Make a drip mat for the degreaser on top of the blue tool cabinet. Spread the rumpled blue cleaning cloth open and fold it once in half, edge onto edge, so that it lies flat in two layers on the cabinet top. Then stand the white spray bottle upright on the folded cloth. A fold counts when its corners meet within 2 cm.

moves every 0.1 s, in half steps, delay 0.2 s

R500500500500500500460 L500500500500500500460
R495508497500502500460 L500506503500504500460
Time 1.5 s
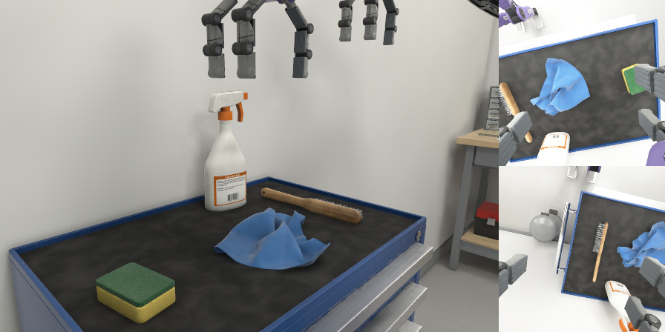C514 R563484455500600500430500429128e638440489 L503501379500600500429500429128e545478316

R489522494498506501460 L498516507501510502460
R475546487498514504500 L492534512503520500460
R462570478495522507500 L489554521503530500460
R452586470495528507460e472524498 L487566525504538502460
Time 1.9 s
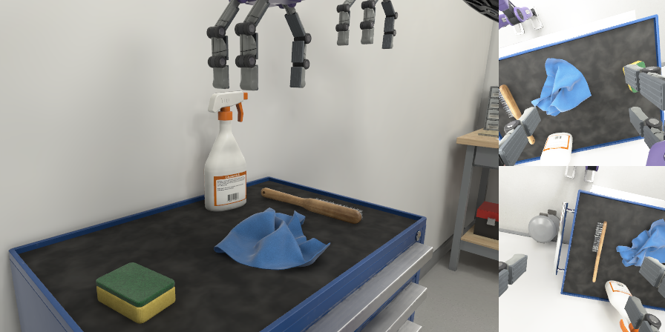C514 R561487454499600500427499432126e637441489 L503504380499600501426500433102e545479316

R449590470495530510460e471522494 L487570528505542503460
R448592468495530510460e468526494 L488570526507542502460
R449594470495530510460e464530492 L488570526507542502464
R448594471495530510460e463530488 L488570529505542503500
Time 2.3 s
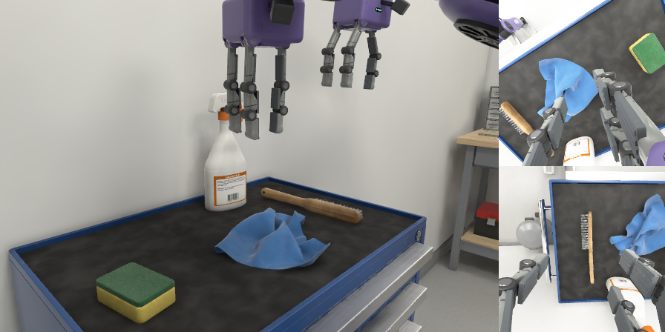C514 R552503449494600498416494446088e630446489 L501516385499600503411501454042e544483316

R449594470494530511460 L487572530505542503500
R448592468494530511460 L487570530505542503500e512438519
R448594468495530510500 L487568528505542503500e515418535
R449594470496530511500 L487568528505542503500
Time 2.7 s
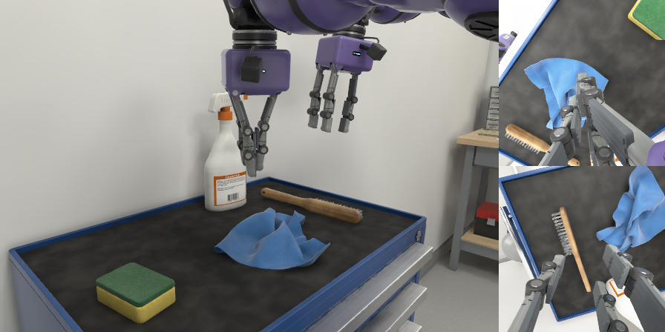C514 R539526441486599496406486470048e621453486 L498534392500600508401501488003e544481316

R448592471495530512500 L484570530507542502500
R448592471494530511500 L485572529507542502500
R449588473495528510500e457542460 L485566529508540503500
R460572476497524508500e466532461 L489552523505532503500
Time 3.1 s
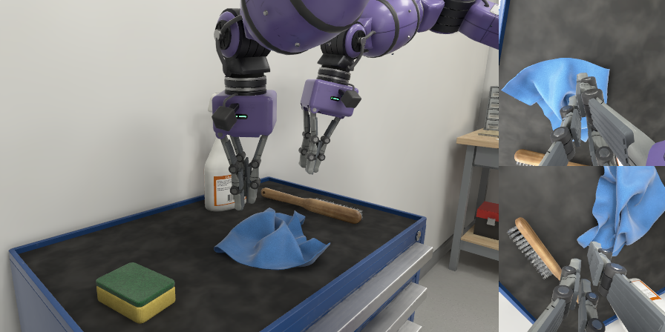C514 R528547435479598497403478492003e611462480 L496550398502599510402500520003e546466327

R474546483498516507500 L495536515504522502500
R488524492498508504500 L498520507504512502500
R493506498
hold
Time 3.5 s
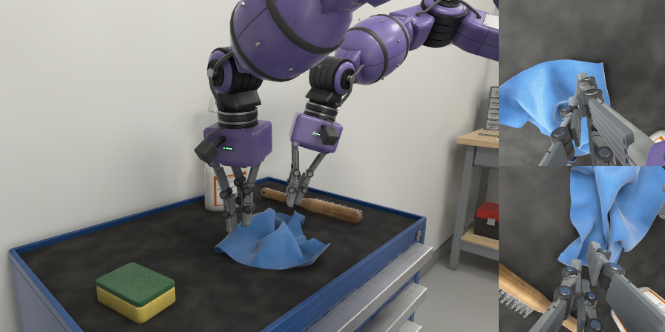C514 R520561431474597499404474508003e604470473 L494560402504599513409499541003e542466335

hold
R500500500 L500502500
R504508499 L506512500
R509516498500502500500 L511524498
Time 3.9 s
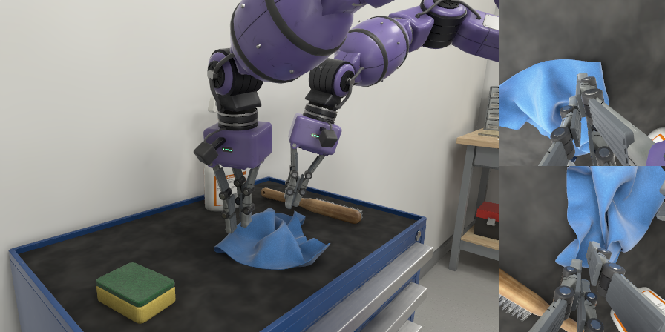C514 R520561431474596498404474508003e603471472 L494560402503599514409497541003e542466335

R507528496 L510536496497500500500
R505538496 L506542498
R502544499 L503542500
R504540499 L500538500
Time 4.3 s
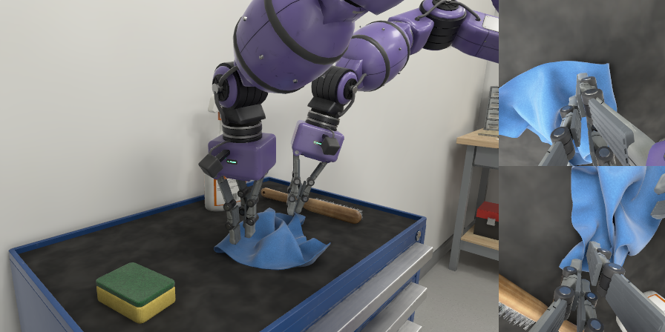C514 R521566430474596499404474509003e603472472 L496566402504599513409498542003e542466336

R519524491 L490524504
R535508482 L483514505
R541508477 L477514507
R540506476500500500500e508468491 L474512507
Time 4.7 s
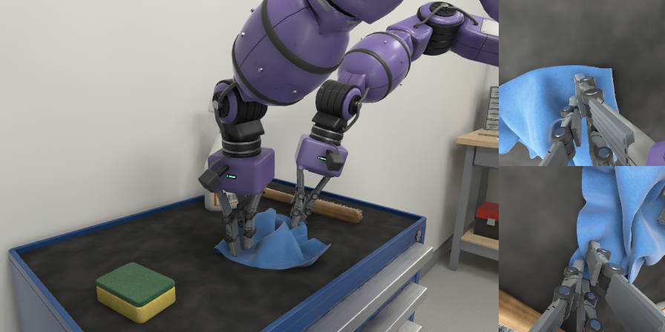C514 R524572429473596499404473509002e602474472 L495571402503599512409497542001e540467340

R541504471 L474508507
R542502469 L474508507503500500500
R539502468 L474508507
R533500468 L474506510
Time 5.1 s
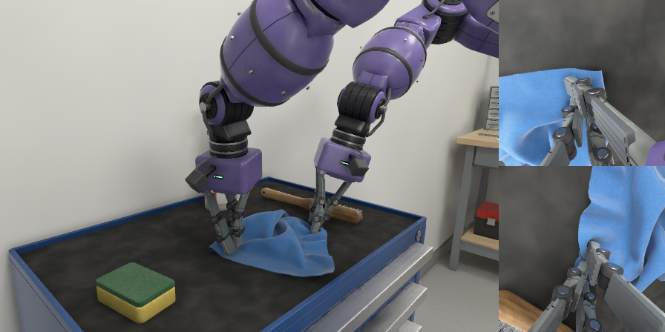C514 R533573423473596499404473509001e603468470 L490572405504599512409498541000e539467346

R529490472 L478494509e494512502
R523474477 L483478505
R512448487e515484517 L491450502
R505432496e518488529 L497432503
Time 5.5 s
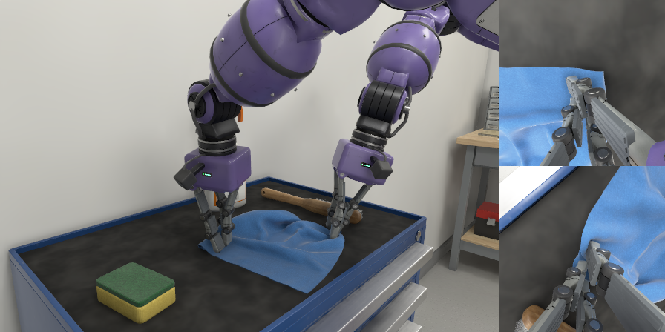C514 R540571416473596499404473509002e604464467 L485571406504599513409498542001e537469349

R503444503 L501444502
R500466500 L501464502
R499488498 L499486498
R497496500
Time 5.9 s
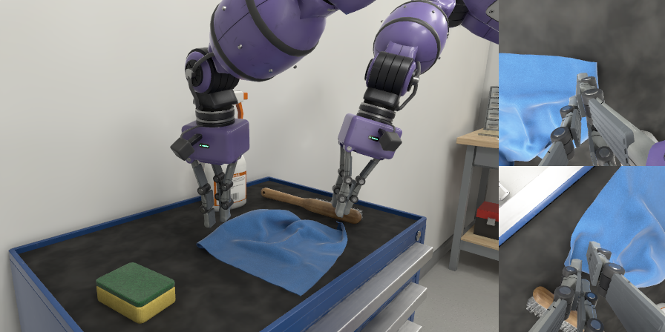C514 R542559415473596499404473509003e608459471 L485559407503599513409497542003e539467345

hold
hold
hold
hold
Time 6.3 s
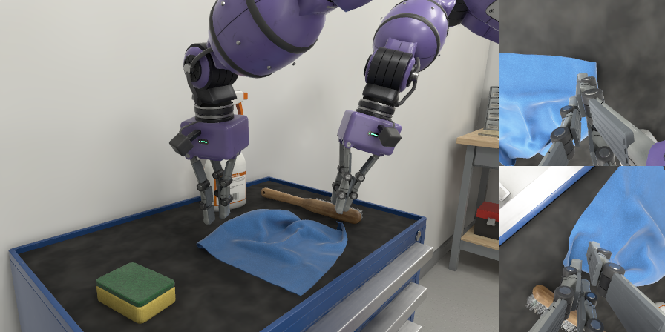C514 R541558415473596499404473509003e608459471 L484558407503599513409498542003e539466345

R489502509503500500500 L511502491
R477502520506500500500 L527504479
R460502533507500499500 L552506462
R443502545510502499500 L571508448
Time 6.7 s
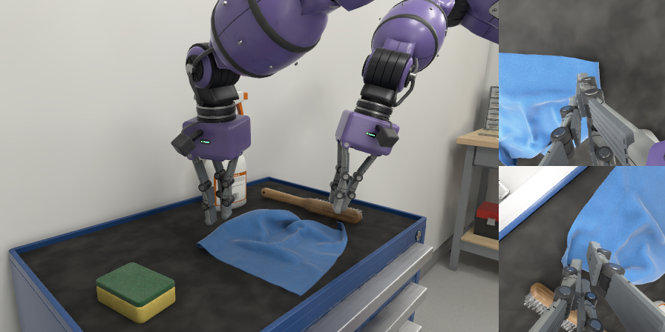C514 R540558417473596500404473508003e608459471 L486558405503599513409498542003e540466343

R434504553513502499500 L583510440
R431504555514502501500 L589512438500502497500
R433506557514502501500 L589514440e536650383
R436508554514502501500 L582516441e547620411
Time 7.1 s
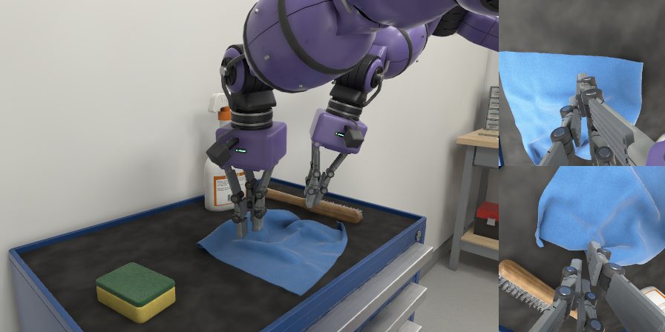C514 R528559427474596508404474507003e605464470 L501560394503599514409497542003e544475321

R452524539510500502500 L560526453
R470540526507500502500e484530485 L537538470
R485548513e487524488 L518542487
R493544504 L503538495
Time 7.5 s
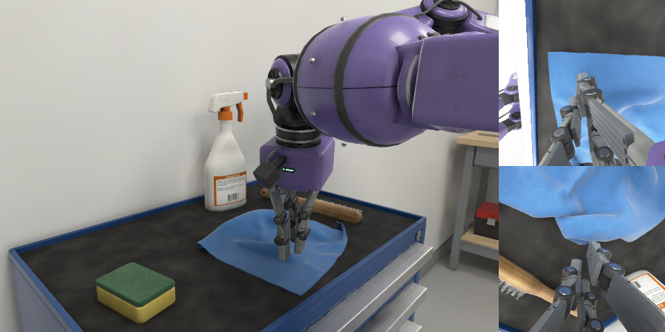C514 R516563437475596516404474506003e601472467 L516564383503599514409497542003e552502300

R497538505 L496532495
R493528514 L493522495
R488516526 L488516489
R482510537 L478516484
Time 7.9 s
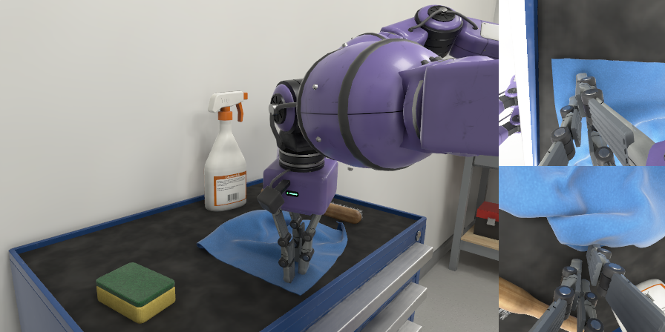C514 R515571439475595517404473506003e598477465 L517571382503599513409497542002e554504299

R479510543 L473514481
R480508541 L473512481
R485498537 L478500484502498499500
R490482528 L482484489
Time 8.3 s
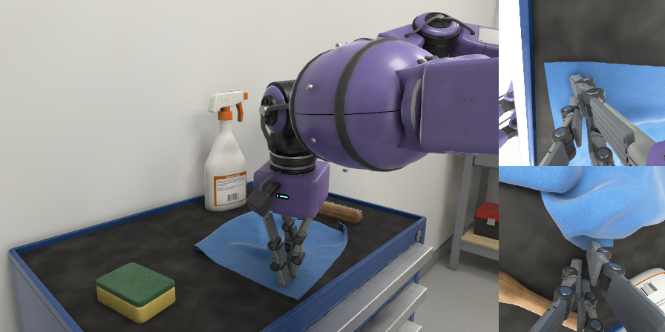C514 R512572445474595516404473506003e598481468 L513572380503599513410497542001e553504299

R499452508 L490454495
R509430492 L497432497
R512440489 L502440499e500488500
R508462493 L501462502e498488501
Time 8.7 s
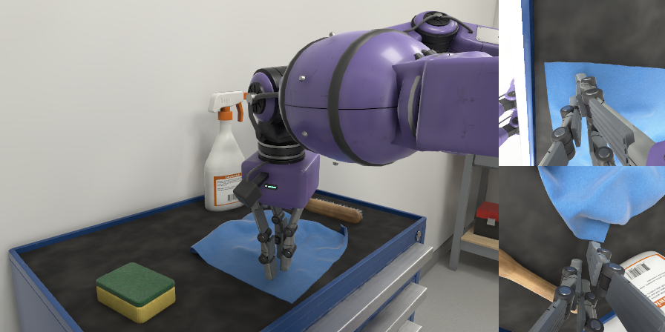C514 R510565451474595516404473506003e600479470 L509565377503599514409497542003e554505298

R503484497 L497484503e498492501
hold
hold
L502498499
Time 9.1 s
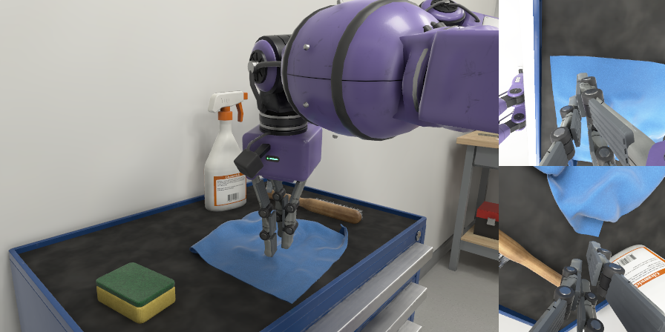C514 R512558449474595517404473506003e602473470 L509558377503599514409497542003e554503298

hold
hold
R497504500 L508504515498504501500
R496506498500500503500 L518504529498508504500
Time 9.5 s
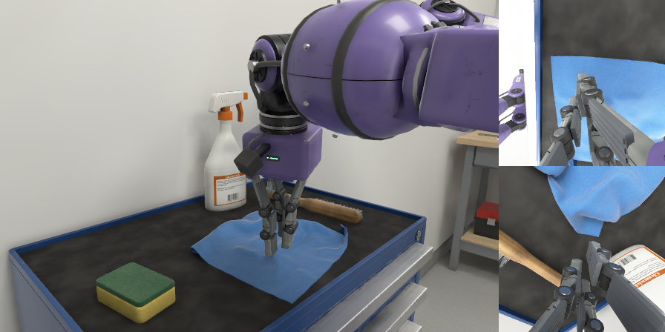C514 R512558449474595517404473506003e602473470 L510558377503599514409497542003e554503298

R495512497501502504500 L533506553497512508500
R492514497502504506500 L546508574496516511500
R489516494501504507500 L554510586496518511500
R489518494501504507500 L557510589496520511500
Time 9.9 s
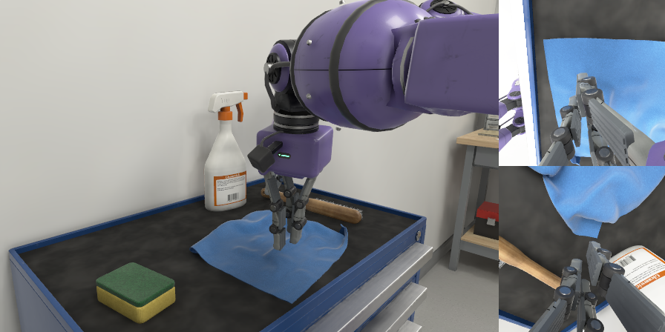C514 R511560449473595518405471507003e601474470 L515559386500599511412494548003e551500301

R490520495501502507500 L558510590495522512500e472386589
R492522497501502507500 L557512586496520511500e479384604
R495532497501502504500 L548526564498514507500e486418593
R495538497 L534536539501508504500e491450569
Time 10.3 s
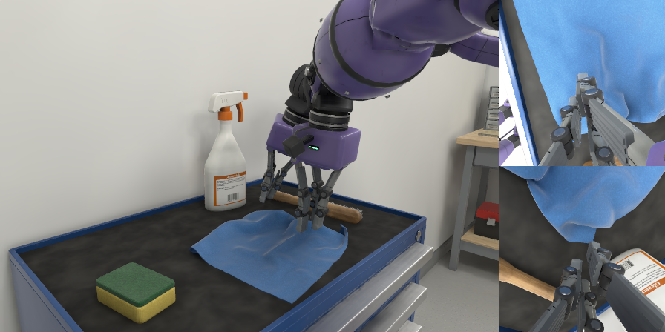C514 R508564448468593519406466509003e600475468 L528562404492599507422489561003e545479317

R497544497501502502500 L525540516e493478541
R497534500 L520532501
R498518504 L523522490
R504512510 L524516482
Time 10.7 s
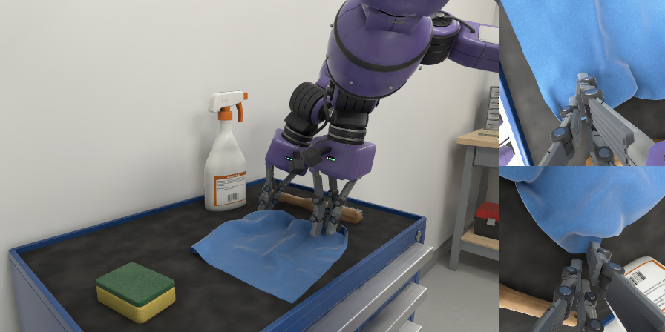C514 R507572447467592521407464510003e598480466 L535569412489599507425487565003e543465334

R503512519 L520516480
R501512526 L518516481
R501512534 L521514481
R500510537 L517510480
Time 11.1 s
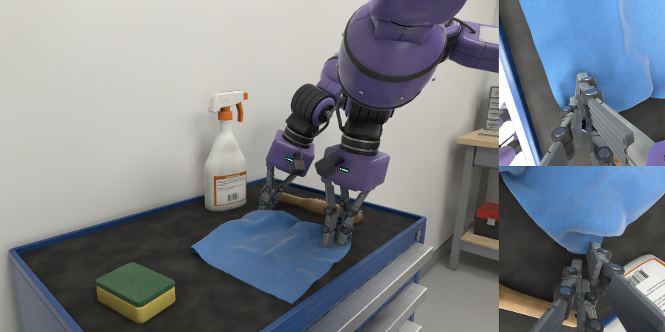C514 R508572449466592520407463510003e598480468 L540572408489599509425486565002e543467331

R503492527 L499492474
R503470513 L479470473
R506444498 L465448472
R512438489 L464440471
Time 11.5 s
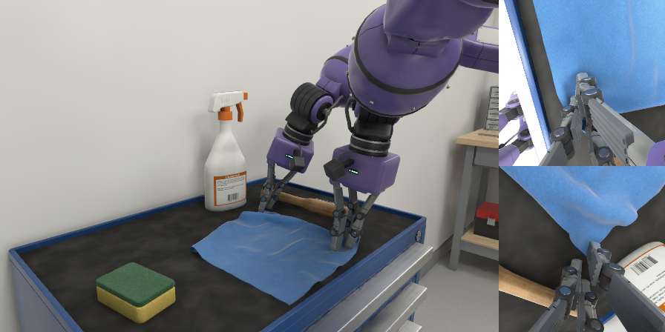C514 R508571455467592520407464510003e600480471 L541571403489599509425486565003e544473323

R511452491 L472452477
R506472495 L480470486
R501488502 L488486495
hold
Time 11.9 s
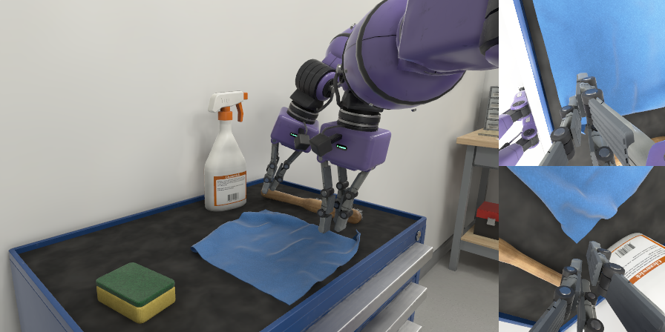C514 R510560453466592521407464510003e603472472 L535561399489599509425486565003e546488310

L499500498
R502500499
R500500497499498498500 L497500500500500500540
R505500493497496497500e502494499 L487502501499498498540
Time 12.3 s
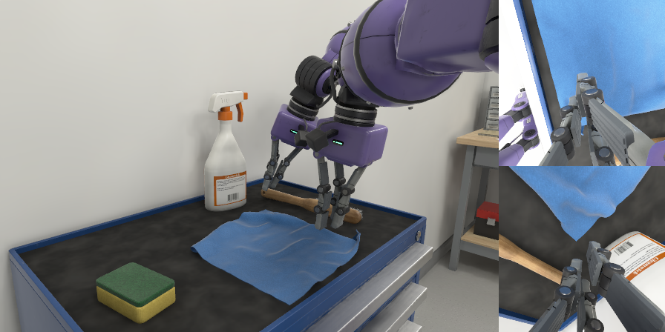C514 R510558453467592521407464510003e603471472 L534559398489599508425487565003e547489309

R514500485496492495500 L472504501497494497540
R524496473495482491500 L446506502497490497540
R535494461494476487500 L425508502498486494534
R538494453492472485500 L411508501498484494500e490444549
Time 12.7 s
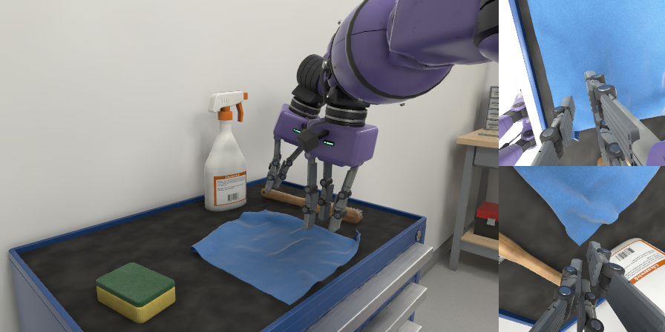C514 R512558450468593517406467506003e603470472 L529559398491599507423489563031e546486311

R541494450493470483500 L406510503498484494500e489436563
R543494452493470483500 L406510503496484495500e487436576
R541492453490470482500 L406508503496482495500e485448583
R540494454490470482500 L412510503496482493500e482466585
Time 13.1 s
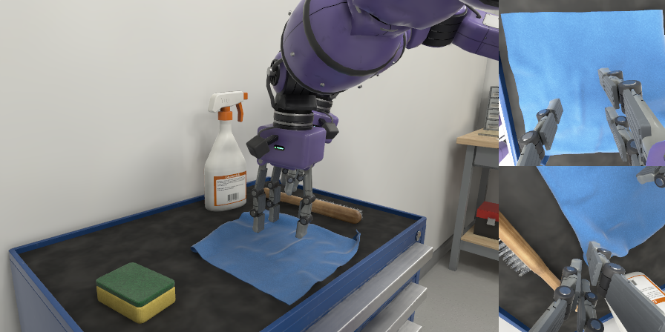C514 R521557440477597506404478486003e605470475 L510562399495600503416494554055e544474322

R540498457491472484500 L419514502496484495500
R537498460495482488500 L440524502499490498500
R533502465498492494500 L466536501500496500500
R530504471 L486538499
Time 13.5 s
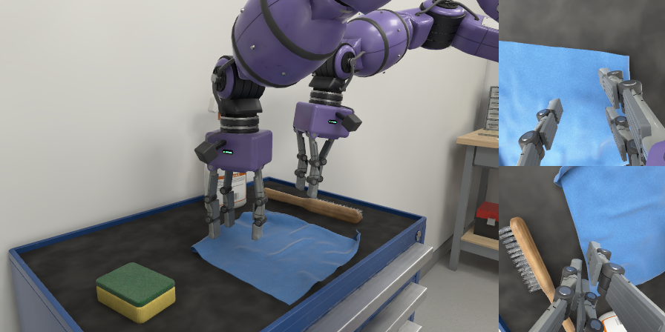C514 R529555430487599495406487467003e605471477 L491564400500600500410500543055e541466340

R521504479 L497534500
R514504488 L500524500
R509502492 L500516500
L502514499
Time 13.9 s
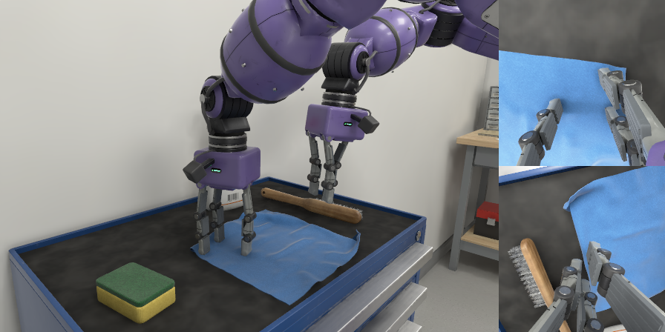C514 R535556424489599495407488465003e606470477 L488571400500600500409500542056e538468347

hold
hold
hold
R497502500
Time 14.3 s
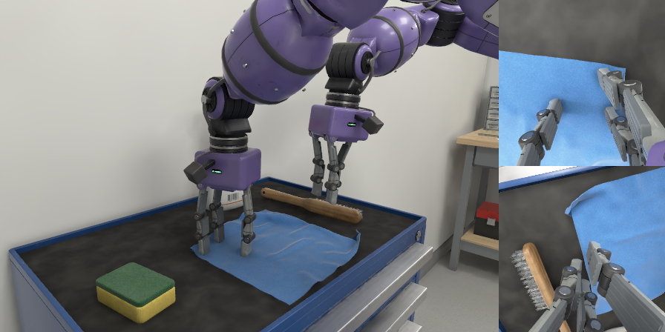C514 R536556424489599495407488466003e606470477 L488572400499600500409499542055e538468347

hold
R496502501
R496502501
R496502501
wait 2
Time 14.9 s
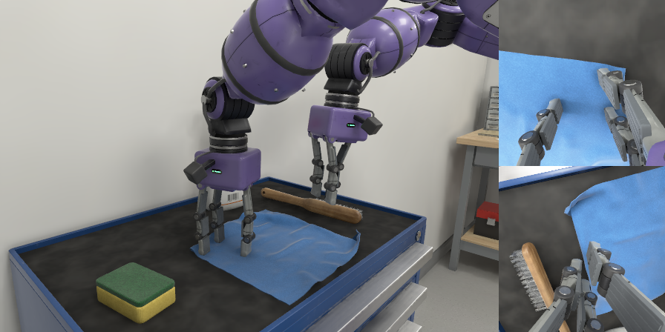C514 R536556424489599495407488466003e606470477 L488572400499600500409499542055e538468347

hold
L503516497499500498490
L503518497499500498490
L502518499499500498490
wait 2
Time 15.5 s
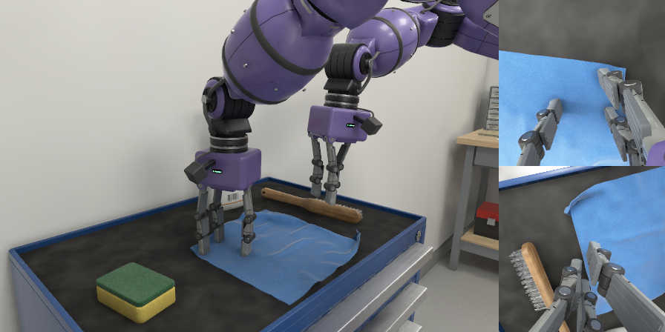C514 R536556424489599495407488466003e606470477 L488572400499600500409499542056e538468347

L503520495497500497490
L503520495499500496490
L503520495500500497490
hold
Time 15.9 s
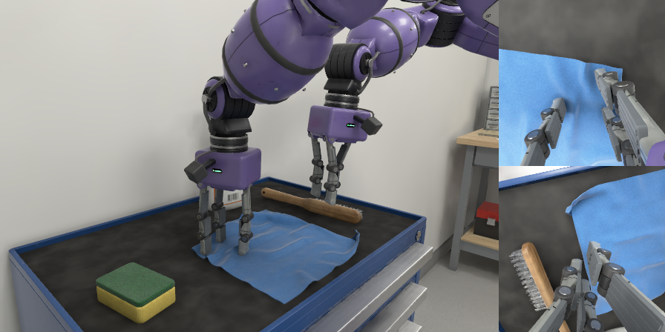C514 R536556424489599495407488466003e606470477 L488571401499600500409499542046e538468347

L503520495497500497490
L502520493497500497490
L502520493497500497490
L503520495497500497490
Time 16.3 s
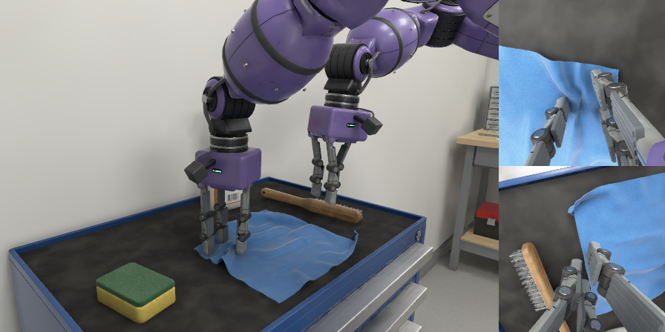C514 R536556424489599495407488466003e606470477 L488571401499600501409499542037e538468347

L505520493497500497490
L505516493499500496490
L503508492499500496491
L499494490497500497493
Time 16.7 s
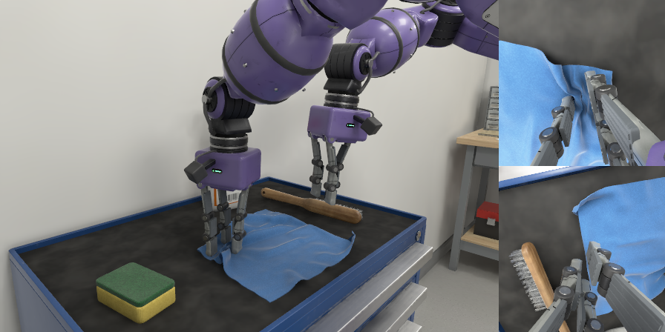C514 R536556424489599495407488466003e606470476 L488572401498600500409498542022e538468347

L495478491498500501500
L488462492504500510495
L484458490507500517500
L479458489509500519500
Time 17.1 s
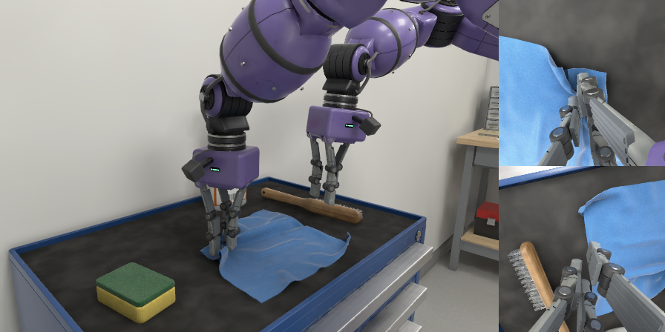C514 R535556424489599495407488466003e606470477 L487570400499600500409499542004e539468345

L479464489509500519500
L482474492506500513500
L490484495504500507500
L496492498501500504500
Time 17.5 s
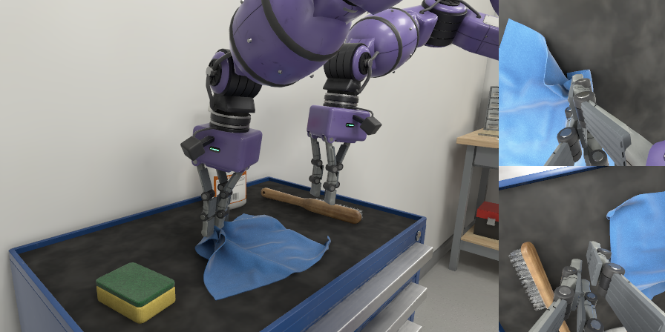C514 R535556424489599495407488466003e606470477 L483560398485599507410483541000e542468333

hold
hold
hold
hold
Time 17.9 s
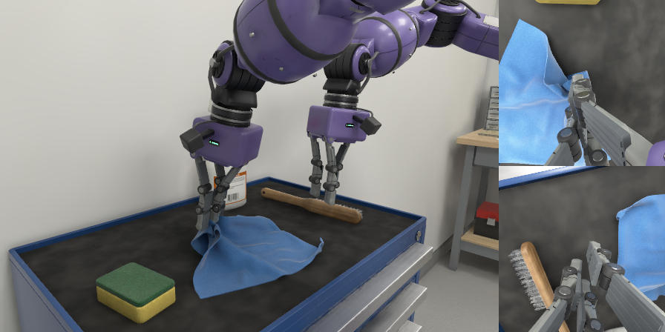C514 R535556424489599495407488466003e606470477 L482558397481598509411479541000e543469329

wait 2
L498494501500500497500
L497484500499500493500
L496470501497500487500
L494458502494500481500
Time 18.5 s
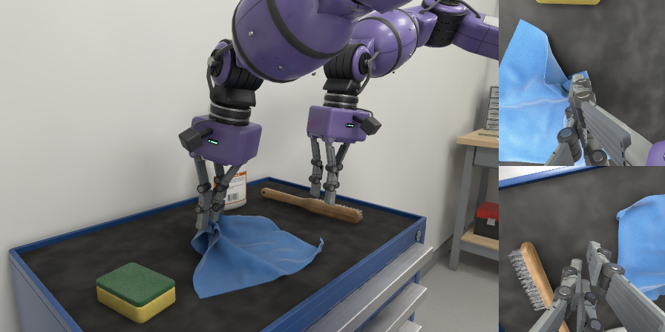C514 R535556424489599495407488466003e606470476 L481557397483598509411481541000e543469330

L494454502494502478500
L495456504496502477500
L497466503497500484500
L498478501498500491500
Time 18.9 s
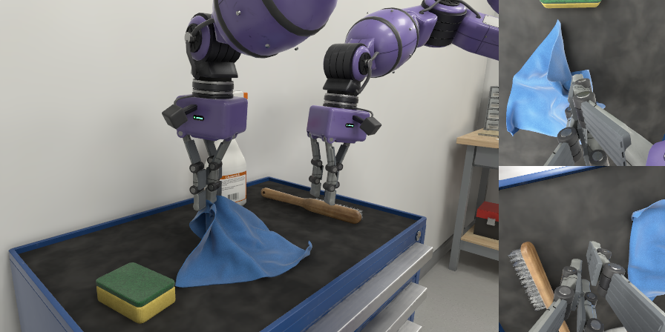C514 R535556424489599495407488466003e606470476 L480549397494600505409493542000e542466337

L500490500499500496500
hold
hold
hold
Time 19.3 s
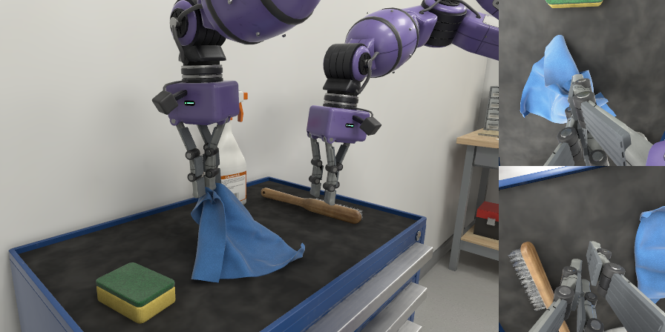C514 R535556424489599495407488466003e606470476 L480544398503600504409501542000e541464342

hold
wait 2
Re495520510
Re496540520
Re496548522
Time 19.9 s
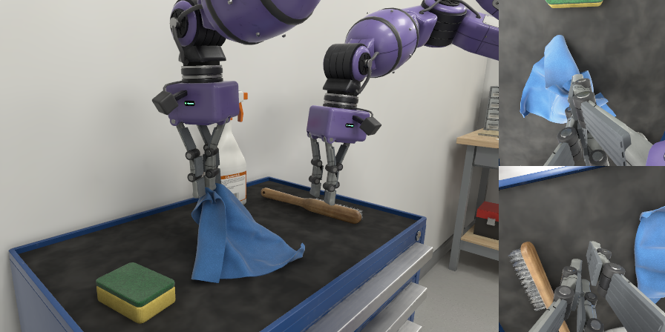C514 R535556424489599495407488466003e606470477 L480544398503600504409501542000e541464342

R499502498e496550520
R494502487498504501500e493534504
R488506471498508504500e488518486 L499500498
R474508446497516508500e481508466 L496500498
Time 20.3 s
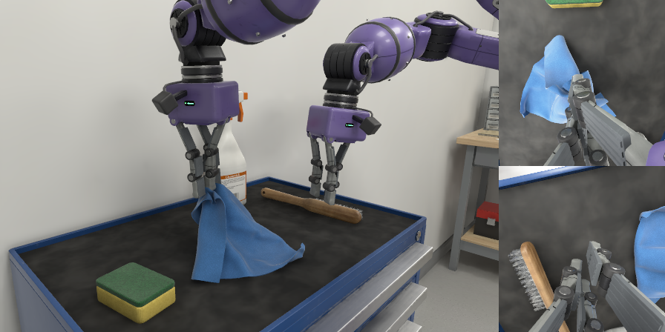C514 R535556424489599495407488466003e605480481 L480544398503600504409501542000e541464342

R464516423495526512500
R458516409493530517500 L494500500
R455516406492530518500 L494498500
R461524417493526517500 L496502501
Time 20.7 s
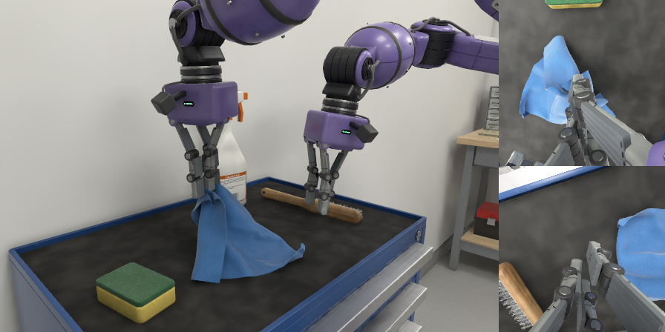C514 R530558413483598494404482478003e600483474 L480544398503600504409501542000e541464343

R470530433495522512500 L494504502
R484538461497514508500 L491506502
R497542487e495530494 L490508501
R510536505 L494516502501500507500
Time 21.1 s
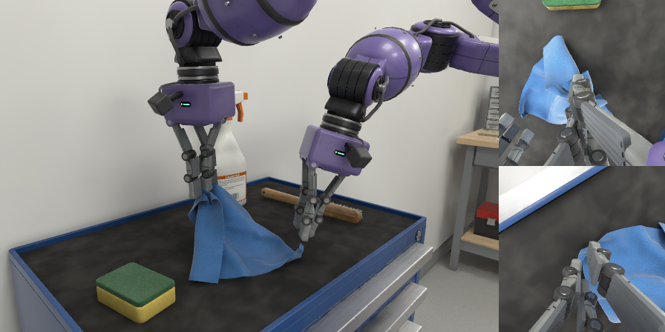C514 R521563395471596494404471498003e595486459 L478544398503600504409501542000e541465344

R521526511 L500526503503500516500
R531514518 L506536500506500524500
R540504524 L510542502508500533500
R539500527 L518542503509500532500
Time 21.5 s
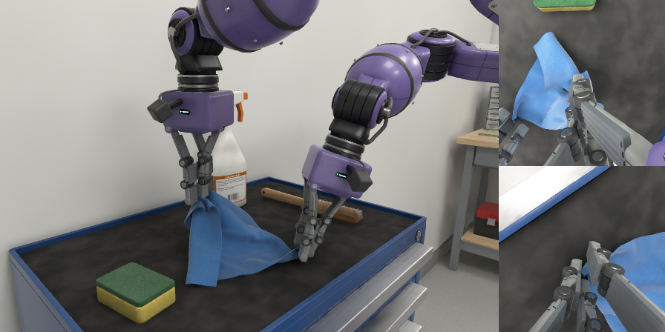C514 R523571395469595494405469500003e594490460 L477548398498600505409496542000e541465342

R538500525 L525538502510500526500
R537500524 L530532498510500523500
R534500523 L534528497509500519500
R533500522 L534526497509500516500
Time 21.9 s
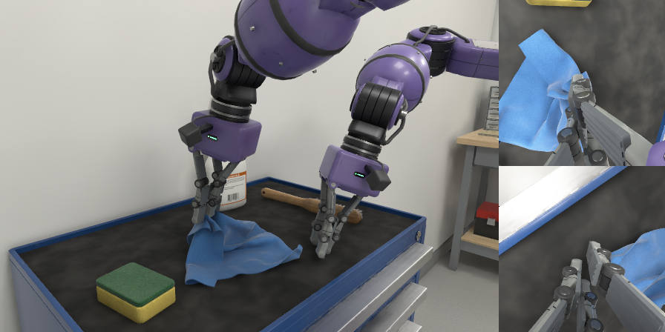C514 R531572400469595494405469500003e597487468 L481557398476596511413473540000e543470328

R533502522 L531526496506500513500
R531502523 L527528497499500496500
R531500520 L523528499489500475500
R528500520 L518526500485500468500
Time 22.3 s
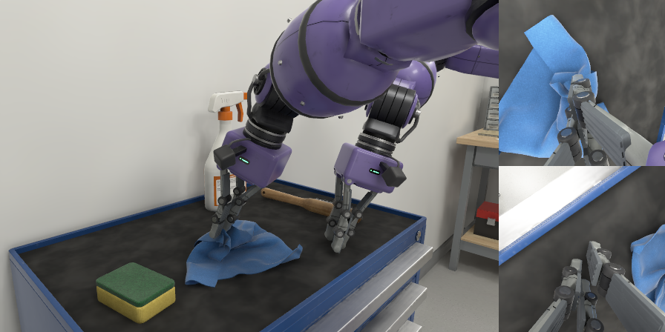C514 R539572404469595494405469500003e601485475 L488563397463591517417459538000e545484313

R524500519 L517522501486500469500
R518500511 L513518499489500475500
R511500506 L509512498494500484500
L504506499498500491500
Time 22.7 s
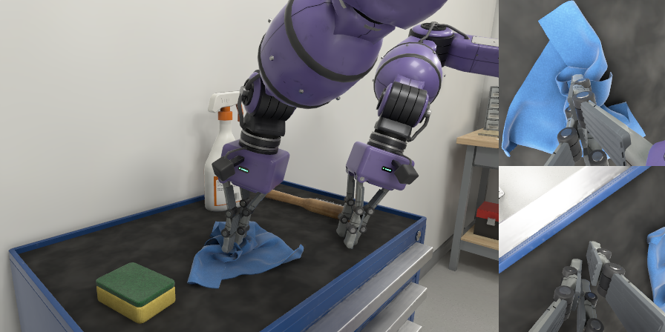C514 R545572409469595494405469500003e604484481 L492569397482598508411480541000e543469328

R503500500
hold
R500500500
hold
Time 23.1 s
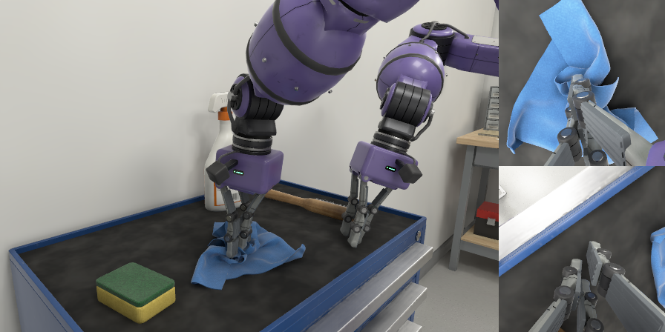C514 R547572410469595494405469500003e604483482 L494570397490599505410489541000e542467334

hold
hold
R503498500
hold
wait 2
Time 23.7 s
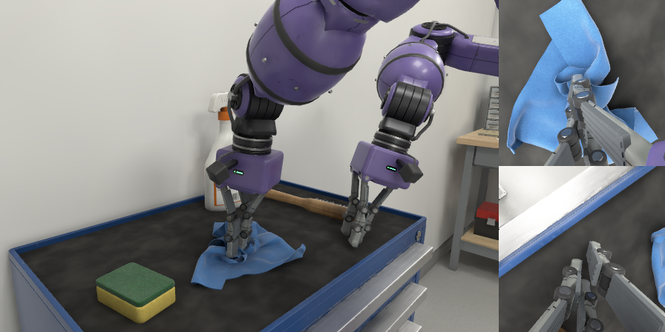C514 R547571410469595494405469500003e605483482 L494570397490599505410488541000e542467334

L500500500500500500530
hold
hold
hold
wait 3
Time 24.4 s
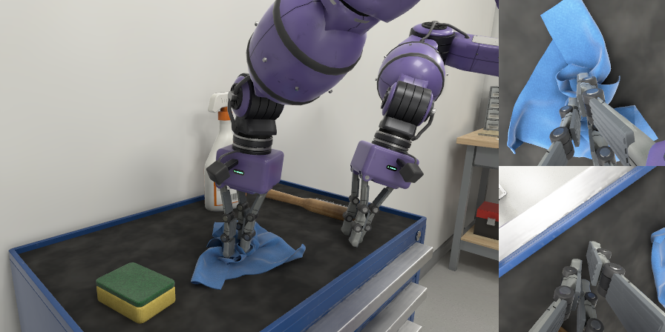C514 R547571410469595494405469500003e605483482 L494570397490599505410488541013e542467334

hold
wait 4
R500498500 L500498500
R500492500 L500490500
R500482500e503482497 L500478500
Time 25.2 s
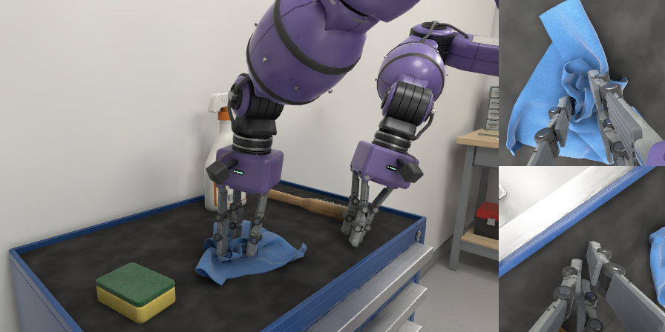C514 R547571410469595494405469500003e605483482 L494570397490599505410488541030e542467334

R500472500 L500466500
R490466495 L494456500500500497500
R471464488498500501500 L484456500502500490500
R449472481500500503500 L473464500504502483500
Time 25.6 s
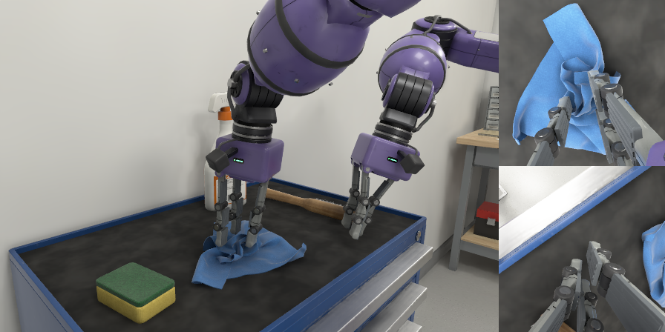C514 R547567410469595494405469500003e605480482 L494564397490599505410489541030e543467331

R429482474500500503500 L463478498506502479500
R423488470500500503500 L459486499506500476500
R424490471498500504500 L459488499506500476500
R435492475500500506500 L466490501507502481500
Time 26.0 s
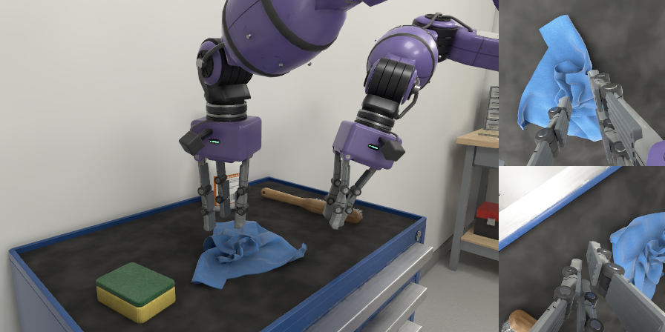C514 R535561405468595494405468501003e602480476 L487557397503600508409499542030e542467334

R454496482 L477494501507502486500
R474496488 L487496501503500492500
hold
hold
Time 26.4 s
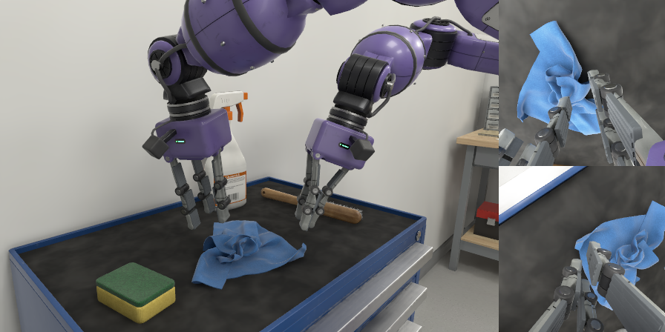C514 R522560401466594494406466501003e597483467 L481555397517598513410510543030e538469346

L500500500
R498500501
hold
R500500500498500501500e499516508
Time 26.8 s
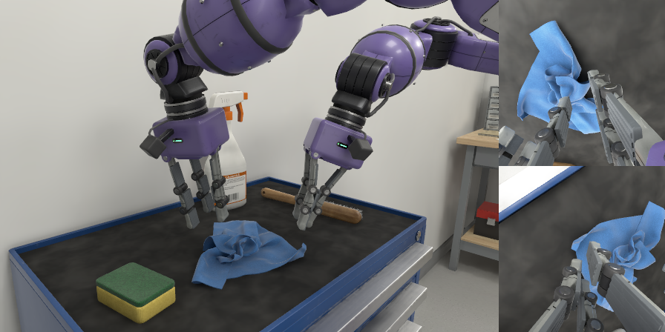C514 R522560400466594494406466501003e597483466 L480555397518598513410511543030e538469347

Re498534513
R496504498e495540507 L497502503497500500476
R481512487e490532485 L482512510491500502500e490514528
R469522480 L469522516487500506500e484522546
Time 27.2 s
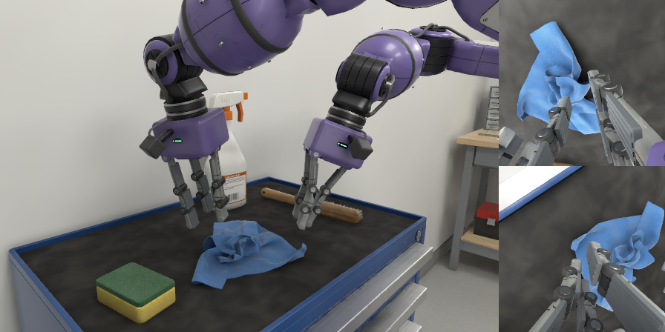C514 R522559400465594493406465501003e597487468 L480555397518598512410511543030e538469347

R466524477 L463524519485500508500e485522556
R469526480 L471526518487502506500e485526553
R475530484500500503500 L482532516493500504500e491524538
R486536491 L495538507497500503500e493518517
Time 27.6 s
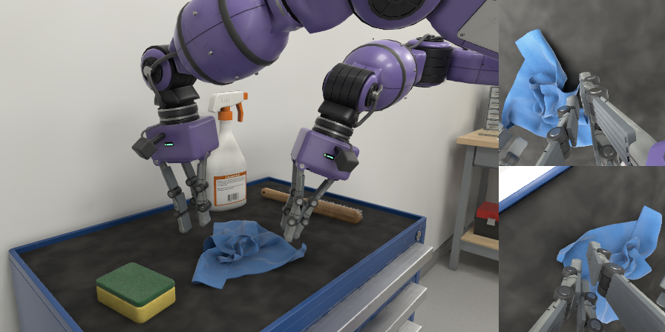C514 R515564396466594493406466501003e594493462 L474560401514599503410511542002e535473356

R493532495e498528494 L510532499
R499526498e498528501 L525520492
R501516502 L535506485
R504504505 L539496484
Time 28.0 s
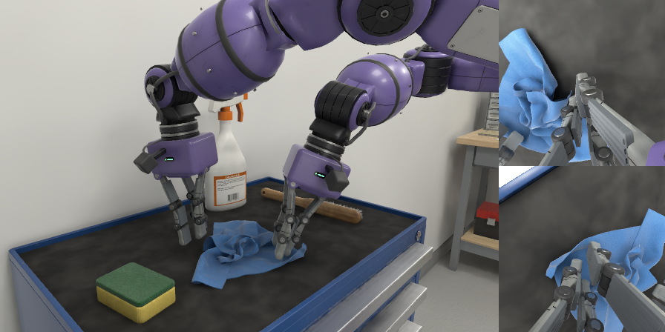C514 R512571395465593493406465501003e593498457 L474567402513599500410512542002e534477361

R514504509 L541494483
R524504519 L542492481
R537502526 L542492481
R543502531 L539488484
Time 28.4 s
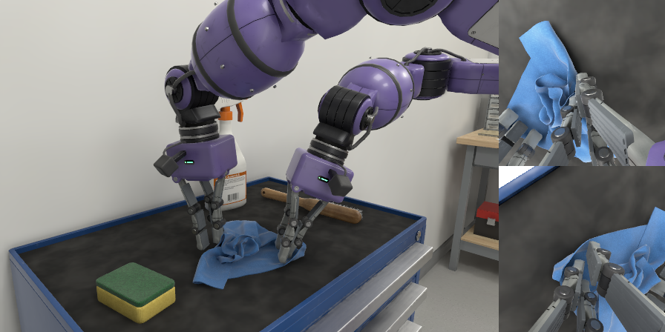C514 R514572396464593493407464501003e593500459 L483566398512599501410511542002e536473351

R543500531 L533478487
R543500531 L519468488
R543502531 L495460494
R543502531 L476460500
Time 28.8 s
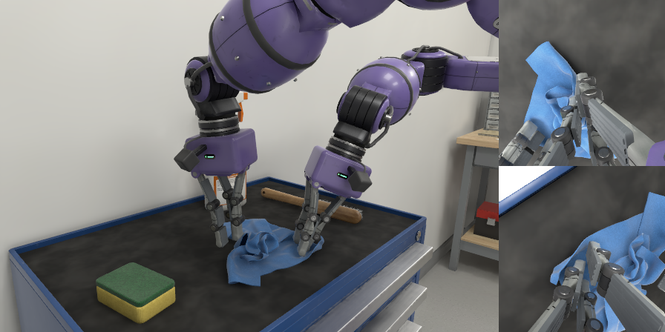C514 R522572401464593493407464501003e597498470 L490563395512599501410510542002e539471340

R543502534 L466472503
R539502532 L461486505
R531502523 L460492503
R520502514 L464492502
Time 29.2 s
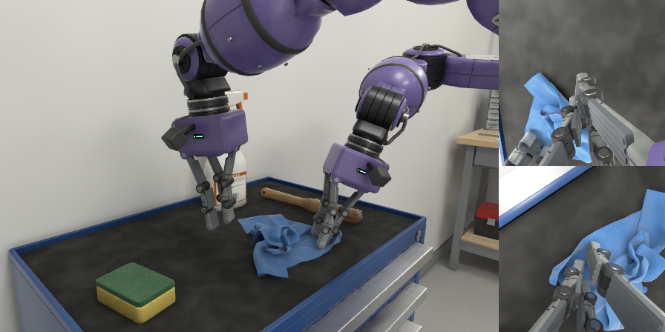C514 R533572409464593493407464501003e601496480 L485555394513599501410511542002e539470340

R511502506 L480496502
hold
L500500500
hold
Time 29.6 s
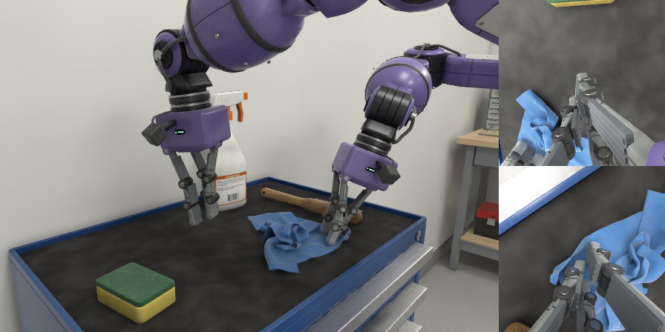C514 R537572412464593493407464501002e604496485 L480554395513599501410511542002e537470347

L504502505502502499500
R497502500 L520510523507506496500
R498504501502500499500 L533516538513512494500
R500506500 L539520541515514492500
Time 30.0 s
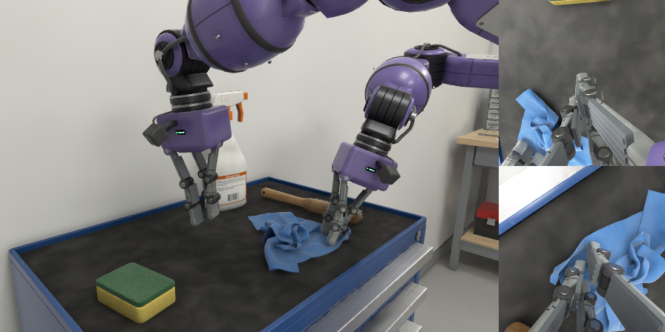C514 R537572412465593493407464501002e604496485 L481554396513599502410511543002e537470347

R500506500500500497500 L540520542515514490500
R498506501 L538520544515514490500
L537520542515512492500
L536522538
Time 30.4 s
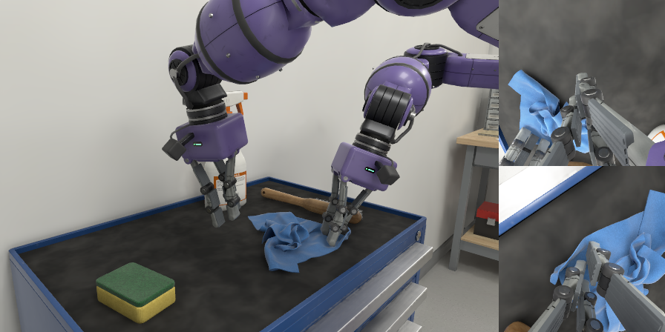C514 R537572412466594494406466501002e604496484 L489559405521597510416512553002e537471346

L531522529
L522518518
L509512508
hold
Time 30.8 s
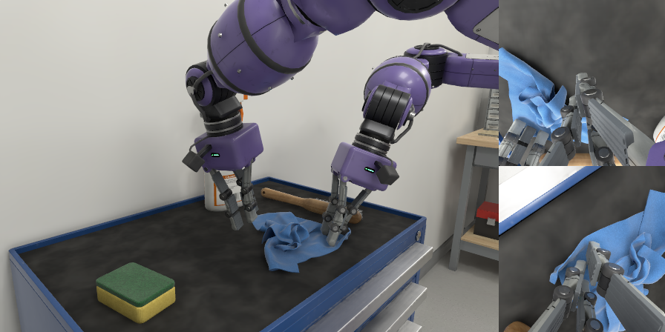C514 R537572412466594494406466500002e604496484 L497563412523596514419511557002e537472347

L500502500
hold
L500500500
L506496500498500501500
R498508501 L518484503498502510500
R498510501 L534476505498502515500
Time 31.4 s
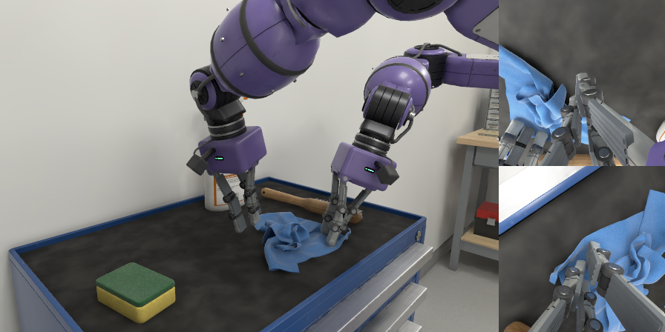C514 R537572412466594494406466500002e604496484 L498564413523596514419511557002e537472348

R500510500 L544478504499500511500
R500512500 L544488501
R500514500 L533502495
L525514492
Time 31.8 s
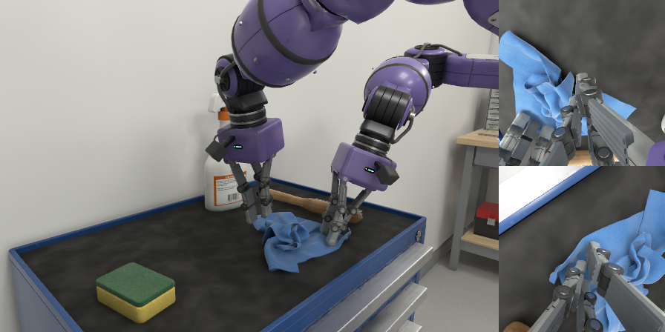C514 R537572412465594494406465500002e604496484 L505560413515598513418505558002e539469340

R500514500 L519524488
L516526488
L514528488
L511526491
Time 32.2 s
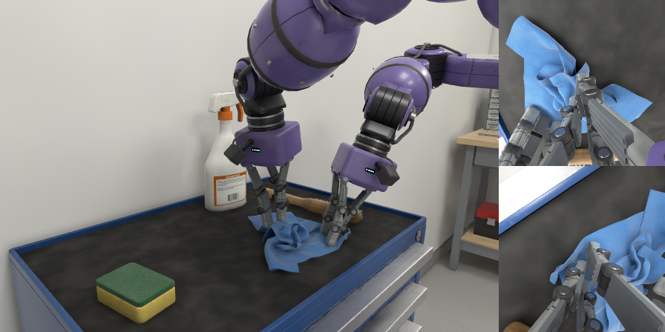C514 R537573412465594495406465500002e604496484 L511562411515598513418505558002e540470336

L505518496
L502510499
hold
hold
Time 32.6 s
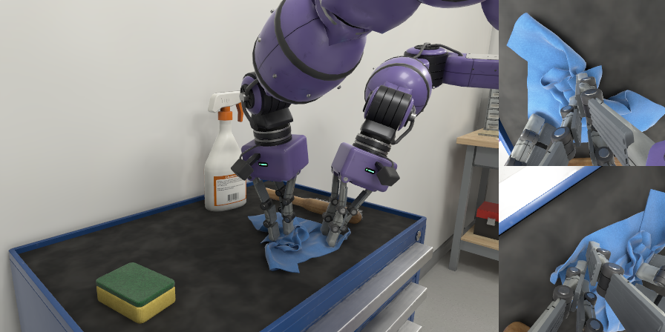C514 R537573412465594495406465500002e604496483 L514567410515598513418505558002e540471334

hold
hold
L497502500
L496502501
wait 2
R500516500 L491508502
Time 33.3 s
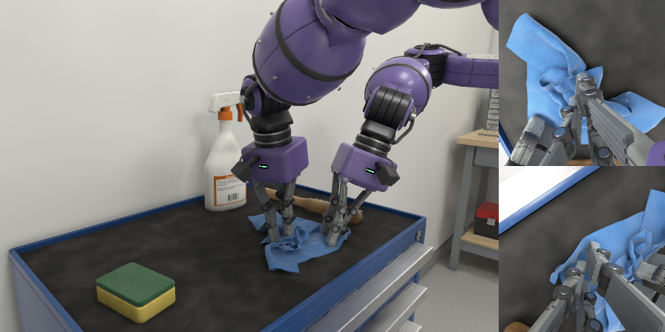C514 R537573412465594495406465500002e604496483 L514568409516598513418505558002e540471335

R500518500 L481514503498500501500
L471514504
R498520501 L466512503
L457508503
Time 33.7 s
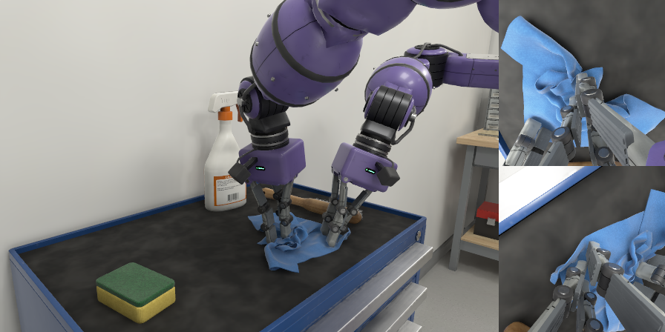C514 R537573412465593495406465500002e604496483 L512569410515598513418505558002e539471337

R500520500 L448506501
L438508499501500502500
L433508500501500504500
L431508500501498507500
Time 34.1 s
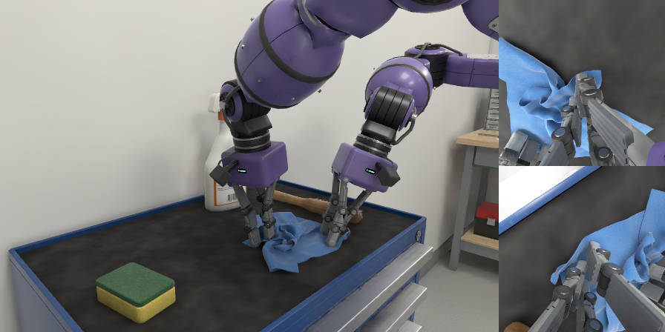C514 R537573412465593495406465500002e603496483 L505571411515598512418505558002e538471343

L431506500501498507500
L429506498502500506500
L429506498502500506500
L435506499
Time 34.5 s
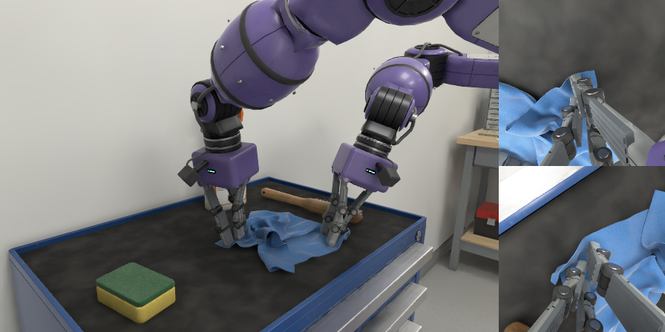C514 R537573412465593495407465500002e603496483 L489571411511598513418502557000e536474350

L442506498
L451504498
R498518501 L459502499
R500504500 L473494500501500502500
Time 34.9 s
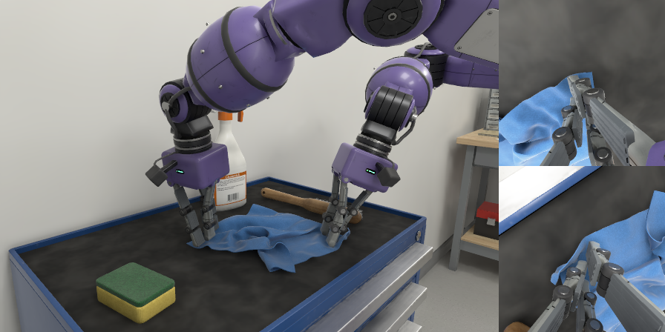C514 R537573412465593495407465500002e603496483 L476571411509599514418500557000e533479358

R498484501 L486482499
R498454507 L499458493
R498430515 L509438486
R496434525 L518438478
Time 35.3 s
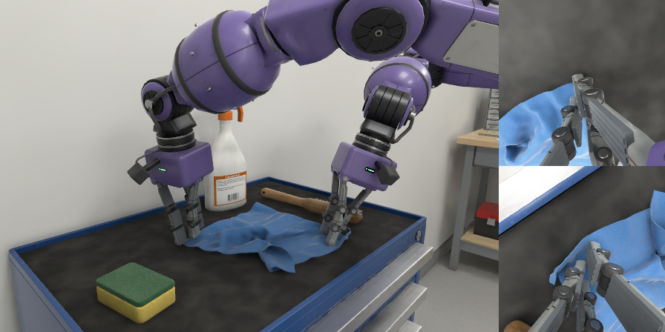C514 R537572412466594495406466500003e604495484 L470570411509599515418499557001e533481361

R489450533 L523452477
R490476525 L515476484
R495494510
hold
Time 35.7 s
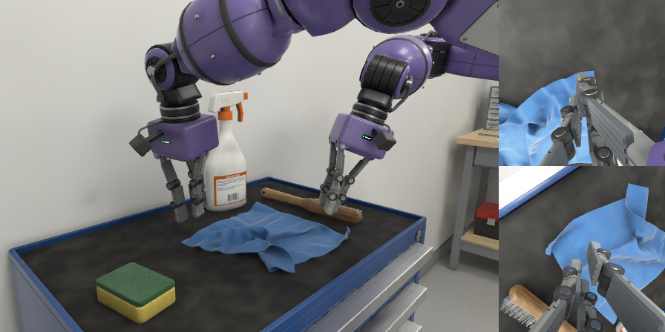C514 R536558417466594494406466501003e607488488 L473557407508599515418498557002e535474353

hold
hold
hold
hold
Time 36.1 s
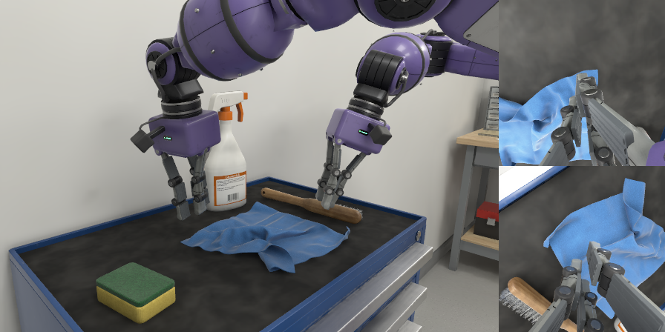C514 R535557418466594494406466501003e608488488 L474556406509599515418499557002e536473351

L503500500
L503500500
hold
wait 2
R500504500495518497540 L516502497502500499500
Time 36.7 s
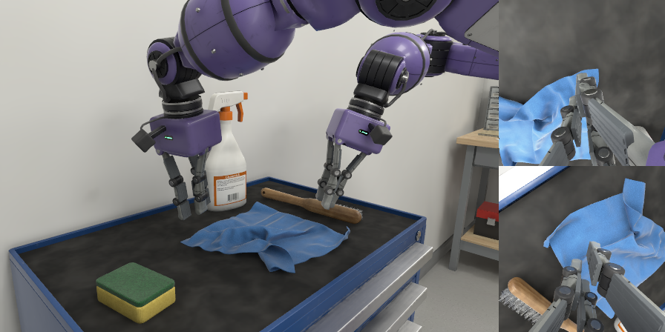C514 R535557418466594494406466501003e608488488 L474556406509599515418499557002e536473351

R500506500488538492540 L533502492503500497500
R502506499484552490540 L540500488503500497500
R500506497482560489540e492502488 L540500488502500496500
R500508500482568486540 L539500490503500495500
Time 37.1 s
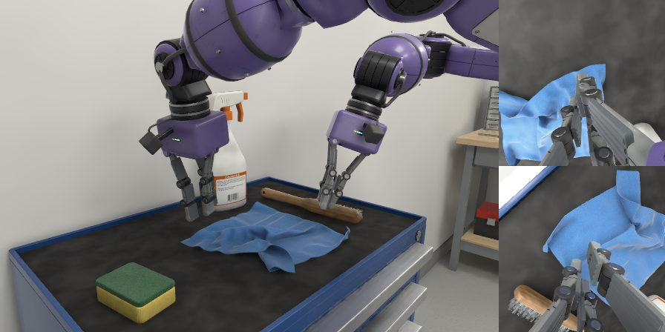C514 R535558418468595494407470520006e607489488 L478556405510598516418499557002e536472347

R498508501481574485528 L539502490503500495500
R500510497481580485500 L539502490503500495500
R502508499483584483500 L540500491503500495500
R500508500485586483500 L540500491503500495500
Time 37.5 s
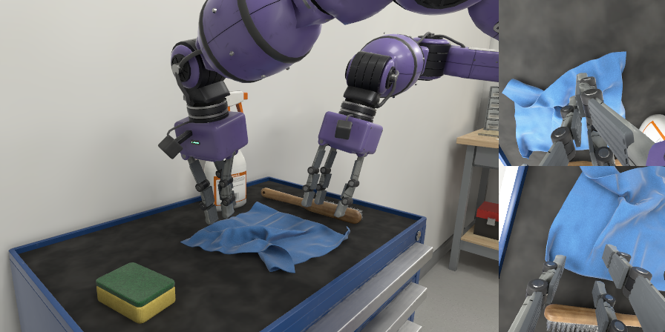C514 R535559418475597496429485569051e605490485 L487557403512598518418500557002e539472338

R499508498487586485500 L540500491503502495500
R499508498490586485500 L540502488503502495500
R499508498491586487500 L539500490503500495500
R500508500494584487500e489498478 L539500490503500495500
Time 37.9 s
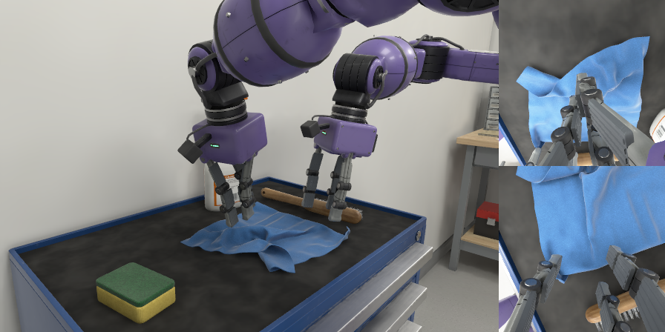C514 R535561418485599497485500599056e602492481 L496556400516597520418501557002e541474329

R500508500497580487500e490494477 L540502491
R500508500498574489500 L537508497502500499500
R500506497498566491500 L532512506502500499500
R500506500499558493500 L531518508
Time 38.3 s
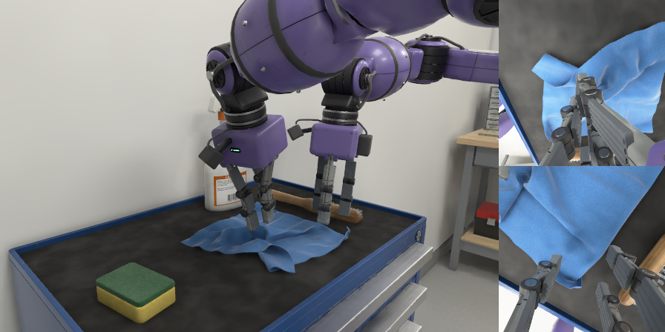C514 R535563418494600499547503588056e600492476 L504557398518596522418502557002e543477321

R498508501502548493500 L529520509
R500526500502526496500 L521528506
R500542497 L511536504
R500542500 L505538503
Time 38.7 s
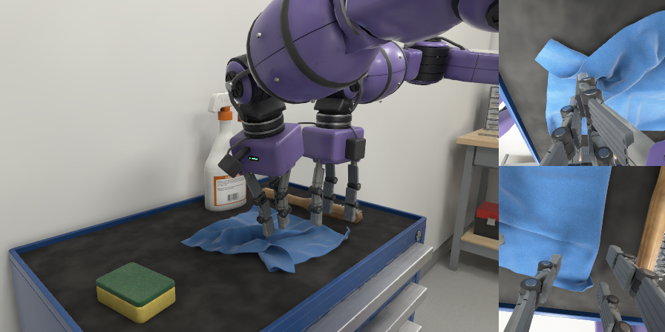C514 R535565418500600500578500563056e598492473 L511561400518596522418502558002e544479318

R498532501500500500500 L501532502
R500518500 L499522498
R503512500 L496512495
L491508487
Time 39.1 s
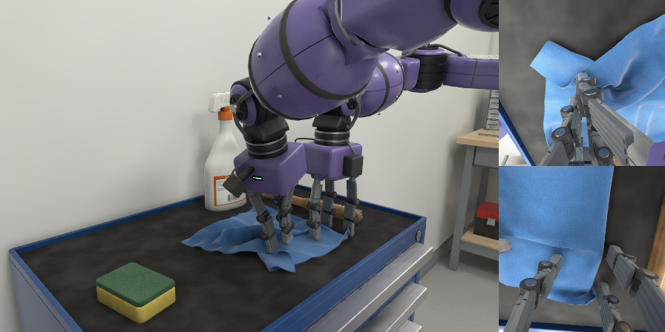C514 R535572417500600500578500562056e598496472 L512568400519596522418503558002e543478321

L483506475
L475506463
L467508454
L466510450
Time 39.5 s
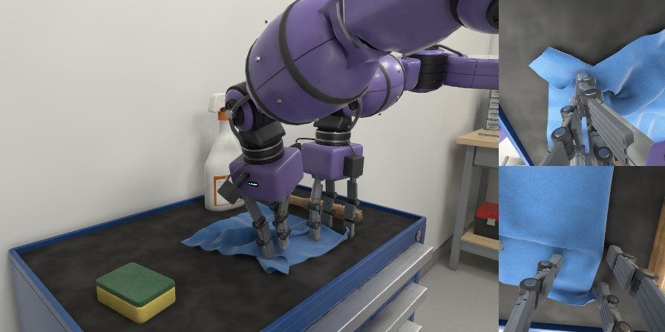C514 R535572417499600500578501562056e598497472 L510570397519596522418502558002e543478320

L466510450
L472510456
L478508466
L487508479
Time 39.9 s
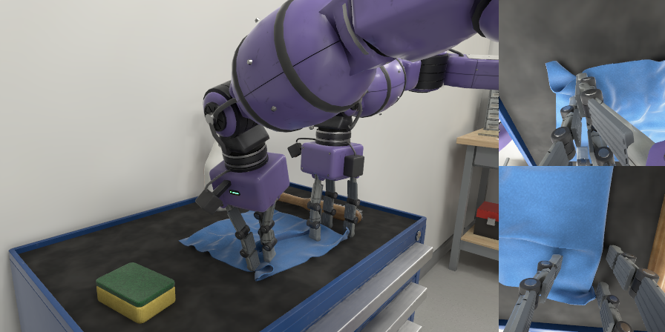C514 R535572417499600499579501562056e598497472 L503570387518596523418502558002e545481316

hold
hold
L499508496
R501512502502500499490
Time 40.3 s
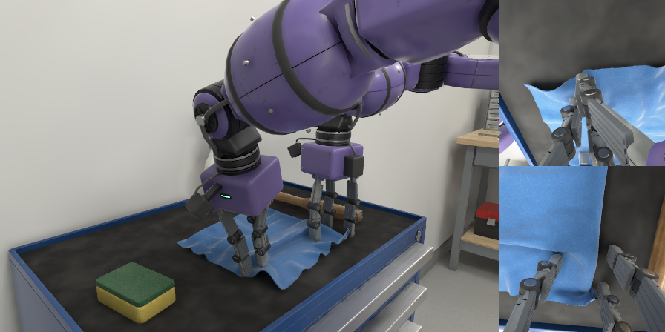C514 R535572417499600499579501562056e598497472 L501570384518596523418502557002e545481315

R501512502502500499490 L500510497494500502500
R500514500502498496490 L502512499490500506500
R493514495 L501514502490500506500
R491514492503500497490 L501514502490500506500
R488514489503500497490 L501514502488500508500
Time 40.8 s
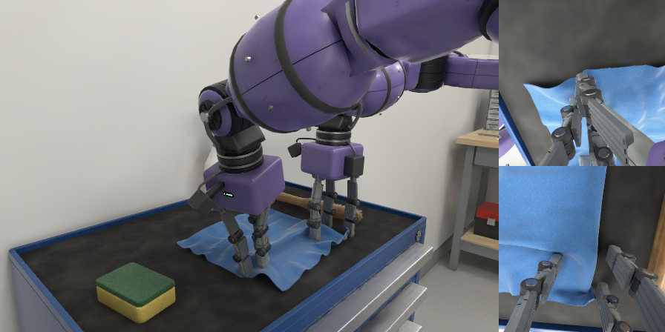C514 R535572417499600499578501562050e598497472 L501570384515597519418502558002e545481315

R487514488503500497490 L501514502488498508500
R485514489502500499490 L503514503490498506500
R487514488502500499490 L503512503491500505500
R491514492502500499490 L503512500494500502500
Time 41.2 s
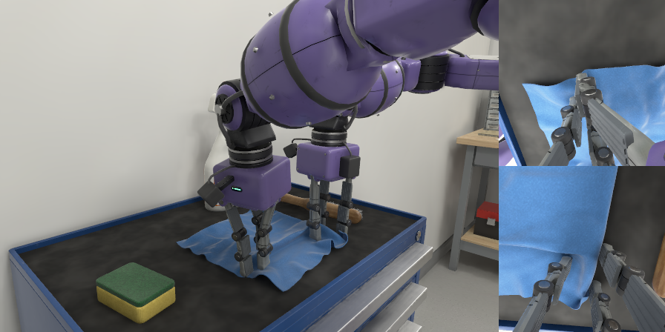C514 R532572415499600500578501562030e596497469 L501571385508599510418501557001e545480316

R495512497502498499490
R500510500500498500492
R500510500500500500500
R500510503502500499497
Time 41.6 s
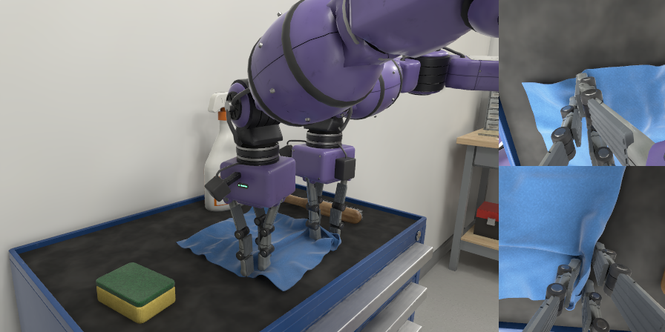C514 R530572414500600500578500562010e595498466 L502572385504600505418500557002e544479318

hold
R500508500502500499507
hold
hold
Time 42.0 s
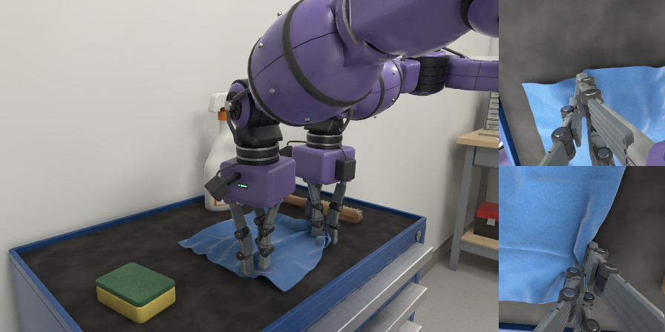C514 R531573414500600500578500562000e595498466 L502572385504600505418500557002e544479318

hold
hold
hold
hold
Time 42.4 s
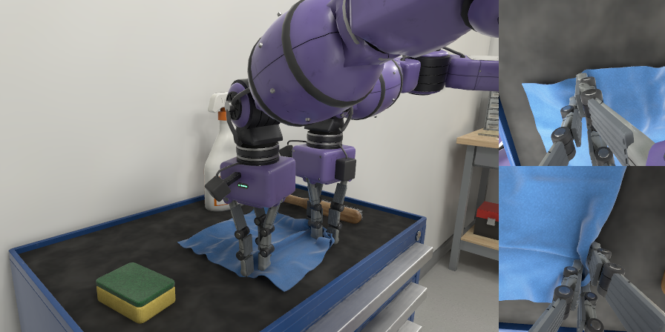C514 R531572414500600500578500562003e595498466 L502572385504600505418500557002e544479318

R498508501499500498495
L500512497
L499514498
R500506500
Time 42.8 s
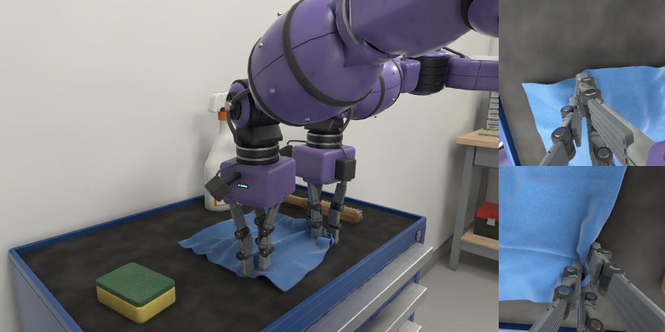C514 R531572414500600500579500562003e595498466 L502572385504600505418500557002e544479318

L500514497
R498502501
R500494503
R505486506
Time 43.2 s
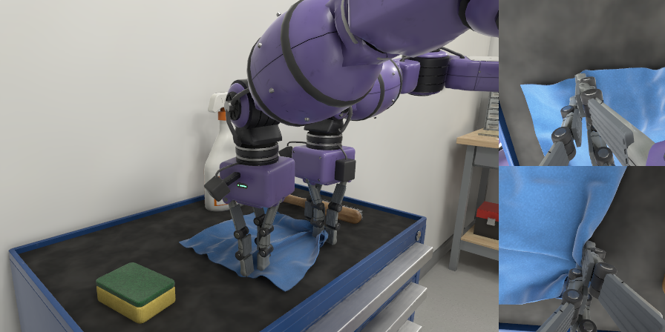C514 R531573414500600500579500562000e595498466 L501572386503600505418500557001e544479318

R513482512
R522484518
R527486522
R530488519
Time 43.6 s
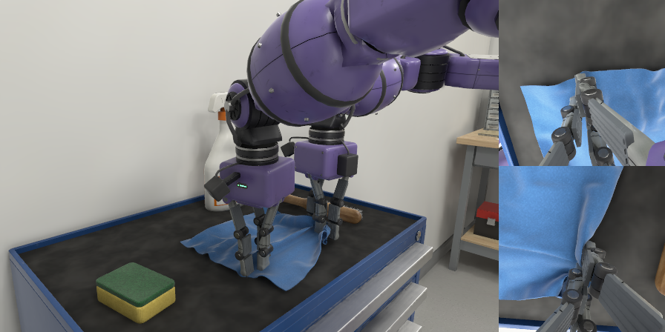C514 R532570415500600500578500562000e596496468 L501572386503600505418500557001e544479318

R529488517
R529490517
R525490516
R522488513
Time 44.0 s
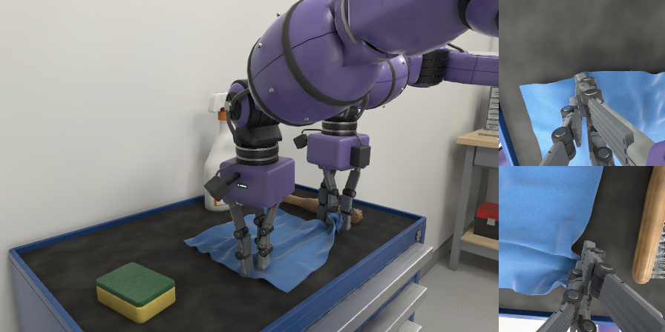C514 R538568419500600500578500562000e600493476 L501572386503600505418500557001e544479318

R521488511
R518486511
R512476508
R505466506
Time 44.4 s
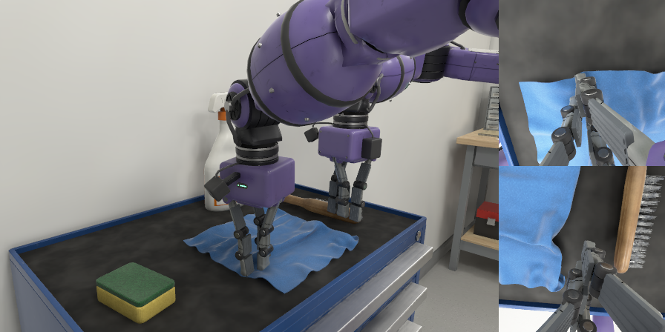C514 R545565422500600500578500562000e603491482 L501572386503600505418500557001e544479318

R501476502
hold
hold
L502514496
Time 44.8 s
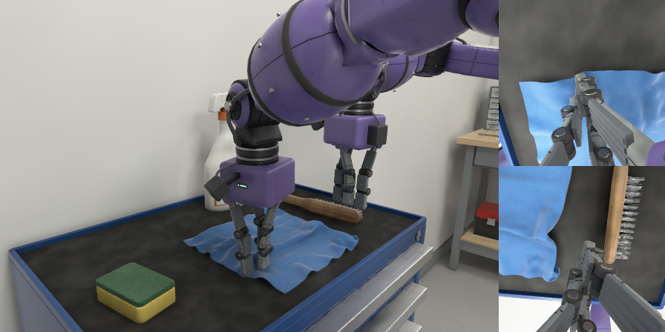C514 R547559423500600500578500562000e605488484 L501572386503600505418500557001e544479318

hold
hold
hold
R496502498
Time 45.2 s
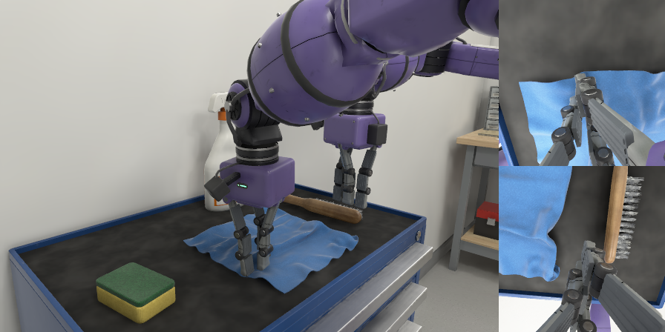C514 R547559423500600500578500562000e605488484 L501572386503600505418500557001e544479318

hold
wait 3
L503514495502500496500
hold
hold
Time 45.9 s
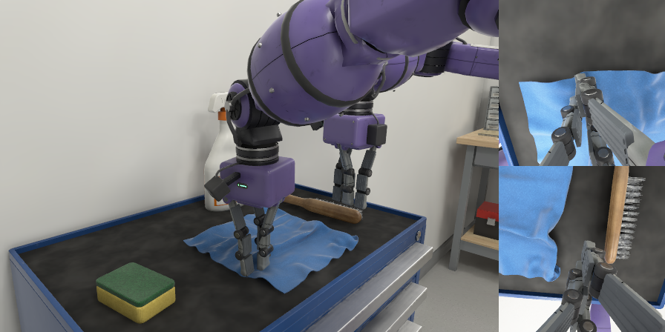C514 R546559423500600500578500562000e604488483 L501572386503600505418500557001e544479318

L502514496
hold
hold
hold
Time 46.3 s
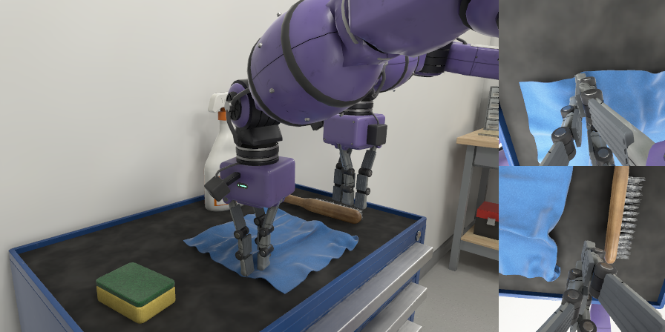C514 R546559423500600500578500562000e604488483 L501572386503600505418500557001e544479318

hold
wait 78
Re498522504
Re498538507
R495504494500498500510e493540498 L502508496
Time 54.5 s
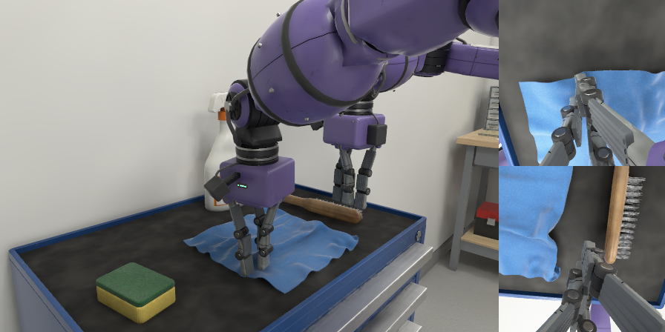C514 R546559423500600500578500562000e604488483 L501572386503600505418500557001e544479318

R480504475500494500506 L500490497499500498500
R470508457500490500500 L493470504496502501500
R466506450501490502500 L477458525494506505500
R469508453501490502500 L463462543492512507500
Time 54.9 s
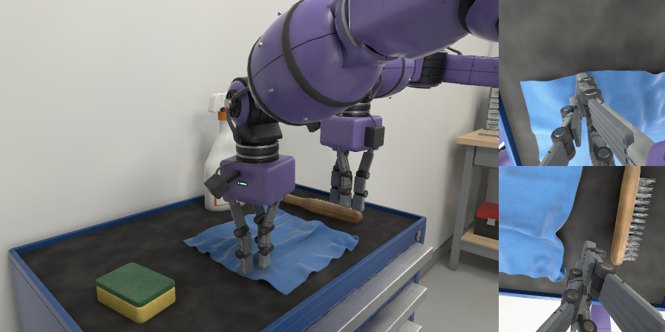C514 R544560420500600500577500564000e603495482 L501570385503600504418500557002e544480317

R467510454500490500500 L449478561493514504500
R469512456500490500500 L442496567497514500500
R474522462 L438502568500516500500
R481532472 L444506563501514502500e476502593
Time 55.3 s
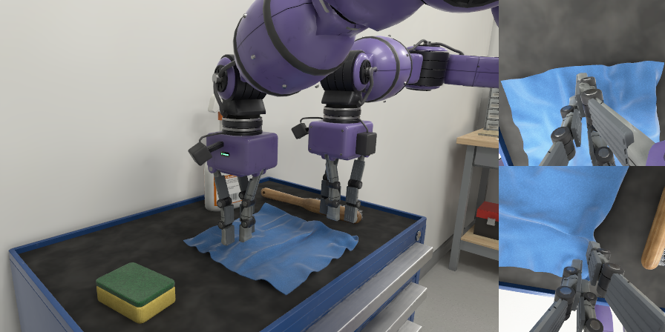C514 R536561409501600500571499570002e597496470 L493564396500600499423501564002e541473330

R490538485 L459518550501508502500
R495540494 L472532532
R499536498 L485540516
R500528497 L493536504
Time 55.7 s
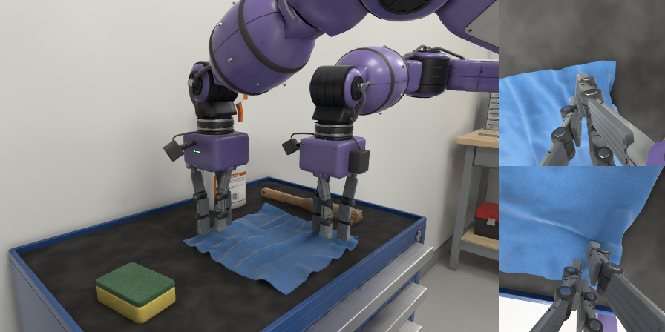C514 R533568404501600501570499571002e594499461 L482566408501600499429501570002e536472351

R502514499 L497522500
L497508503
L492504507
R502506499 L488504511
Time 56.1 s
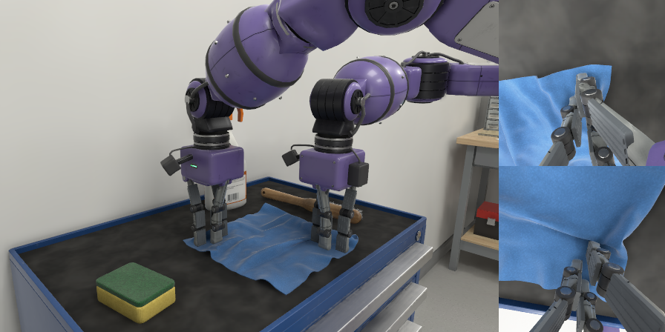C514 R533572404500600501570500571002e594502461 L481572410500600500429500570002e535475356

L488504511
R500506497500498500500 L487502503500498500500
R495506497500490500500 L485502486500492500500
R490506498500482500500 L481504466500484500500
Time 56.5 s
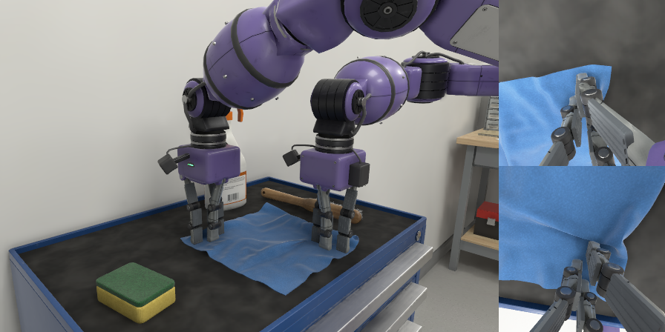C514 R533572404500600501570500571002e594502461 L479572412500600500429500570002e534475359

R482506500500476500500 L478504450500474500500
R476506503500470500500 L475502442500468500500
R471506510500464500500 L476502439500466500500
R468506518500462500500e498516489 L477502443500464500500
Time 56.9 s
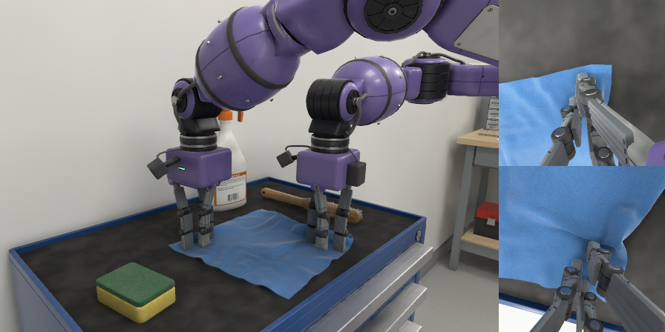C514 R530572404500600500559500581002e593503459 L475572405500600500419500559002e534476357

R468506528500462500500e500518494 L483502454500462500500
R472506535500462500500 L491504463500462500500
R475506544500462500500 L499504472500462500500
R477506547500462500500 L509502476499462498500
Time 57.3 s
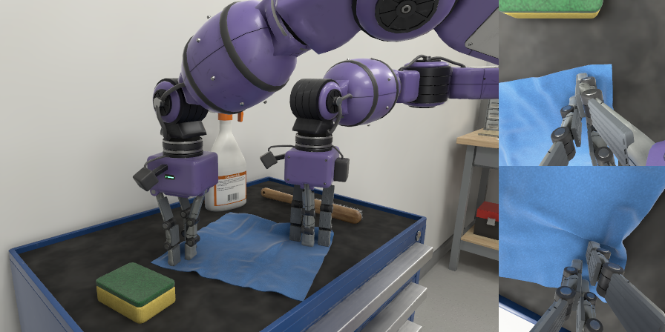C514 R524572408500600500534500594002e592505456 L470572393500600500406500534002e534477351

R483506550500460500500 L520504480499460498500
R487506552500460500500 L528504483500460500500
R494506551500462500500 L538502485500462500500
R497506548500462500500 L546502489499462498500
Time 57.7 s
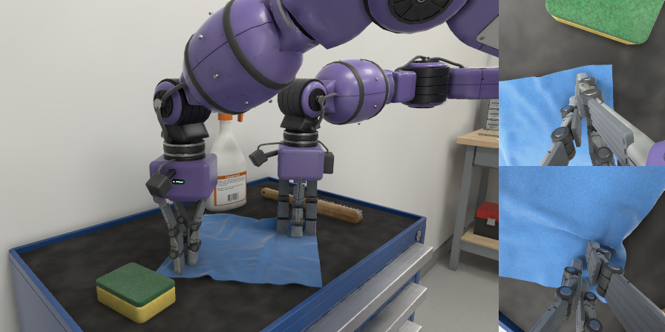C514 R520572418500600500505500600002e593505458 L473572388500600500400500505002e536475346

R497506545500460500500 L552504489500462497500
R497506545500460500500 L554504492502462499500
R496506541502462499500 L557502492500462500500
R493506538502462499500 L557504492499462498500
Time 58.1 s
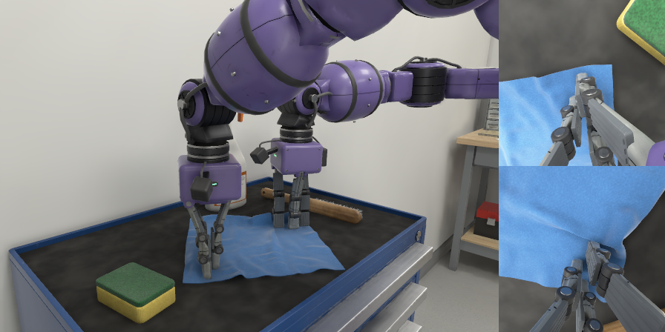C514 R519572427499600500476500597002e595505464 L483572386500600500403500476002e539473337

R488506535500460500500 L554504495500462497500
R482506531500462500500 L551504498500462497500
R480506526500464500500 L545502500500464497500
R480506520500466500500 L540502500502468499500
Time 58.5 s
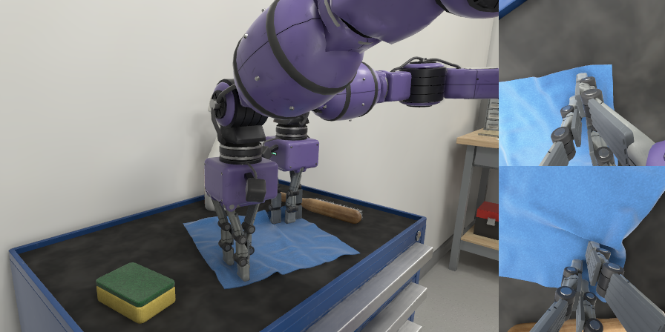C514 R518572434500600500452500588002e596505467 L493572384499600500412499453002e542475326

R480506517500472500500 L534504502502472499500
R484500512503478500500 L525498502499480498500
R490488506 L514486501499490498500
R500470503500496500500 L500468500502500499500
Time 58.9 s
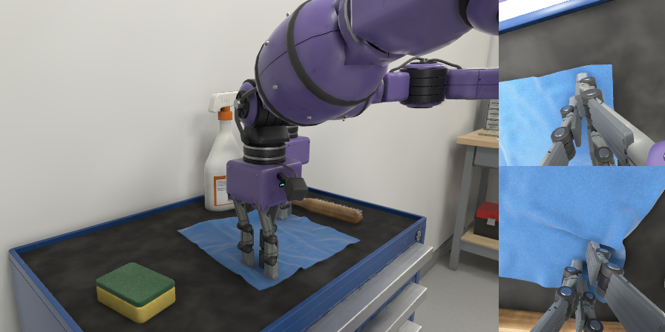C514 R514572439500600499431500572002e595506464 L503572384500600500428500431002e544479318

R515448502 L486448493502514499500
R530438503500500503500 L474440488500524500500
R548450503500498506500 L458452486500530500500
R561468502498496510500 L444468482500532500500
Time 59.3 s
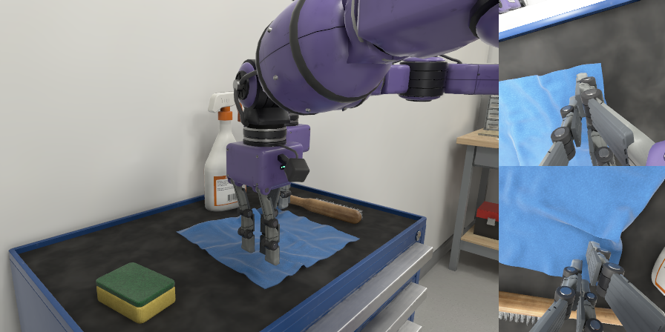C514 R515564439499600500428499570002e595502465 L502564383500600500425500434002e546482314

R565474501498496513500 L440474481497532500500
R559476501498496510500 L449476484498528501500
R534486499 L472484490498516501500
R510498499
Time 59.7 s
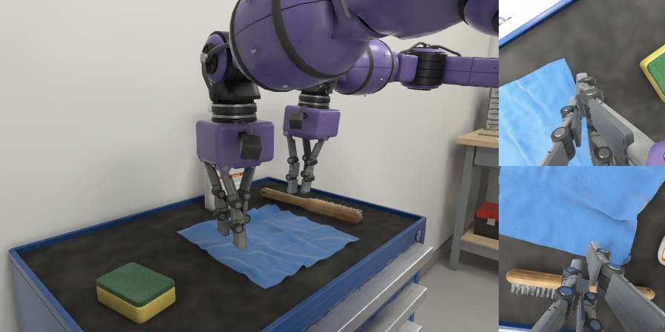C514 R528556440490600500427493568002e603496483 L490556380501600500411500453002e545480316

hold
R499502498499500498500
R499500498499500498540 L500502506501506502540
R495502494499500498540 L500502516501520502540
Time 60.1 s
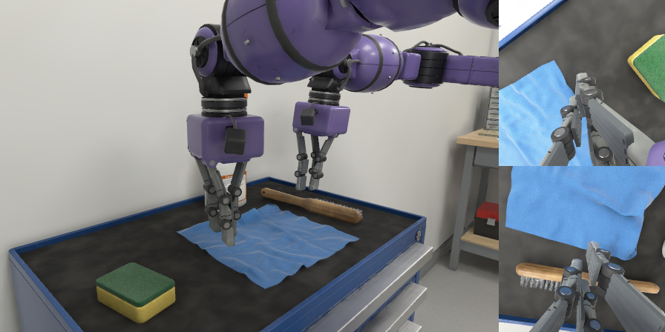C514 R530556440490599499427493568002e606495488 L488555379500600499410500457002e544478318

R489506491500502497540 L500506527500536500540
R484510488502502496540 L499512535500550500540
R482514486502502496540 L499516541500560500540
R483518483499502496540 L499518544500566500540e487480546
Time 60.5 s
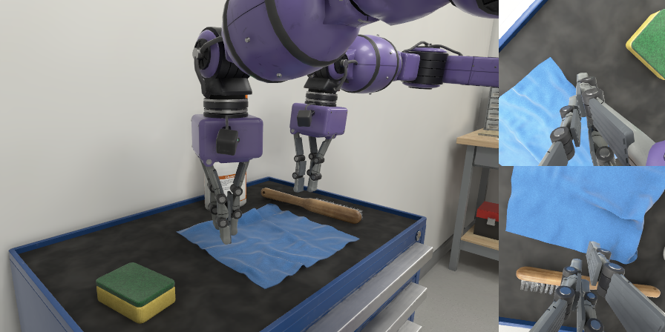C514 R529556438492600499427495568007e605496486 L488556383500600500403500476008e544475321

R481522482499502496540 L500520548501568502540
R480524483500502494538 L500524551503570500531
R481524482502502496500 L497524548502570499500
R483524483502504496500 L499526544500566500500
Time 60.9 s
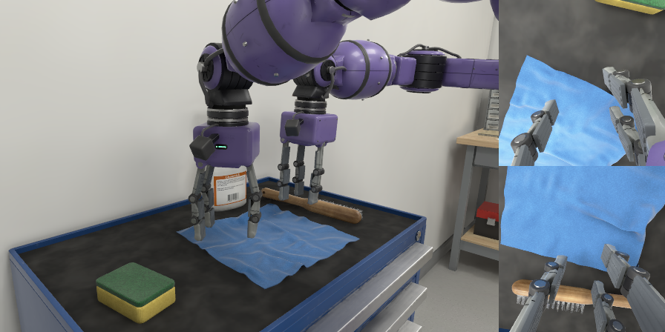C514 R525560434496600499428498569042e601498479 L489560393500600500403500526077e541471332

R485524486 L500524537501558502500
R491520492500502497500 L502520520501550502500
R497520497 L498520504501538502500
R500526500 L499526498500520500500
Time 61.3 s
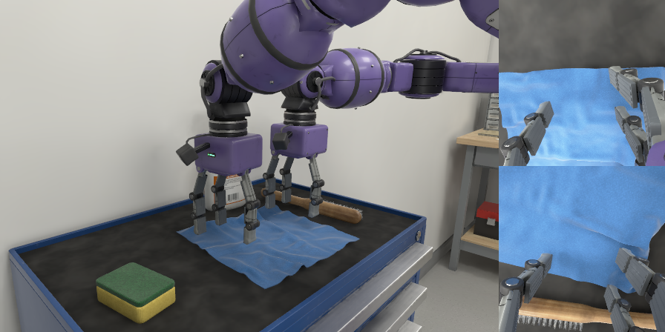C514 R521565432499600500429500571080e597501471 L489565401501600500423500564080e538469343

R500530500500500500500 L500530500
R500524500 L498524501
R500516500 L500514500
L502506499
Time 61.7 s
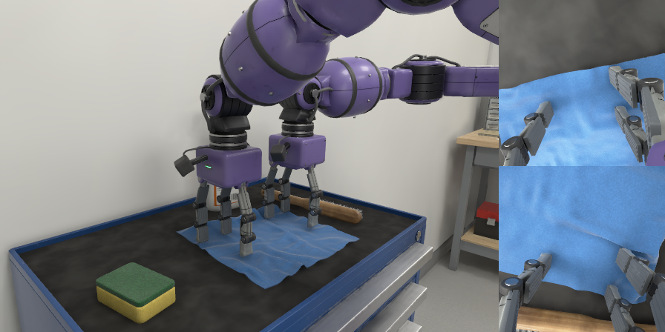C514 R521571431500600499430500571080e596504469 L488571402501600500436501577080e537471345

L502502499
hold
hold
hold
hold
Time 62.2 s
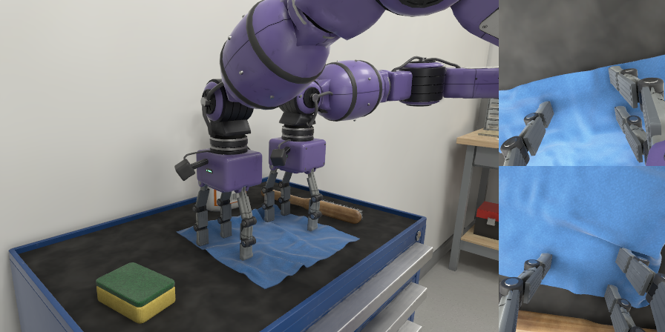C514 R521572431500600500430500571080e596505469 L488572402500600500436500577080e537471346

R501500502
hold
hold
hold
R500504500 L502504499
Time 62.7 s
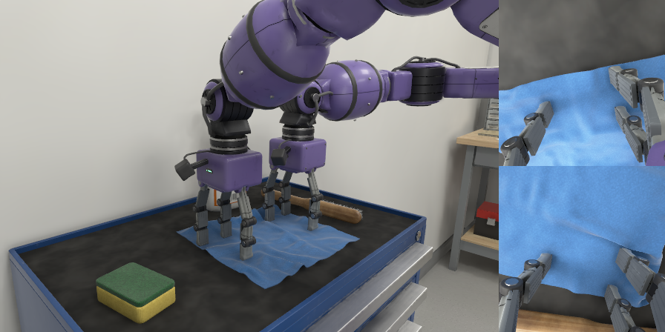C514 R521572431500600500430500571080e596505469 L488572402500600500436500577080e537471345

R500506500 L502506499500502500500
R500506500
R500506500
R501506502500502497500 L497506497500496500500
R504506505499506498500 L495506494500494500500
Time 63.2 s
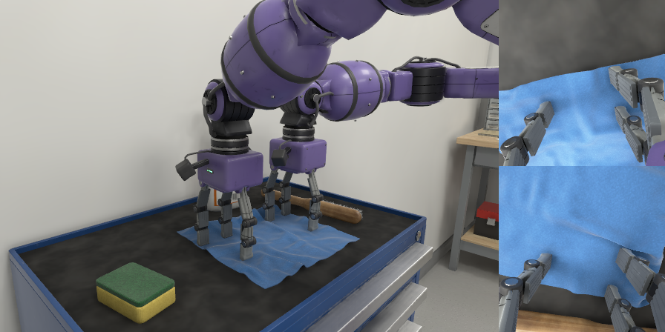C514 R521573431500600500430500571080e596505469 L489572402500600500436500577080e537471345

R504506505500506500500 L493506492500494500500
R505506506500506500500 L495506494500494500500
L496506495
hold
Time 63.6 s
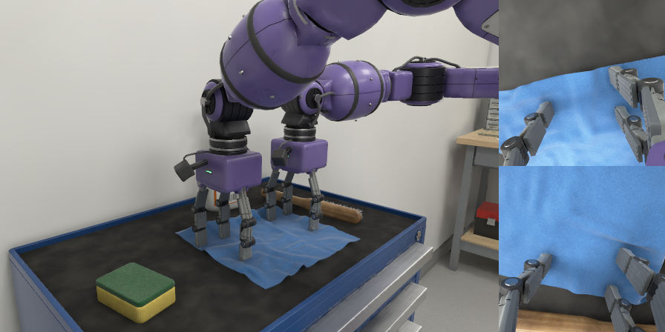C514 R522573432500600500432500573081e597505470 L488572401500600500434500575080e537471345

hold
R500506500499500498490 L497506497500500500490
R500508500499500498490 L499508498500500500490
R498508501500500500490 L499508498500500500490
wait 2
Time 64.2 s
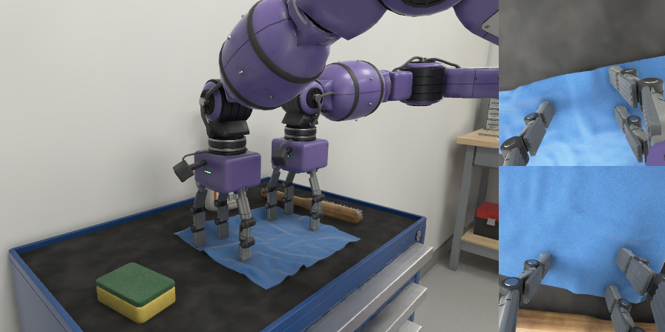C514 R522573432500600500433500574081e597505471 L488572401500600500433500574080e537471345

R498512501499500498490 L497510500500500500490
R498512501499500498490 L497512500500500500490
R498512501500500500490 L499514498500500500490
L499514498502500499490
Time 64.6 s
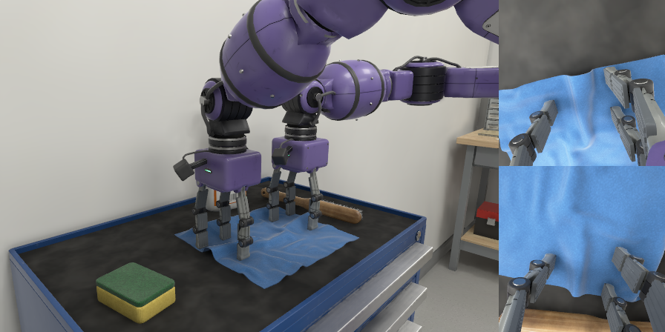C514 R522572432500600500433500574071e597505470 L488572401500600500433500574065e537471345

R498514501499500498490 L497516497502500499490
R497514503499500498490 L497516497500500500490
R498516501499502498490 L499516498500500500490
R498516501499502498490 L497518500500500500490
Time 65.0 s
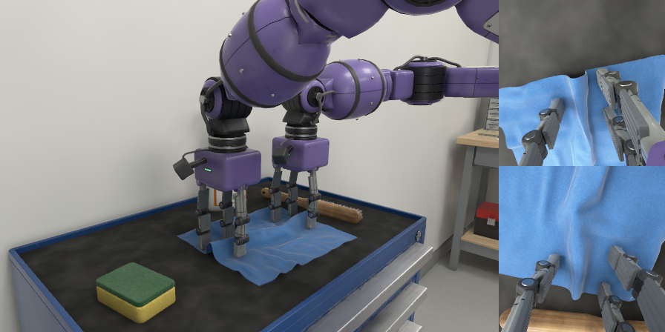C514 R523572432500600500432500574054e597504470 L488572401500600501433500574046e537471345

R498516501499500498490 L496518498500500500490
R498516501499500498490 L497518497500500500490
R498516501499500498490 L497516497500500497490
R498516501499500498490 L497516497500500497490
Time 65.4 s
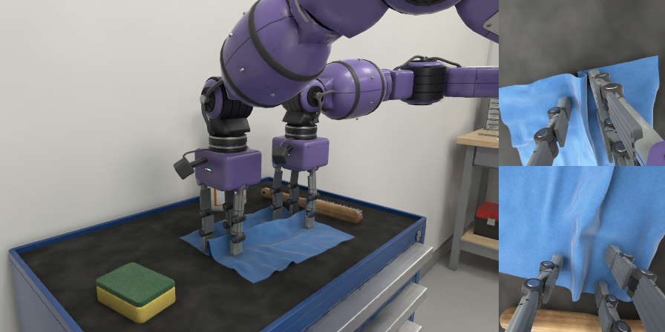C514 R523572432500600500433500574051e597504470 L488572401499600500433499574027e537471345

R497516503499500498490 L499516498500498500492
R498516501499500498490 L500514497500498500494
hold
R498516501499500498490 L497512497499500498495
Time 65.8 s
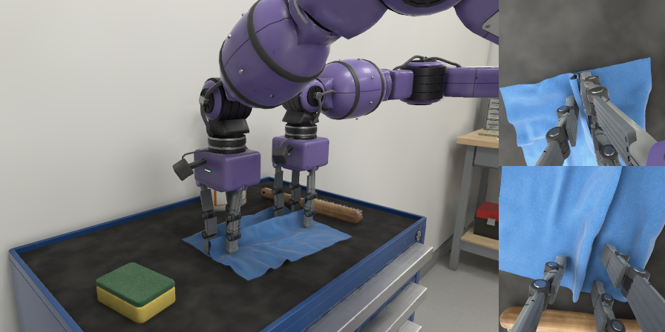C514 R523572432500600500433500574042e597504470 L488572401499600500433499574007e537471345

R498516501499500498490
R498516501499500498490
hold
R500516500499502498490
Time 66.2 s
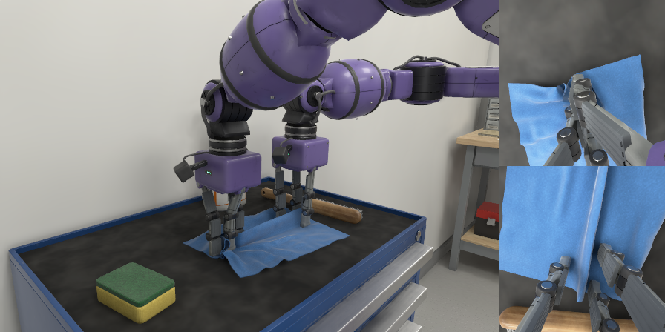C514 R523572432500600500432500574032e597504470 L488573401500600500433500574000e537471345

R500516500499502498490
R500516500499500498490
R500516500499500498490
R501514502499500498494
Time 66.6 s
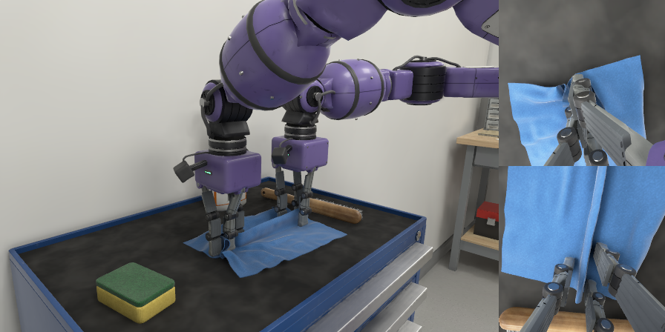C514 R522572432500600500433500574020e597504470 L488573401500600500433500574000e537471345

R501514502499500498494
R500514500499500498495
R498510501
hold
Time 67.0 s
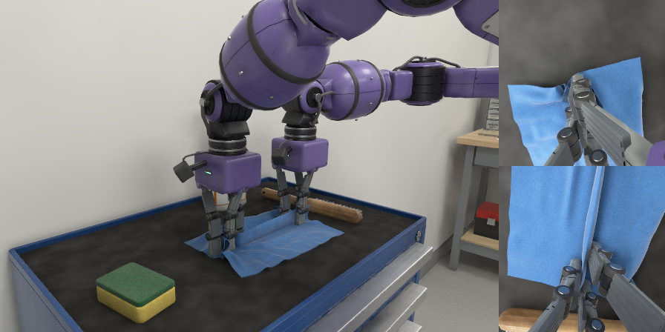C514 R522572432500600500433500574005e597505470 L488573401500600500433500574000e537471345

R498510501500500500500
hold
hold
hold
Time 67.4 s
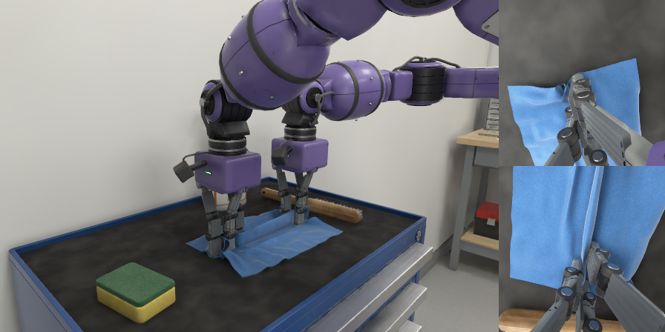C514 R522572432500600500433500574000e597505470 L488573401500600500433500574000e537471345

R498502501 L499502498
R498494501 L499494498
R498482501 L497482500
R500468500 L500468503
R500456500501500502500 L501456504501500502500
R498448501 L498448504503500503500
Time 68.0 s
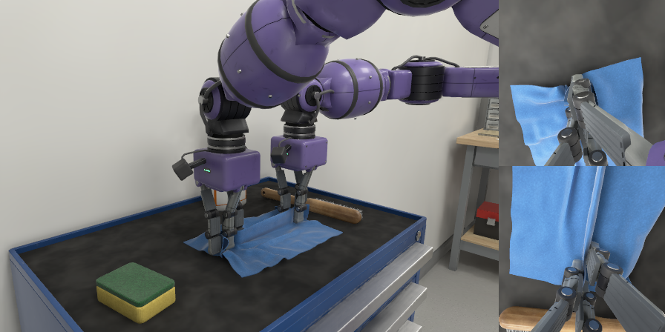C514 R522571432500600500433500574000e597504471 L487571401500600500433500574000e537471344

R496444501503500503500 L497444503
R494444502 L497444505503500500500
R492442507505500503500 L495442507505500503500
R492442509505500503500 L494442508505500506500
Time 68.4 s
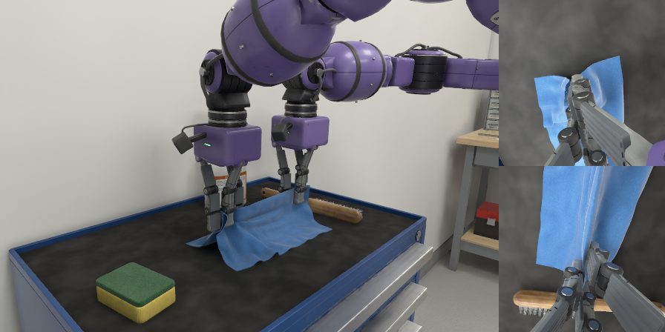C514 R522561433499600501433499574000e597497471 L487561401498600501433498574000e539469340

R494450505504500505500 L494452508504500505500
R495466507504500505500 L494466505503500503500
R497484505 L495484504
hold
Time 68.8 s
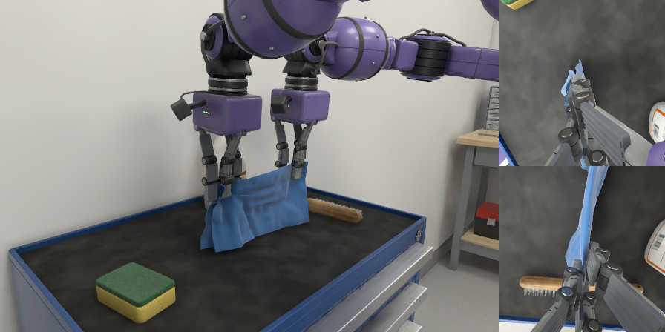C514 R520547434496600505433494574000e597490470 L486547403495600505433493574000e541467336

hold
hold
hold
hold
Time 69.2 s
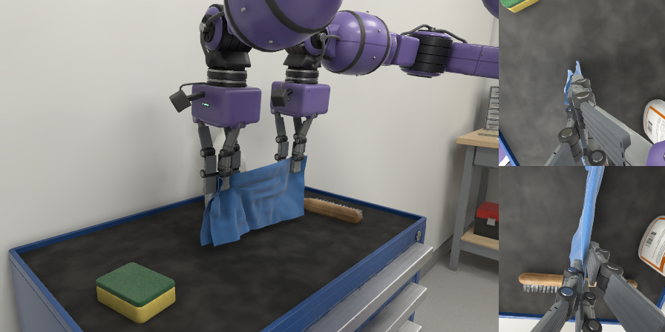C514 R520545435495600506433492574000e598488470 L486545403495600506433492574000e541467336

hold
hold
L500500500
hold
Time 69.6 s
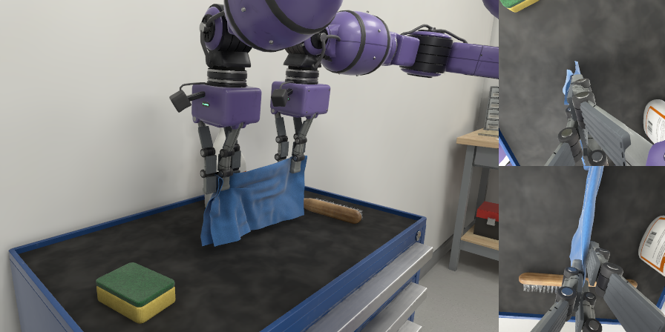C514 R520545435495600506433492574000e598488470 L486545403495600506433492574000e541467336

hold
hold
hold
hold
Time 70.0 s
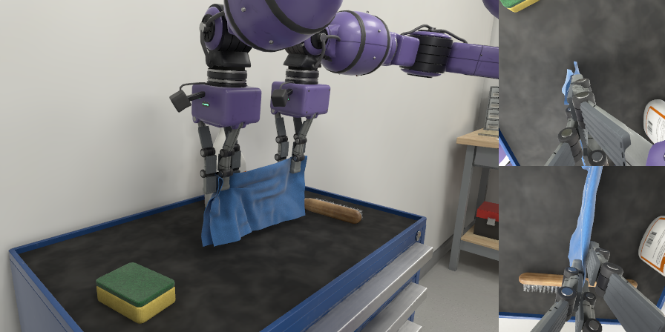C514 R520545434495600506433492574000e598488470 L486545403495600506433492574000e541467336

hold
hold
R500502500 L500502500
R503512497501500502500 L503512497501500502500
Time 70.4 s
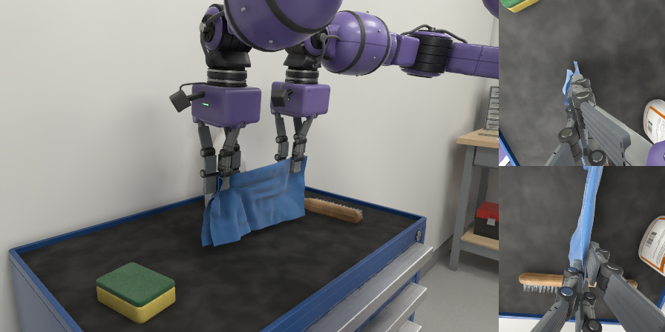C514 R520545434495600506433492574000e598488470 L486545404495600506433492574000e541467336

R506526492504500505500 L508522493503500503500
R512534487511500509500 L514532485509500508500
R518538478515500514500 L520538477515500514500
R530542468517500517500 L529544466520500517500
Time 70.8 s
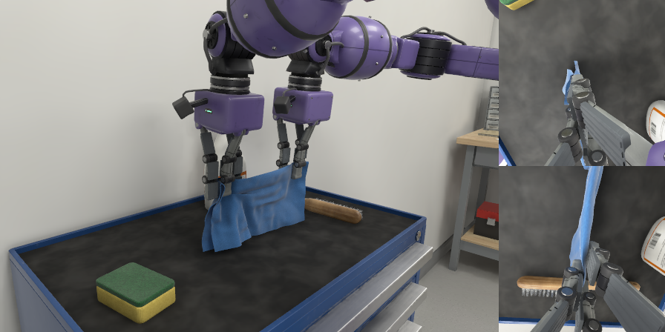C514 R521549433492599508433489574000e598490471 L487549403493599508433489574000e541468334

R538542461520500520500 L536542463523500520500
R540542457520500520500 L541544459523502520500
R541544456522500518500 L542544457520502520500
R541544456520500517500 L541544456519500518500e571592411
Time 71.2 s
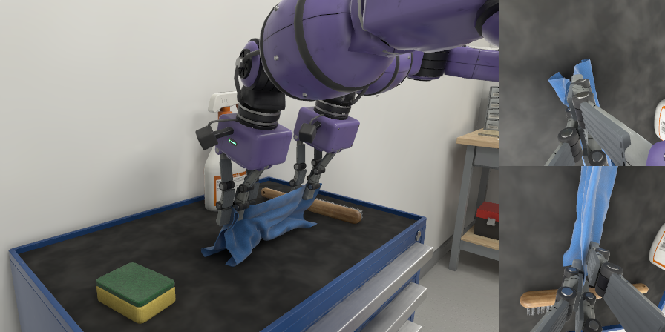C514 R527558426479595522436469570000e599490473 L493558395479595523436469571000e546483312

R541540459516500515500 L540540457518500514500
R536532465511500509500 L535532461511500509500
R530526471505500503500 L529526469507500505500
R523518477 L521518476
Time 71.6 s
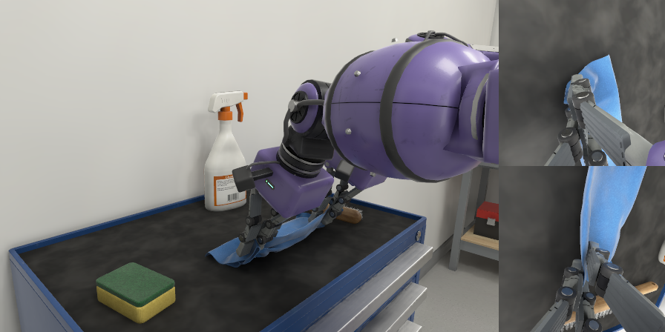C514 R536567417468588535441452565000e596491467 L502567386468588535441452565000e561504292

R518512484500500500500 L515512481
R511504491 L508506491
hold
hold
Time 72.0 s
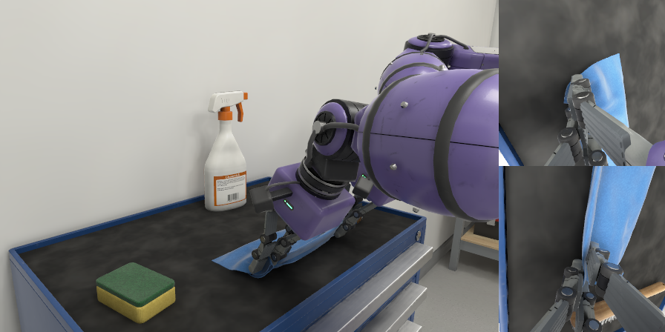C514 R540570412467587537442450564000e595492463 L506570381467587537442450564000e569510285

hold
L500500500
R500500500500500500540 L500500500498500501540
hold
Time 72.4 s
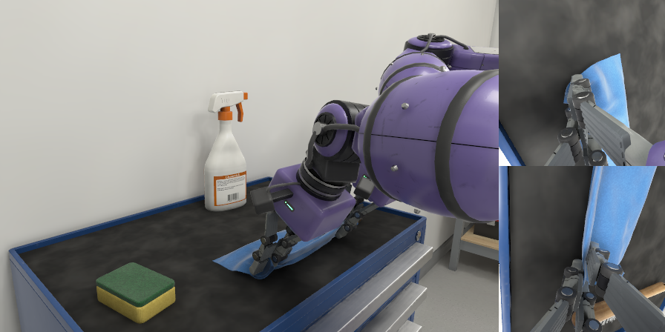C514 R541570412467587537441451564000e595492463 L506570380467587537442451565000e570510285

R500502503 L500500500500498500500
hold
hold
hold
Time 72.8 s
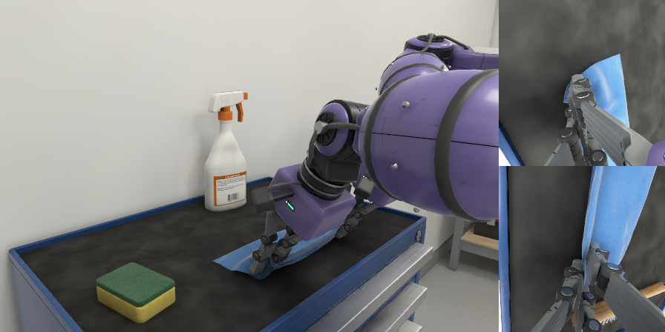C514 R541571412467587537441451564003e595492463 L506570380467587536441450564000e569510285

R502492499499502498500 L502494499499500498500
R505480493496500495500 L508484493495500494500
R506462492491500492500 L508464491491500492500
R509450492487500488500 L508448491487500488500
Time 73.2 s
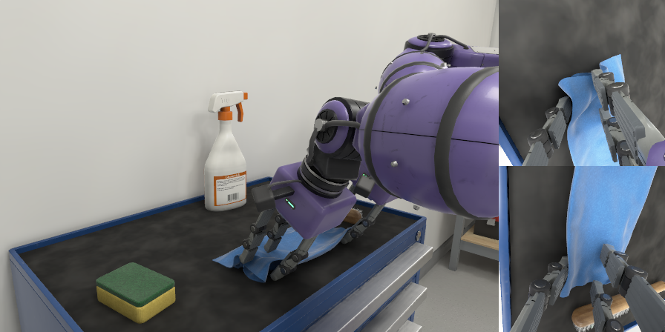C514 R541570412467587536442451565039e595492463 L506570380467587536441451564039e569510285

R509446495487500488500 L508446493487500488500
R507452496488500489500 L506452495488500489500
R505466496493500492500 L502466496492500491500
L499484498496500495500
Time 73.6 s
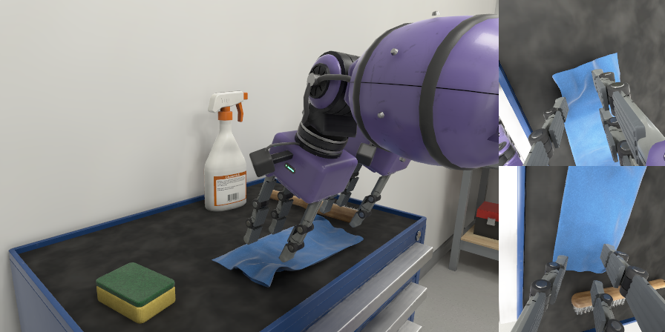C514 R543559410475593528438463569040e596488466 L508559378474593528438462568040e566505287

hold
hold
hold
R493500514493518501466 L503500503500500500466
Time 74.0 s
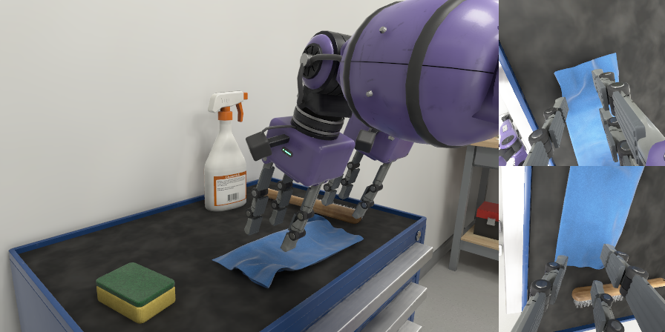C514 R543556410477594526437465569040e597487468 L508555378477594525437466569040e564503289

R484500527484538503500 L507500505
R476502540481550506500 L513500515
R475506544481556506500 L524502527
R471506549480564507500 L536506538
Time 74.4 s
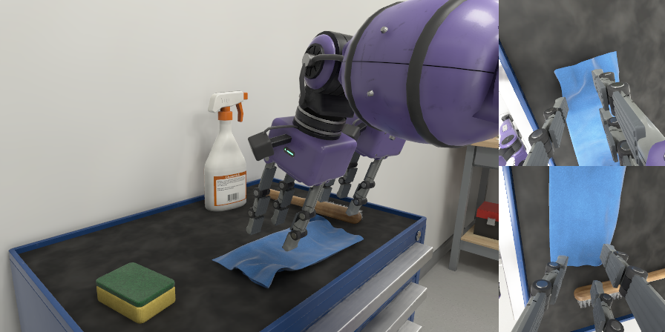C514 R541556414480595523452470582035e598488470 L509555378477594525437466569040e564503289

R470508551478570506500 L547508547499500498500
R468512555480574504500 L551510551e473470527
R468516557481576503500 L552512553
R467516556481576503500 L551512551499502498500
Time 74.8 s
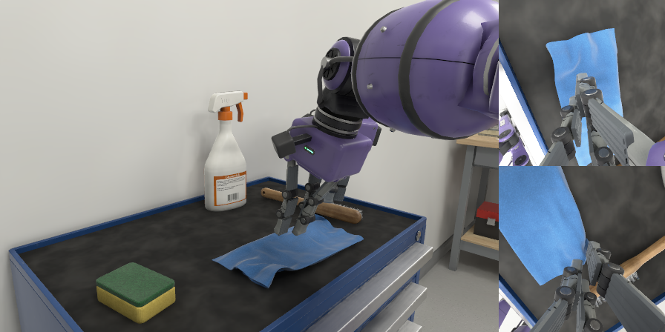C514 R535557424485598517500483599002e600492476 L518557387477594524436466569002e561500292

R470516551483574502500 L549512550
R479518534487568501500 L543522542500500497500
R487520519489562499500 L532532533
R495518507492554499500 L521540521
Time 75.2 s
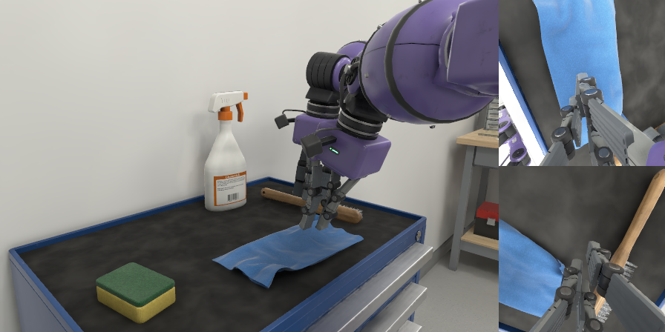C514 R528561436492599510554496584002e601498480 L529560398477595523437468570002e554493299

R498518501493544498500 L513542512
R502524499497526500500 L507538505
R502530499498508501500 L501532502
R500526497 L500524500
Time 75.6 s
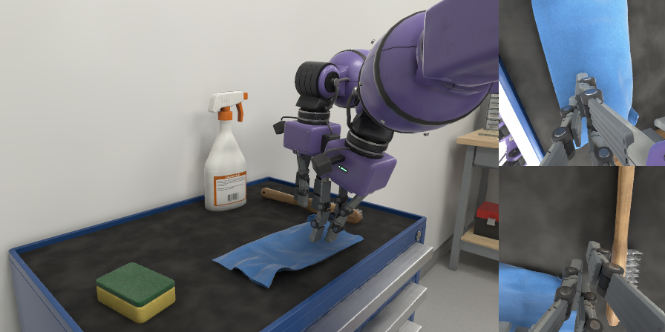C514 R527565438496600506580500560002e601502480 L533567402478595523436468570002e550487306

R500518500 L500516500
R500510500
L499510498
hold
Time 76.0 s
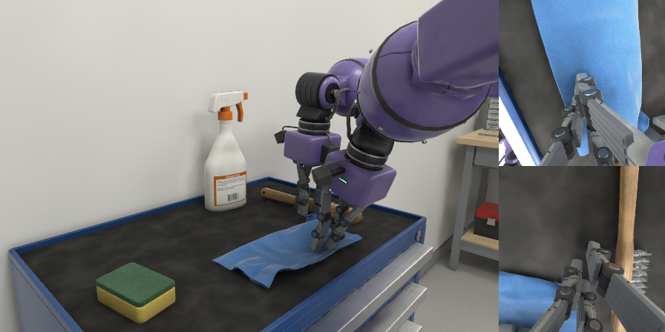C514 R528570438496600505582501557002e601505480 L534572402478595524436468570001e548486308

hold
R501500489502500499500
R503500479
R506502476
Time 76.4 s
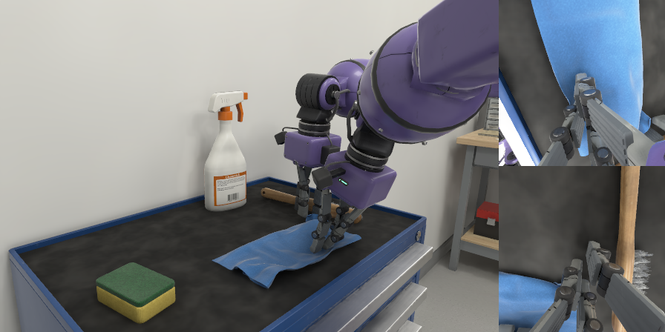C514 R528570437496600505582501557002e601505480 L534573402478595524436467570000e548486308

R505504482
R503510492
R500514497
R499512498
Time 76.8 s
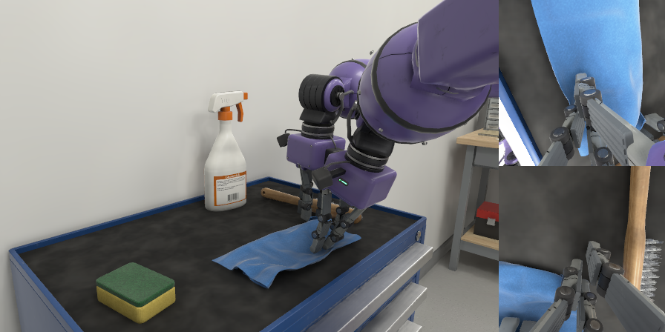C514 R529571433496600506582500557002e600505478 L534573402478595524436467570000e548486308

R497508500
R492508507
R488508516
R483506523
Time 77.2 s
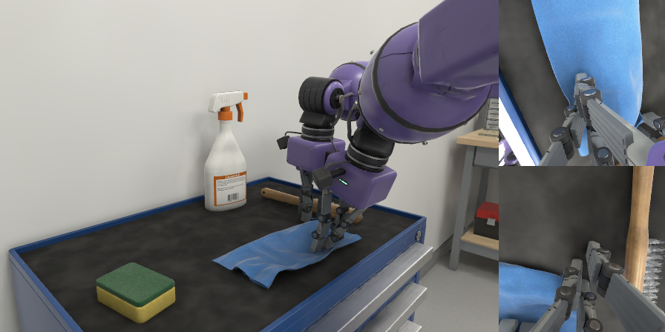C514 R529572433496600506582500558002e600506477 L534573402478595524436467570000e548486308

R483506523
R483506523
R486506520
R489506515
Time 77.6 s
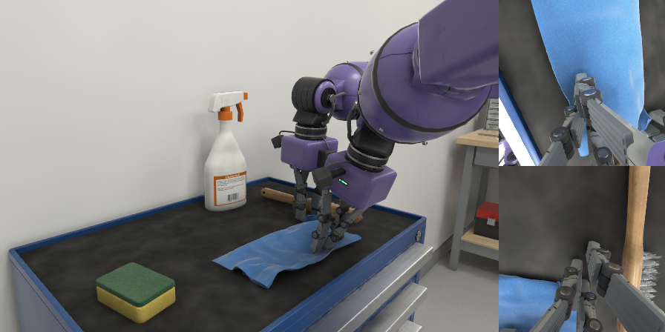C514 R526572437497600505582500558002e600506477 L534573402478595524436467570000e549486308

R492502507
R495486504
R492470507
R488458513
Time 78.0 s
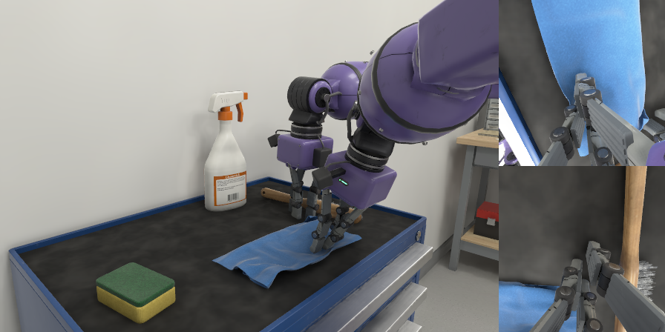C514 R525572439497600505582500558002e600506477 L534573402478595524436467570000e548486308

R483458520
R476466527
R471476528
R480490517
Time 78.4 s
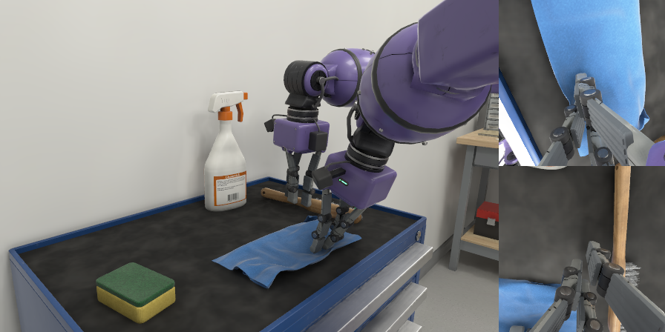C514 R523564442496600506582500558002e600501477 L534573402478595524436467570000e548486308

hold
hold
hold
R498500501
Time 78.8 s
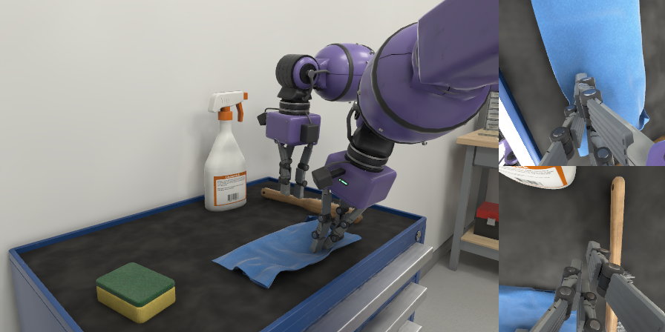C514 R519561446496600506582500558002e599500475 L534573402478595524436467570000e548486308

hold
R497500500
hold
R497502500
R498502501
hold
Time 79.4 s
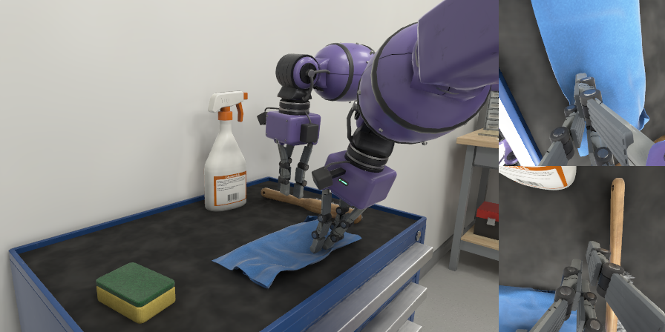C514 R519561446496600506582500558002e599500475 L534573402478595524436467570000e548486308

hold
R500498500 L497484497
R502498496500496500500 L492464494
R507498483499484498500 L484462488
R513502472499468496500 L479474479
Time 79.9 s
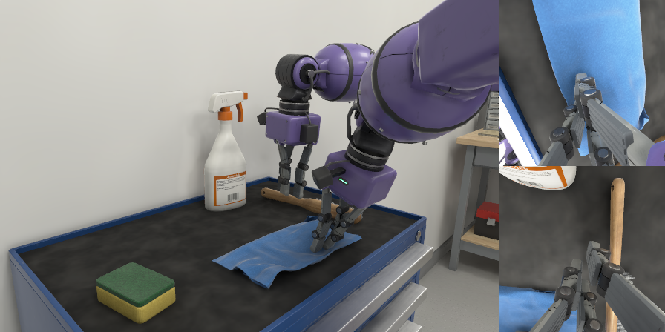C514 R519561446496600506582500558002e599500475 L533571402478595524436468570001e549487307

R517504461499454496500 L472488474e520516472
R520504453499446496500 L468502472
R524504449498442494500 L475516477
R527504446498440494500 L483524483
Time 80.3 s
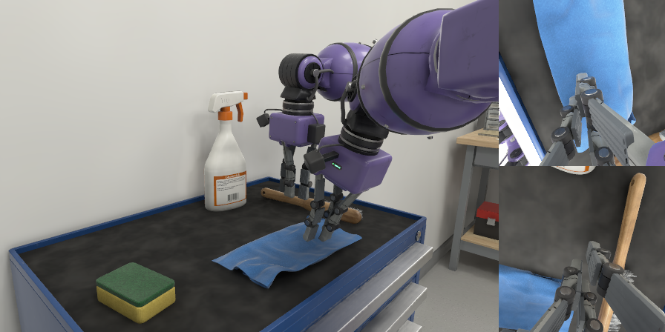C514 R521561440497600504567499574002e599500474 L529565398478595524436468570002e553491301

R526506448496440495500 L492528491
R523506450497444497500 L497526497
R520508456497452497500 L500522500
R516510464497462497500 L500518500
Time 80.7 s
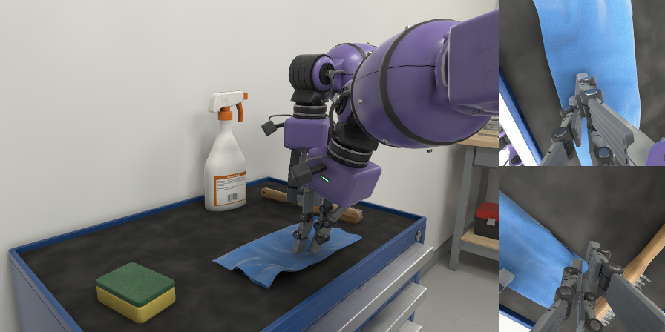C514 R526562429499600502528498596002e598501473 L525570394479595524436468570002e554493299

R510524481499478498500
R502538496
R498538504499500498500
R498526507
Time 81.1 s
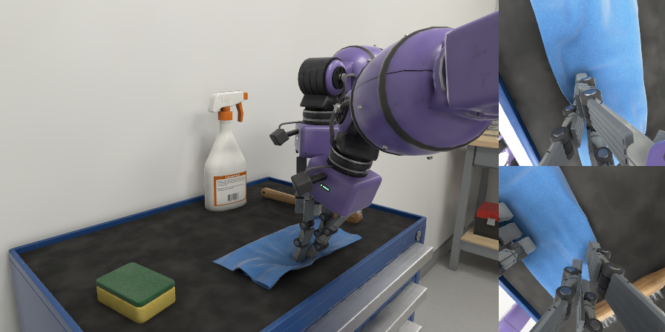C514 R530564421500600501499499600002e597502471 L525573394478595524436468570000e554492300

R498512515
R497506530
R498506537500504500500
R498508537500508500500
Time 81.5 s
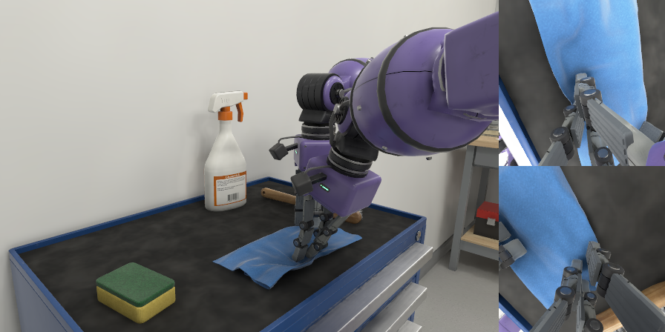C514 R530570423500600500499500600002e598506472 L525573395478595524436467570000e554492300

R498510531500514500500
R499512523500516500500 L499508498
R499510514500514500500
R498508510500514500500
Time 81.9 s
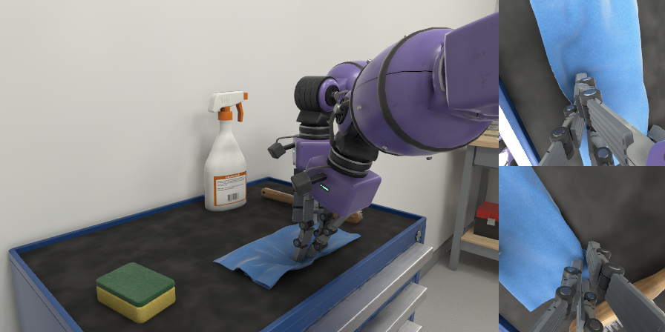C514 R530572430500600500505500600002e600506477 L525573395478595524436467570000e554492300

R498508513502520499500
R497508518502528499500
R499508523502534499500
R497508524500534500500
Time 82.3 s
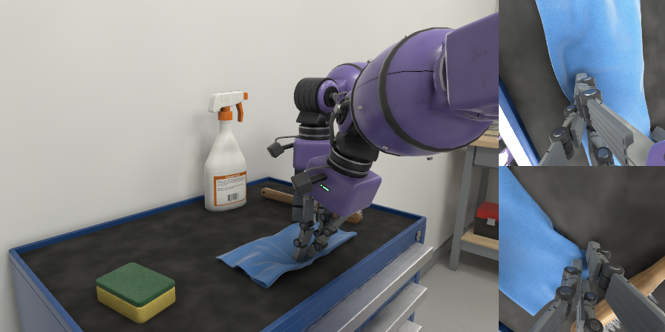C514 R530572432500600500517500598002e600507478 L525573395478594524436467570001e554492300

R497508524500534500500
R499508523503532500500
R497508518503522500500
R498504513
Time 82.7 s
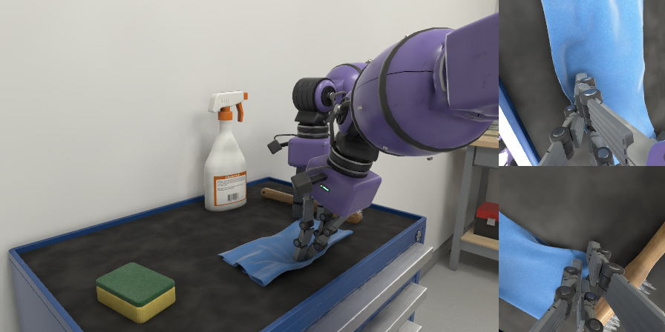C514 R529572436500600499541501591003e602507480 L525573395478594524436467570001e554492300

R497488508
R493468514
R488450526
R485444543
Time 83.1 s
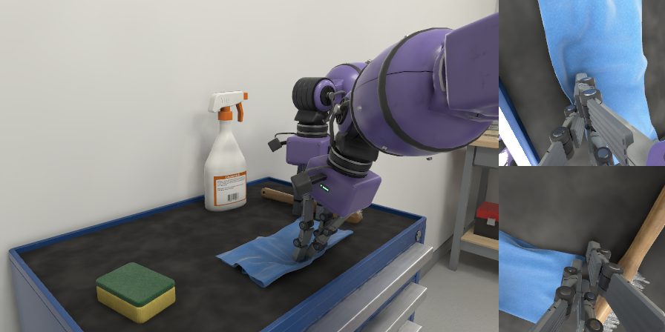C514 R529571439500600499550501587002e602507481 L525573395478594524436467570000e554492300

R481450560
R479464564
R485480543
hold
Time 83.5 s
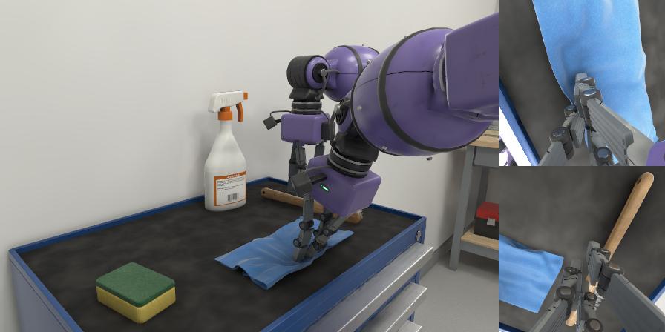C514 R527560448500600500550500587002e603500483 L525573395478594524436467570000e554492300

hold
hold
hold
hold
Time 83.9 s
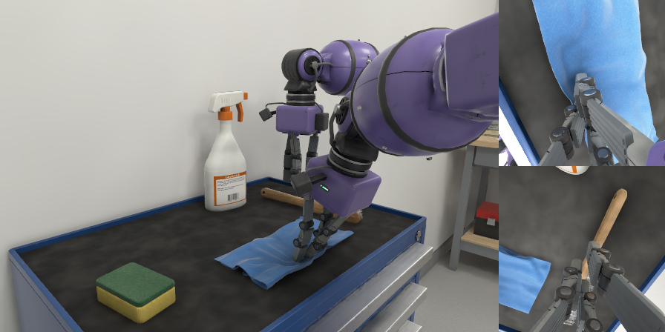C514 R525557453500600500550500587002e603499484 L525573395478594524436467570000e554492300

hold
R499502498
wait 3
L497488497
L493472492
L478470482502502493500
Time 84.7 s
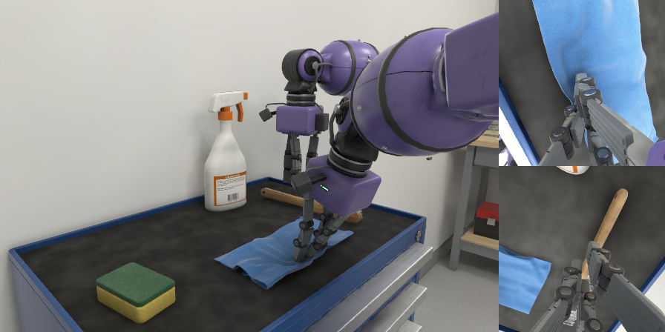C514 R525558453500600500550500587002e603499484 L525573395478594524436467570000e554492300

L468480467504506486500
L456486456504508480500
L448488450506508479500
L443490444506510476500e505506496
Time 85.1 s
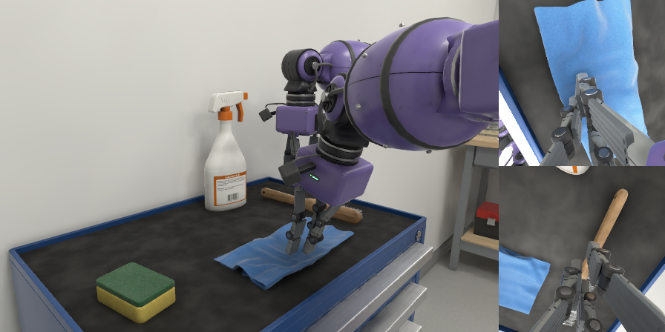C514 R525558453500600500550500587002e603499484 L521567391484595525436470571002e557496296

L439490439507510475500
L437490441507510475500
L437494441507510475500
L441498442507510475500
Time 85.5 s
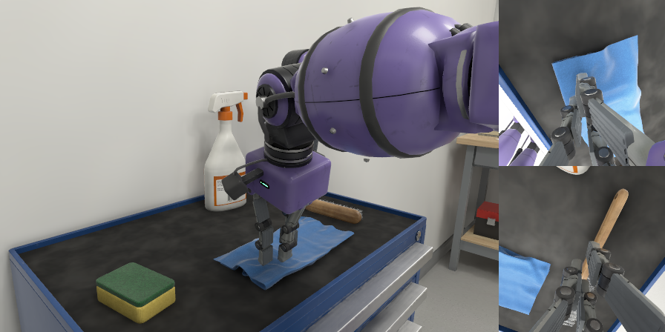C514 R525558453500600500550500587002e603499484 L508565379503595530437478574002e559499294

L445500447507510478500e463470543
L453500453507508483500e462462547
L461498462505506488500e467454550
L477498477502502493500e478468535
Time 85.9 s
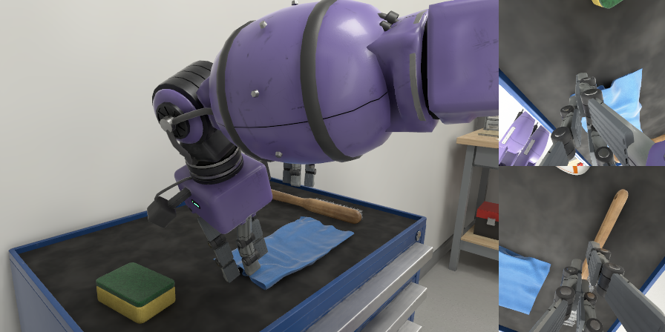C514 R525558453500600500550500587002e603499484 L495564367524590535439486578002e552495302

hold
hold
L500502500
hold
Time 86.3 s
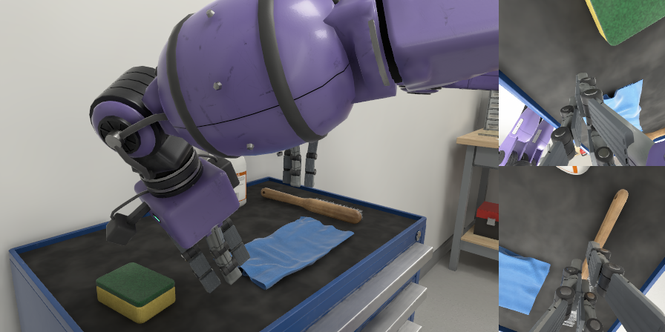C514 R525558453500600500550500587002e603499484 L490563361531587537440487579002e547489309

hold
R498502489497482503500 L499502517498498501500
R497502476495462510500 L500502537496496501500
R498502467493448514500 L499500554496494501500
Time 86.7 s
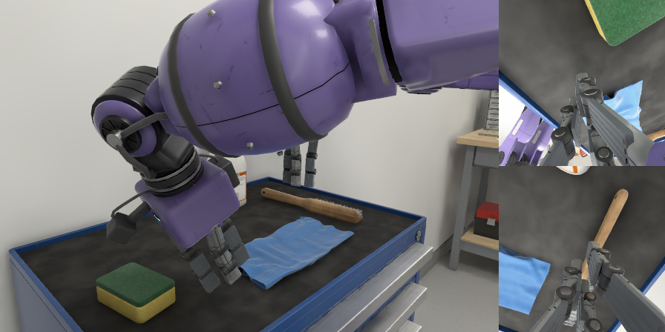C514 R525558453500600500550500587002e603499484 L490563362531588537440488579002e547489309

R497504463493442517500 L498498561496492501500
R496506459494436521500 L497498566496492501500
R496508456497432524500 L497500569494492502500
R494510454498430525500 L498502571495492504500e489474545
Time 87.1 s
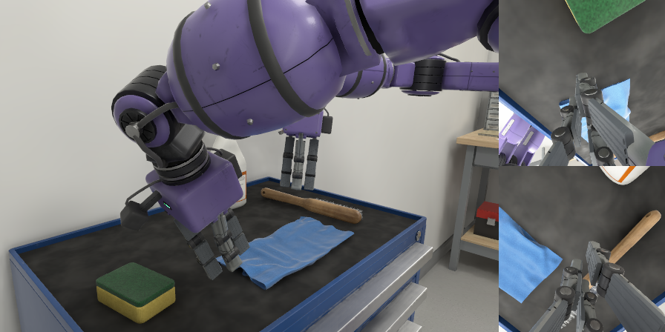C514 R524558446492599494515507599002e605501486 L490563372529589536437490577002e544480317

R494512454500430527500 L498502571497490503500e488494532
R496514456503436527500 L497500566497490503500e487498530
R497514460504442526500 L498500561497492503500e490498528
R497516473504450523500 L499500541497494503500e495500515
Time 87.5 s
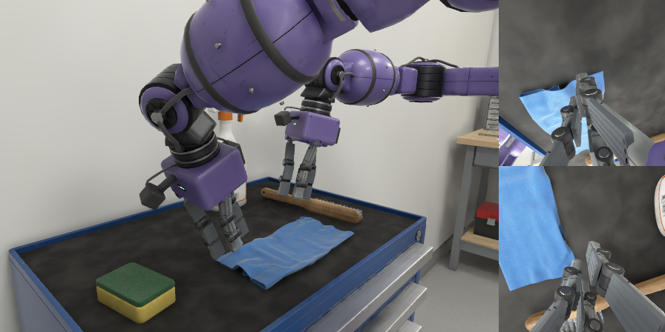C514 R523560436478596486462505592002e608505490 L490564387525591534432491573002e541473329

R498516489504460520500 L500504518498494501500e498500507
R499522496502476511500 L500514506500496500500e498502504
R500532500 L500528500e494508508
R500530500 L499530498e492512507
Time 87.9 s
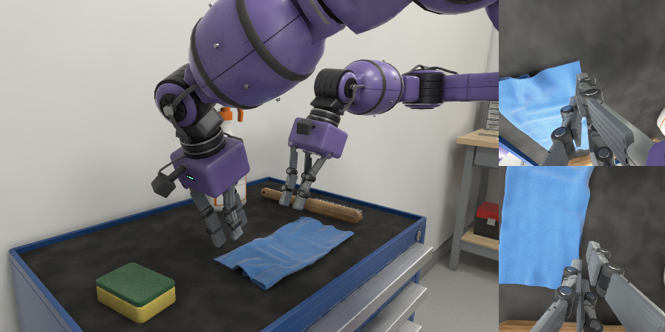C514 R522563431469593480433493574002e610510493 L490564396522592533429492570002e540472333

R500526500 L497524500e496512501
R500514500 L499512498
L503508497
R503508497 L503508495
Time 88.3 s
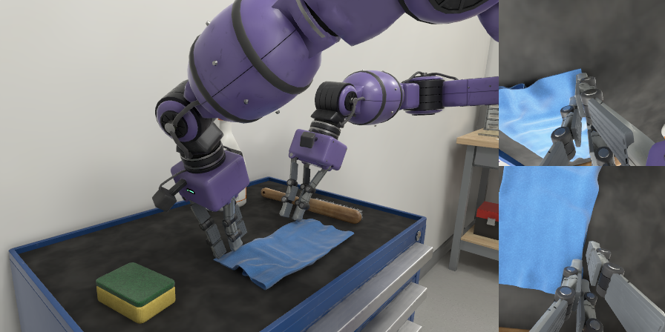C514 R522569430467592478428491569002e611513493 L489569397522592533428493569002e539474335

R505508496 L508508491
R508508493 L511508488
R508508493 L512508487
R506508495
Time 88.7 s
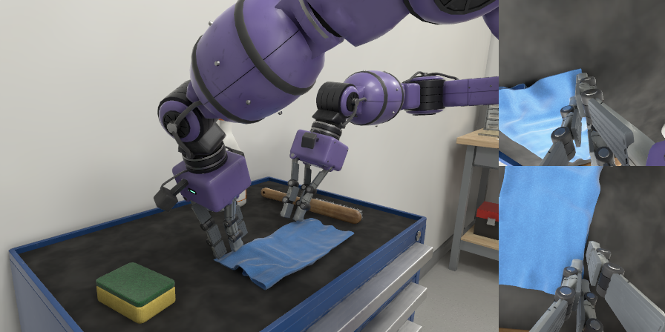C514 R522570430467592478428490569002e611513493 L490569396521592533428492569002e539475333

R502504499 L503504495
R500490500 L502490496
R500472497 L503472497
R508458491 L509460492
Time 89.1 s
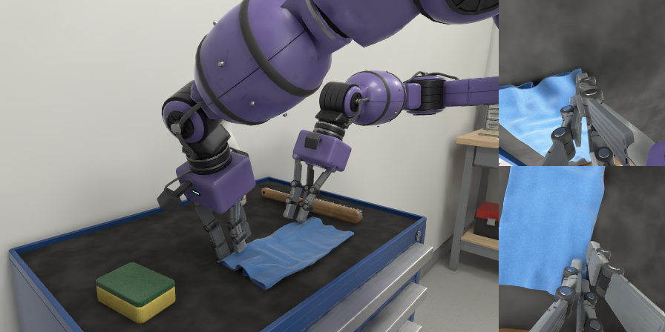C514 R523570429467592479428490569002e611513493 L492569395521592533428491569002e540475331

R520456483 L521458481
R533470471 L533470468
R538482464 L538484464
R524494473 L527494476
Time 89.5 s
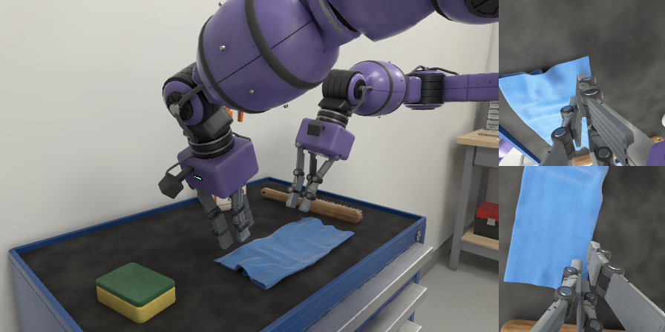C514 R524563428467592478428491569002e611509494 L493563393522592533428492569002e542476323

R508498491 Le505520482
hold
hold
hold
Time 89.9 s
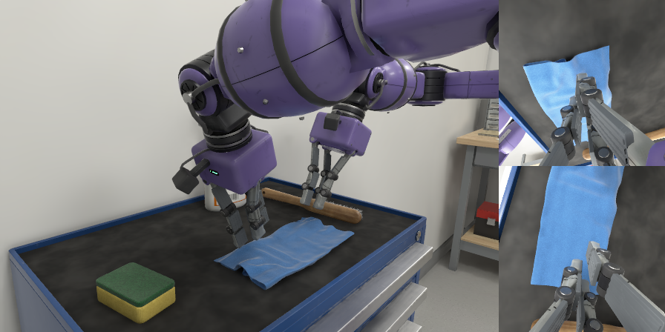C514 R531560421467592478428490569002e611507494 L499560387521592533428492569002e546484312

hold
hold
hold
R501500502
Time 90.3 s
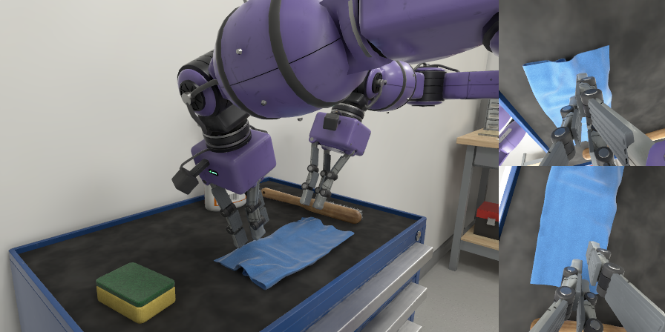C514 R530560422467592478428491569002e611507494 L499560388522592533428492569002e546484312

hold
hold
hold
hold
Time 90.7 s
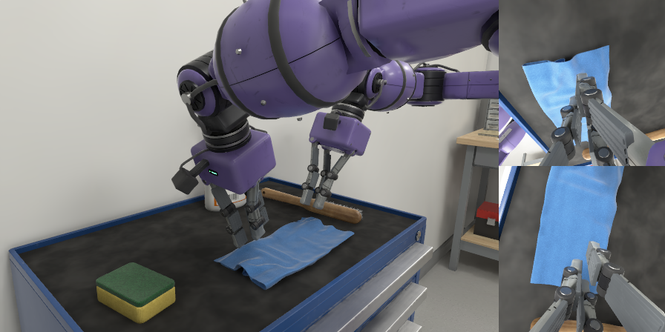C514 R531560422467592478428491569002e611507494 L499560388522592533428492569002e546484312

R492500475507482508500 L486502499497508508500
R482500449513462515500 L470502500492516515500
R473502427519448521500 L460504500486522520500
R470504417524442524500 L453508501483528523500
R469506410527436527500 L450510501481532524500
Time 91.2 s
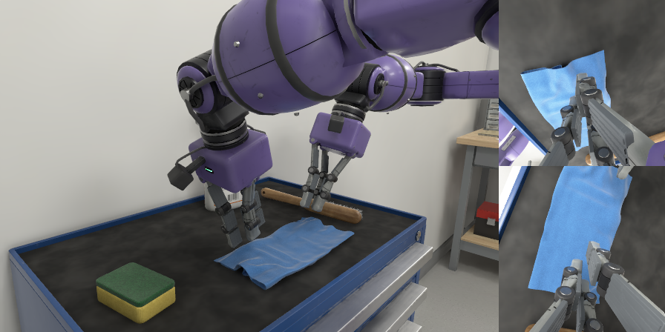C514 R529560417466591478420484558002e608507491 L496560388519594529433490574002e545481315

R468510406528434529500 L448512501480532526500
R468516409528436529500 L448516498480530523500
R469522413529440527500 L452518500480530520500
R466524431525448523500 L464518502480526517500
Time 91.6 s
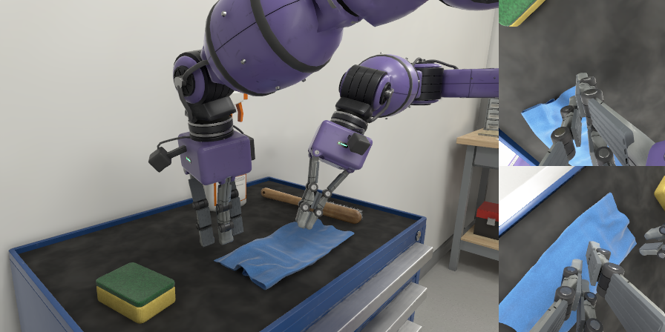C514 R521561398459589478409461510002e600505477 L485562388506599513453491588002e542472329

R468524451520458520500 L480516502483520515500
R479532476511476512500 L493522501491512508500
R493536492504492505500 L500530500
R500534500 L499530498
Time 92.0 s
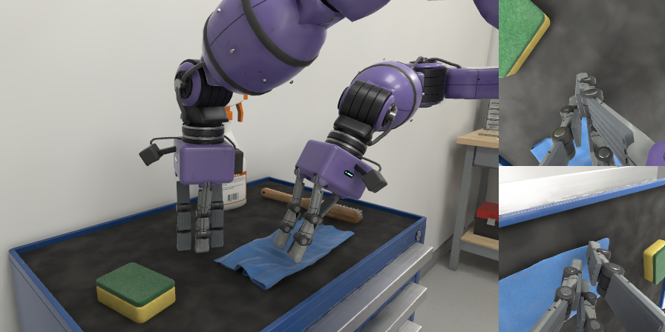C514 R514566383454586478421449467002e594505463 L477566388495600499472499596002e540468340

R500526500 L500524500
L500514500
R500508500 L502508499
L504508505500504500500
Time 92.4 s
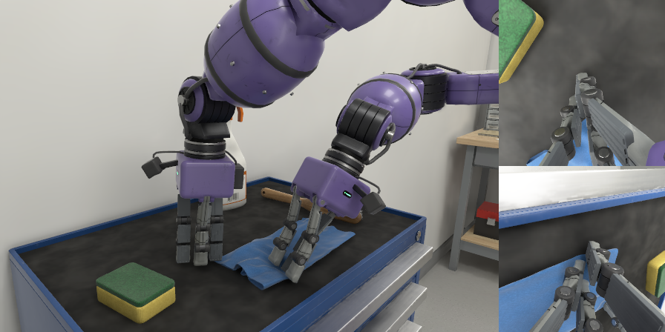C514 R513573382453585478423448463001e594509461 L477572388493600498474500597001e538469343

L506508510500512500500
L512506519498520501500
L516506524498524501500
L515506526500526500500
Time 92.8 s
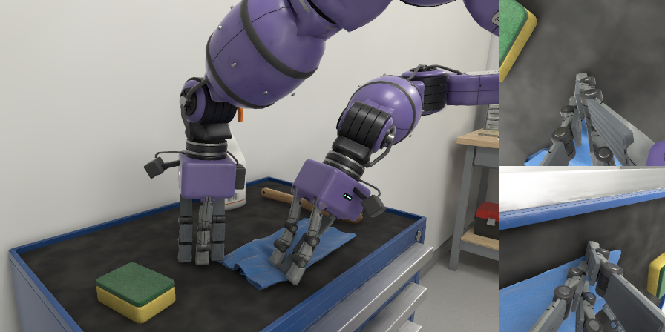C514 R513573382452585478423447463000e594509461 L478572390494600499478499598001e538470343

L515506526500526500500
L515506526500526500500
R500504500 L515504526500524500500
L510504518500514500500
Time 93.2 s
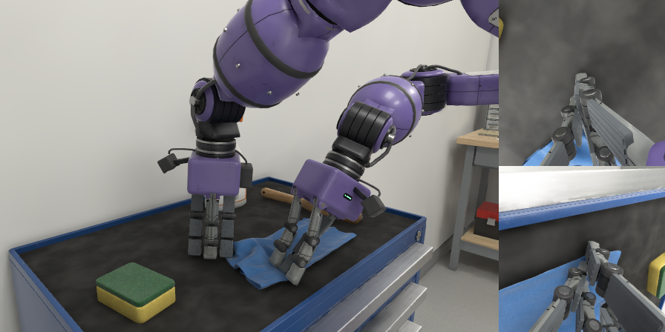C514 R513573382452585478423447463000e594509461 L481572395493600500497500600000e538469344

L504500505
L500486500
L493470498
L481460485500492500500
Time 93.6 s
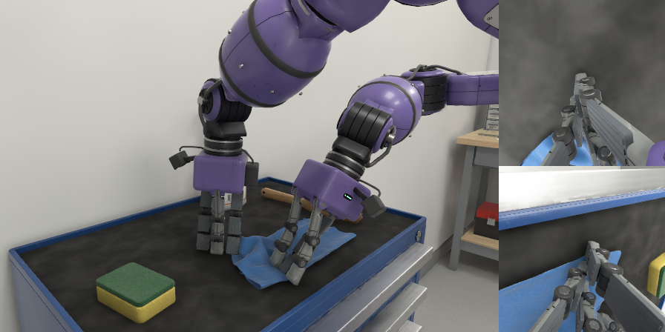C514 R513573382452585478423447463000e594509461 L484572399494600501508500600000e538469345

L468462467500480500500
L464476450500472500500
L467494438500470500500
L474506443500472500500
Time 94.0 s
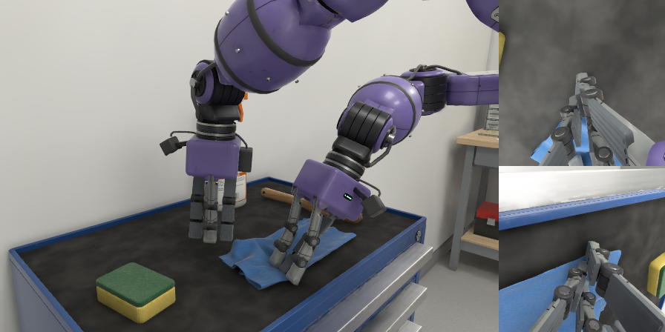C514 R513573382452585478423447463000e594509461 L480565395493600501501499600002e539468342

L482512452498474501500
L489508472498484501500
hold
hold
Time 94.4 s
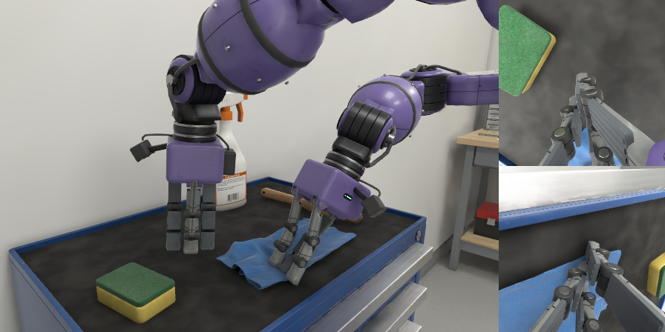C514 R513573382452585478423447463000e594509461 L474565383493600499479500598002e540470337

hold
R500506500 L505502503493486492511
L514502507488472486500
R498508501 L518502511481464485500
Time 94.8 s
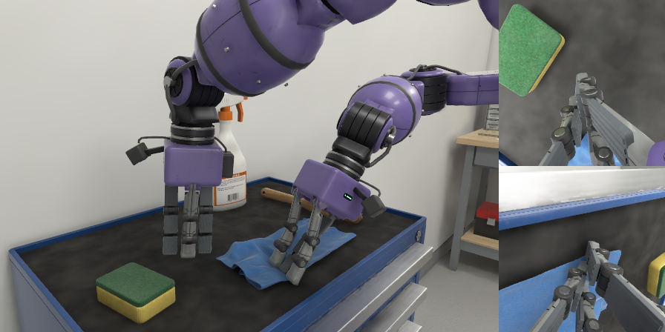C514 R513573382452585478423447463000e594509461 L473565382493600499477500597002e540470337

R500510500 L521504511477460483500
L521506511477458483500e483516574
L519506513475458484500e482532561
L516506510477462489500e485532550
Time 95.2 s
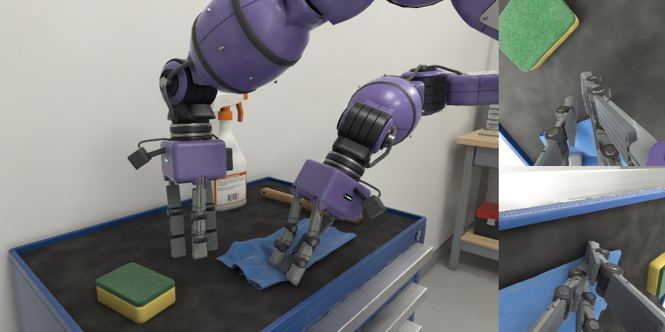C514 R513573382452585478424447463000e594509461 L477565384506599486454515587013e537469351

L515508508479470492500e489530539
L508518503488484495500e492528521
L501526502
L499526498
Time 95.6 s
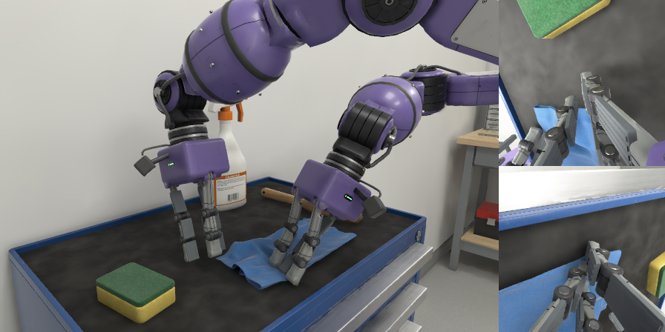C514 R513573382452585478424447463000e594509461 L481567386521594473434534567013e534476362

L499520498
L499512498
hold
L501506502500502500500
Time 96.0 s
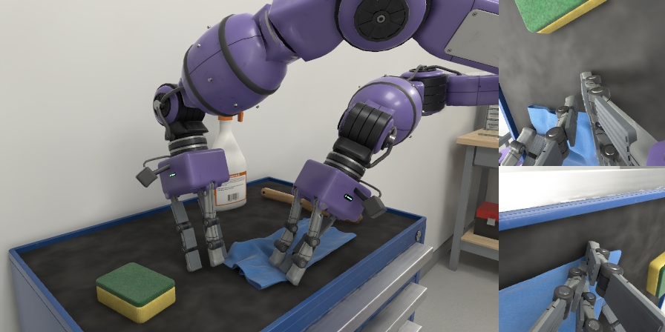C514 R513573382452585478424447463000e594509461 L482571386522593472433535565012e533479364

L505504506500504500500
L509504513500508500500
L512504516500510500500
L510504518500512500500
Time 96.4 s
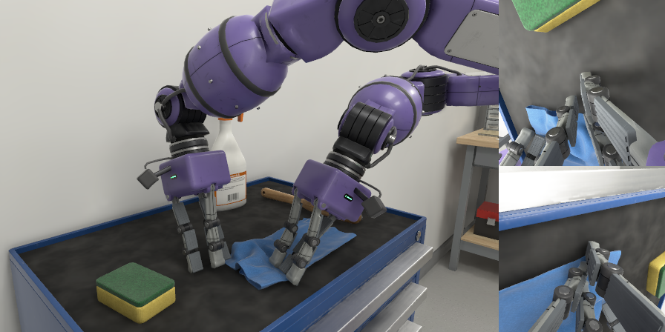C514 R513573382452585478424447463000e594509461 L482571387522593472434535566011e533479364

L512504516500512500500
L513504518500510500500
L512504516500510500500
L506504510
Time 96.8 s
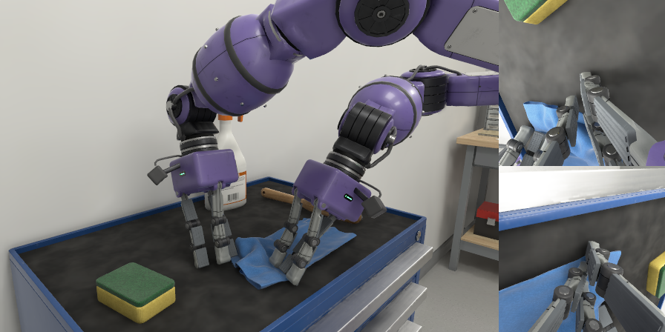C514 R513573382452585478424447463000e594509461 L485572390519593470439535571011e534477364

hold
hold
hold
L495506497503500500500
L491506489507498502500
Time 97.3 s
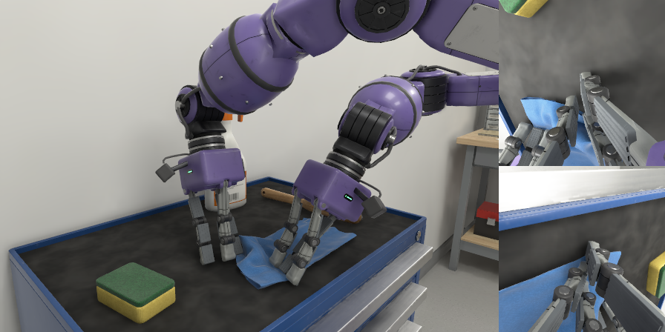C514 R513573382452585478424447463000e594509461 L486572392517593469442535573011e534476365

L484506479510494505500
L481508472509488508500
L478508469508486509500
L479508470507486508500
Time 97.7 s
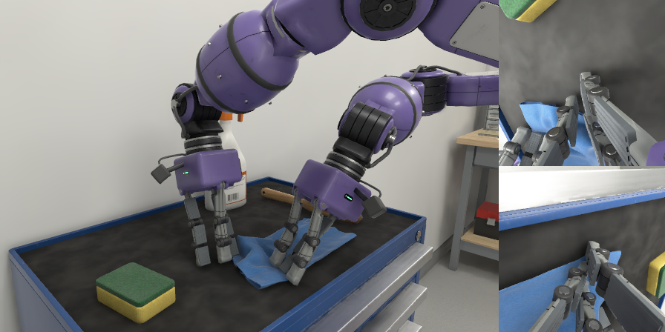C514 R513573382452585478424447463000e594509461 L484572390516595474439530573011e534476361

L480508475507488508500
L481508479505490506500
L481508482505492506500
L483508483504492505500
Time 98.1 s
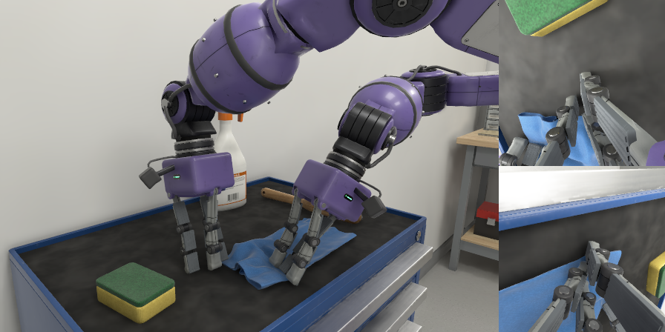C514 R513573382452585478424447463000e594509461 L480572386513597482431522568011e535475354

L488506486503494503500
L492502491
L495486494500500503500
L496470493501502502500
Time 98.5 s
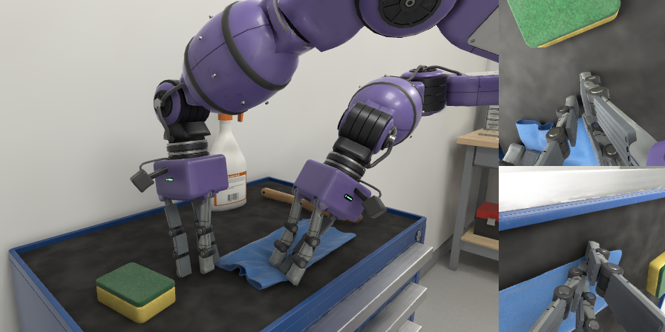C514 R513573382452585478424447463000e594509461 L478572383511598485427518566011e535476351

L502470485510504496500
L510480472519506491500
L516486464526508490500
L520486459532510488500
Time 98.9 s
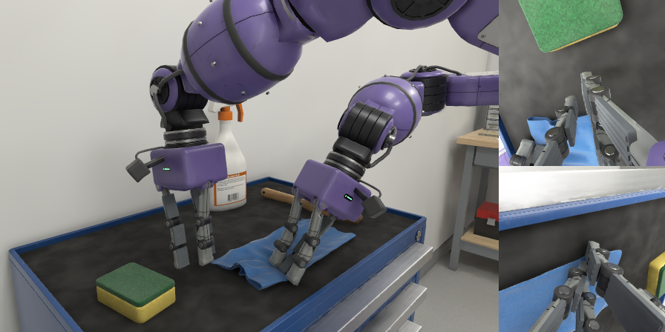C514 R513573382452585478424447463000e594509461 L478566381512599490428516568013e536474346

L521488455536512487500
L523490453536510487500
L521494455535510488500
L520496456535510488500
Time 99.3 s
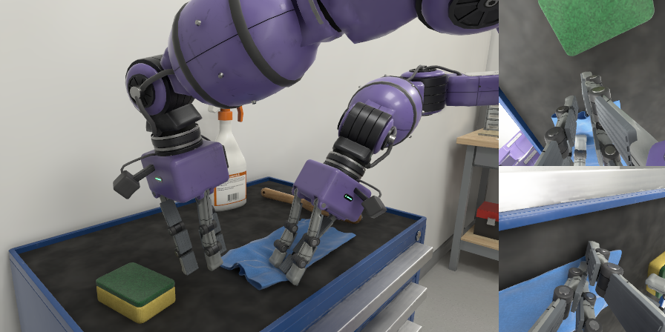C514 R513573382452585478424447463000e594509461 L483563372521597513435504576013e540477328

L518498463530508492500
L513500470524506494500
L507502483514504495500
hold
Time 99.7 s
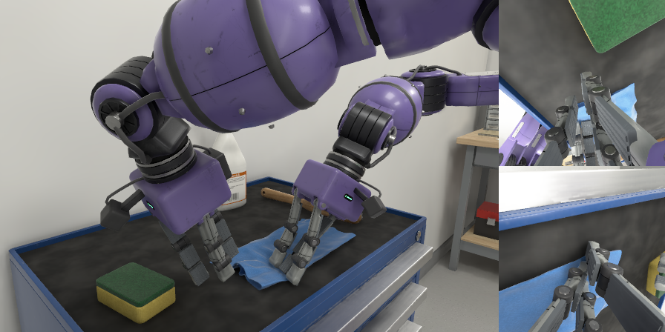C514 R513573382452585478424447463000e594509461 L486562363529590532440491579013e544482316

hold
hold
R504488505 L500500500500500500540
R508468512 L501500502500500500540
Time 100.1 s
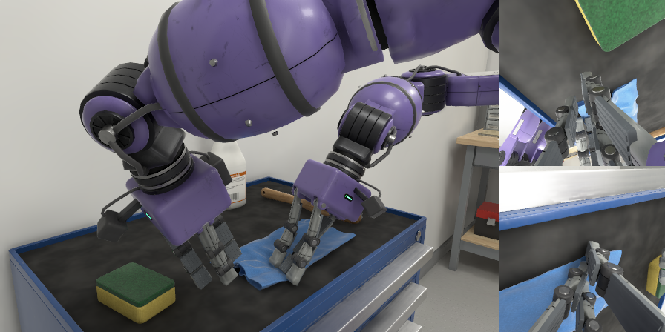C514 R513573382452585478424447463000e594509461 L487562361531587537441487580013e545482315

R509464535505500493500 L503498503500500500540
R513474558511498485500 L505498506498500501540
R516476576515496481500 L508502512492502507540
R518474590517494480500 L510504520486502512525
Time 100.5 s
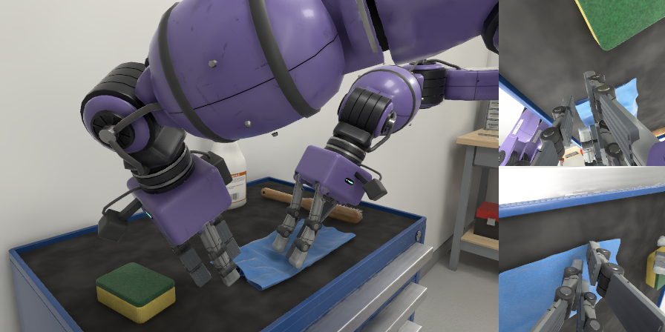C514 R515568387455587480422451462002e595506464 L488562362531587537441487580028e545482315

R523478602519492476500 L515504532482504516500
R524484609520492474500 L522504540479506519500
R523490611522490473500 L524504545476508521500
R524498609522490473500 L525506547476508521500
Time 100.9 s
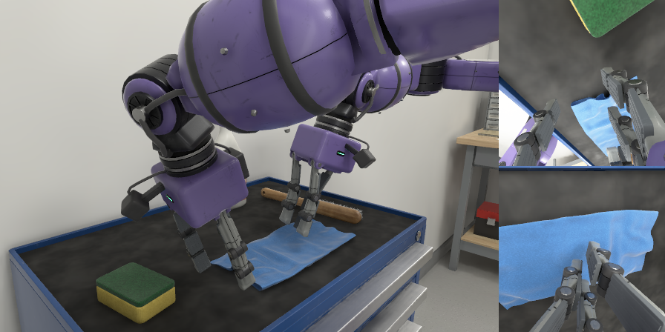C514 R520563407471595490418469452002e597499472 L491563367523594527444490582062e547484311

R523506605520492474500 L524508548479508521500
R522512598519494476500 L523508544479508519500
R517514583516494478500 L520506535482506516500
R514514567512494484500 L517508528485504513500
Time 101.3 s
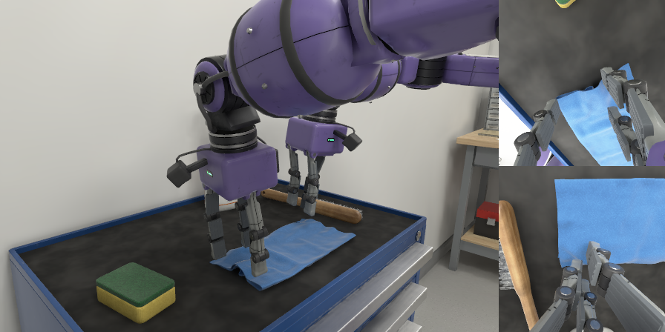C514 R526563430489599502417492444002e600495477 L496564377508599509450496587062e548483311

R509524540508498491500 L509522516
R503532513 L502536506
R500530500502500499500 L500536500
R499520498 L500526497500500500500
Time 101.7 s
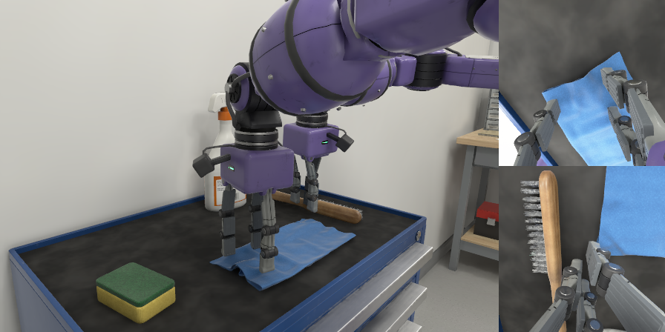C514 R529567442499600508419504442002e601496479 L499568382500600500452500588062e545481316

R499510498 L502512499
hold
hold
hold
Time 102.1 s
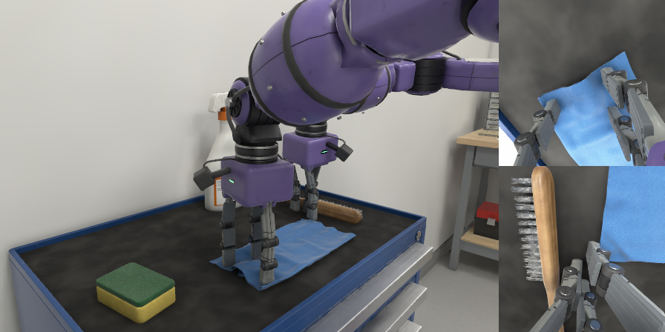C514 R529571441500600509419505442002e600499479 L499572382499600500452500588062e544480317

hold
R500500500 L500508497499502498521
L500510497
hold
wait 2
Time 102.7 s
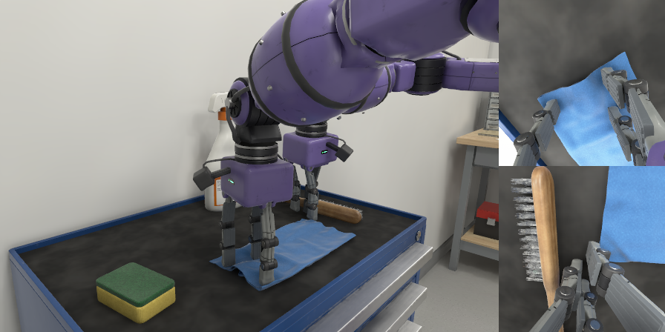C514 R529571441500600509419505442002e601499479 L499572382499600500453500588066e544480317

L500504500
hold
hold
hold
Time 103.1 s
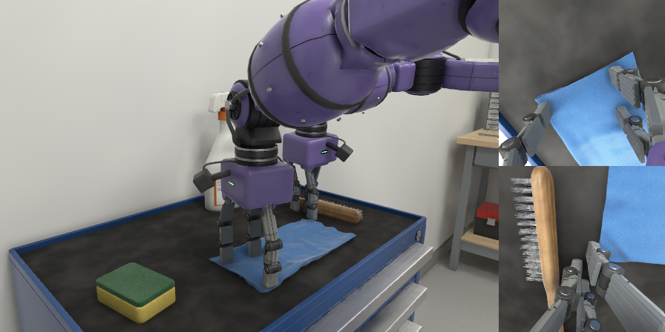C514 R529571441500600509419505442002e600499479 L499572382500600499453500588083e544480318

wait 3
L500490500
L500474500
L503460503
L505458503
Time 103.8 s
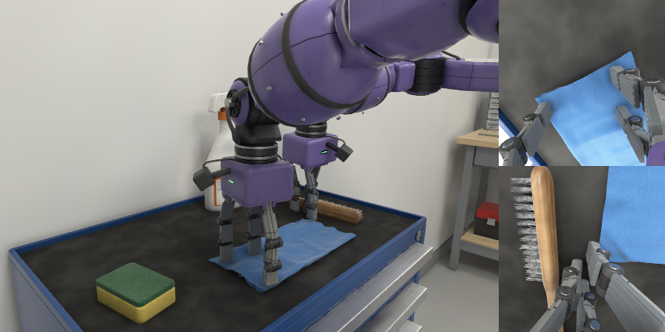C514 R528571441500600509419505442002e600499479 L499572382500600499453501588083e544480317

L504472502
L501490502
hold
hold
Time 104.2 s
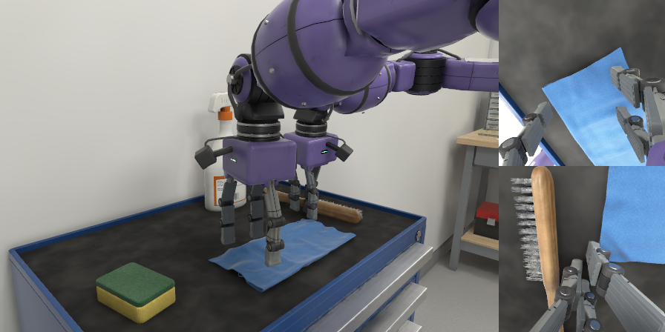C514 R529571441500600509419505442002e601499479 L500564382500600499453500588083e546481315

L515500508504496502460
L531500520508492506460e511504479
L542500527511490509460e514506477
L551502530512488508460
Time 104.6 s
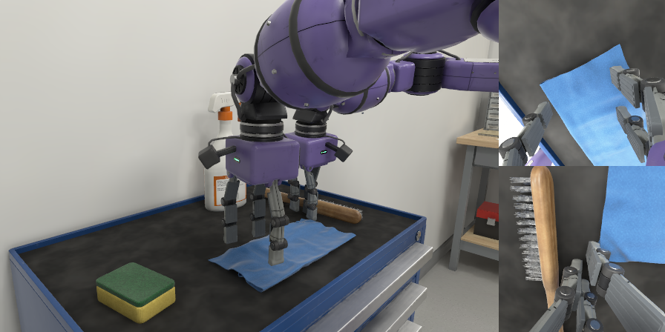C514 R528571441500600509419505442002e601499479 L502564384499600501451498587083e546481314

L556504533514488509460
L557500538515488511460
R500498500 L559504536514488509477
L560504538515488508500
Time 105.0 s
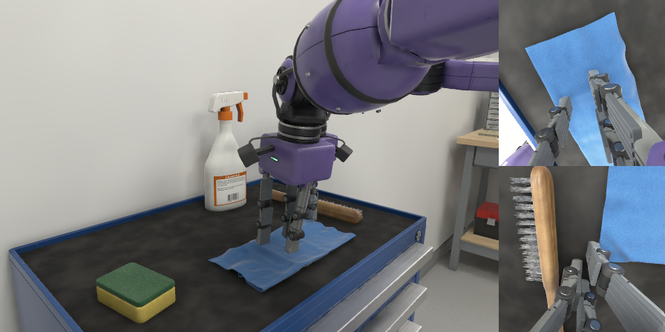C514 R528571441500600509419505442002e601498478 L513564391490599510444486582021e549483309

L557504535515488508500
L552504532514488507500
R502500499 L545504527511490506500
L535506522510494505500
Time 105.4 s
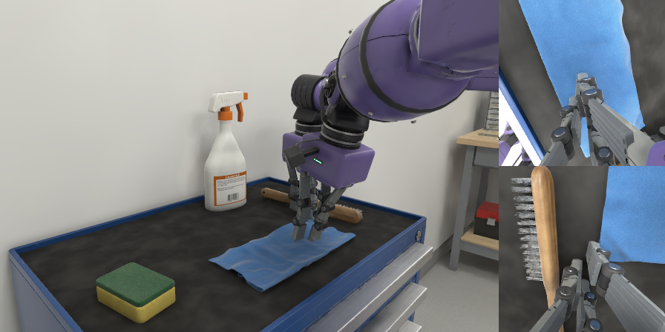C514 R528571441500600509419505442002e601498478 L526565398482596519438474574002e551485306

R500500500501498502500 L520522514507498502500
L507536505
R500500500500500500500 L500538500500500500500
L499530498
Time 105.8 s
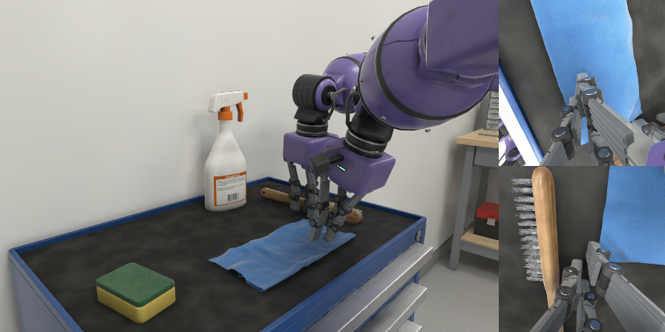C514 R529571441499600509419505441002e601498479 L533567402478595524436467570002e550485306

R496500495 L502516499
R492502491
R489502488
R491502489
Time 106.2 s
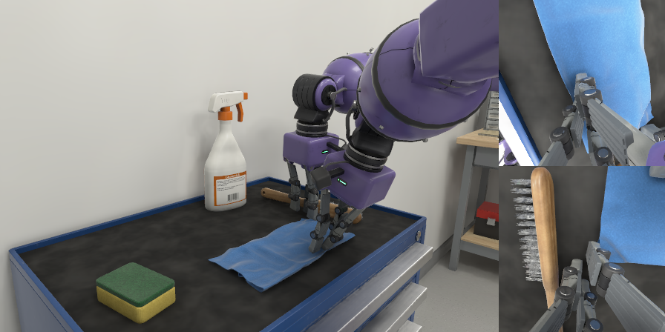C514 R528571441499600509419505441002e600498478 L533573402478594524436467570001e549484308

R493508495
R497514500
R500512500
hold
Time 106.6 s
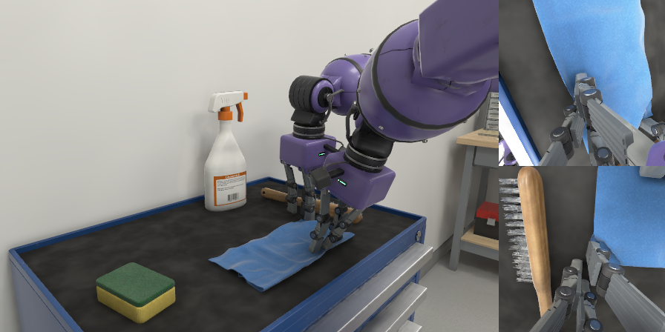C514 R527572439499600509419505441002e599499476 L533573402478594524436467570001e549484308

hold
R498506501 L497508500
R497506503
R492506507 L497510500
R489504512
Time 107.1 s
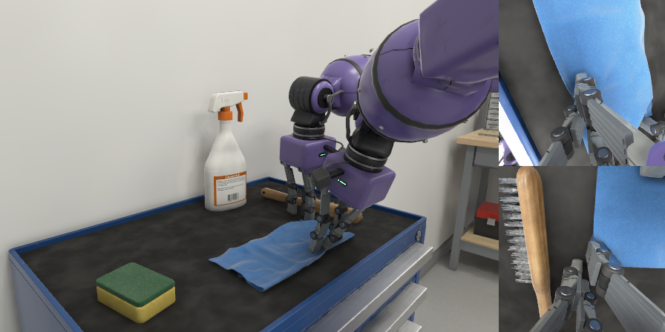C514 R527572439499600509419504441002e599499476 L533573402478594524436467570001e549484309

R486506515
R486506515
R488504516
R489504515
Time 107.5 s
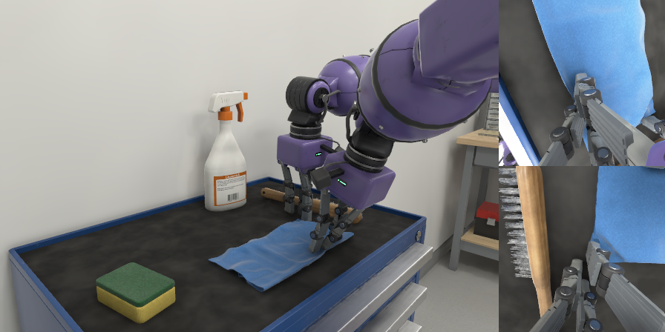C514 R525572441499600509419505441002e599500475 L533573402478594524436467570001e549484309

R492504509
R495502504
R498490507
R499474511
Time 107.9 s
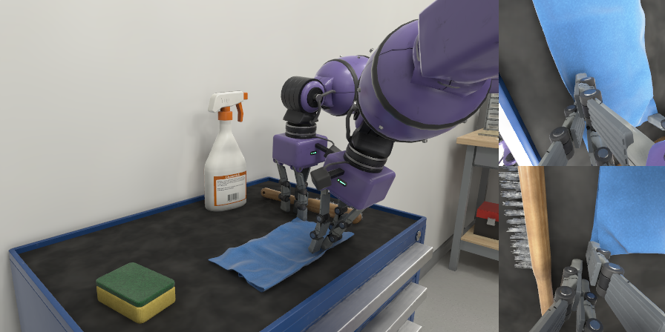C514 R523572443499600509419505441002e599500474 L533573402478594524436467570001e549484309

R497458521
R492450531
R490452543
R491460553
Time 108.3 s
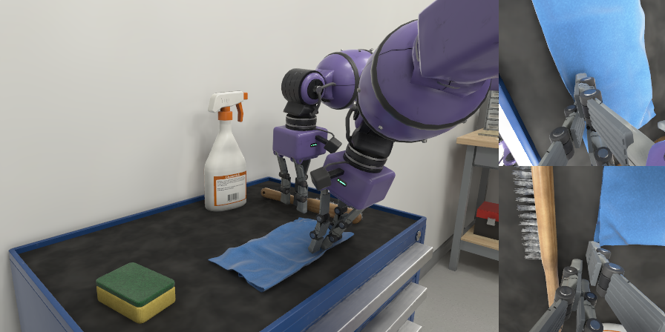C514 R523566446499600509419505441002e599497476 L533573402478594525436467570001e549484309

R495470552
R499478544
R499490523
hold
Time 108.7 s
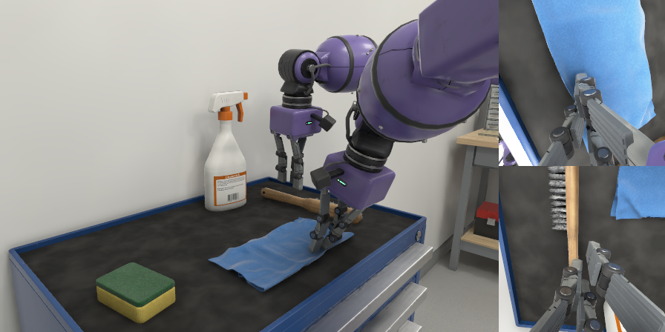C514 R522558455499600509419505441002e602492480 L533573402478594525436467570001e549484309

R498502501
hold
hold
hold
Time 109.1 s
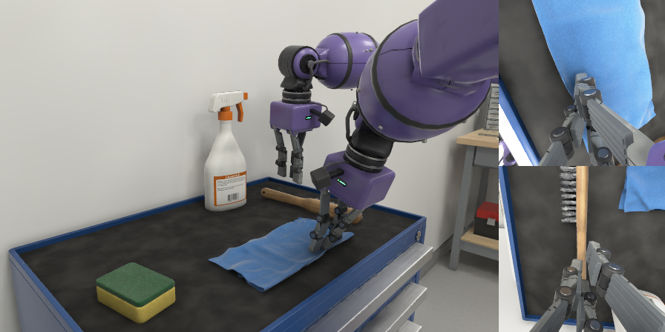C514 R522556459499600509419505441002e602492481 L533573402478594525436467570001e549484309

R497502500
R496504498
hold
hold
R497500503
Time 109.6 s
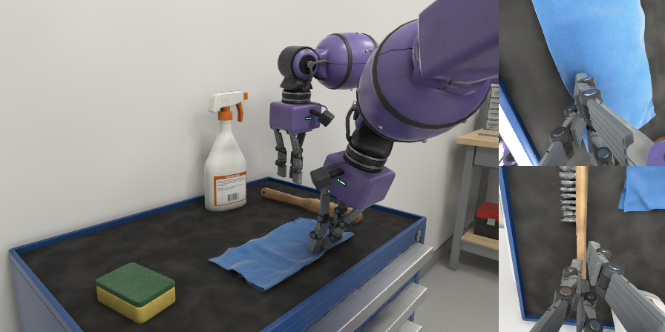C514 R522556459499600509419505441002e602492481 L533573402478594525436467570001e549484309

hold
R501498504497504503540 L497496497
R502496509491514508540 L495474494
R505492514486522515540 L488464489500500497500
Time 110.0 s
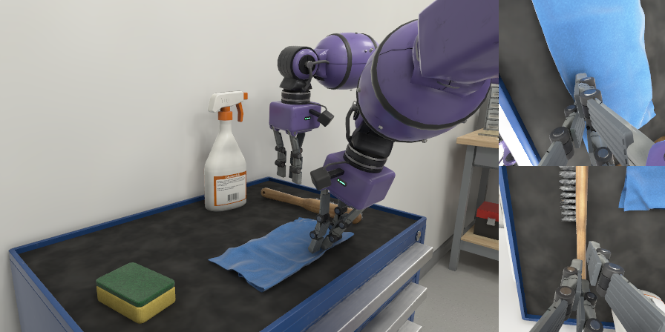C514 R522556459499600509419505441002e602492480 L533573402478594524436467570001e549484309

R507488517482528519540 L479472479502502493500e523510469
R506488519477532520540 L467484468504504489500
R502488520473534518540 L456488459502506485500
R497490518471536518540 L448488453504508483500
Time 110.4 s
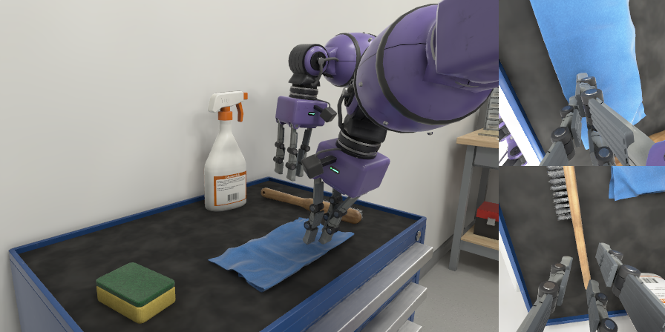C514 R523554462488599500410489457038e608492490 L529567399482595525436469570002e552486303

R496490520469538519537 L445490447504508483500
R496490520465538518500 L443492444505506482500
R493490519461538519500 L441492442505506482500
R489492518458538516500 L438494442504508480500e495500504
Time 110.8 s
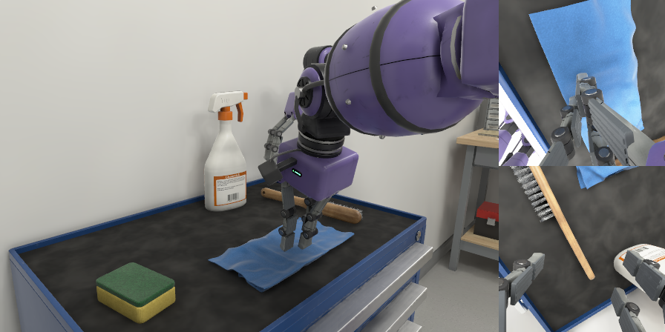C514 R523551466471594484406469488105e619495503 L518564388496596529436475573002e557491296

R483494517455538513500 L438496442504508480500e486492515
R479494516454536511500 L438498442505508482500e480486523
R479498513454534511500 L441498442505508482500
R475496511453530510500 L445500447504508483500
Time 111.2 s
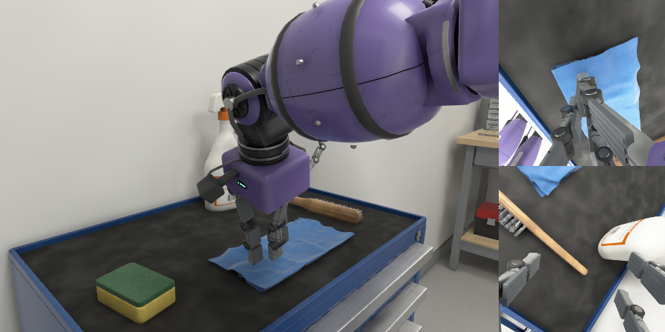C514 R520549470453582467412460527105e629504512 L504563376512594533437482575002e557492297

R472498511451528508500 L448500453505506485500
R471500510453526507500 L455502457505504488500
R471502507454522506500 L461502462504504489500
R470502505456520504500 L472500474502504493500
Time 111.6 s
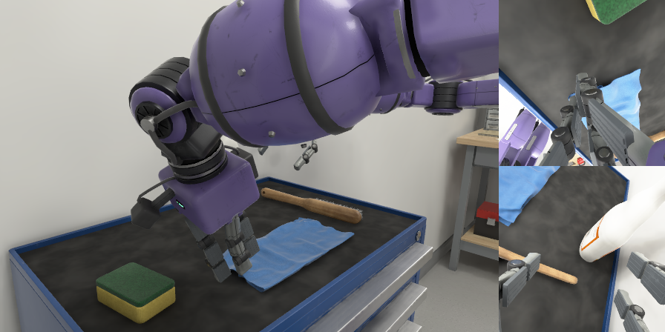C514 R515548473440566455423468556105e635515515 L493562366525590536439486578002e551488305

R470504505460516503500 L485500489
R474504504464514502500 L497500497
R477502501467510502500
R482502500477508501500
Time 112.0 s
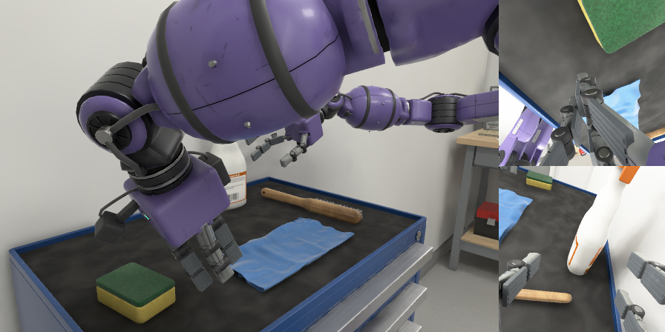C514 R508549474430545445435490575105e636527512 L487562360531587537440487579002e545483314

R490502501490504501500
hold
hold
hold
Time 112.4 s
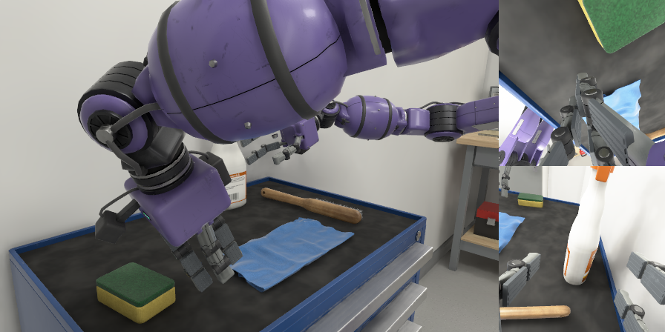C514 R505549475427537443438500579105e634533509 L487562360531588537440488579002e545483314

hold
hold
R502500499
hold
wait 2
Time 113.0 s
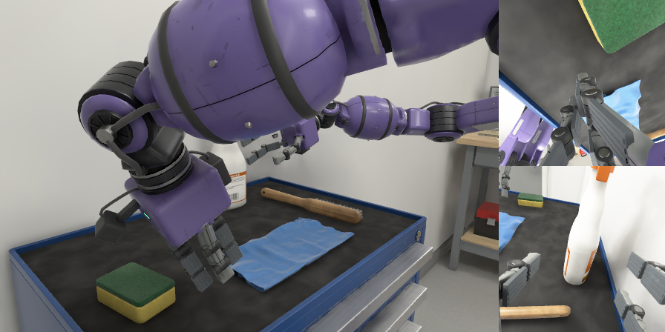C514 R505549475427537443439500579105e635533510 L487562360531588537440488579002e545483314

R488506489499500498493
R473514478
R457522466
R447526458
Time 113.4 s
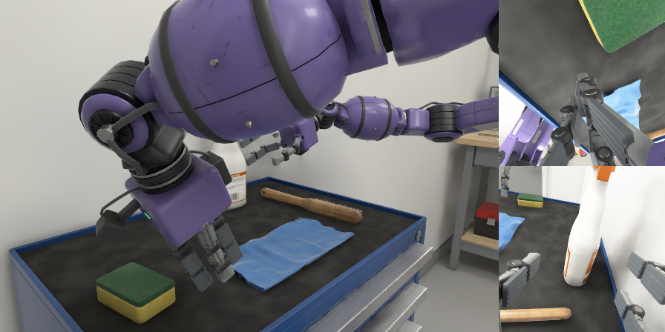C514 R504550473427537443438501579105e634533509 L487562360531588537440488579002e545483314

R445528455
R446528460
R454522466
R464518471
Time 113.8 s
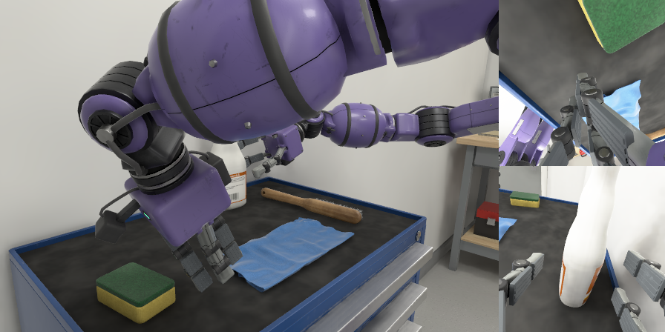C514 R492556465427537442438501578098e623534500 L487562360531588537440488579002e545483314

R473514478
R482510486
R490504495
hold
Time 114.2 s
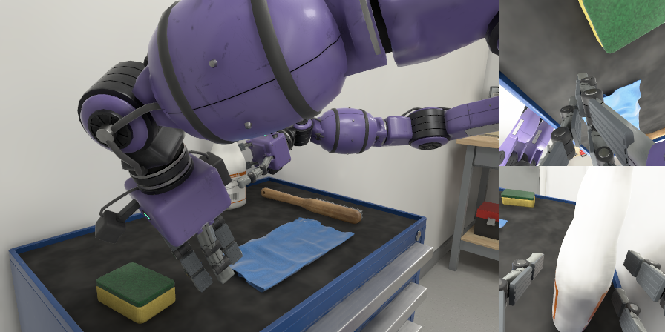C514 R485559459427537442438501578098e614534490 L487562360531588537440488579002e545483314

R500500500
hold
R500502500500500500460
R498500501500500500460
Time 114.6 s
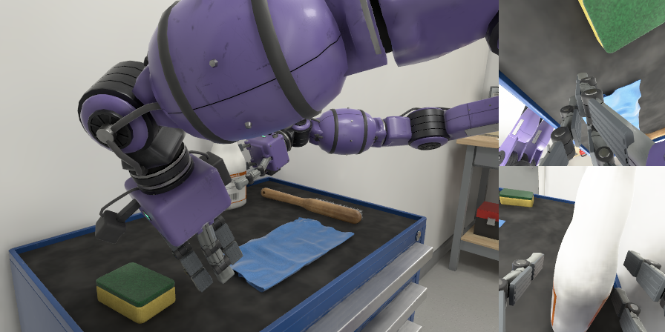C514 R484560458427537443438500579098e613534489 L487562360531588537440488579002e545483314

R500500500500500500460
hold
hold
R500500500500500500460
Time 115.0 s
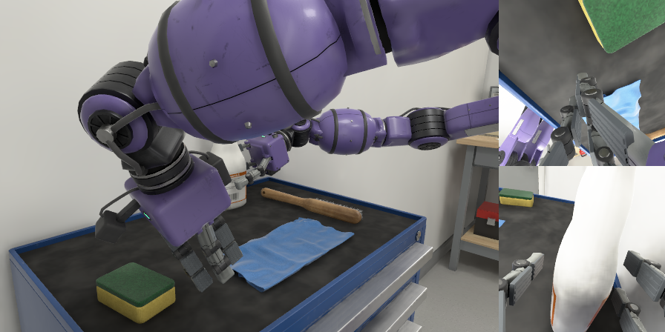C514 R484560458427537443438500579096e613534489 L487562360531588537440488579002e545483314

R500500500500500500467
hold
hold
hold
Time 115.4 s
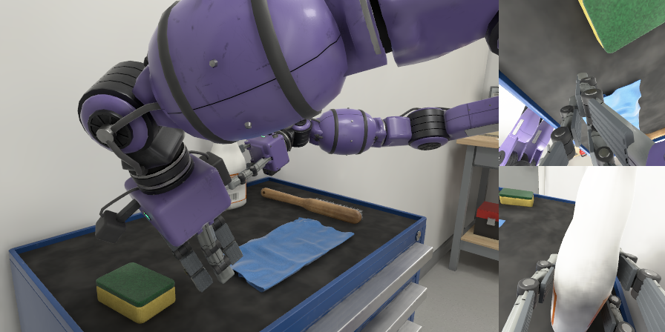C514 R484560458427537443438500579058e613534489 L487562360531588537440488579002e545483314

hold
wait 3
R498492501
R500482500
R503468497
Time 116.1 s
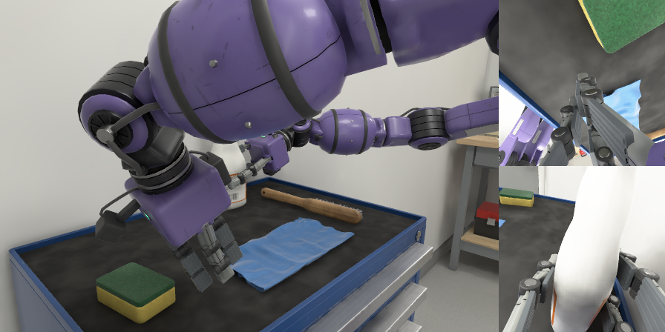C514 R484560458427537443438500579056e613534489 L487562360531588537440488579002e545483314

R508456491
R517456480
R523466469
R531478454500496503500
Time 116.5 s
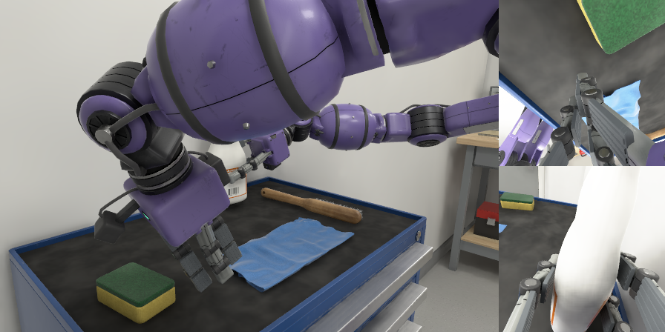C514 R484555458427538443439501579056e614532491 L487562360531588537440488579002e545483314

R536484444
R542486439498496501500
R545486433
R547488429500494500500e513476521
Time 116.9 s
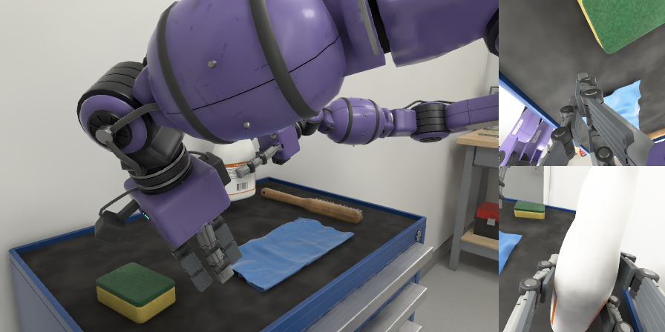C514 R490550448427537442438500578056e619531497 L487562360531588537440488579002e545483314

R549492425500494500500
R549496425500494500500
R550500427
R548498428499496498500
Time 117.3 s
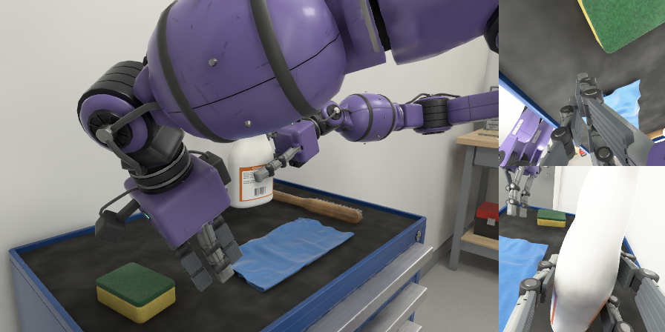C514 R500548433429537440436499577056e622526502 L487562360531588537440487579002e545482314

R548500431499494498500
R542506436
R539510442498496501500
R534512451
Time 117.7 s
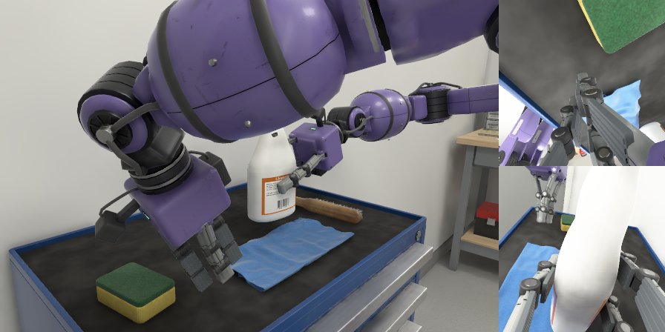C514 R510549417431537438433500574056e621519503 L487562360531588537440488579002e545483314

R528512462
R516512478500498500500
R506512492
R500506500
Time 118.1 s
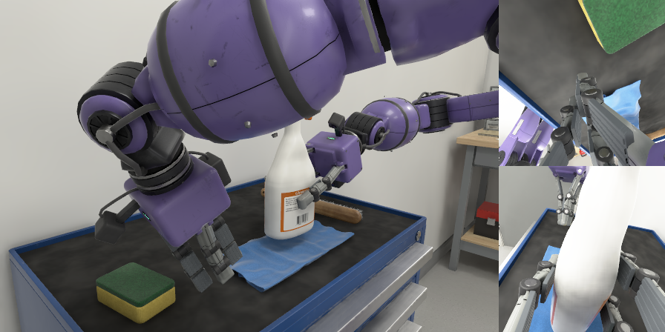C514 R517552406432537437432500573056e621527501 L487562360531588537440488579002e545483314

hold
hold
hold
hold
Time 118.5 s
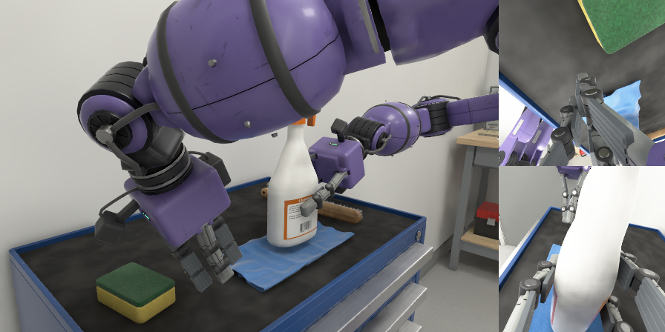C514 R517555405432537436431500573056e621528501 L487562360531588537440488579002e545483314

R501504502
R503510503
R501512502
R501510502e502504499
R502508499e502502499
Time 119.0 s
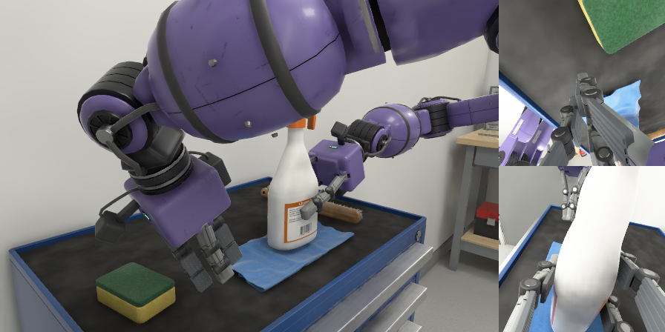C514 R517556405432537436431500573056e622529501 L487562360531588537440488579002e545483314

R502504499e500504500
Re500502500
R503498500
R501496502
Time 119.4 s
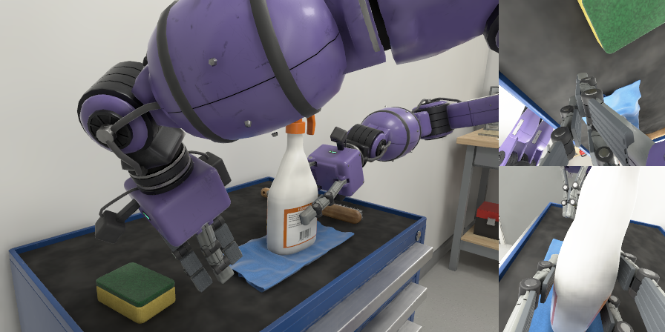C514 R517559405432537436432500573056e622530500 L487562360531588537440488579002e545482314

hold
hold
hold
R502498499
hold
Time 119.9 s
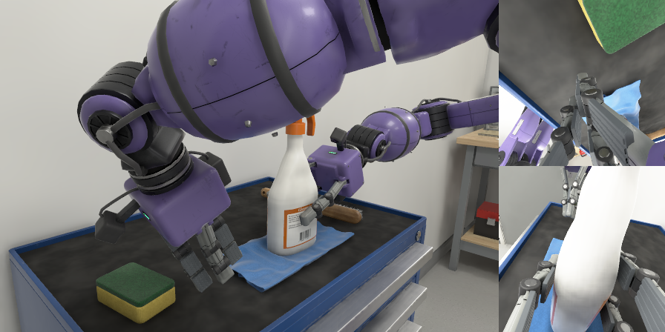C514 R517559405432537436431500573056e622530500 L487562360531588537440488579002e545482314

R502500499
hold
R502500499
hold
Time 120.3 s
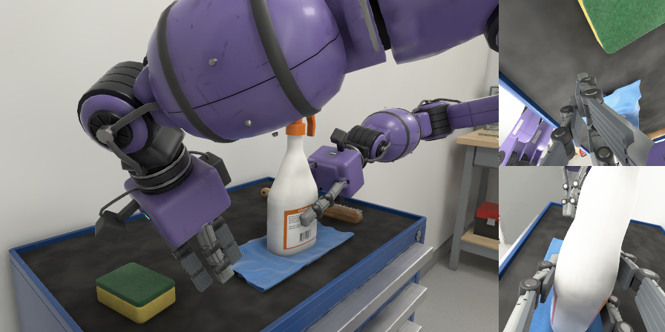C514 R517559405432537436431500573056e622530500 L487562360531588537440488579002e545482314

hold
R500498500
L500500500
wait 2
R502502499500500500540 L499488498500500500540
R502502499499500498540 L499474496500500500540
R502502499497500500540 L498460491500500500540
R502502499500500500540 L497450487500500500540
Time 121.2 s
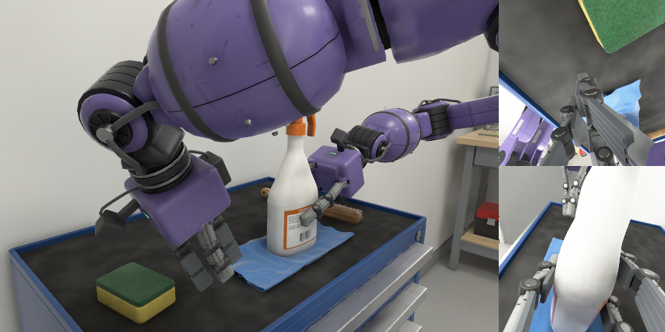C514 R517559405432537437431499573056e622531500 L487561360531588537440488579002e545482314

R500502500500500500537 L495446483500500500540
L495446483500500500540
L497446484499500498524
R501500502 L497446484
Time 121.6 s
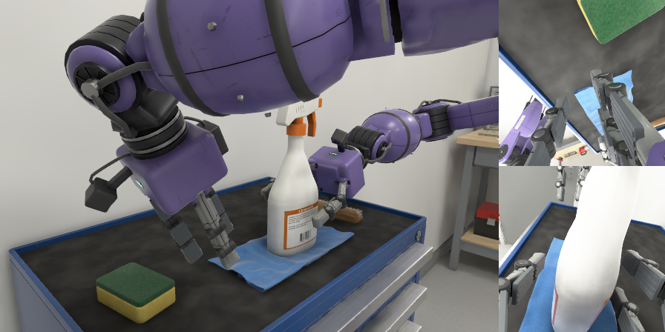C514 R517559404432537436431500573095e622531500 L486552358530588537440487579036e547485310

R508496509 L498456486
R517490517 L501468489
R531482532 L500482494
R544474544
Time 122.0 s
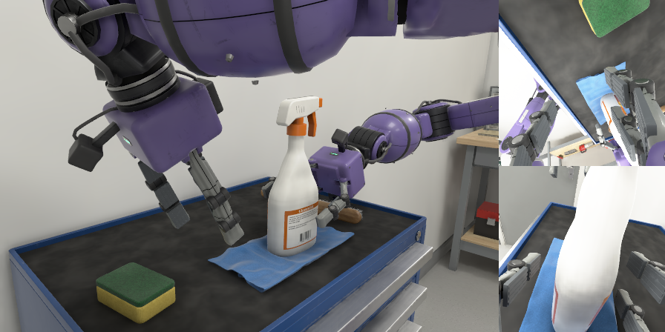C514 R518559405432537436431500573105e623531501 L485540354530588537440488579070e548485309

R557468556e556464555
R564464564e565452562
R567458567e571442560
R568456565e574434554
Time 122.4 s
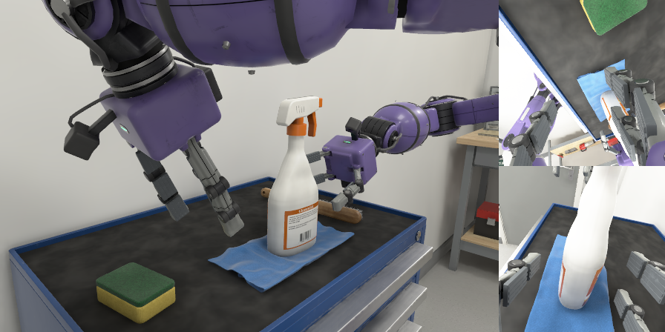C514 R526555412432537436432500573105e632527509 L485538353531588537440488579070e548485309

R563446562e575422549
R555446556e568422538
R542444548
R530448540
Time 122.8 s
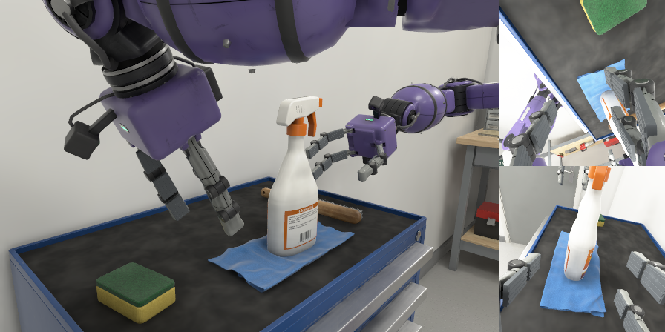C514 R542544428432537437432500573105e649514521 L485538353531588537440488579070e548485309

R519462528
R512474516
R504488507
R500494503
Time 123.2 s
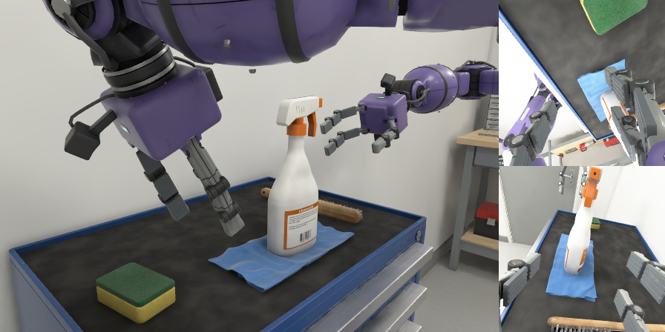C514 R550533437432537436432500573105e660504525 L485538353531588537440488579070e548485309

hold
R500500500
hold
hold
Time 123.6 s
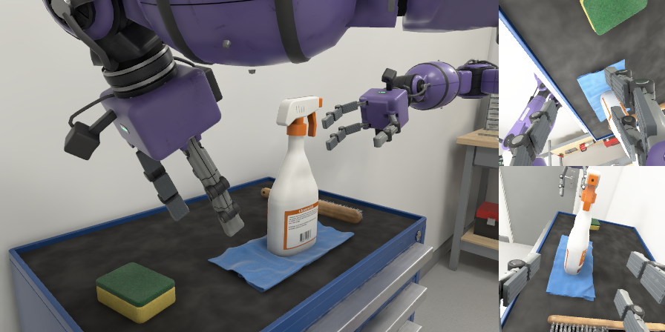C514 R550531438432537436431500573105e661504526 L485538353531588537440488579070e548485309

hold
hold
hold
hold
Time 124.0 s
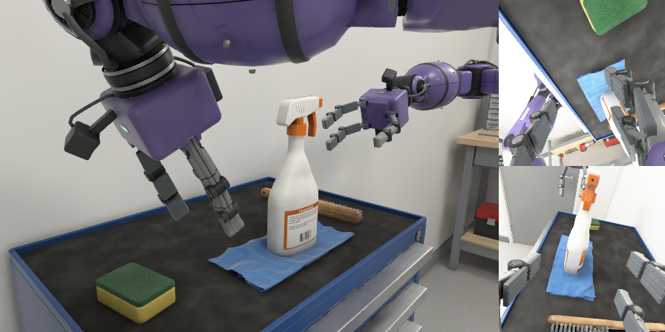C514 R550531438432537436431500573105e661504526 L485538353531588537440488579070e548485309

hold
hold
hold
hold
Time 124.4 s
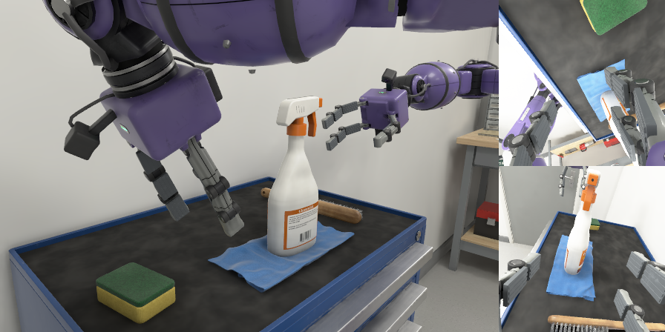C514 R550531438432537436431500573105e661504526 L485538353531588537440488579070e548485309

done
